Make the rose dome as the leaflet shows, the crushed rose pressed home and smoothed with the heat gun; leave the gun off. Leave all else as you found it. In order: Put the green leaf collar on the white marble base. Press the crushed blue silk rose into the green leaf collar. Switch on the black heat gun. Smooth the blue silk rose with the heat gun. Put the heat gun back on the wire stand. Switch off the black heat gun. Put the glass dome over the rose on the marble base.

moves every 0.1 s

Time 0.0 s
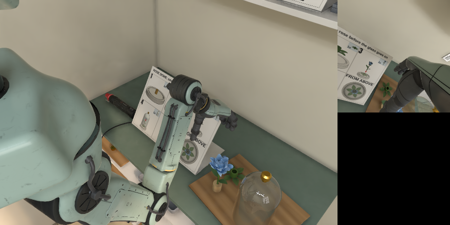C541 R534670421500600501586500551115t519487648i527625649m505626650r484626645e483680355

hold
Rm500498500
Ri497500500m500477498r500488501
Ri495500500m501448482r500451492
Ri493500499m502436455r502430465
Rm502453450r503440438
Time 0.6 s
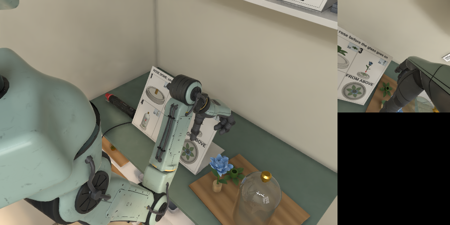C541 R534670421499600501586500551087t519487648i521622649m506563619r484563624e483680355

Rm502480464r504472445
hold
Rm500498492r500500491
Ri500501500m500499494
R508499500500498501500t500503501i500499500m500500496
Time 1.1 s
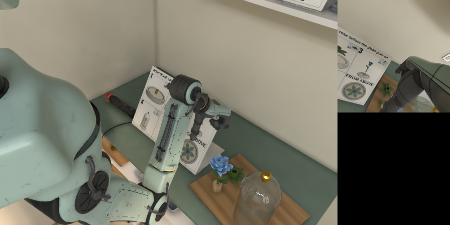C541 R535670421499600501585500552081t520487647i520621650m508552590r487548580e483680355

R519496501500496501500t500505501
R532493503500492503500t500508501i500495500
R541492507499487506500t500507500i500494500
R545490513500484507500t500507500i500492500
R544489518501484508500
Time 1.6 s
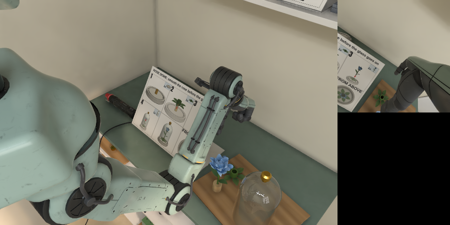C541 R554666426490599498572509569065t520498649i520612650m508553590r487548580e499671360

R540489521501485508500t500506500i500494500
R537488521502487506500t500508500i500495500
R531490517502490504500t500511500i500492500
R522493511502494503500t500511500i500491500
R513496506t500505500i500495500
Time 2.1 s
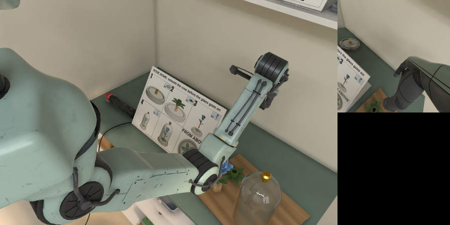C541 R570661434480598496556515582047t520511649i520601650m508553590r487548580e518655365

R506498502501499500500t500504500i500495500
Rt500499500i500499500
Rt500509500i500490500m500500498r500500498
Rt500501500i500499500m500500499r500500499
Rt500506500i500495500
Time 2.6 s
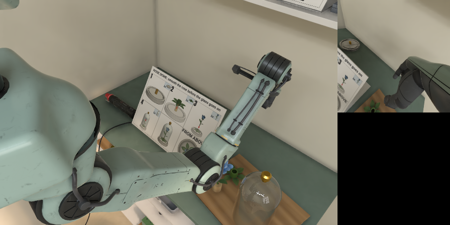C541 R571660435480598497555514582039t520516649i520595650m508553589r487548579e519654365

Rt500498500i500504500m500500501r500500501
R500500499
R501500499
B500500501
B500500502
R500500499500501500500 B500500503
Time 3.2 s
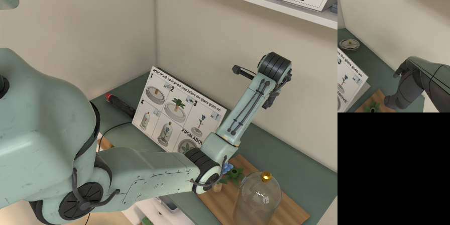C541 R571660435480598497555514582042t520515649i520598650m508553589r487548580e519654365

R501500498 B500500504
R502500498 B500500504
R503500498 B500500504
R503500497500501500500 B500500505
R504500496 B500500505
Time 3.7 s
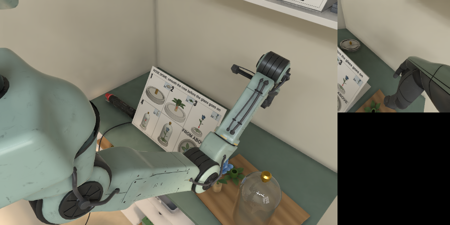C541 R570660435480598497555514582042t520515649i520598650m508553589r487548580e518655366

R504500495500501500500 B500500506
R505500495500501500500 B500500506
R505500495500501500500 B500500507
R506500494500501500500 B500500507
R506500493500502500500 B500500508
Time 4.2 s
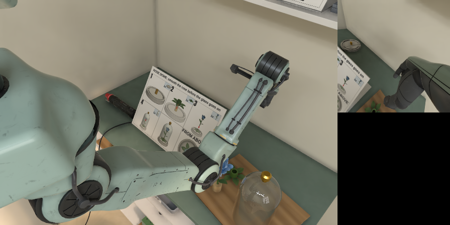C541 R570660436480598497555514583042t520515649i520598650m508553589r487548580e518655366

R507500493 B500500509
R507499493500501500500 B500500509
R507499493500502500500 B500500509
R508500492 B500500510
R509501491500502500500 B500500511
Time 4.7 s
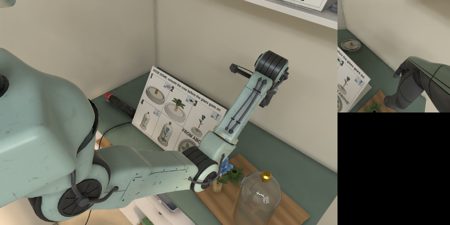C541 R569660436480598497554514583042t520515649i520598650m508553589r487548580e518655367

R509500491500502500500 B500500511
R509500491499502500500 B500500512
R510500490499502499500 B500500512
R511500489500502499500 B500500513
R511500488500503500500 B500500513
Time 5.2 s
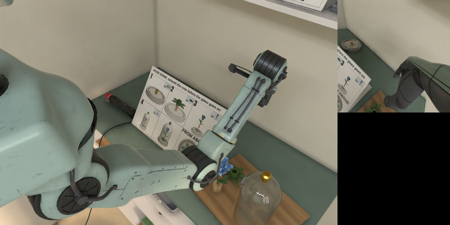C541 R569660437480598496554514583042t520515649i520598650m508553589r487548580e517655368

R511499488500503500500 B500500514
R512500488500502500500 B500500514
R512500488500502500500 B500500515
R514500487500503500500 B500500515
R514500487500503500500 B500500515
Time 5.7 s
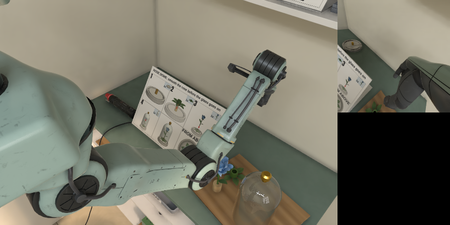C541 R568660437480598497553514583042t520515649i520598650m508553589r487548580e517655368

R514500486500503500500 B500500516
R514500486500503500500 B500500517
R514500486500504500500 B500500517
R515500485500504500500 B500500517
R515500484500503500500 B500500517
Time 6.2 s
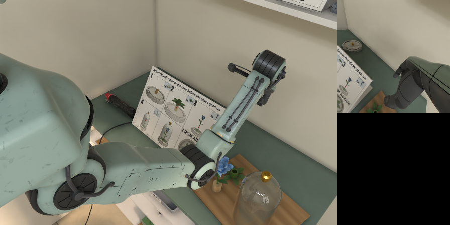C541 R568660438480598497554514583042t520515649i520598650m508553589r487548580e516655369

R515500484500503500500 B500500518
R516500484499504500500 B500500519
R516499484499504500500 B500500519
R517499484500503500500 B500500519
R517500483500504499500 B500500519
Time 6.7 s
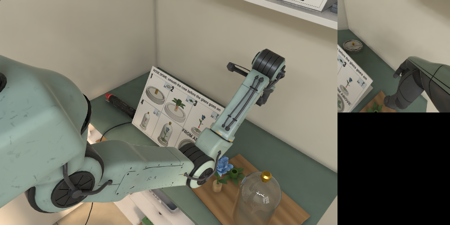C541 R567660438480598496553514583042t520515649i520598650m508553589r487548580e516654370

R517500482500504499500 B500500520
R518500482500504500500 B500500521
R518500482500504500500 B500500521
R519500482500504500500 B500500520
R519500481500504500500 B500500521
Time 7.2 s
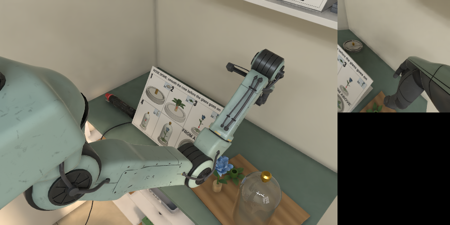C541 R567660439480598497553514584042t520515649i520598650m508553589r487548580e515654370

R519500480500504500500 B500500522
R519500481500504500500 B500500522
R519500481499504500500 B500500522
R520500480499505500500 B500500522
R520500480500505500500 B500500522
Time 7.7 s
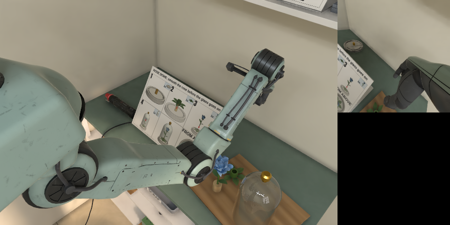C541 R567660439480598496553514584042t520515649i520598650m508553589r487548580e514654371

R521499480500504499500 B500500523
R521500480500504499500 B500500523
R520500480500505500500 B500500523
R520500479500505500500 B500500524
R521500479500504500500 B500500524
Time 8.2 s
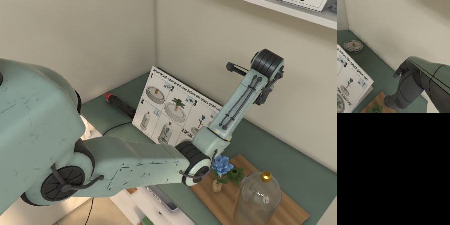C541 R567660439480598497553514584042t520515649i520598650m508553589r487548580e513654371

R522500479500504500500 B500500524
R522499478500505500500 B500500524
R522499478499505500500 B500500524
R522500478499505499500 B500500524
R522500478500505499500 B500500524
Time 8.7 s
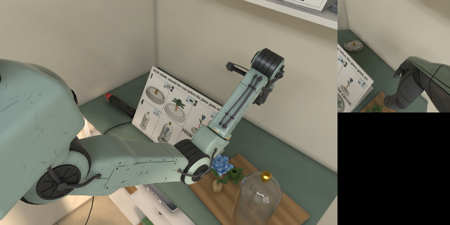C541 R567660439480598496553514584042t520515649i520598650m508553589r487548580e512653372

R522500478500505500500 B500500525
R522500478500505500500 B500500525
R522500478500505500500 B500500525
R522500477500505500500 B500500524
R523500477500505500500 B500500525
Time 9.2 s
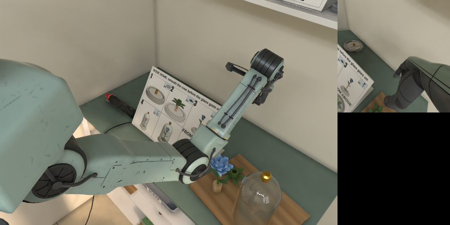C541 R567660439480598497553514584042t520515649i520598650m508553589r487548580e511652372

R523500477499505500500 B500500525
R522500478499505499500 B500500525
R522500478500505499500 B500500525
R523500477500505500500 B500500525
R523500477500505500500 B500500525
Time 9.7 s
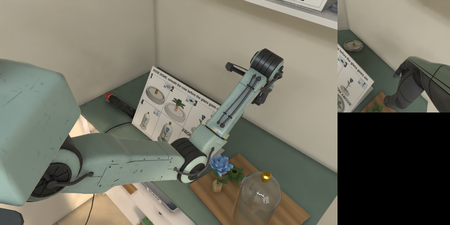C541 R567660439480598496553514584042t520515649i520598650m508553589r487548580e510651372

R523500477500505500500 B500500525
R523500477500505500500 B500500525
R523499478500505499500 B500500525
R522499478500505499500 B500500525
R522500477500505500500 B500500524
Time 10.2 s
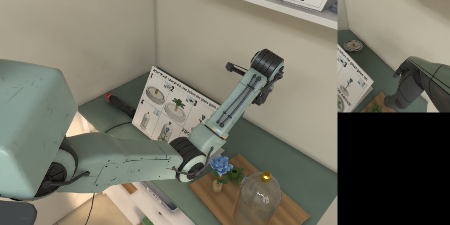C541 R567660439480598497553514584042t520515649i520598650m508553589r487548580e509651372

R523500477500505500500 B500500524
R523500478499505500500 B500500525
R522500478499505500500 B500500525
R521500478500505500500 B500500524
R522500478500505499500 B500500524
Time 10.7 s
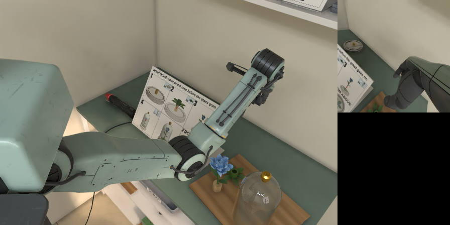C541 R567660439479598496553514584042t520515649i520598650m508553589r487548580e509649372

R522499477500505499500 B500500524
R522500477500505500500 B500500524
R522500478500505500500 B500500523
R522500479500504500500 B500500523
R521500479500504500500 B500500523
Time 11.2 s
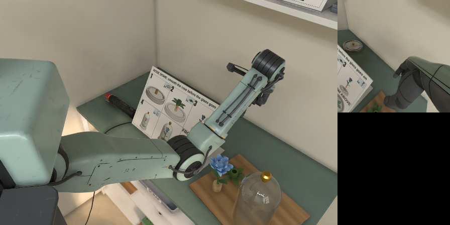C541 R567661438480598497553514584042t520515649i520598650m508553589r487548580e508648371

R521499479500505500500 B500500524
R521499479500505499500 B500500523
R520500479499505499500 B500500523
R520500479499505500500 B500500522
R521500479500505500500 B500500522
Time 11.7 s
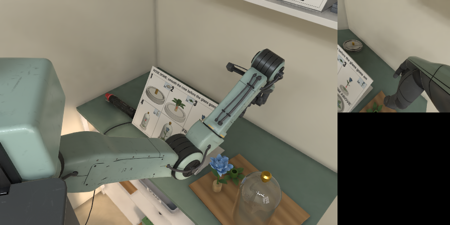C541 R567660438480598496553514583042t520515649i520598650m508553589r487548580e507647371

R521500479500504500500 B500500522
R520500480500504500500 B500500522
R519500480500504500500 B500500521
R519500480500504499500 B500500521
R520499480500505499500 B500500521
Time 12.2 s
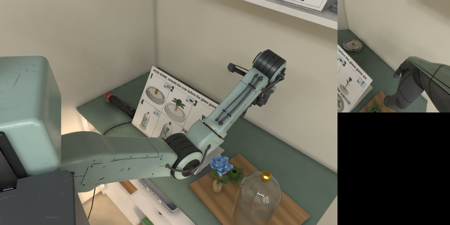C541 R568661438480598497553514584042t520515649i520598650m508553589r487548580e506646371

R519499481500505500500 B500500520
R519500481500504500500 B500500520
R518500482500504500500 B500500519
R518500482500504500500 B500500519
R518499481500504499500 B500500519
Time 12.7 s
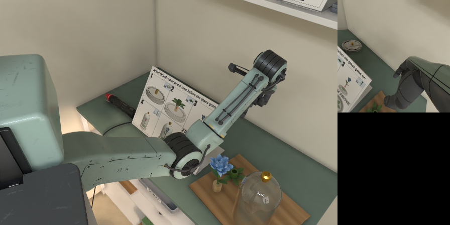C541 R568660438480598497554514583042t520515649i520598650m508553589r487548580e506645370

R517500482499504499500 B500500519
R516500483499504500500 B500500518
R516500483500503500500 B500500518
R517500483500503500500 B500500517
R517500484500504500500 B500500517
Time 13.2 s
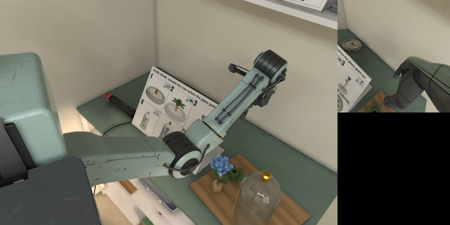C541 R569661437480598496554514583042t520515649i520598650m508553589r487548580e506643370

R515499484500504500500 B500500516
R514500484500503500500 B500500516
R515500485500503499500 B500500516
R515499485500504499500 B500500515
R514499486500503500500 B500500514
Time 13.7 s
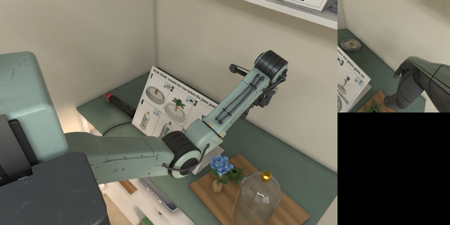C541 R569660437480598497554514583042t520515649i520598650m508553589r487548580e505642369

R513500486500503500500 B500500514
R513500486500503500500 B500500514
R512500487500503500500 B500500513
R512500487500503500500 B500500513
R512500488500503500500 B500500512
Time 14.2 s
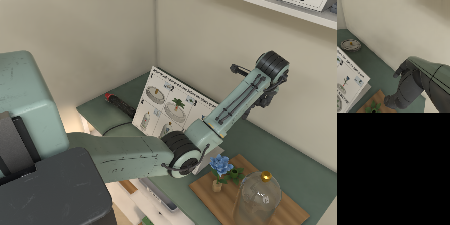C541 R570660436480598497555514583042t520515649i520598650m508553589r487548580e505641369

R511500489 B500500512
R511500488500502500500 B500500511
R511500489500503500500 B500500511
R510499490 B500500510
R509499490500502499500 B500500510
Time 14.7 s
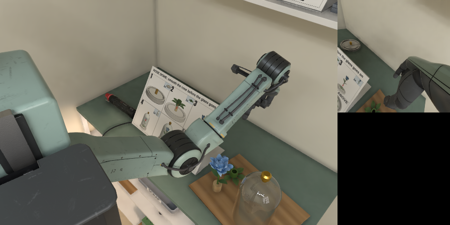C541 R570660436479598497555514583042t520515649i520598650m508553589r487548580e505640368

R509500490500502499500 B500500509
R509500491500502500500 B500500509
R508500491500502500500 B500500508
R507500492500502500500 B500500507
R507500492499502500500 B500500507
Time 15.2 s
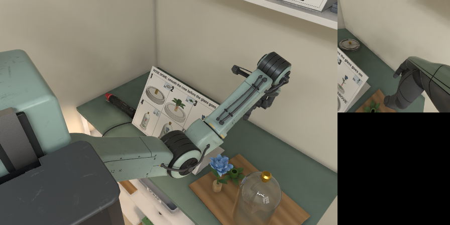C541 R571661435480598497555514582042t520515649i520598650m508553589r487548580e505640368

R507499493 B500500507
R506499494500501500500 B500500506
R505500494 B500500505
R505500494500502500500 B500500504
R505500494 B500500504
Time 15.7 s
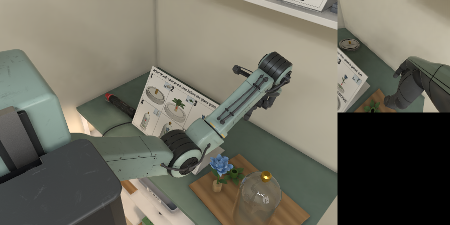C541 R572660434480598497556514582042t520515649i520598650m508553589r487548580e505639368

R504500495 B500500504
R503500497 B500500503
R503500497500501500500 B500500502
R503500497 B500500502
R502500497
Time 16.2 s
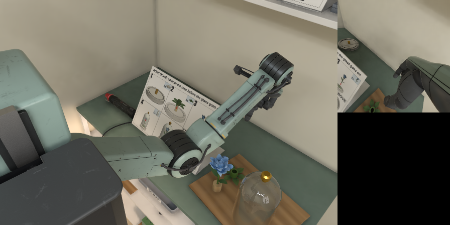C541 R572661434480598497556514582042t520515649i520598650m508553589r487548580e505639367

R502499498
R497499502
R494500505500499500500 B501500499
B502500498
B503500496
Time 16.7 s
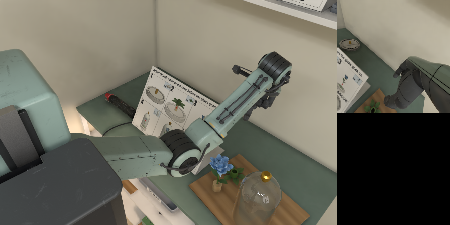C541 R571661435480598497555514582042t520515649i520598650m508553589r487548580e505639368

R500499499 B503500495
R500499498500499500500 B504500494
B506500493
R499500500500499500500 B507500492
R497500502 B507500491
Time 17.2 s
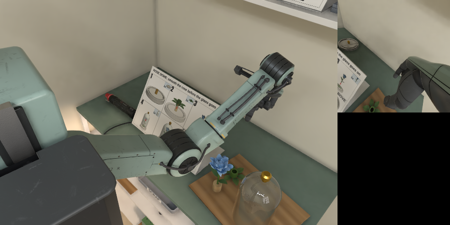C541 R573660433480598497556514581042t520515649i520598650m508553589r487548580e505639368

R497500501500498500500 B508500490
R497500500 B509500489
R497500501500498500500 B510500488
R496500502500498500500 B510500487
R496499503500498500500 B511500486
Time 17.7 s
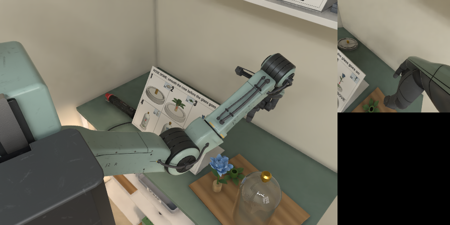C541 R573660432480598497557514581042t520515649i520598650m508553589r487548580e504639370

R496500502500497500500 B512500485
R495500502500497500500 B513500484
R494500503500497500500 B513500484
R494499504500497500500 B513500483
R494499503500497500500 B514500482
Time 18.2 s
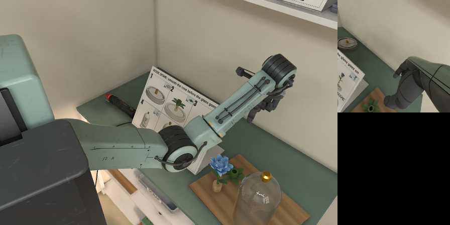C541 R574661431480598497557514581042t520515649i520598650m508553589r487548580e503640372

R494500503500497500500 B515500481
R493500504500497500500 B515500481
R493500504500496500500 B516500481
R493500504500496500500 B516500480
R492500505500496500500 B516500479
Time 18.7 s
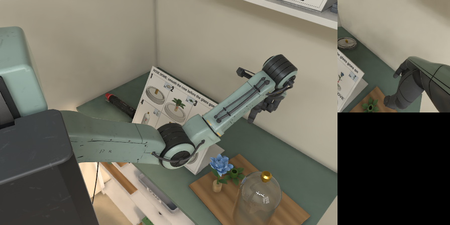C541 R574660430480598497558514580042t520515649i520598650m508553589r487548580e502641376

R492500505500496500500 B516500479
R492500505500496501500 B517500479
R492500506500496501500 B517500479
R492500506500496500500 B517500479
R491500505500496500500 B517500479
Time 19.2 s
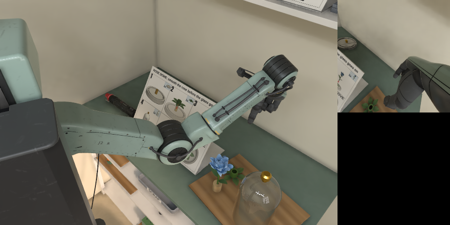C541 R574660430480598497558514580042t520515649i520598650m508553589r487548580e501642380

R491500505500496500500 B517500479
R492499506500496500500 B517500479
R492499506500496500500 B516500479
R491500506500496500500 B516500479
R491500506500496500500 B516500480
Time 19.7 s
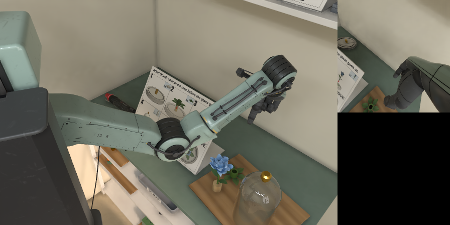C541 R574660430480598497558514580042t520515649i520598650m508553589r487548580e500644384

R492500507500496500500 B516500480
R492500507500496501500 B516500481
R492500506500496501500 B515500481
R492500506500496500500 B515500481
R492500505501496500500 B514500482
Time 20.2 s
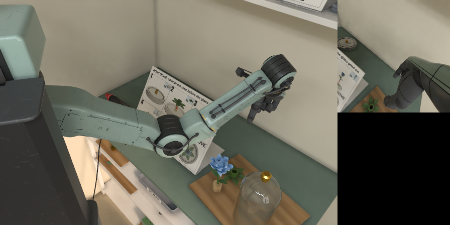C541 R574660430480598497558514580042t520515649i520598650m508553589r487548580e499645388

R492500506500497500500 B514500483
R492499507500497500500 B513500484
R492499507500496500500 B513500485
R494500506500497500500 B512500485
R494500505500497501500 B511500486
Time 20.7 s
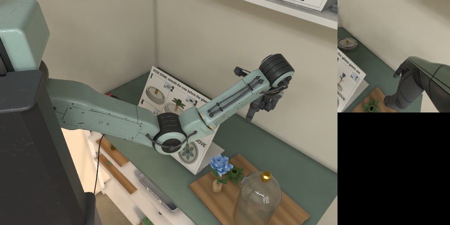C541 R573660431480598497558514581042t520515649i520598650m508553589r487548580e499646392

R494500505500497501500 B510500487
R494500506500497500500 B510500489
R494500506500497500500 B509500490
R494500506500498500500 B508500490
R495500504500498500500 B507500491
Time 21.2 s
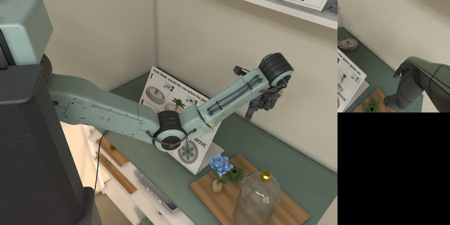C541 R572660433480598497557514581042t520515649i520598650m508553589r487548580e499647395

R496500503500498500500 B506500493
R496499504500498500500 B506500494
R496499504 B505500495
R497500504500499500500 B503500495
R497500504 B502500497
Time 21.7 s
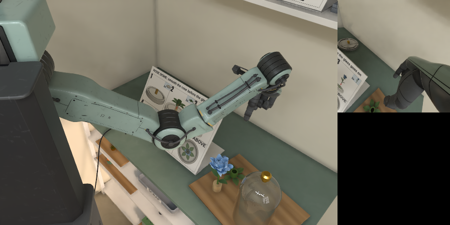C541 R572660434480598497557514581042t520515649i520598650m508553589r487548580e499648397

R498500503501499500500 B502500499
R498500503
R498500503500499500500
R498499502
hold
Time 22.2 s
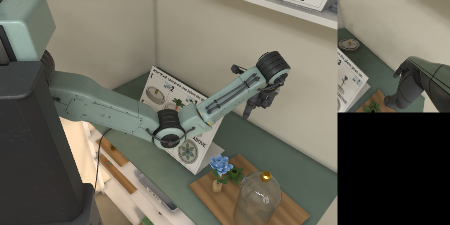C541 R571660435480598497556514582042t520515649i520598650m508553589r487548580e498648398

R500500500
hold
hold
hold
R500503500e500503500
R500509500e500510500
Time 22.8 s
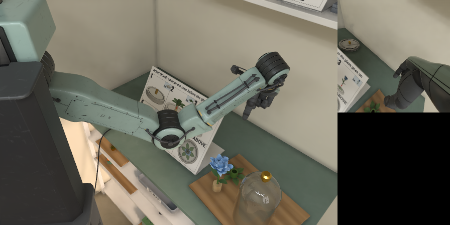C541 R571662436480598497556513582042t520515649i520598650m508553589r487548580e498649398

R500517500e500517500
R500523500e499522500
R500527500e498524500
R499524500e499522500
R499520500e499520500
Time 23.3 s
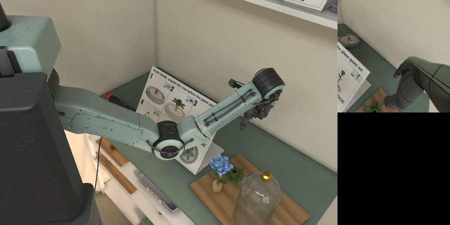C541 R571675436480598497556514582042t520515649i520598650m508553589r487548580e498660398

R500518500e500519500
R500519500e500520500
R500519500e500520500
R500517500e501519500
R499511500e502515500
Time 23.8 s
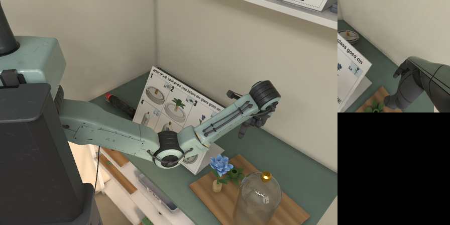C541 R571685436480598497556514582042t520515649i520598650m508553589r487548580e498671398

R499504500e502508500
hold
hold
hold
hold
R499506497500497501500t500502500i500498500
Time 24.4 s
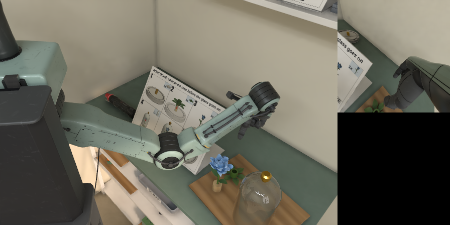C541 R571685436480598497556514582042t520515649i520598650m508553589r487548580e498673398

R499512493501494503500t500506500i500495500m500500499r500500499
R498517490502491505500t500502500i500499500m500500501r499500500
R497519488502488506500t500503500i500497500m500500501r499500500
R498520487502486506500t500505499i500494499m500500499r500500499
R499520487502485506500t500501500i500499500m500500499r501500500
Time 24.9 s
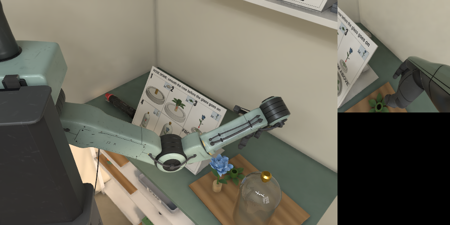C541 R569694430472596495537515592034t520519649i520593650m508553590r486548580e500671395

R501520486502485506500t500501500i500498500
R503520486502486505500t500507499i500492499m500500498r500500498
R503521487502486504500t500501500i500499500m500500501r500500501
R501521488502486503500t500503500i500497500m500500501r500500501
R498521490501487503500t500498501i500502501
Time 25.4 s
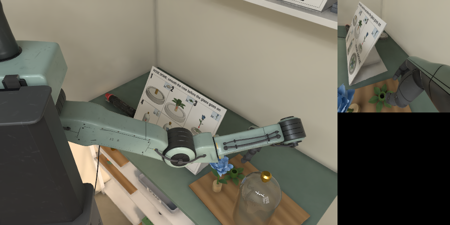C541 R570706422465593490508514599028t520523648i520589650m508552589r487548580e507660392

R496522492501489502500t500502500i500497500
R496519495501491501500t501509499i501491499m500500497r500500497
R497514497500494500500t500501500i499500500m500500501r499500500
R498508499500497500500m500500501
Rr500500501
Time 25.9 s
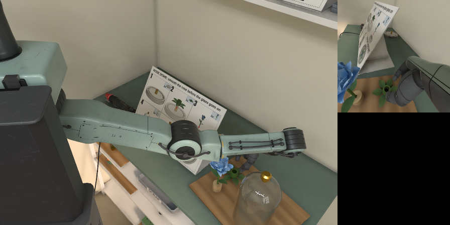C541 R568715419464592486493513599022t520527648i520585650m508552589r486548579e510653392

R500500500
R500500500500500499500
hold
hold
R498506500
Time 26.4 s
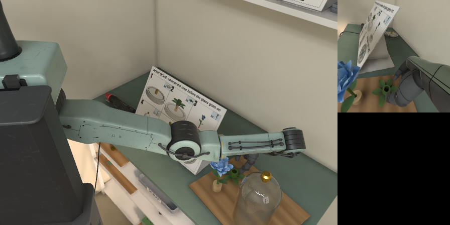C541 R568715419465592486493512599027t520524649i519588650m508552589r487548579e510654392

R497513499
R496516499
R495516499
R495515499
R496513499
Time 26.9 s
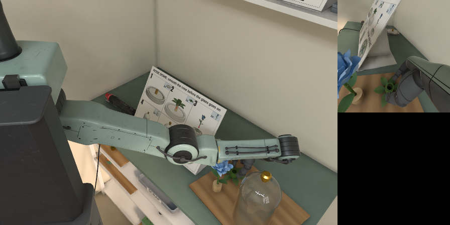C541 R566723419464592486493512599027t520524649i519588650m508552589r487548579e508658391

R497509500
R499505500
hold
hold
hold
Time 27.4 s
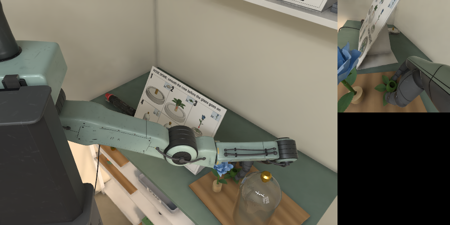C541 R565726419464592486493512599027t520524649i519588650m508552589r487548579e508659391

Rt500505500i500496500
Rt500506500i501495500
Rt500506500i501495500
Rt500505500i501495500
Rt500504500i500495500
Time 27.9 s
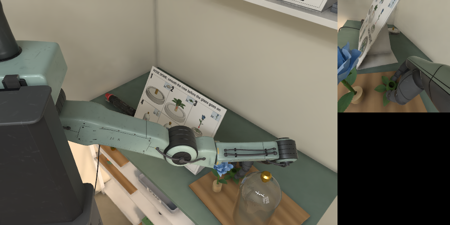C541 R565726419464592486493512599017t520531649i521582650m508552589r487548579e508659391

Rt500504500i500495500
Rt500504500i500495500
Rt499504500i500495500
Rt500503499i500496499
Rt500508497i501491497m500500497r500500498
Rt501514496i502486496m500500496r500500496
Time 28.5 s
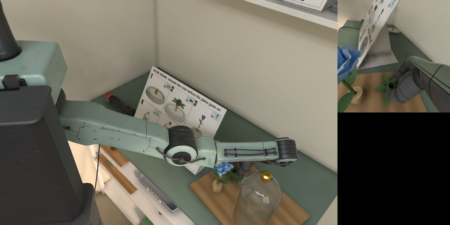C541 R565726419464592486493512599012t520534649i520578650m508553589r487548579e508659391

R500496500t501515496i502486496
R500488501i502486496m500500496r500500496
R502480508500503501500m500500496r500500497
R504475519500508501500m500500496r500500497
R505473530500513500500m500500496r500501497
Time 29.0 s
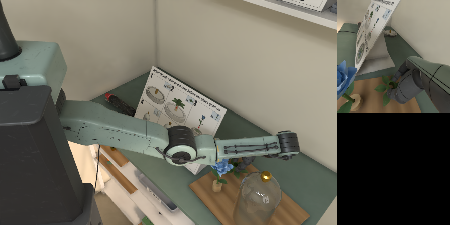C541 R566718423463592488499512599011t520535648i521577650m508553582r487548573e507660393

R505474538500516500500
R503475543500517500500m500500496r500501497
R502475544500518500500
R500478542501519500500m500501497r500501497
R500480540501519500500
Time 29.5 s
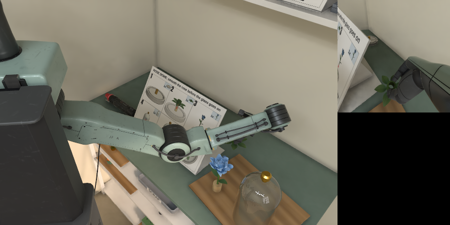C541 R568704447462592500532513594011t520535648i521577650m508553577r487550569e502667401

R498483538501518500500
R497484538500518500500r500501499
R494485537500518500500
R493484537501519500500
R492486536501519500500
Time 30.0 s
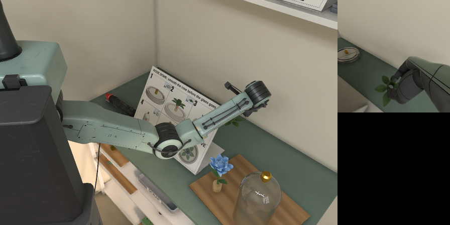C541 R566695469464592514563513577011t520535648i521577650m508554576r487551567e495673410

R492487535500518500500
R490488535500518500500
R488488534500518500500
R487489534500518499500
R486491533500518499500
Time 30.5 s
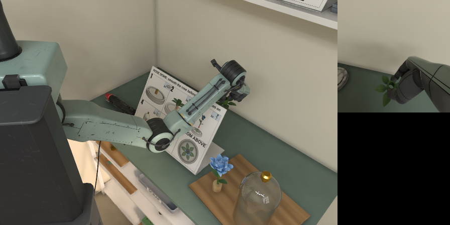C541 R561688489472592526586512550011t520535648i521577650m508554576r487551567e487678422

R485493533500518500500
R484493534500518500500
R482493534500518500500
R481494533499519500500
R479496532499519500500
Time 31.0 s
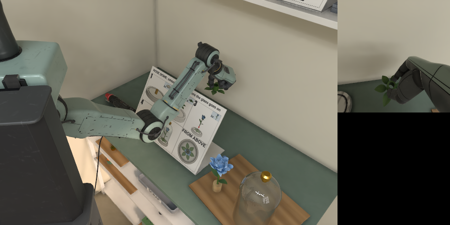C541 R552684508482592534598513516011t520535648i521577650m508554576r487551567e478679435

R478496532500518500500
R477498532500518500500
R476500532500518500500
R474502532499518499500
R471504532499518499500
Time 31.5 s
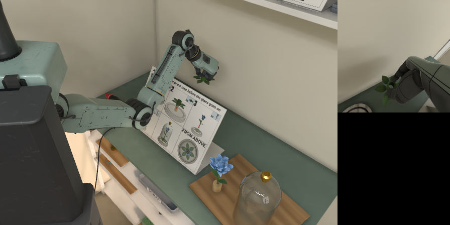C541 R540683525496592538597512481011t520535648i521577650m508554576r487551567e467676449

R470507532500518500500
R470509530500518500500
R469514528500518500500
R468518528500518500500
R469524525499518500500
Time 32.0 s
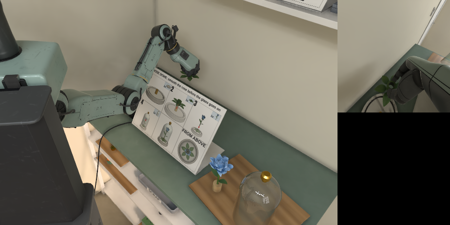C541 R523690542509592537585512448011t520535648i521577650m508554576r487551567e454670463

R472529521500517500500
R476533517500516500500
R482534512500515500500
R487532507500512500500
R493526503500508501500
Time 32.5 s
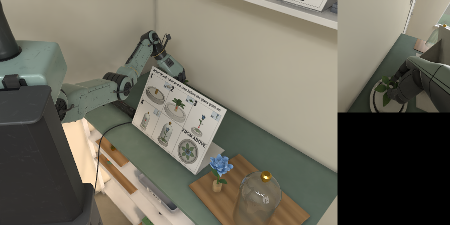C541 R512708550520593532566511425011t520535648i521577650m508554576r487551567e447660472

R497518501501505501500
R499508500501503500500
R499503499500501500500
R500500500
hold
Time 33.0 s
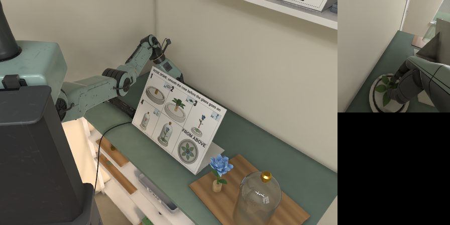C541 R511713550522592531562512422011t520535648i521577650m508554576r487551567e447657473

hold
hold
R500500499t502514496m500500499
R498501498
R497502498
R497503498
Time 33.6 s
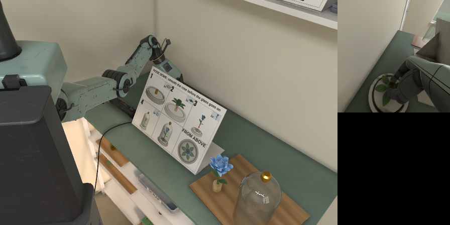C541 R510714550521592531562512422011t520536648i521577650m508554575r487551567e447659472

R498503498
R499504499
R499505500
R500506500
R500506500
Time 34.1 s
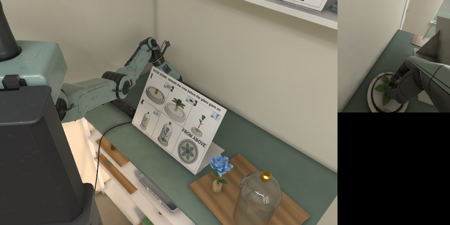C541 R510716549522592532562512422011t520536648i521577650m508554575r487551567e446660472

R500505499
R500505499
R500506500
R500506500
R499505500
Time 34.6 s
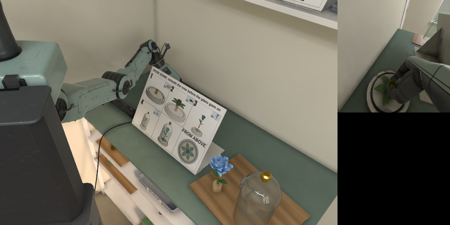C541 R510720549522592532562512422011t520536648i521577650m508554575r487551567e446660472

R499505500
R500505500
R500504500
R500503500
R500502500
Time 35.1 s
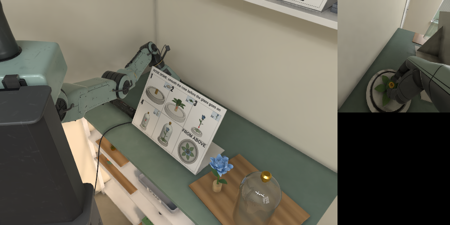C541 R510722549522592532562512422011t520535648i521577650m508554575r487551567e446660472

hold
hold
Rt500509498i501490498
Rt500502500i500498500
Rt500499500i500501500
hold
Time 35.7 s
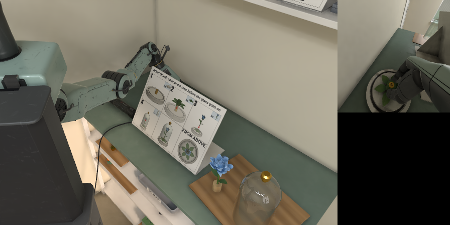C541 R510722549522592532562512422013t520534649i520578650m508554575r487551567e446660472

Ri500501500
Rt500500499i500501500
Rt500497500i499504500
Rt500492500i499510500m500499505r500498504
Rt500490501i499512500m500499507r500497507
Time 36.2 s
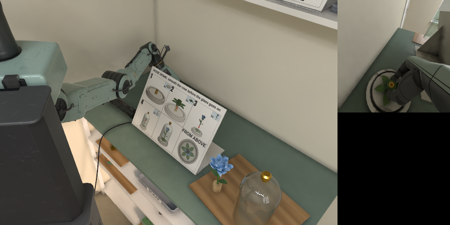C541 R510722549522592532562512422018t520530648i520580650m508553576r487551568e446660472

Rt500494500i499513500m500501508r500498509
Ri499511500m500500507r500499507
Ri499509500m500500507r500500505
Rr500500503
Ri499506501r500500502
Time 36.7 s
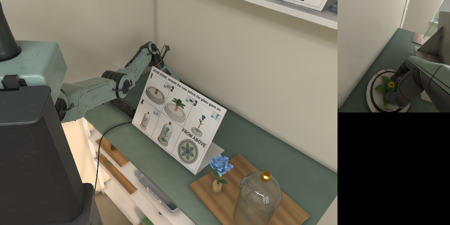C541 R510722549522592532562512422028t520524648i520590649m508553588r487548578e446660472

hold
Ri499504501
Ri499502501m500500501
Rt499499501i499504501
R500500499t500505500i501495500m500500499r500500499
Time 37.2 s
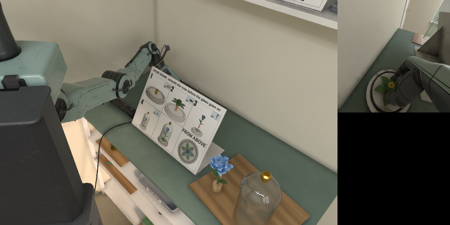C541 R510722549522592531562512422030t520524649i519592650m508553590r487548579e446660472

R498490498t500512498i501488498m500499496r500500496
R498478496t501516497i502483497
R500467493500501497500t500495500i500501500m500500502r500500502
R503461489499502494500t499490502m500500503
R507457485499502493500r500500503
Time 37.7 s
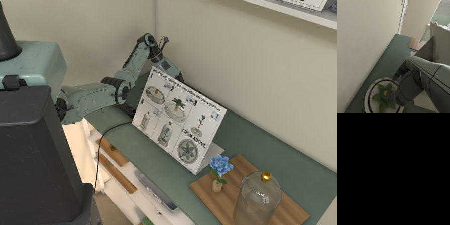C541 R510706545527591531561508421024t519526648i520587650m508552589r487548580e445665469

R510454483499503491500
R511454480499504490500
R511454478500504490500
R510454475500504489500
R509456472500504489500
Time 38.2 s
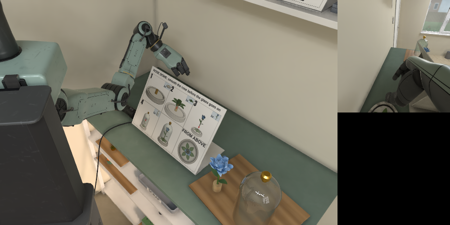C541 R517680532545584529556498417027t519524649i520588650m508552589r487548580e444670466

R509458471500504489500
R509459469501505489500
R507461466501505490500
R506463462502505490500i499499500
R505467458502506490500
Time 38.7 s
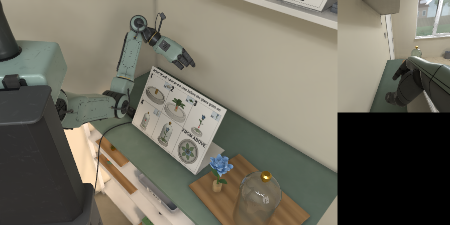C541 R521658513562573527549491413027t519524649i520588650m508552589r487548580e444676462

R503472456502506490500t501501500
R502478453503506491500t500501500i500499500
R501484450503506491500t500501500
R500491448503507491500t500505499i500497500r500500499
R499498447503507492500t500501500i500501500r500501500
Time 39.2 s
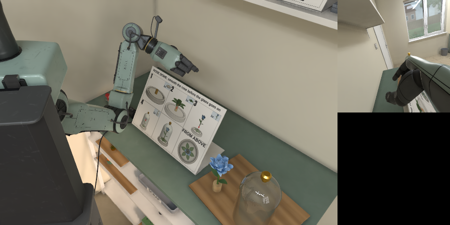C541 R522648485576560525538490408023t519527648i519586650m508552589r487548579e444687452

R498505447503507493500t500502500i500499500r500500501
R496512448504507493500t501505499i501495499m500500499r500500499
R496519450504507493500t500499500i500499500m499500501r500499500
R496524452503507494500t500503500i500498500m499500500r500500499
R496527454503507494500t500497501i500501501m500501501r500500501
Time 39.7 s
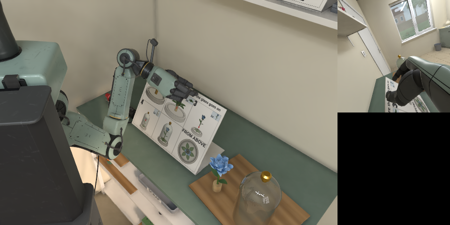C541 R520657457585549520526494404020t520529649i520585650m508552589r487548579e439702432

R497530456504507495500t500499500
R498533458504507496500
R499535460504507496500i500499500
R499537462503507496500
R500539463503507497500i500498500
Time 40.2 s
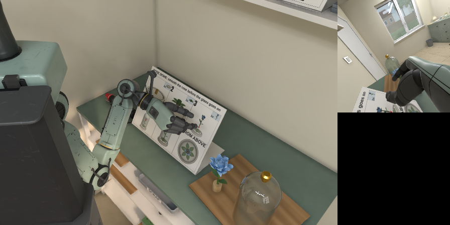C541 R520674436590541514515499401022t520528648i520585650m508553589r487548580e428714406

R501540465504507497500i499500500
R503541466504507498500t500502500i500499500
R504542468503506498500t500504500i500495499m500500499r500500499
R505543470503506498500t500499500i500499500m499500500r500500499
R507544472503506499500t499500500r500501500
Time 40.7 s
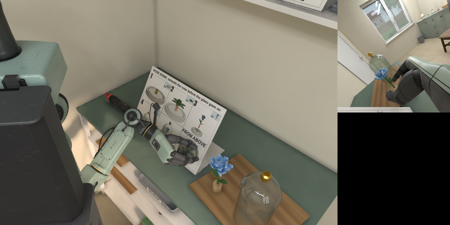C541 R523699415594535505502507400019t520529648i520582650m508553589r487548579e416716386

R511543474502505499500i500501500m500500501r500500501
R515539478502505499500t500501500
R517534483502504500500
R517523489501503500500
R514512495501502500500t500501500
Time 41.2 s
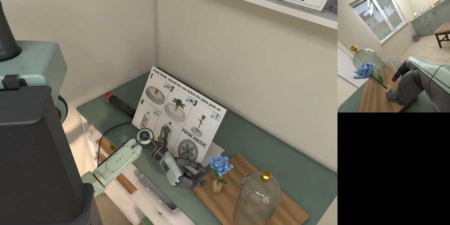C541 R530717405594533499496510401019t519529648i520582650m508553590r487548580e412716383

R508504499
R503500500
hold
hold
R507502497
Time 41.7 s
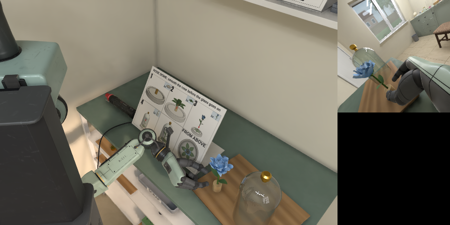C541 R533718405594534499495510401018t519530648i520582650m508553590r487548580e413716384

R513503494t500503500i500497500
R515504493500501500500m500500499r500500499
R516503495t500501500i499500500m499500500
R515503497t500502500i500498500
R513503498i500498500
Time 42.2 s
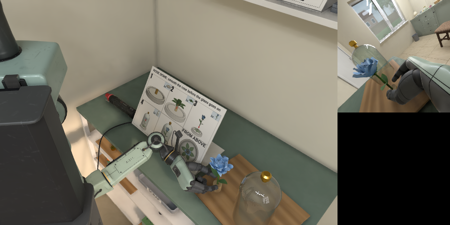C541 R541720402594533498494510401014t519533649i520580650m507553590r487548579e417716387

R509502499t501506499i501493499m500500497r500500498
R505501500t500501500i500498500m501500500r500500501
Rt500502500i500498500r500500501
R500500500t500505499i501495499m500500499r500500499
Rt500501500i500499500m500500501r500500501
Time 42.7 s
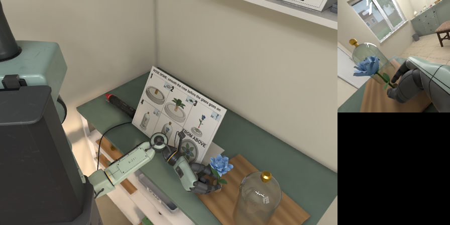C541 R543720402594534498494510401006t520538648i521574649m508552588r487548579e419716388

Rt499503501i500497501r500500501
Rr500500501
Rt500503500i501496500
Rt500506500i501494500
Rt500506500i501494500
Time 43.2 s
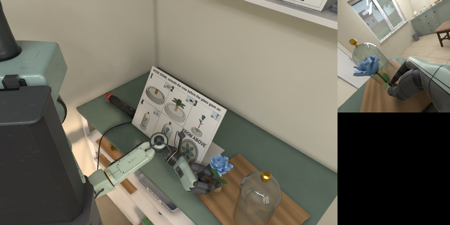C541 R543720402594534498494510401000t519542649i522570651m508552590r487548580e419716388

Ri500495500
Rt500501500i500494500
Rt500504499i500497499
Rt501508497i502493497m500500497r500500498
Rt501513496i502489495m500499496r500500496
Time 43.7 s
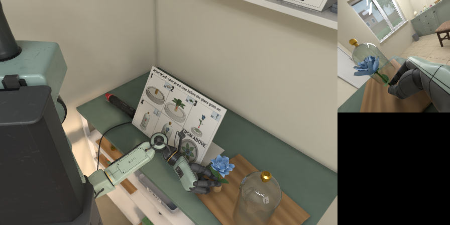C541 R543720402594534498494510401000t519544649i522565651m508552589r487548579e419716388

hold
Rt501513496i502488496m500500496r500500496
Rm500500496r500500497
Ri502488496m500500496r500500497
Rm500500496r500501497
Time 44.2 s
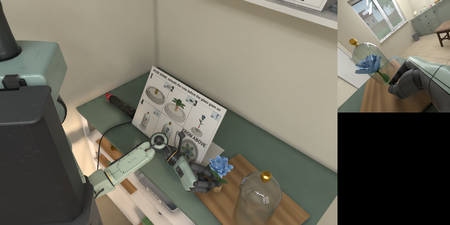C541 R543720402594534498494510401000t520546649i523565650m508552582r487549573e419716388

hold
Rm500500496r500501497
hold
R500498500m500501497r500501497
R500491500
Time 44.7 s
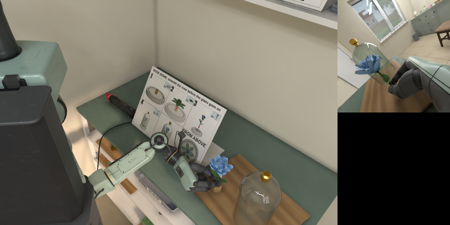C541 R544720402594534498494510401000t519546648i523564650m508553577r487550569e419716388

R500483500
R500477500m500501499r500501499
R501473502
R504468507
R508463512
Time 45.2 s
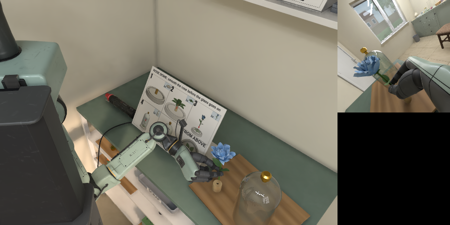C541 R545705404594534498494510401000t519546648i523564650m508554576r487551568e423716391

R511458518
R512455523
R512454526
R511457527
R511458529500499500500t503511497
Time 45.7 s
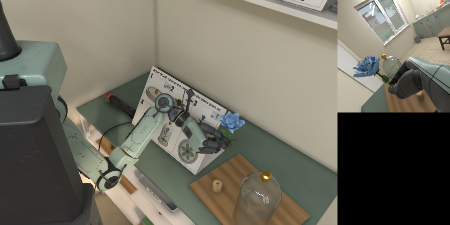C541 R551680418594534498494510401000t519546648i523564650m508554576r487551568e440712405

R511459531
R511460533
R510461534500499500500
R509463536500498500500
R509465538500498499500
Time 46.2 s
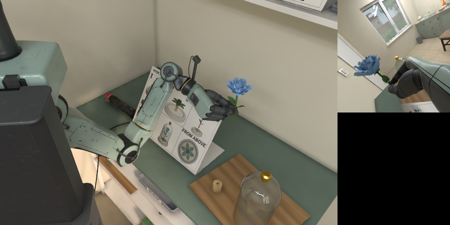C541 R556658437594534500496510401000t520547649i523564650m508554576r487551568e456700424

R508466539500497499500
R506467540
R505470542500497500500
R505473545500496500500
R504476547500496500500
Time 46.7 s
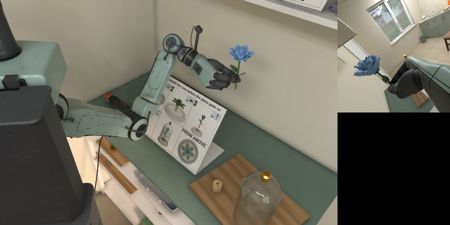C541 R560642461594534504501510400000t520547649i523564650m508554576r487551568e464685442

R502479548500496500500
R499484549500495499500
R497488550500495499500
R494493551500494500500
R492499551500494500500
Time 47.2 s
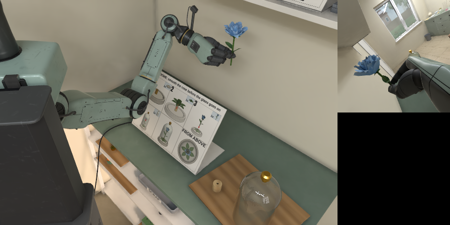C541 R559635487594534510508509401000t520547649i523564650m508554576r487551568e464671456

R490506550501493500500
R487511549501493500500
R484516546500493500500
R482521543500492500500
R480525540500491500500
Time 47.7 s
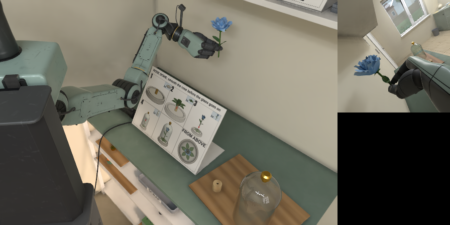C541 R551642514592533522520509402000t520547649i523564650m508554576r487551568e456665465

R478529537500491500500
R477532533500491500500
R477535530500491501500
R476537528501490501500
R475538525500490500500
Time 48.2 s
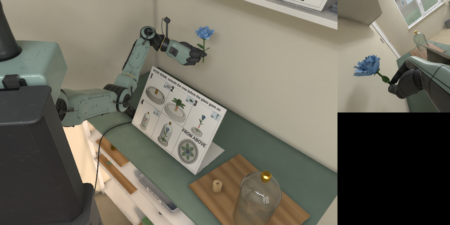C541 R538660533587534537536510407000t520547649i523564650m508554576r487551568e446671465

R474540521500490500500
R474541519500490500500
R474542516500490500500
R474542513500489500500
R475543511500489501500
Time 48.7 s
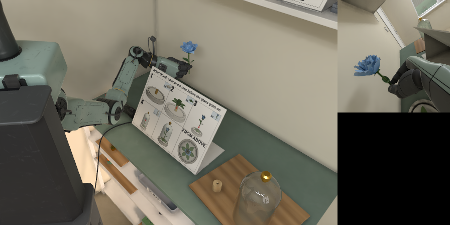C541 R521686545577533554555509417000t520547649i523564650m508554576r487551568e437683459

R475544509500490501500
R477542507500490500500
R480538505500491500500
R485529503500494500500
R490521501500495500500
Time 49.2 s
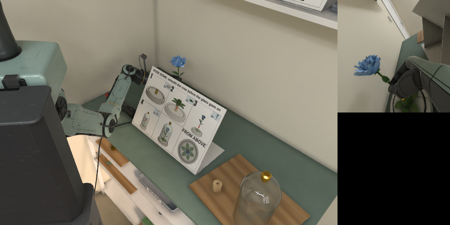C541 R510706548568533565566509426000t520547649i523564650m508554576r487551568e431692450

R495511500
R499504499
R500500500
R500500500
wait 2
R500500500
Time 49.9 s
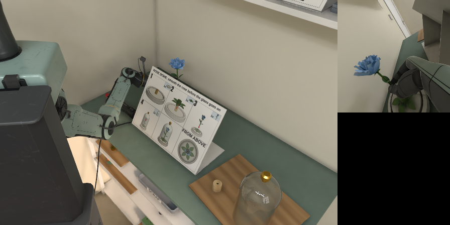C541 R509708548567534566568509427000t520547649i523564650m508554576r487551568e430694449

R500500500500500501500
R499501501500500502500
R499502501500500503500
R499504500t503511497
R500505500
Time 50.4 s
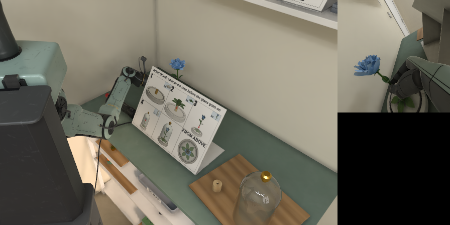C541 R509710548566536566567512427000t520547649i523564650m508554576r487551568e430693449

R500506500
R500505500
R500506500
R500506500
R500505500
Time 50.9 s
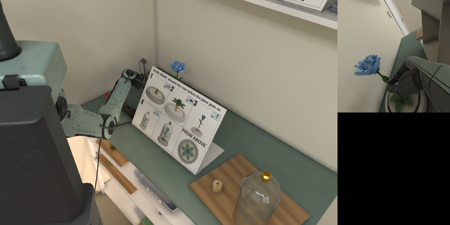C541 R509713549566536566567511427000t520547649i523564650m508554576r487551568e430693449

R500505500
R500506500
R500506500
R500505500
R500505500
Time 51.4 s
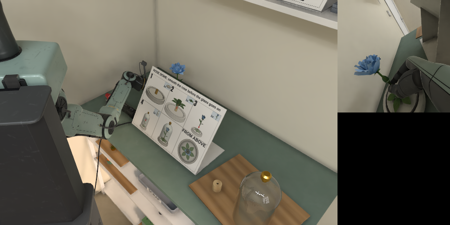C541 R509716549566536566567511427000t520547649i523564650m508554576r487551568e430693449

R500504500
R500503500
R500500500
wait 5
Rt502508497i501492497
Rt501503499i500497499
Rt500499500i500501500
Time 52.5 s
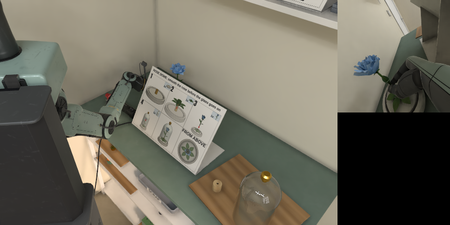C541 R509716549566536566567511427000t520545649i522565650m508554576r487551568e430693449

hold
Rt500499500i500501500
Rt500499500
Rt501497500i500503500
Rt500494500i499507500m500499503r500499503
Rt500491500i499511500m500500505r500498507
Rt499490500i498511500m500499509r500497508
Rm500499508r500498508
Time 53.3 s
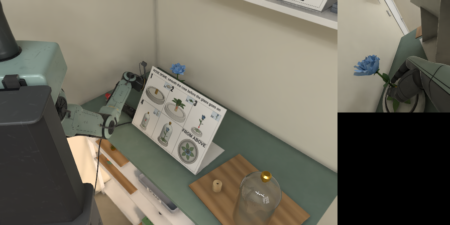C541 R509716549566536566567511427010t520536649i521576650m508553581r487549574e430693449

Rm500501505
Rm500500503r500500503
Rm500500503
R499499499m499500502r500500501
R495498494m499500502
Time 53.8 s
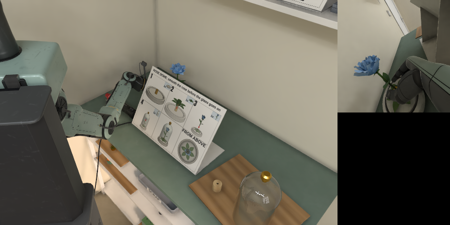C541 R509716548566536566567511427015t519532649i520580650m508553588r487548579e430693449

R490497489
R486496486m500500501
R485495484
R487495487
R491496492
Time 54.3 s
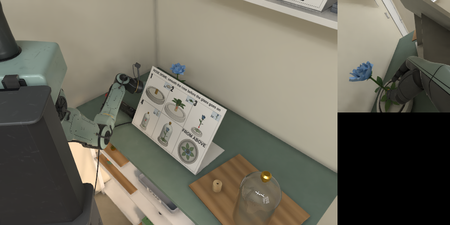C541 R502714541565536566568512427015t519532649i520580650m508553589r487548579e426700441

R496499496
hold
hold
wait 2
Rt500495501i500507501m500500505
Rt500482502i501520502m499506526
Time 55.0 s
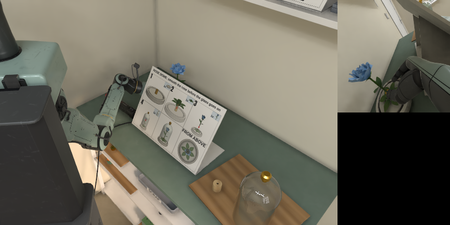C541 R501714540566536566567511427015t519532649i520580650m508553589r487548579e426700440

Rt500467501i504532501m498533551
Rt500462498i506533499m496562552
Rt500472497i507525497m500559532
Rt500485497i507514497m503541509
Rm504519500
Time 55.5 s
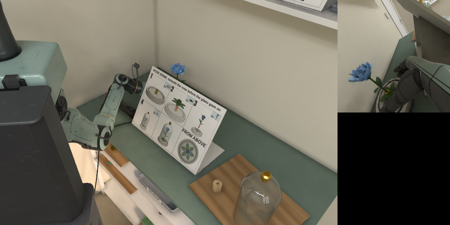C541 R501714540566536566567511427113t519488648i528623650m506617650r487548579e426700440

hold
Rt500501500i501499500m501502500
R495498500499503502500
R490498502498507504500t500503501m500498500
R485499506496509507500i500498501m500498500
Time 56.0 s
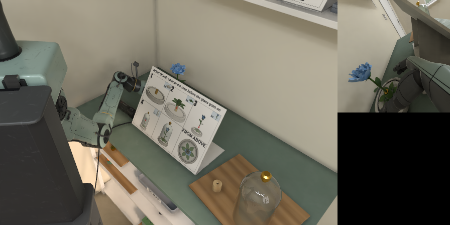C541 R499713540568539562563512423115t519489648i531624649m509624650r487548579e425698443

R481500508494510510500t500503501i500497501
R479499510492509512500t500504501
R477499511490505514500t500507502i500497501m500498501r500500499
R477499510490498514500t500502500i500499500m500497500r500500501
R478499509490493513500t500501500i499500500m500499500r500501500
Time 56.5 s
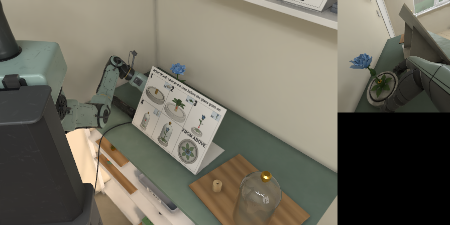C541 R487714545563562548552512416107t520495650i531621651m509621650r487548579e423687458

R481498507490490511500t500503501i499498500m500498500r500501498
R483498505490487508500t500500499i500503498m500498500r500501500
R485499504491485506500t500502499i501502498m500495500r500499501
R486499503491485505500i501504498
R487498502491485503500t500502500i501504498m500496500
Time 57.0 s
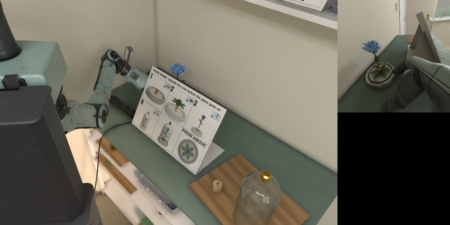C541 R477715548541579547570506429099t520497649i530614652m508616650r487548580e422688457

R488497501491485502500t500503500i500503498m500496500
R488498500492484502500i500499498
R489498500492484501500t500502500i500508498m500499500
R490497499492484500500t500506501i500505499m500498500r500501498
R490497498492484500500t500502500i500505498m500497500r500501500
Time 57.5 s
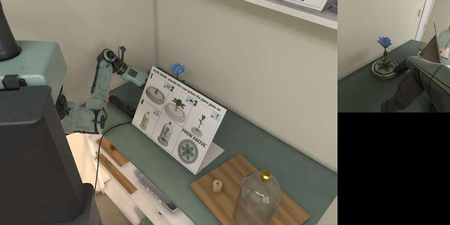C541 R469713548525587543588498453096t520501649i531620651m508613650r487548580e420692452

R490497497492485500500t500502500i500497499m500496500
R491496496492485499500t500501499i500494499m500496500r500500501
R492496495492484499500t500502500i500492500
R492495495492484499500t500503500i500490500m500497500
R493495494492484499500t500503500i501500500
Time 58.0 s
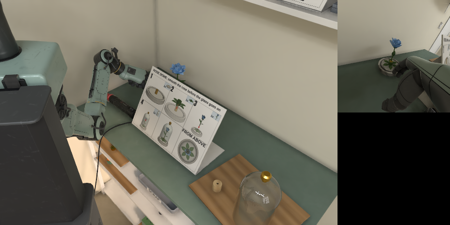C541 R464712545514593534598491483085t520505649i530610650m508607650r487549580e420696448

R494496493492484498500t500507500i500501500m500496499r500500497
R496496492492485498500t500501500i500499500m500498500r500499500
R496496491492485498500t500502500m500497500
R496495491492484498500r500500502
R496496491492484498500t500503500i500496500m500497500
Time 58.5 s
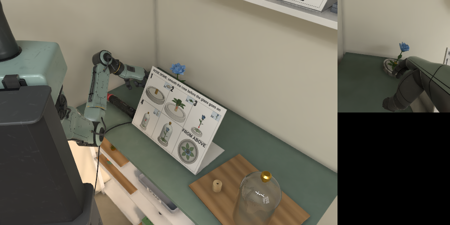C541 R461710541510597523598487512078t520509649i530608650m508604650r487548580e420699443

R497496491492484498500
R497496491492484497500t500504500i500496500m500497500
R498496490493484497500i500496500
R498497489493485498500t500503500i500496500m500496500
R498497489492485497500i500496500
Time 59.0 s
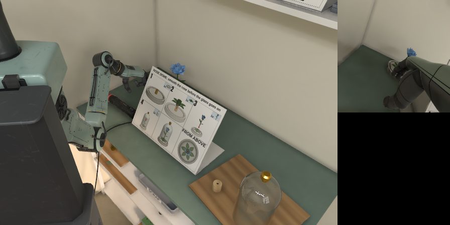C541 R459708534509599510587487547068t520513649i530602650m508599650r487549580e421702438

R498497489492484497500t500503500i500496500m500497500
R498497488493484497500i500496500m500498500
R499497487493484497500i500499500r500500499
R500498487492484497500t500506500i500498500m500496500r500500497
R500499486492484497500t499501500i500498500m500499500r500500499
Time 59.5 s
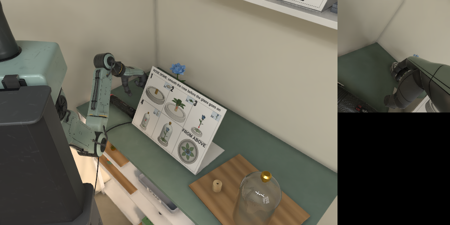C541 R458706528514599501570490571062t520516649i530597650m508596650r487549580e423704434

R499499485493484497500t500503500i500497500m500498500
R500499485493485498500t500498500i500499500m500501500r500500502
R500501486494486498500t500499500r500500501
R500503487494487498500
R501504490495490498500
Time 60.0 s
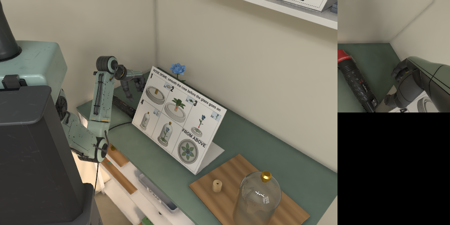C541 R458706518521597492543498590059t520517649i530595650m508595650r487549580e424706430

R501505494497493499500
hold
R500501500500499500500
hold
hold
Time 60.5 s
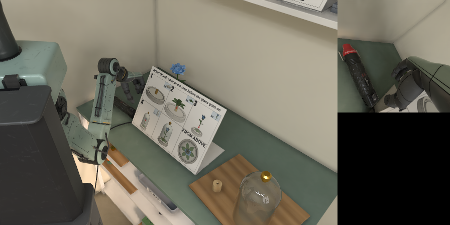C541 R459708517523597491537500593059t520517649i530595650m508595650r487549580e425707428

R498505502
R496510504
R495513505499501500500
R495514507
R495515507
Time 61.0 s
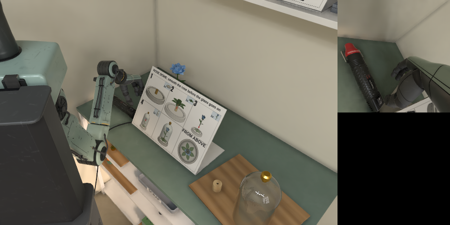C541 R457713519523597490538501593059t520517649i530595650m508595650r487549580e424707427

R496514505
R498510503
R499508501
R500506500
R500505500
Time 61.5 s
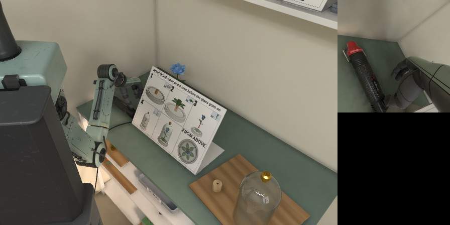C541 R455718521523597490538501593059t519517649i530595650m508595650r487549580e423708425

R500504500
hold
hold
R499499499501502500500
R497496498502504501500t502500500
R493496498503507504500
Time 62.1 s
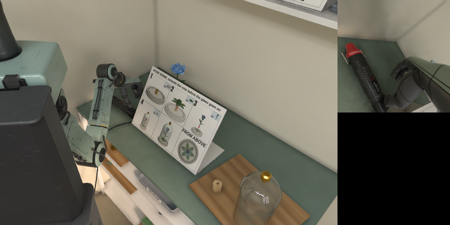C541 R454718520520597490542500591059t520517649i530595650m508595650r487549580e422708426

R490498498504510506500
R488499498505512507500
R487499497506514508500
R486499496506514508500
R487501496505513507500
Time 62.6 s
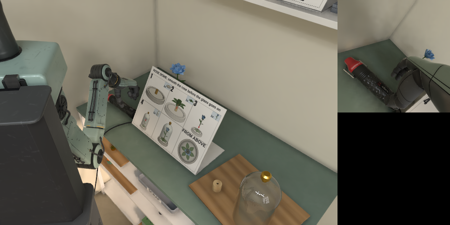C541 R447717519505600498563499578059t520517649i530595650m508595650r487549580e420709424

R490508497503510506500
R493516499502507504500
R497520500
R499520500
R500515500
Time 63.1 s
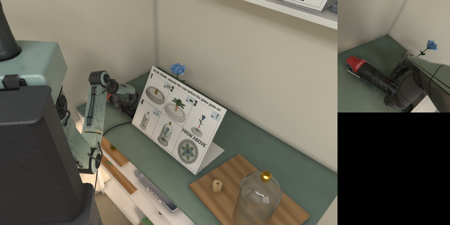C541 R444725519500600500570500572059t520517649i530595650m508595650r487549580e419711419

R500510500
R500504500
hold
R500500500
Rt500503500i500496500m500496500
Rt500505500i500495500m500495500
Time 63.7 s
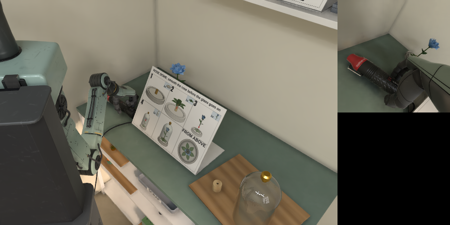C541 R444728519500600500570500572056t520518649i530593650m508593650r487549580e419711418

Ri500495500m500495500
Rt499504500i500494500m500495500
Rt499504500i500494500m500495500
Rt500499500i500494500m500495500
Ri500494500m500495500
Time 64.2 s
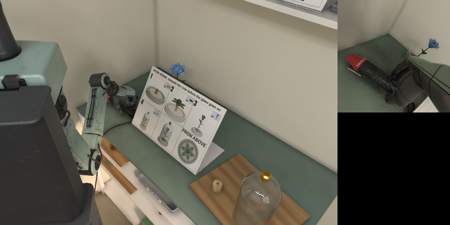C541 R444728519500600500570500572045t519522649i530586650m508586650r487549580e419711418

Rt500501500i500498500m500499500
Rt501516497i500494498m500496498r500500498
Rt502530493i499489496m500490496r500500496
Rt503538489i498483495m499485494
Rt503535490r500500496
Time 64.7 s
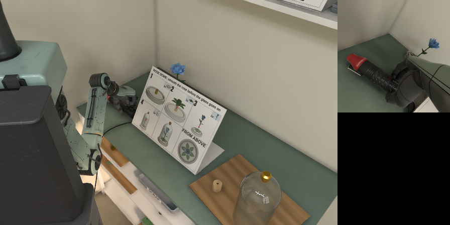C541 R444728519500600500570500572040t520525648i531584650m508584649r487549576e419711418

Rt503535490i498481495m499483494r500500497
Rr500500497
Rr500501497
hold
Rm499484495r500501497
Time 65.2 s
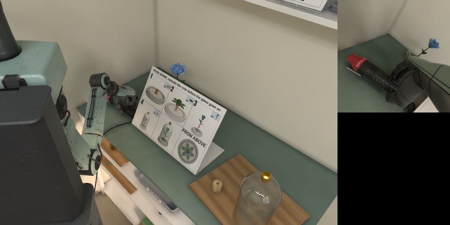C541 R444728519500600500570500572040t520525648i531584650m508584649r487550571e419711418

hold
Rr500501497
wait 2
Rr500501499
hold
R500498499
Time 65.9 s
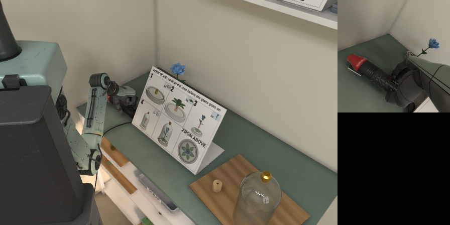C541 R444728519500600500570500572040t520525648i531584650m508584649r487551567e419711418

hold
R500499500
hold
hold
R498493502
R495487505
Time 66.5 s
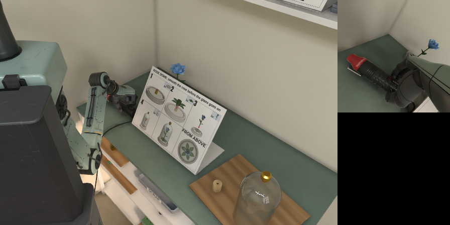C541 R443726519500600500570500572040t520525648i531584650m508584649r487552567e419711419

R494485506
R495484506499499499500
R496483504498498496500
R497482502496496493500
R498480500494495489500
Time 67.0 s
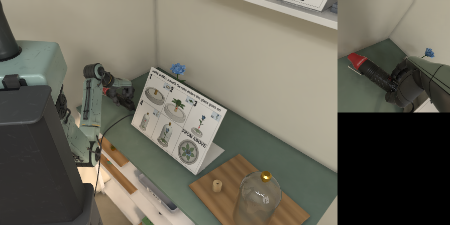C541 R441717521508600496566498575040t520525648i531584650m508583650r487552567e417708425

R498476501493493487500
R498475501492492486500
R498475502492493485500
R498476501492493485500
R499475501492492486500
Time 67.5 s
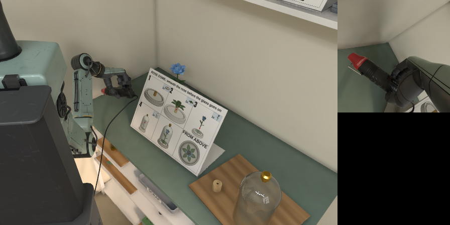C541 R441704521537592485554492584040t521524649i531584650m508583649r487552567e413705433

R499475501492492486500
R499476501492493486500
R499476502492493485500t501536489m500485494
R500475502492492485500
R501475502492492486500
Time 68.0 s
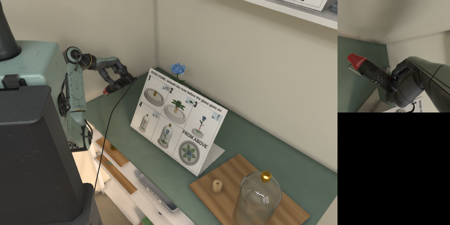C541 R443690522563575480538493592040t520525648i531584650m508583649r487552567e408701439

R502473501492493485500
R502471501492494485500
R503470501493494485500
R505469502493494485500
R507467502492494485500
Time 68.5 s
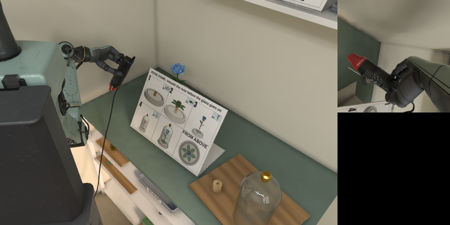C541 R446672523584550479525497597040t520525648i531584650m508583649r487552567e405699442

R509464503492495484500
R511462504493496484500
R515459506493498484500
R520457508493499485500
R525459511494499487500
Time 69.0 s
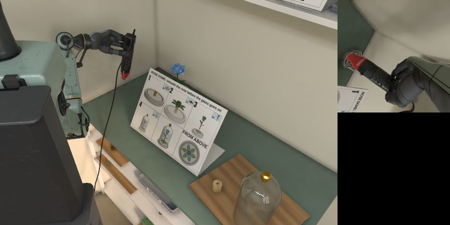C541 R455649526596520479521504598040t520525648i531584650m508583649r487552567e404694449

R529463513495500488500
R534467516496501489500
R538472519497502491500
R541480522497502493500
R543488524497502494500
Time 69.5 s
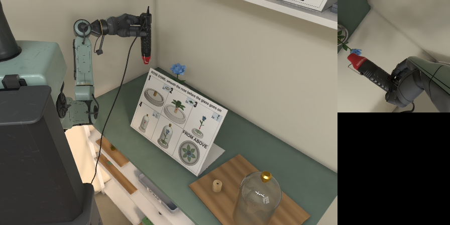C541 R476633537597502474526507596040t520525648i531584650m508583649r487552567e413685459

R544497525498502495500
R544504526499502496500
R543510522499502497500t500535489
R539514515499501498500
R529514507499500499500
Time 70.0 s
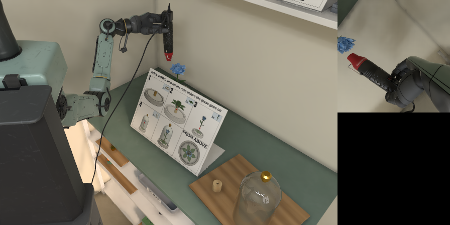C541 R499637548595494468532508594040t520525648i531584650m508584649r487552567e425678465

R519511501500499499500
R510507499
hold
hold
hold
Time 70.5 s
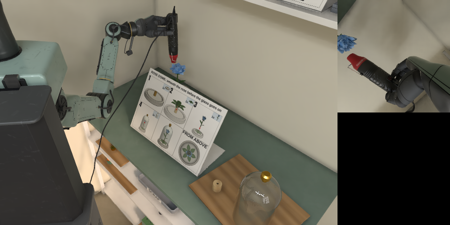C541 R503639548595494469531507595040t520525648i531584650m508584649r487552567e427679464

R500500499
hold
hold
hold
hold
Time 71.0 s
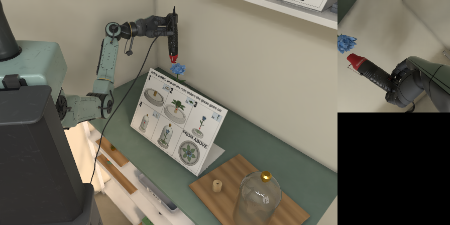C541 R503639548595494469531507595040t520525648i531584650m508584649r487552567e427679464

hold
hold
hold
hold
hold
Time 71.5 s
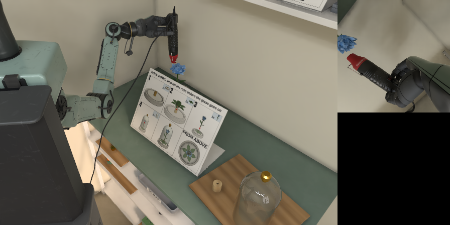C541 R503639548595494469531507595040t520525648i531584650m508584649r487552567e427679464

hold
hold
R501499499
R503500499501500499500
R504500499
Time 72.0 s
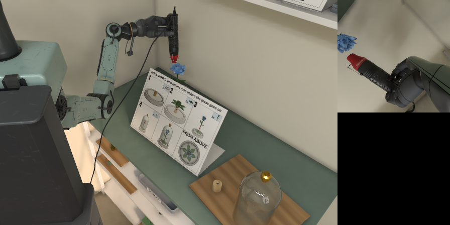C541 R504640547595493469531506595040t520525648i531584650m508584649r487552567e428680463

R504500499501500499500
R504499499501500499500
R504499500501500499500
R505499500
R505500500501500500500
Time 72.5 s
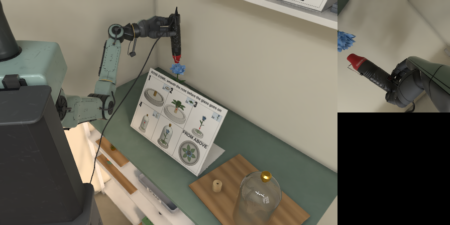C541 R506640547595493469531504595040t520525648i531584650m508584649r487552567e429680463

R504499501
R503499501
R503499500
R503499500
R504499501
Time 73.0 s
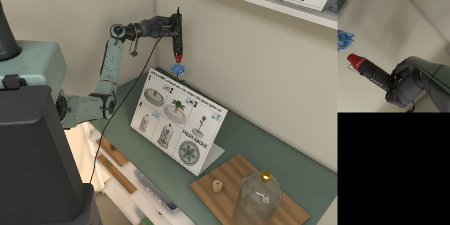C541 R508640548595493469531503595040t520525648i531584650m508584649r487552567e430680463

R504499502
R503499502
R503499501
R503499501
R502499502
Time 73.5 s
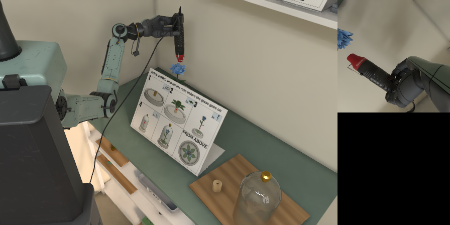C541 R510640549595493469531503595040t520525648i531584650m508584649r487552567e431679464

R502499503
R502499503
R502499503
R501499503
R501499503
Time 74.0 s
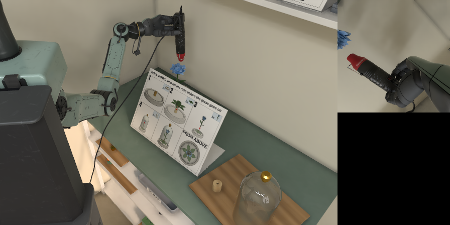C541 R511640551595493469532503595040t520525648i531584650m508584649r487552567e432677465

R501500503
R501499503
R500499503
R500499504
R500499504
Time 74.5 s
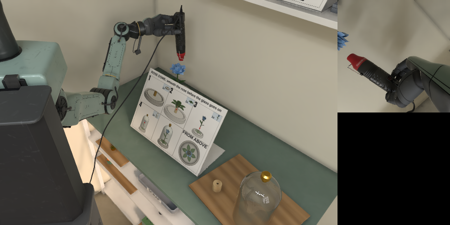C541 R511640553595493469532503595039t520525648i531584650m508584649r487552567e432675466

R499499503
R499499503
R499499503
R499499503
R499500503
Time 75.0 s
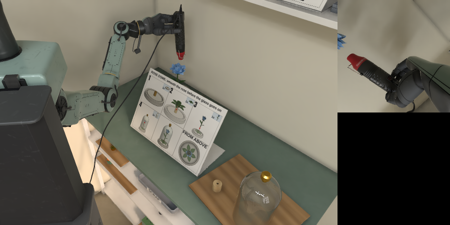C541 R511640555595493469531503595039t520525648i531584650m508584649r487552567e432674467

R498499503
R498499503
R498499503
R498499502
R497499502
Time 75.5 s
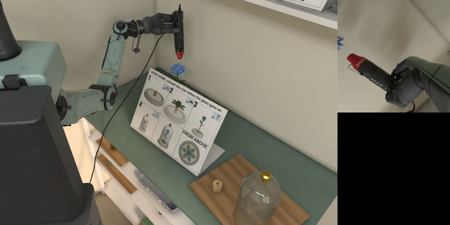C541 R510640557595493469531503595039t520525648i531584650m508584649r487552567e431673468

R497499502
R497499502
R497499501
R496500501
R496500501
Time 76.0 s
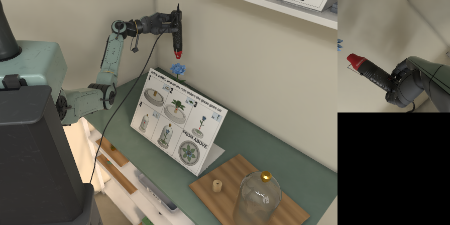C541 R508640558595493469531503595039t520525648i531584650m508584649r487552567e430672469

R496499501
R497499501
R497499500
R496499500
R496499500
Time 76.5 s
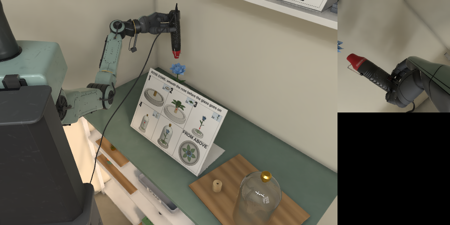C541 R506640558595493469531503595039t519525648i531584650m508584649r487552567e429672469

R496500499
R496499498
R496499499
R497499499
R497499498
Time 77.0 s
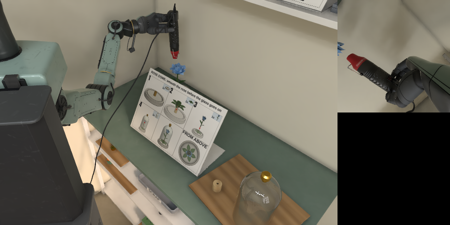C541 R504640558595493469531503595039t519525648i531584650m508584649r487552567e428672469

R497499498t502535490m499484494
R496499498
R497499497
R497499497
R497499497
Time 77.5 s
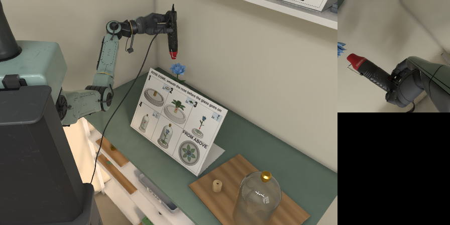C541 R502640556595493469531503595040t520525648i531584650m508584649r487552567e427674468

R497499497
R498499497
R498499496
R499500496
R499500497
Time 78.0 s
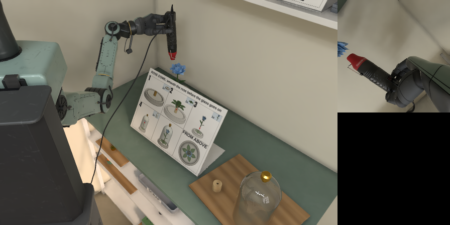C541 R501640555595493469531503595040t520525648i531584650m508584649r487552567e427675467

R499499497
R499499496
R499499496
R500499496
R500499496500500499500
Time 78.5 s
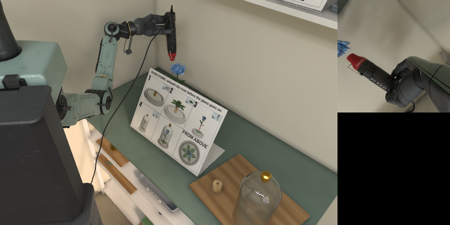C541 R501640553595493469531503595040t520525648i531584650m508584649r487552567e426677466

R501499495
R501499496
R501499496
R501499496
R501499496
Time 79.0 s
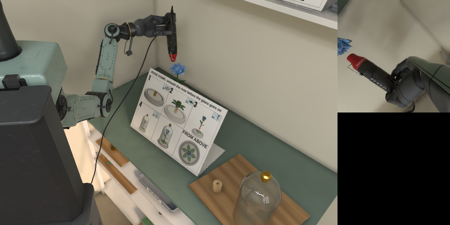C541 R501640551595492469531503595040t520525648i531584650m508584649r487552567e427679464

R501499497
R502499497
R502499496
R502499496
R503500497
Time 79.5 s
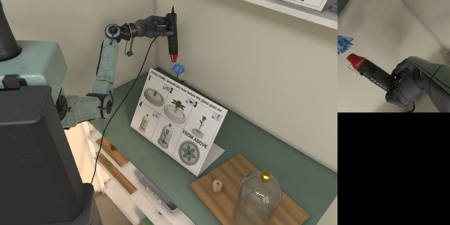C541 R502640549595492469531503595040t520525648i531584650m508584649r487552567e427680463

R503500498
R503499498
R502499498
hold
hold
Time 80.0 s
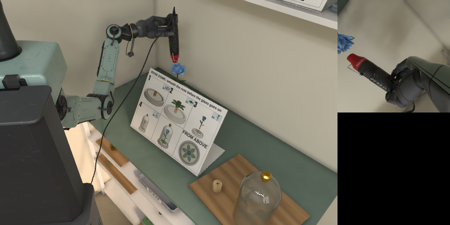C541 R503640548595492469531503595039t520525648i531584650m508584649r487552567e428680463

hold
R502499499
R503499498
R503499498
R503499499
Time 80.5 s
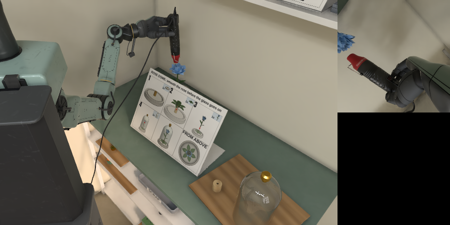C541 R504640548595492469531503595039t520525648i531584650m508584649r487552567e428680463

R504499499
R504499499
R503499499
R503499500
R503499500
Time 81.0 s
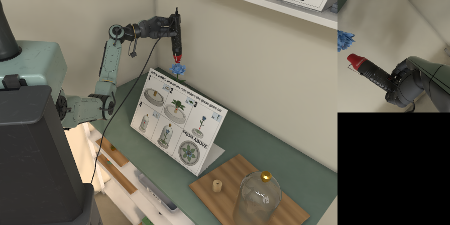C541 R507640547595492469531503595039t520525648i531584650m508583649r487552567e429680463

R504499500
R504499501
R503499501
R503499501
R503499501
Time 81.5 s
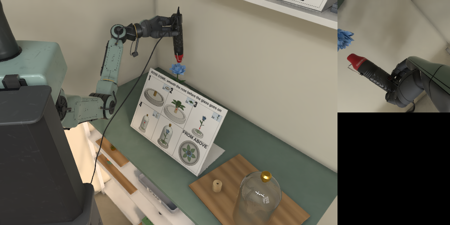C541 R508640548595492469531503595039t520525648i531584650m508583649r487552567e430680463

R503499501
R503500501
R503499502
R503499503
R502499503
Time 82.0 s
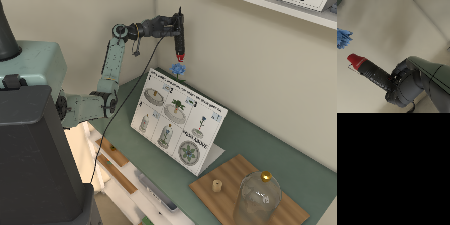C541 R510640549595492469531503595039t520525648i531584650m508583649r487552567e431678464

R502499503
R502499503
R502499503
R501499503
R500499503
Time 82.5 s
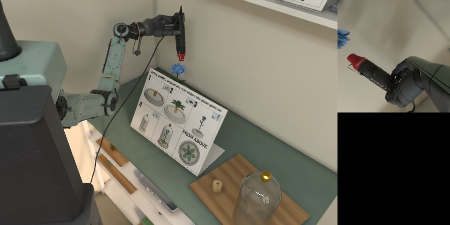C541 R511640551595492469531503595039t520525648i531584650m508583649r487552567e432677465

R500499503
R500499504
R500499504
R500499503
R500499503
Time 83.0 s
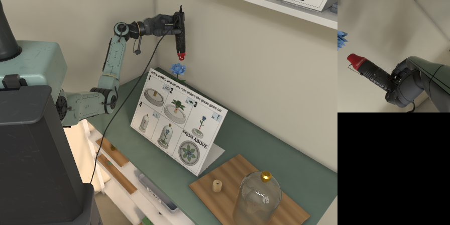C541 R511640553595492469531503595039t520525648i531584650m508583649r487552567e432675466

R500499503
R499499503
R499499503
R499499503
R498499503
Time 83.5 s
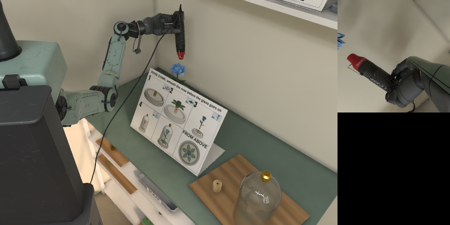C541 R511640555595492469531503595039t520525648i531584650m508583649r487552567e432674467

R498499503
R498500503
R498499502
R497499502
R497499502
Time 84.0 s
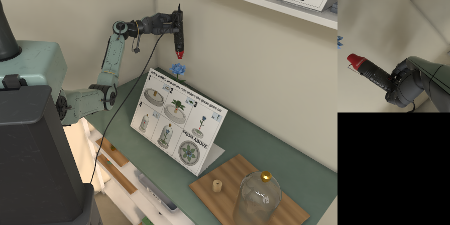C541 R509640557595492469531503595039t520525648i531584650m508583649r487552567e431673468

R497499502
R497499501
R496499501
R496499501
R496499501
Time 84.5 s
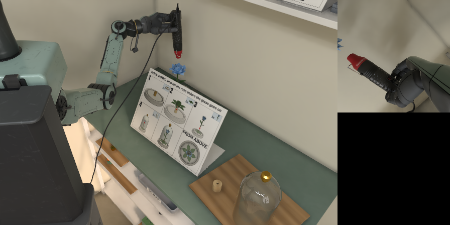C541 R507640558595492469531503595039t520525648i531584650m508583649r487552567e430672469

R496499500
R496499500
R496500500
R496500500
R497499499
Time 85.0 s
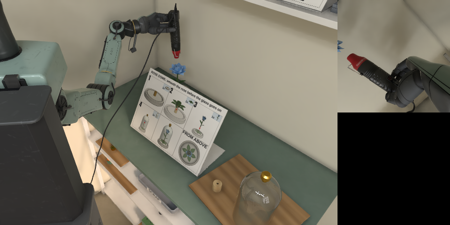C541 R505640558595492469531503595039t520525648i531584650m508583649r487552567e429672469

R497499499
R497499499
R496499498
R496499498
R497499498
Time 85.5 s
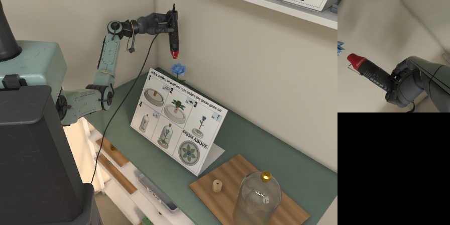C541 R503640557595492469531503595039t520525648i531584650m508583649r487552567e428673469

R497499498
R497499498
R497499497
R497499497
R497499497
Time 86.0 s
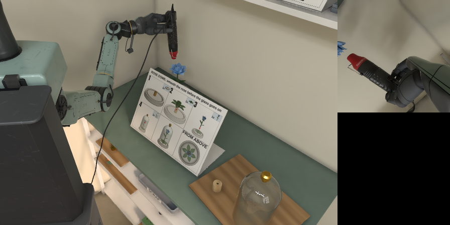C541 R502640556595492469531503595039t520525648i531584650m508583649r487552567e427674468

R498499497
R498500496
R498500496
R499499496
R499498496
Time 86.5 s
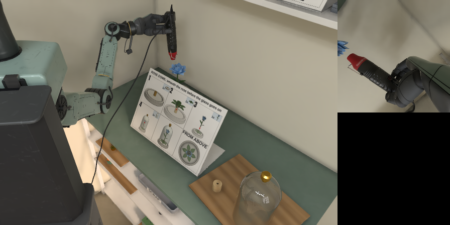C541 R501640554595492469531503595039t520525648i531584650m508583649r487552567e426676467

R500499496
R500500496
R500500496
R500499496
R500499496
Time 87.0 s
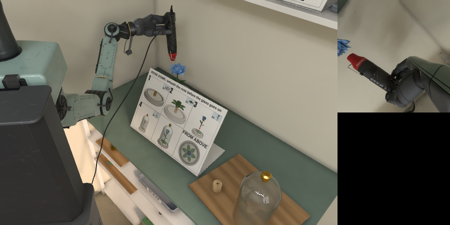C541 R501640552595492469531503595039t520525648i531584650m508583649r487552567e426677465

R500499496
R501499496
R501499496
R501499496
R502499496
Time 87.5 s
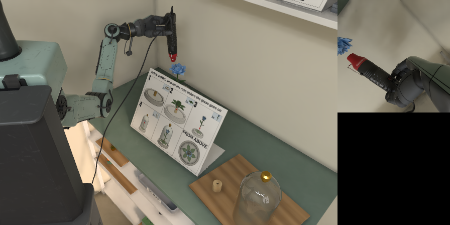C541 R501640550595492469531503595039t520525648i531584650m508583649r487552567e427679464

R502499496
R502499497
R502499497
R502500497
R503500497
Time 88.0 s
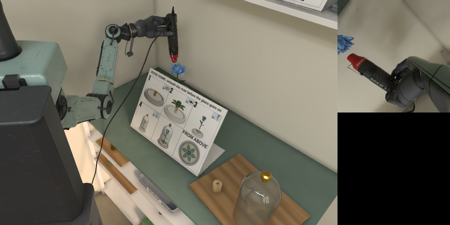C541 R503640549595492469531503595039t520525648i531584650m508583649r487552567e427680463

R503499498
hold
R501499499
hold
hold
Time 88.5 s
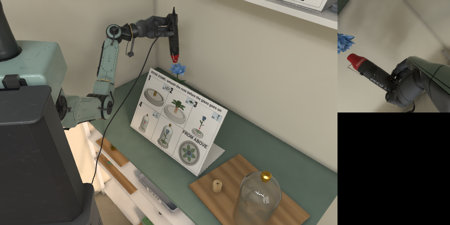C541 R503640548595492469531503595039t520525648i531584650m508583649r487552567e428680463

R501499499
R502499498
R504499498
R504499499
R504499499
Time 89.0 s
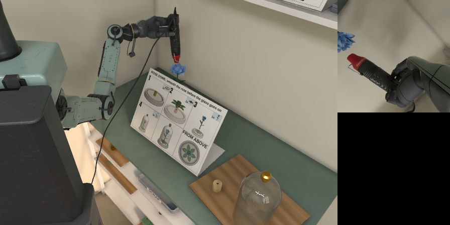C541 R505640548595492469531503595039t520525648i531584650m508583649r487552567e428680463

R503499499
R503499499
R503499500
R504499500
R504499501
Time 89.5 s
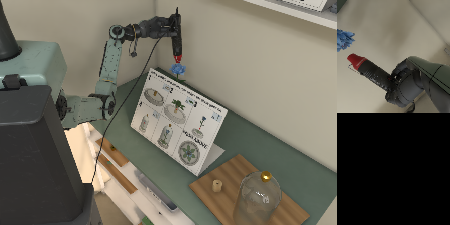C541 R507640547595492469531503595039t520525648i531584650m508583649r487552567e429680463

R503499501
R503499501
R504499501
R504499501
R503500501
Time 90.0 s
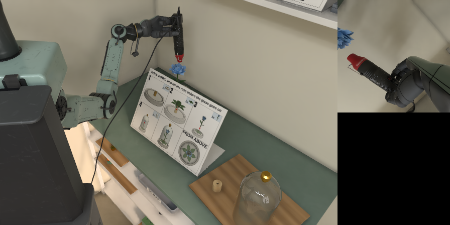C541 R509640548595492469531503595039t520525648i531584650m508583649r487552567e430679463

R503499502
R503499502
R502499502
R502499503
R502499503
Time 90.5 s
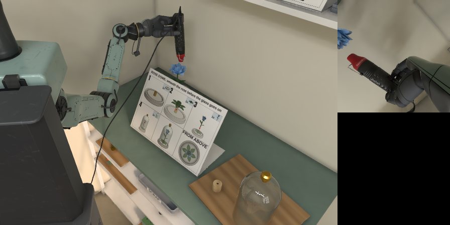C541 R510640550595492469531503595039t520525648i531584650m508583649r487552567e431678464

R502499503
R501499503
R501499503
R501499503
R501499503
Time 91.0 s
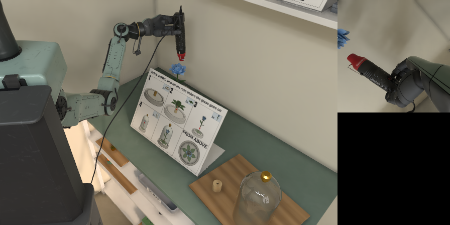C541 R511640552595492469531503595039t520525648i531584650m508583649r487552567e432677465

R500499503
R500499503
R499499504
R499499504
R499499503
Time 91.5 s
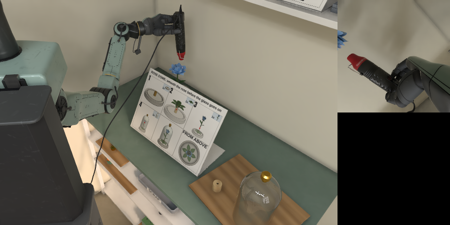C541 R511640554595492469531503595039t520525648i531584650m508583649r487552567e432675467

R499500503
R499500503
R499499503
R499498503
R498499502
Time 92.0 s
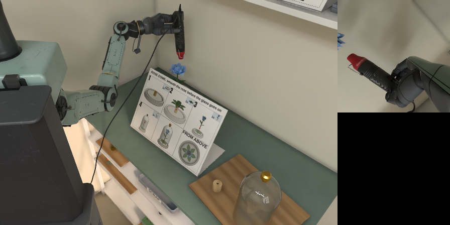C541 R510640556595492469531503595039t520525648i531584650m508583649r487552567e431673468

R498499502
R498499503
R497499503
R497499502
R497499501
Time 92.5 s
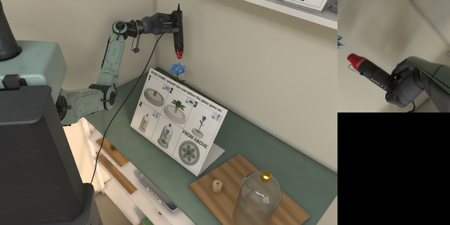C541 R509640557595492469531503595039t520525648i531584650m508583649r487552567e431672468

R497499501
R497499502
R496499502
R496500501
R496500500
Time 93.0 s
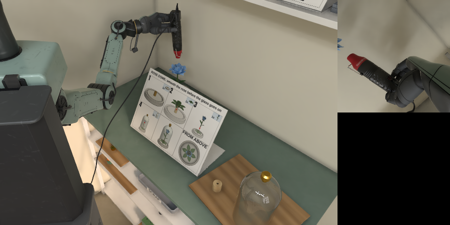C541 R507640558595492469531503595039t520525648i531584650m508583649r487552567e430672469

R496499500
R496499500
R497499499
R497499499
R496499499
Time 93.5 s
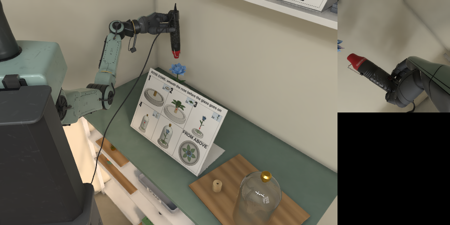C541 R505640558595492469531503595039t520525648i531584650m508583649r487552567e429672469

R496499498
R497499498
R497499498
R496499498
R496499498
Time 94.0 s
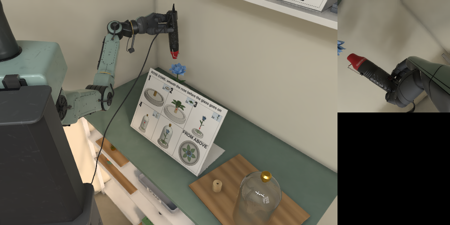C541 R503640557595492469531503595039t520525648i531584650m508583649r487552567e428673468

R497499498
R497499497
R498499497
R498499497
R498499497
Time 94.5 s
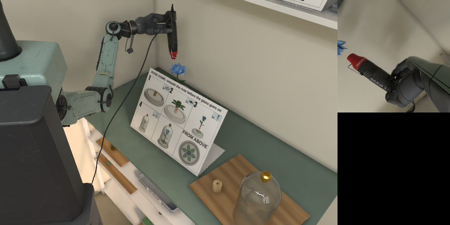C541 R502640556595492469531503595039t520525648i531584650m508583649r487552567e427674468

R498500496
R498500496
R498499496
R499498496
R500499496
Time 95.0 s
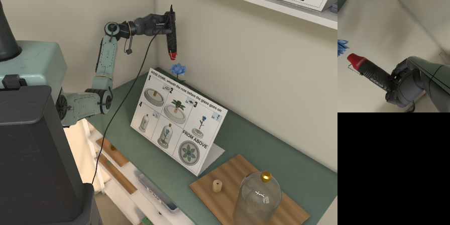C541 R501640554595492469531503595039t520525648i531584650m508583649r487552567e426676466

R500499496
R500499496
R500500496
R500500496
R500499496
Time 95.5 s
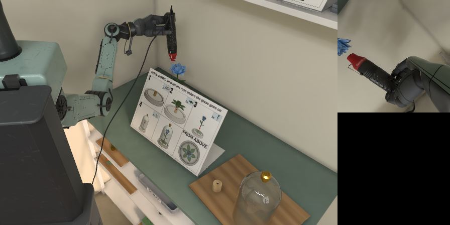C541 R501640552595492469531503595039t520525648i531584650m508583649r487552567e426678465

R501499496
R501499497
R501499497
R501499496
R502499496
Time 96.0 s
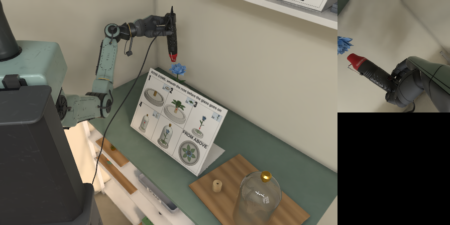C541 R501640550595492469531503595039t520525648i531584650m508583649r487552567e427679464

R502499497
R502499497
R503499497
R503500497
R503500498
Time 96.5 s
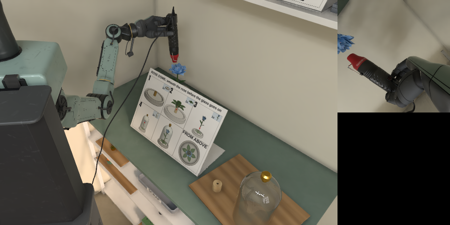C541 R503640548595492469531503595039t520525648i531584650m508583649r487552567e427680463

hold
hold
R500499499
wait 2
R501499499
R503499499
R504499498
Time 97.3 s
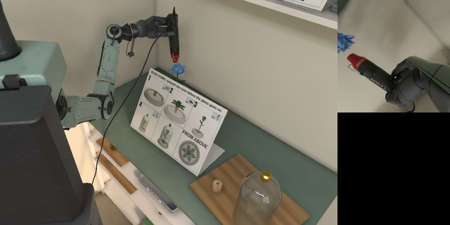C541 R504640548595492469531503595039t520525648i531584650m508583649r487552567e428680463

R504499498
R503499499
R503499499
R503499500
R504499500
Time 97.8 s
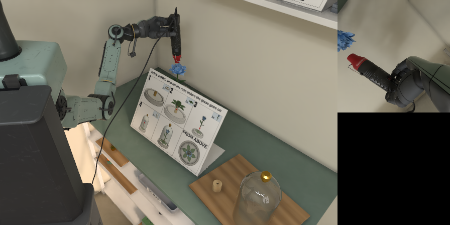C541 R506640547595492469531503595039t520525648i531584650m508583649r487552567e429680463

R504499500
R503499500
R503499500
R503499501
R504499501
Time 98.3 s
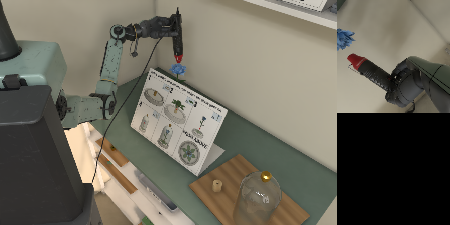C541 R508640548595492469531503595039t520525648i531584650m508583649r487552567e430680463

R504499501
R503499502
R502499502
R503500502
R503500502
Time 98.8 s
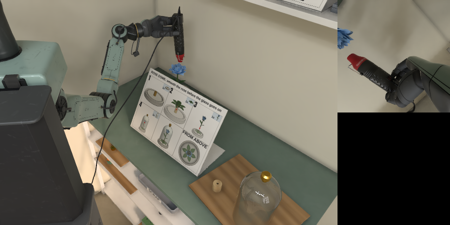C541 R510640549595492469531503595039t520525648i531584650m508583649r487552567e431679464

R502499502
R502498502
R502498503
R502499503
R501499503
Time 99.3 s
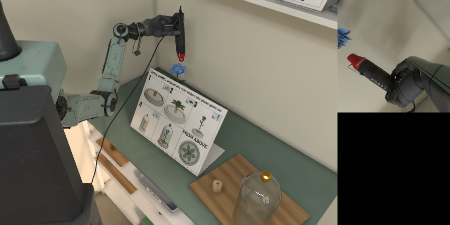C541 R511640551595492469531503595039t520525648i531584650m508583649r487552567e432677465

R501499503
R500500504
R500500504
R500499503
R500499503
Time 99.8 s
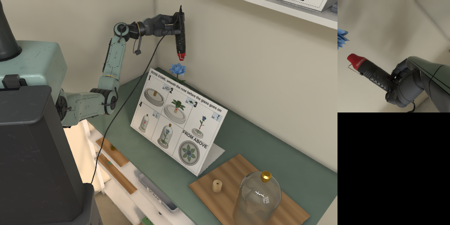C541 R511640553595492469531503595039t520525648i531584650m508583649r487552567e432676466

R499499503
R499499504
R499499504
R499499503
R499499502
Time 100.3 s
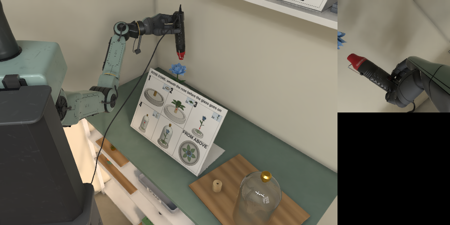C541 R511640555595492469531503595039t520525648i531584650m508583649r487552567e431674467

R499499502
R498499503
R497499503
R497499502
R498499502
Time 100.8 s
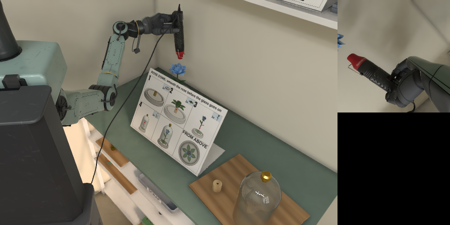C541 R509640556595492469531503595039t520525648i531584650m508583649r487552567e431673468

R498499502
R497499502
R496499502
R496499501
R496499501
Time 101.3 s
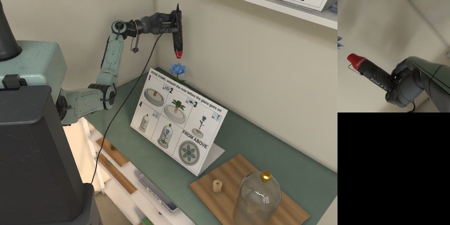C541 R508640557595492469531503595039t520525648i531583650m508583649r487552567e430672469

R497499501
R497499501
R496500500
R496500500
R496499499
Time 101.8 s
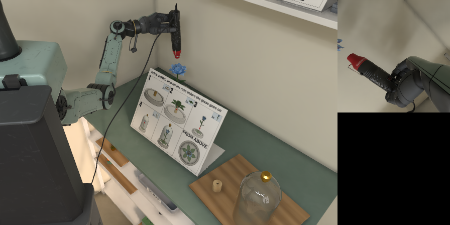C541 R506640558595492469531503595039t520525648i531583650m508583649r487552567e429672469

R496499499
R497499499
R497499499
R497499499
R496499498
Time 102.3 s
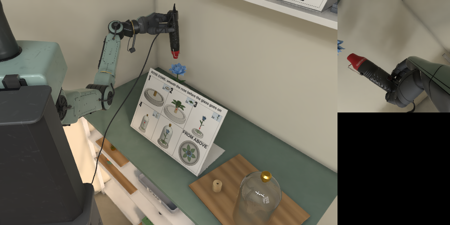C541 R504640558595492469531503595039t520525648i531583650m508583649r487552567e428673469

R496499498
R497499498
R497499498
R497499497
R497499497
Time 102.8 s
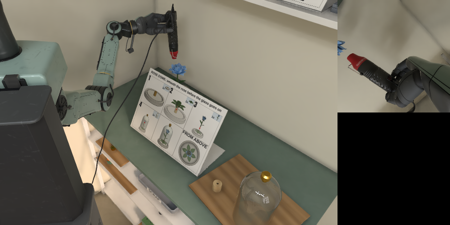C541 R502640557595492469531503595039t520525648i531583650m508583649r487552567e427674468

R498499497
R498499497
R498500496
R498500496
R498499496
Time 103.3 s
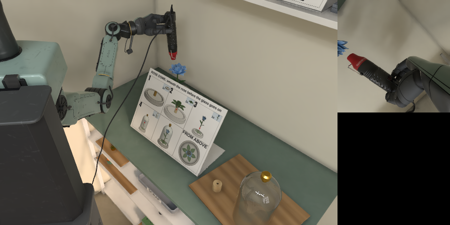C541 R501640555595492469531503595039t520525648i531583650m508583649r487552567e427676467

R499498496
R499499496
R500500496
R500500496
R500499496
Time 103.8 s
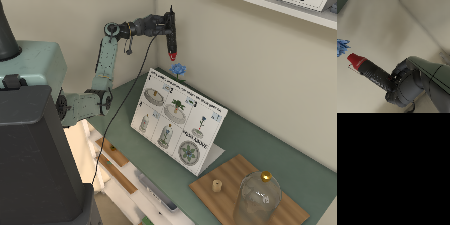C541 R501640553595492469531503595039t520525648i531583650m508583649r487552567e426677466

R500499496
R500499496
R501499496
R501499496
R502499496
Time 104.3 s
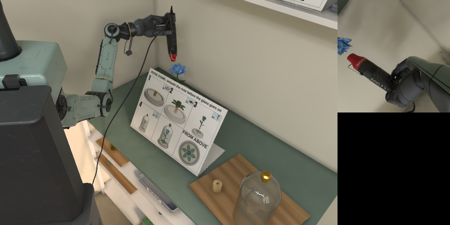C541 R501640551595492469531503595039t520525648i531583650m508583649r487552567e426679464

R502499496
R502499497
R502499497
R502499497
R502499497t503535489i497481495m500485495
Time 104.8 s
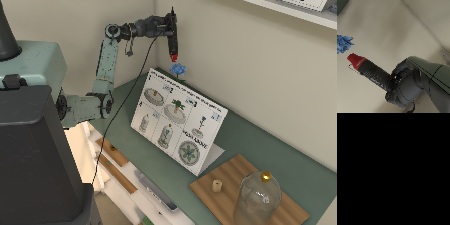C541 R502640549595492469531503595039t520525648i531583650m508583649r487552567e427680464

R503500497
R503500498
R502499499
hold
hold
hold
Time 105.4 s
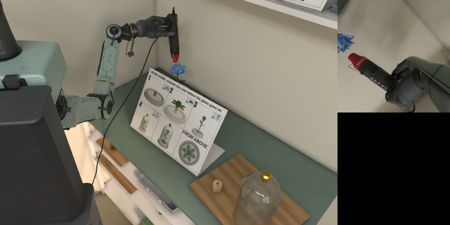C541 R503640548595492469531503595039t521525648i530584650m509583649r487552567e428680463

R494493497
R486489494501499501500
R474490489502498501500
R463493484502497501500
R456497481502496502500
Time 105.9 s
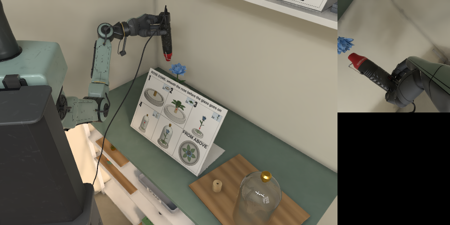C541 R493636544596494472528501596039t521525648i530584650m509583649r487552567e422683461

R453501480502496502500t501535489i498481495
R453505480503496503500
R453508481504496504500
R453512482504496504500
R454515482504496505500
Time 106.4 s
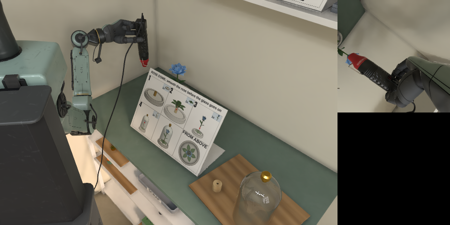C541 R467640534598502482518496598039t521526648i530584650m509583649r487552567e410693451

R456517481504496507500
R458520481504496509500
R461525482505496510500
R463529483505497512500
R468533485505498514500
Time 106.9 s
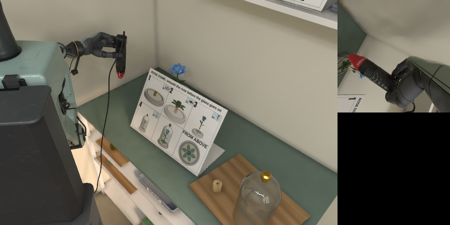C541 R444654524597521492511490599039t521526648i530584650m509583649r487552567e401700439

R473536487506499515500
R480537490506500516500
R486537492505501517500t500535489
R493535494505503518500
R497533495505504517500
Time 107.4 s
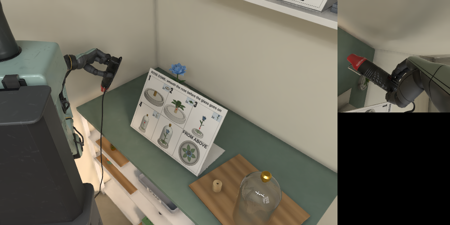C541 R433675519586550495515483597039t519526648i530584650m509584649r487552567e401705430

R500530496505504517500
R502528497505505517500
R503526499505506516500
R505526499505506516500
R506525499505506516500
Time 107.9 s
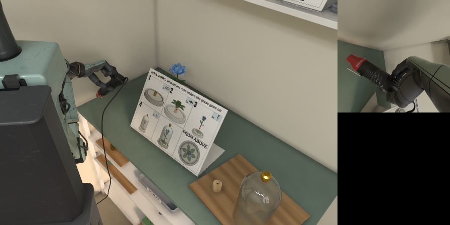C541 R433692518566575494531480593039t519526648i530583650m509584649r487552567e405707427

R507523499504507516500
R507522500504507516500
R507521500505507516500
R508521500505507515500
R509520499504508515500t503534490
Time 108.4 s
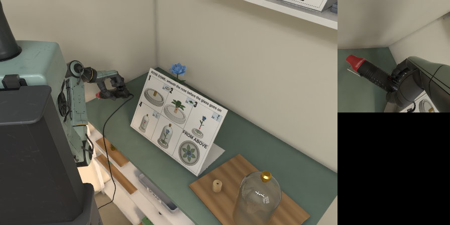C541 R436706518540592494549485586039t518526648i530583650m509584649r487552567e411709425

R509520499504508515500
R509520500505508515500
R509521500505508515500
R508521500504508515500
R507518500504507513500
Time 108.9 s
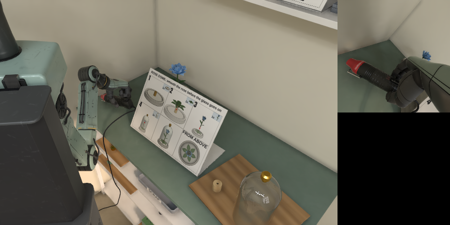C541 R440718518510599497565495576039t519526648i530584650m509583649r487552567e416710422

R505515500503506510500
R503513499502503506500
R502511499501501503500
R501509500501501502500
R500508500t505534489i499482495
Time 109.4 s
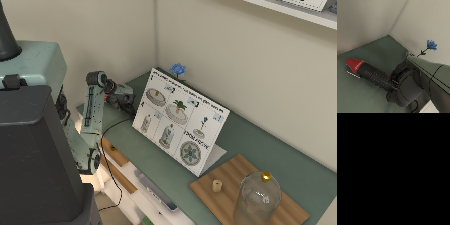C541 R441726518499600500570501572039t518526648i530583650m509584649r487552567e418711418

R499505500
R499503500
R500501500500500499500
R500500500
hold
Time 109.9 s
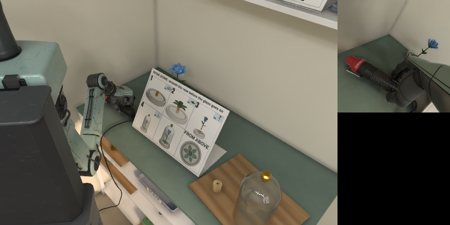C541 R441727518499600501570500572039t518526648i531583650m509584650r487552567e418711417

hold
Rt505534490m498483494
hold
R500501500
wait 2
Rt506534490
hold
R500500500t505526494i498486497m499487496
Rt501509499i499495499m499496499
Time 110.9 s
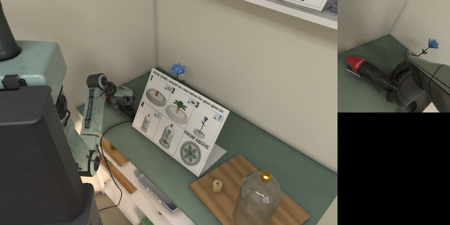C541 R441728518499600501570500572039t519525648i530583650m509584650r487552567e418712417

Rt499500500i500501500m500501500
Rt499500500
Ri500501500m500501500
Rt500500499i500501500m500501500
Rt500498500i500503500m500503500
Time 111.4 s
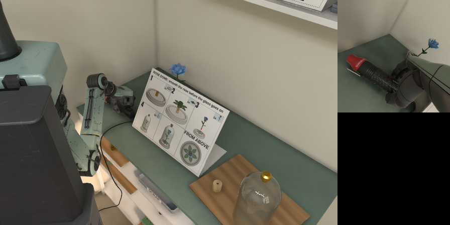C541 R441728518499600501570500572044t519523648i530586650m509586650r487552567e418712417

Rt500495499i500507499m500507499r500499503
Rt501492500i500510500m499510499r500499506
Rt501495500i500507500m499507500r500499506
Rr500499507
Rt500501500r500499506
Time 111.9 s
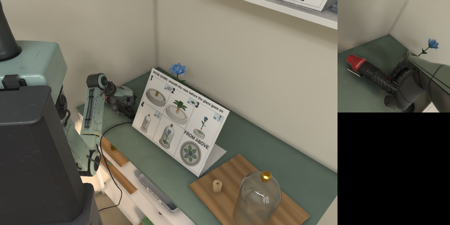C541 R441728518499600501570500572061t519516648i531595650m508596650r487550576e418711417

Rm500499500r500498505
Rr500499503
hold
Rt500500501
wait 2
R500492500
R500483500
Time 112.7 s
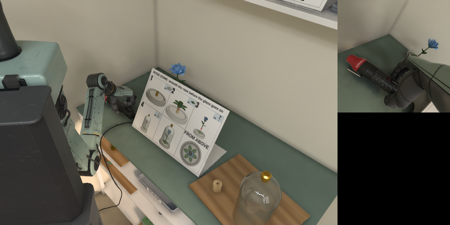C541 R441726518499600501570500572059t519517649i531595650m508595650r487548580e418711418

R500477500
R500474500
R501472501499499500500
R503473501499498499500
R507481500497494496500
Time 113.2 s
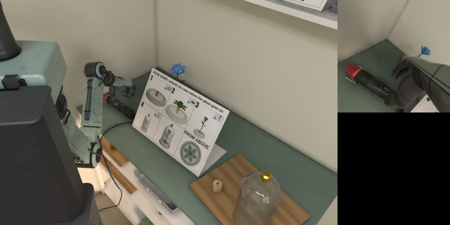C541 R442712518500600500569500573059t519517649i531595650m508595650r487548580e419708425

R512489500496490494500
R515496500495487493500
R517499500495486492500
R517500500495487492500
R515500500495488493500
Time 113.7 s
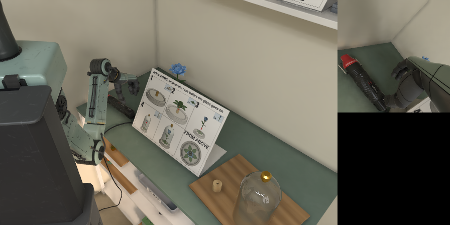C541 R450710518515599493550499587059t519517649i531595650m508595650r487548580e422707428

R511500500496490494500
R509499500498492496500
R506499499499495497500
R503500499
R500501500
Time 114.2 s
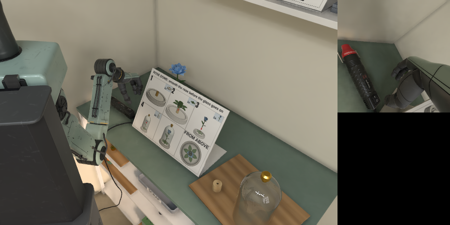C541 R455709517523597491538500592059t519517649i531595650m508595650r487548580e423707427

R500501501499500500500
R500501500
hold
hold
hold
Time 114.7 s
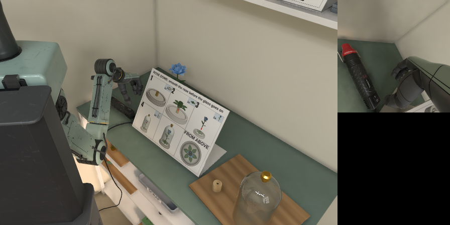C541 R455710517523597490538500592059t519517649i531595650m508595650r487548580e423707428

R500506500
R500512500501499500500
R500515500
R500516500
R500513501
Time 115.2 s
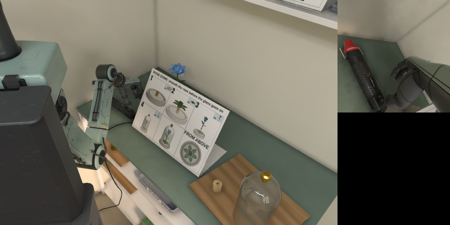C541 R455717517523597491537500593059t519517649i531595650m508595650r487548580e422709424

R500509500
R500507500
R500506500
hold
Rt502501500
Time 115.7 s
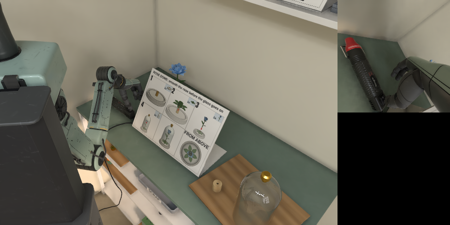C541 R455718518523597491537500593060t517517649i531595650m508595650r487548580e422709423

Rt503501500
hold
Rt504502500
hold
Rt505502500
R500497500
R500490500
R500487500
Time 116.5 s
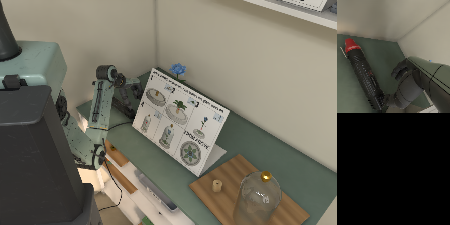C541 R455717518523597491537500593058t522518649i531595650m508595650r487548580e422709424

R500488499t498500500
R500492500t497499500
hold
R500500500
hold
hold
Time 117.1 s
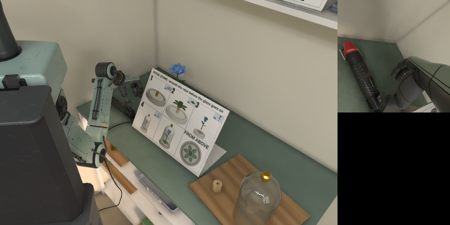C541 R455713517523597491537500593059t519517649i531595650m508595650r487548580e423708425

R500496500e500496500
R500489500e500488501
R500481500e500482501
R500476500e501479503
R500475500e501479503
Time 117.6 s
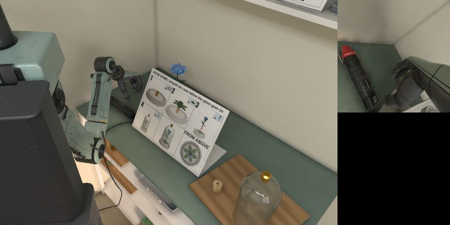C541 R455705518523597491537500593059t519517649i531595650m508595650r487548580e423701426

R500479500e500480501
R500482500e500481499
R500482500e500481500
R500481500e500481500
R500481500e500480500
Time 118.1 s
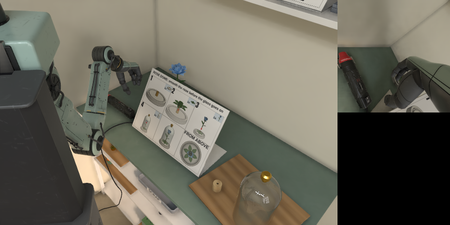C541 R455694518523597491537500593059t519517649i531595650m508595650r487548580e423690426

R500482500e500480499
R500486500e500481497
R500493500e500488497
hold
hold
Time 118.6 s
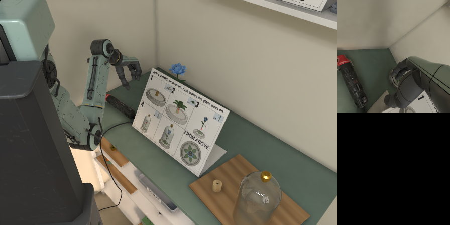C541 R455688517523597491537500593059t519517649i531595650m508595650r487548580e423683425

hold
hold
R500492490500501500500i500499500
R501485479501503500500t500501500m500499500
R502476472502506499500
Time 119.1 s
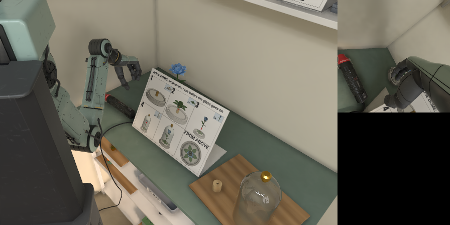C541 R455685513523597491539499592058t519517649i531595650m508595650r487548580e423684423

R505467469502508499500i500499500
R514466468502510499500
R525469468502511499500t500501500i500499500m500499500
R534474468503511500500t500504500i500498500m500498500r500500499
R540479468504511500500t500501500i500499500m500499500r500500501
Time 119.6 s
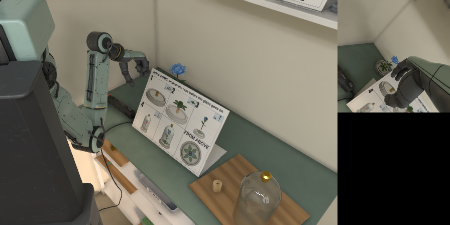C541 R465668496523597494555492583055t520519649i531594650m508593650r487548580e426683423

R543483468504512499500r500500501
R543485469504512499500t499500500m500499500r500500501
R543488469505512500500t499500500i500499500
R543490467506513500500t500501500
R542492466507514499500
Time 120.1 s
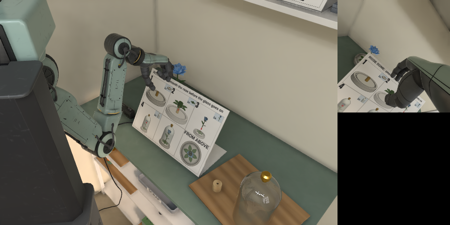C541 R492660477522598500574484565053t519520649i530592650m508592650r487548580e436683419

R541493465507514499500i500499500
R540493465508513500500
R540494464508514500500t500501500i500499500m500499500
R540495462508514500500
R538495461508514500500t500501500i500499500
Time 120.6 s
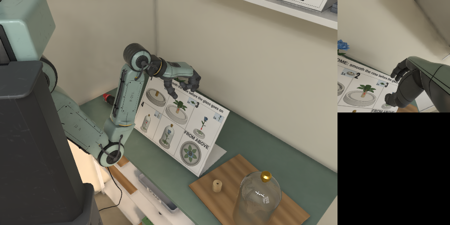C541 R514657457522597510588476540051t519521649i530591650m508591650r487548580e444684410

R536496460509515501500t500503500i500498500m500498500r500500499
R535497460509515501500t500501500i500499500m500499500
R535497459509515501500t500503500i500498500m500498500
R534498458509515501500t500499500i501500500m500499500
R533498457508514501500t500501500m500499500
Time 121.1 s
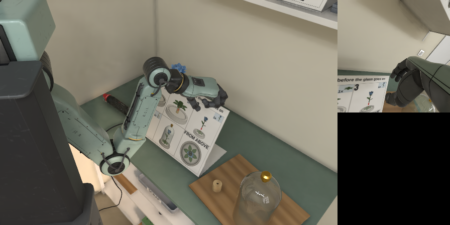C541 R534655435522595521596475510047t519523649i531589650m508589650r487548579e452683401

R532498456508514501500i500499500
R530499455509515501500i500499500
R529500454508515502500
R527500454508515502500
R526501454508515502500
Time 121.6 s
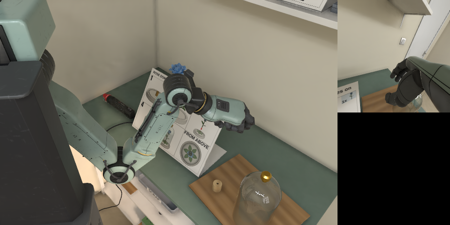C541 R551655409525592531596481479046t519523649i531589650m508589650r487548579e459681391

R525502453507514502500t500501500i500499500
R523502452506514501500
R522502452506514501500
R520504453506513502500
R519506455505512502500
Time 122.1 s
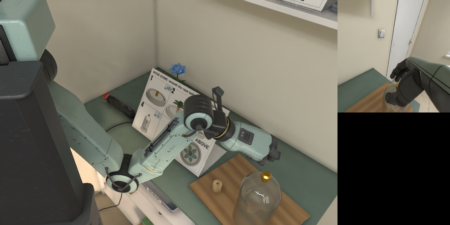C541 R564656383530589535588489453045t520524649i531588650m508589650r487548579e465678380

R516508460504510502500
R512510472502508501500
R508510484501505500500
R504507494500503500500
hold
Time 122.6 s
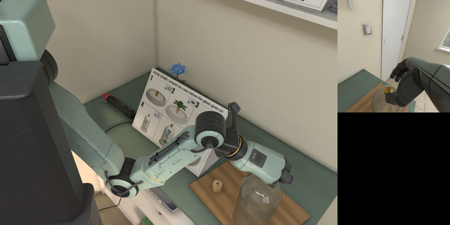C541 R569661371532588536582493444045t520524649i531588650m508589650r487548579e466677376

R500501501
R500501500500500500500
R500500500
hold
hold
hold
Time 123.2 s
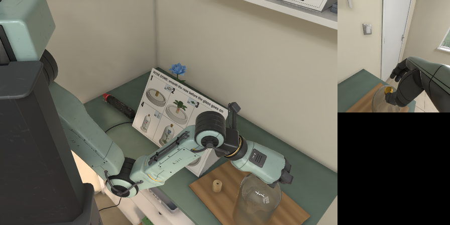C541 R570661372532588536582493444045t520524649i531588650m508589650r487548579e466677376

R499506499
R499513498
R501515500
R503515504500501500500
R504514505
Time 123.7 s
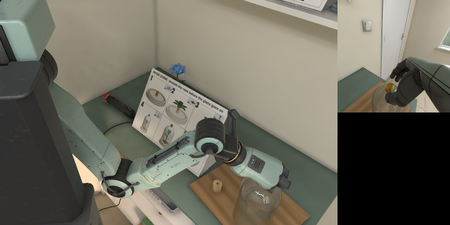C541 R570668372532588536582493443045t520524649i531588650m508589650r487548579e462679377

R504512505
R503508503
R501504501
R500501501
hold
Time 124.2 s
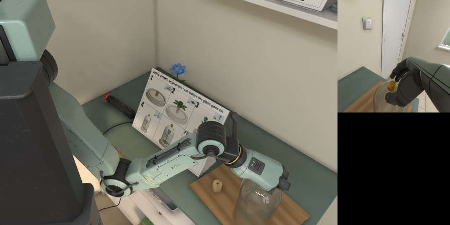C541 R571671373532588535582493443045t520524649i531588650m508589650r487548579e461680378

hold
Rt500502500i500498500m500498500
Rt500505500i500495500m500495500
Ri500495500m500495500
R500500500t500505500i500495500m500495500
Rt500504500i500495500m500495500
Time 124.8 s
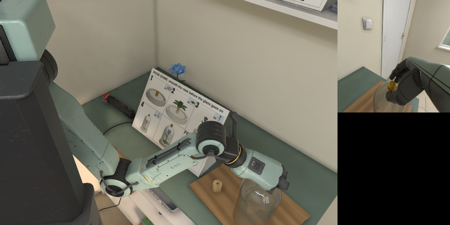C541 R571671373532588535582493443036t520528649i531583650m508584650r487548579e461680378

Rt500504500i500495500m500495500
Rt500504500i500495500m500495500
Rt500505500i500495500m500495500
Rt500505500i500495500m500495500
Rt500501500i499499500m500499500
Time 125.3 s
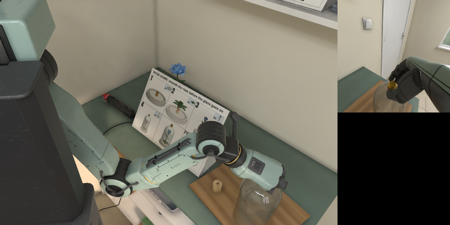C541 R571671373532588535582493443024t520533649i531576651m508577650r487548579e461680378

Rt501513496i498494498m500494497r500500499
Rt502527491i498488496m499488495r500500496
Rt503535486i498483493m499484492
Ri498483494r500500496
Rt503534487i497482494m500484493r500500497
Rr500500497
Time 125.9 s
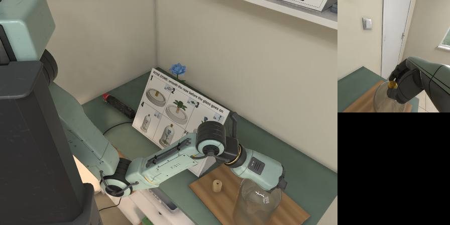C541 R571671374532588535582493443020t520536648i531575650m508575649r487549575e461680378

Rr500501497
hold
Rr500501497
hold
Rr500501497
hold
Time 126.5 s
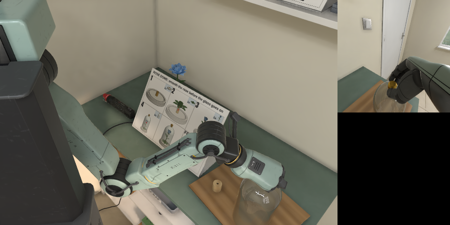C541 R571671373532588535582493443020t520536648i531575650m508575649r487550569e461680378

hold
Rr500501499
hold
R500499500
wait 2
R499492500
R500486501
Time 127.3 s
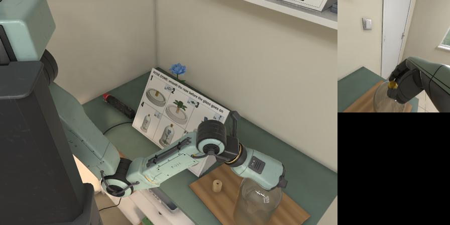C541 R571669373532588535582493443020t519536648i531574650m508576650r487551567e461680378

R503482507500498499500
R505480514501495499500
R508479523501493499500
R510480532501492498500
R511479540501491497500
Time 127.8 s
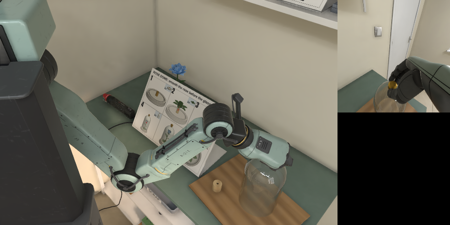C541 R576659386530587540588492453020t518536648i531574650m509576650r487551567e469676380

R510477544501490497500t506534487
R509477546501489498500
R508478547501488498500
R506478547501489497500
R504478547502489497500
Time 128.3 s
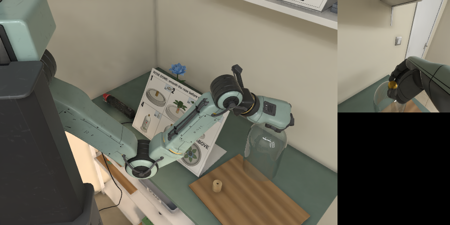C541 R580648413524585547595488472020t519536648i531574650m509576650r487551567e478670388

R501478548502489497500
R498479548502490497500
R495480547501491497500
R493480546501492497500
R490481546502492498500
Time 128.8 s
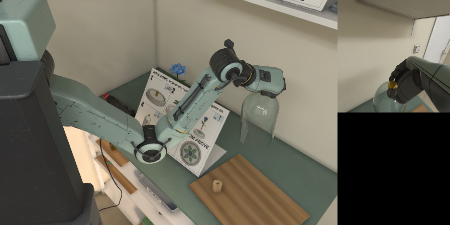C541 R578637440519583552598484489020t519536648i531574650m509576650r487551567e484664398

R488481547502492498500
R484482547501493498500
R480482546501493498500t507534487
R477483545501493498500
R475484543501494498500
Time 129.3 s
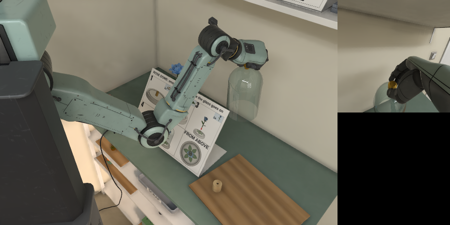C541 R567629467514582555598481503020t520536648i531575650m508575649r487551567e484660411

R473485542502495498500
R471486541502495498500
R469488540501496499500
R468490540501496499500
R467490539501496499500
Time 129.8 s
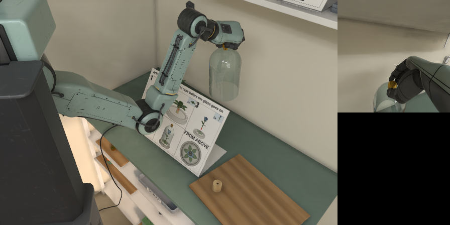C541 R551623490511581558597479510020t520536649i531575650m508575649r487551567e479659425

R466490537501497499500
R465490537501497499500
R464491538501497499500
R463493537
R463494537500498499500
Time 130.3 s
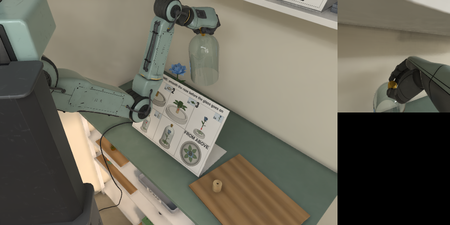C541 R531619511510580559596478514020t520536649i531575650m508575649r487551567e469658439

R465495535500498499500
R468496532501498500500
R471496529
R474497526
R474498526
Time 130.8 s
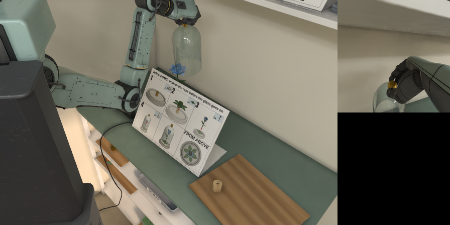C541 R514618529509580559596478516020t521536649i531575650m508575649r487551567e459656449

R473499526
R475498524
R479498520t504534487i497482493
R484498515
R489498510
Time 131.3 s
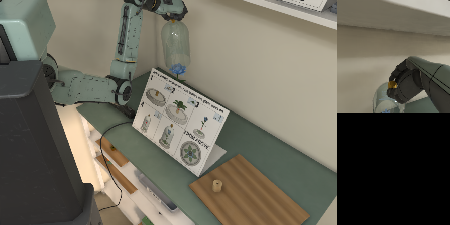C541 R503619540509580559596478516020t521536649i531575650m508575649r487551567e450655456

R494498505
R497498501
hold
R499498499
hold
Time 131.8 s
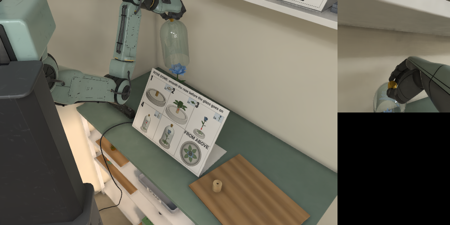C541 R502619542509580559596478516020t520536649i531575650m508575649r487551567e449654457

hold
hold
hold
hold
R500498498
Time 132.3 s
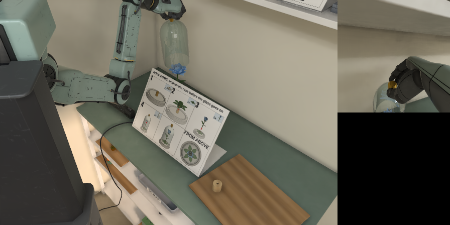C541 R502618542509580559596478516020t520536649i531575650m508575649r487551567e449654457

hold
hold
hold
R500502499
R502507501499500500500
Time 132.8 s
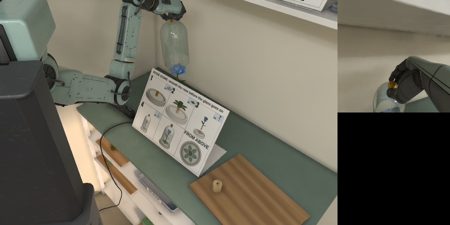C541 R502619541509580559596478516020t520536649i531575650m508575649r487551567e449655457

R505512503498500501500
R506514505498501502500
R507514506498501503500
R507514506498500503500t503534487
R507514506497499503500
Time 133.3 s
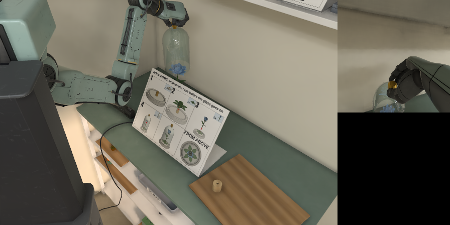C541 R506629545504584555597484517020t520536648i531574650m508575649r487551567e450655456

R507513506497500503500
R507513506497500503500
R507514506497500503500
R506515505498500502500
R505516504498500502500
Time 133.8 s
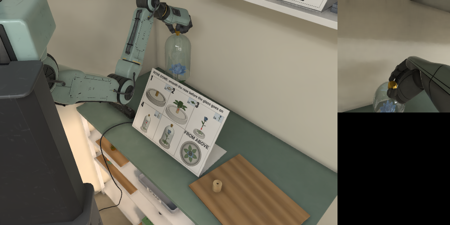C541 R509637548500587550598490518020t519536648i531574650m508575649r487551567e452653456

R503518502
R501518501
R499523500
R499527499
R499528498
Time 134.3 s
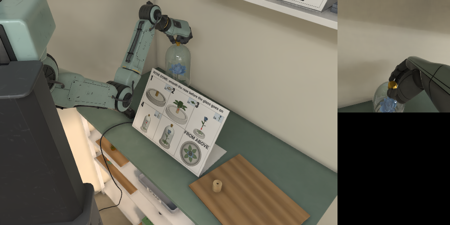C541 R510651549499587548598492518020t519536648i531574650m508575649r487551567e450659452

R499524499
R499519499
R499512499
R500505499
R500501499
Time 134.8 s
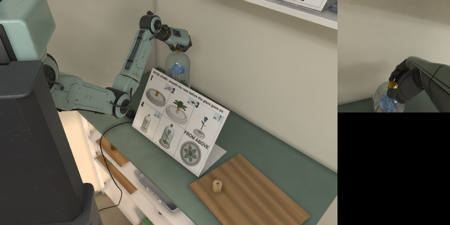C541 R510661549499587549598491518020t519536648i531574650m508575649r487551567e448663448

hold
hold
hold
R499498499
R499499498
R498500497t505534487m498485494
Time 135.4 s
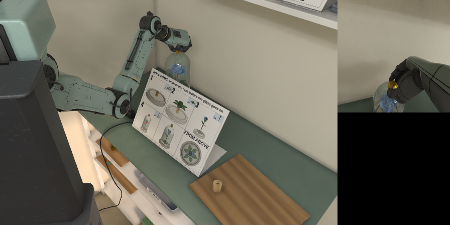C541 R510662549499587549598491518020t519536648i531574650m508575649r487551567e448663448

R498501496
R498502496
R498502497
R499502498
R499502498500500501500
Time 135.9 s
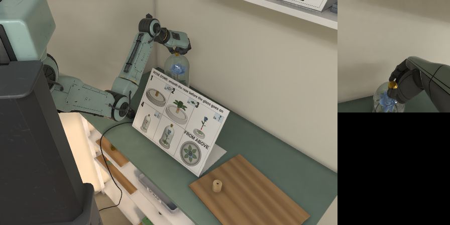C541 R509664548499587549598491518020t519536648i530574650m506575650r487551567e447665446

R499503498
R500503499
R500503499
R499502499
R499502500
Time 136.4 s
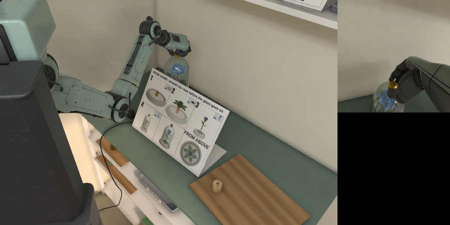C541 R509666548498587549598492518020t519536648i530574650m506575650r487551567e447666445

R500502500
R499498499
R499498498
R499499499
hold
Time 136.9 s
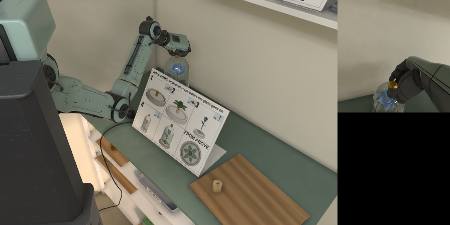C541 R509666548498587549598492518020t519536648i530574650m506575650r487551567e447666445

hold
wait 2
R499499499
R499497499
R501497499
R502497500
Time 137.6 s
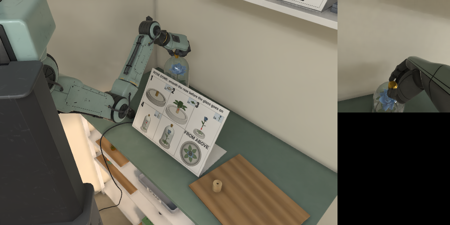C541 R509666547498587549598492518020t519536648i530574650m506575650r487551567e447666445

R502498499
R501500499
R500502499
R500498499
hold
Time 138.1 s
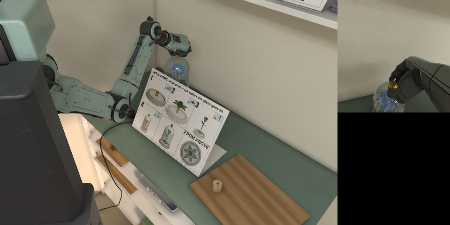C541 R509666547498587549598492518020t519536648i530574650m506575650r487551567e447666445

hold
hold
R499498499
hold
hold
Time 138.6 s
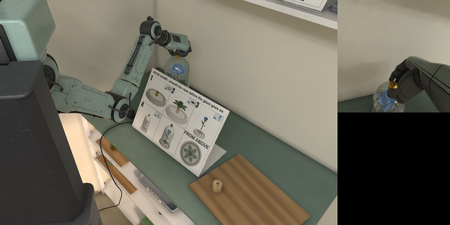C541 R509666547498587549598492518020t519536648i530574650m506575650r487551567e447666445

R500497500
R500496499
R500494499
R500494500
R501496500
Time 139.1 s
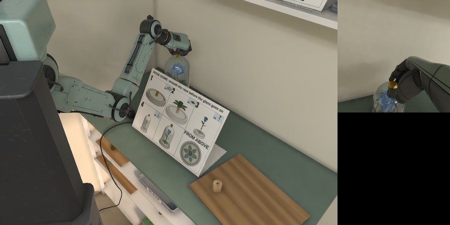C541 R510665548498587549598492518020t519536648i530574650m506575650r487551567e447665446

R501498500
R501498500
hold
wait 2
R500498499
R500500499
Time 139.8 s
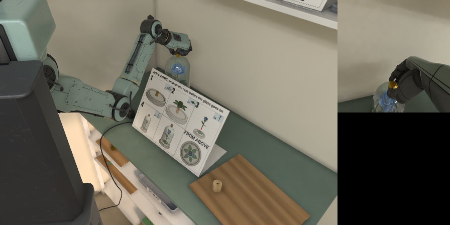C541 R510665548498587549598492518020t519536648i530574650m506575650r487551567e448665446

R500502499
R500503500
R500502500
R500501500
R500501501
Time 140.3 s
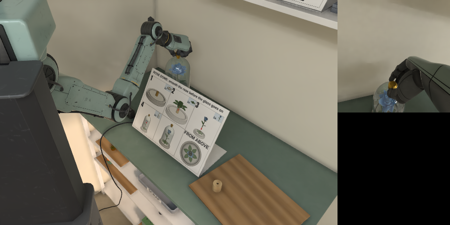C541 R510667548498587549598492518020t519536648i530574650m506575650r487551567e448665446

R500501501
R500501502
R501501502
R501501501
R500502501t504533487i498481493m501486494
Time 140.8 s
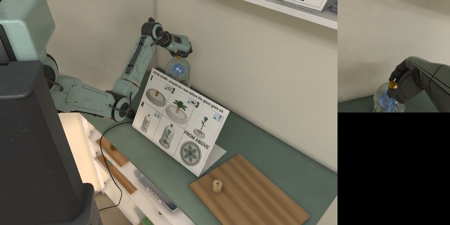C541 R511669550498587549598492518020t519536648i530575650m506575650r487551567e448665446

R500498498
hold
R500498499
hold
hold
hold
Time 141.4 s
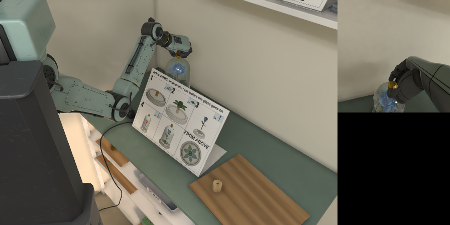C541 R511669549498588548598493518020t519536648i532574650m508575650r487551567e448665446

R500499499
R500502500t502526492i497486495m500489496
Rt501509498i499495499m500496499
Rt499500500i500501500m500501500
Rt500499500
Rm500501500
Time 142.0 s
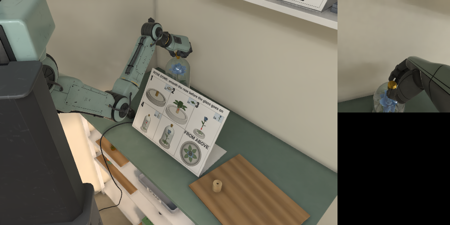C541 R511669549498587549598492518024t520534649i532576650m508576650r487551567e447665446

Rt499500500i500500499m500501500
Rt499498500i500502500m500503500
Rt499494500i499508500m500506500r500499503
Rt499491499i499512500m500509500r500497507
Rt500490500i499512500m500511500r500497508
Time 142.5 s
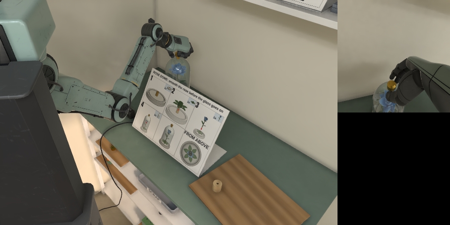C541 R511669549498587549598492518040t519526649i532586650m508584650r487549572e447665446

Rt500494500i499507500r500498507
Rr500500505
Rr500500504
hold
R500498499m500501500r500500501
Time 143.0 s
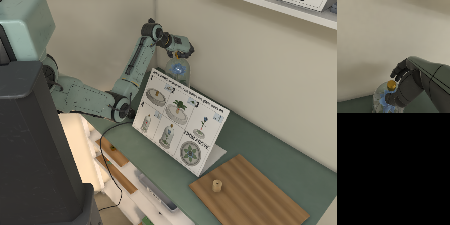C541 R511669549498587549598492518050t519522649i531590650m508590650r487548579e447665446

R499492497t500496500i500504500m500504500
R498484495t500493500i500507500m500507500
R496474490
R494467485
R492464480
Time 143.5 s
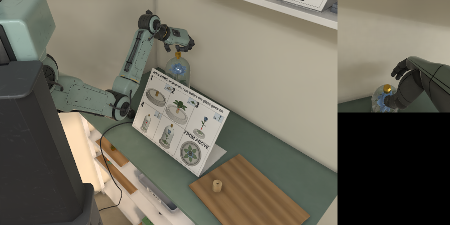C541 R508656544498587549598492518063t519515649i531597650m508597650r487548579e448664446

R491464478
R491467480
R491471483
R493479487
R496486492
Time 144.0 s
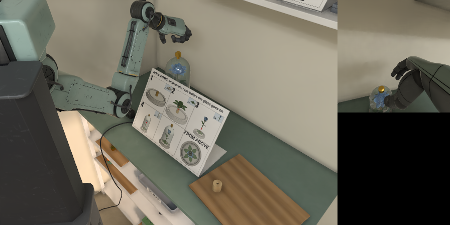C541 R504641534498587549598492518063t519515649i531597650m508597650r487548579e450662448

R498493497
hold
R500500500
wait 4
R500500501
hold
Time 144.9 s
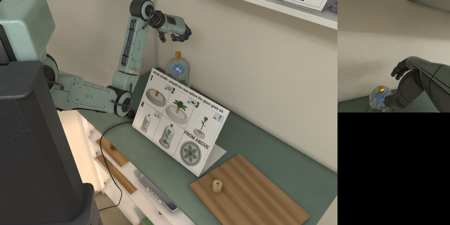C541 R504640534498587549598492518063t519515649i531597650m508597650r487548579e450661449

R500500500
hold
hold
hold
hold
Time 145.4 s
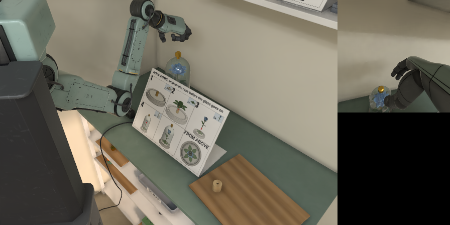C541 R504640534498587549598492518063t519515649i531597650m508597650r487548579e450662449

hold
hold
hold
hold
hold
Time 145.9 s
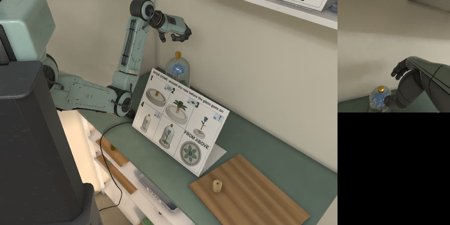C541 R504640534498587549598492518063t519515649i531597650m508597650r487548579e450662449

done
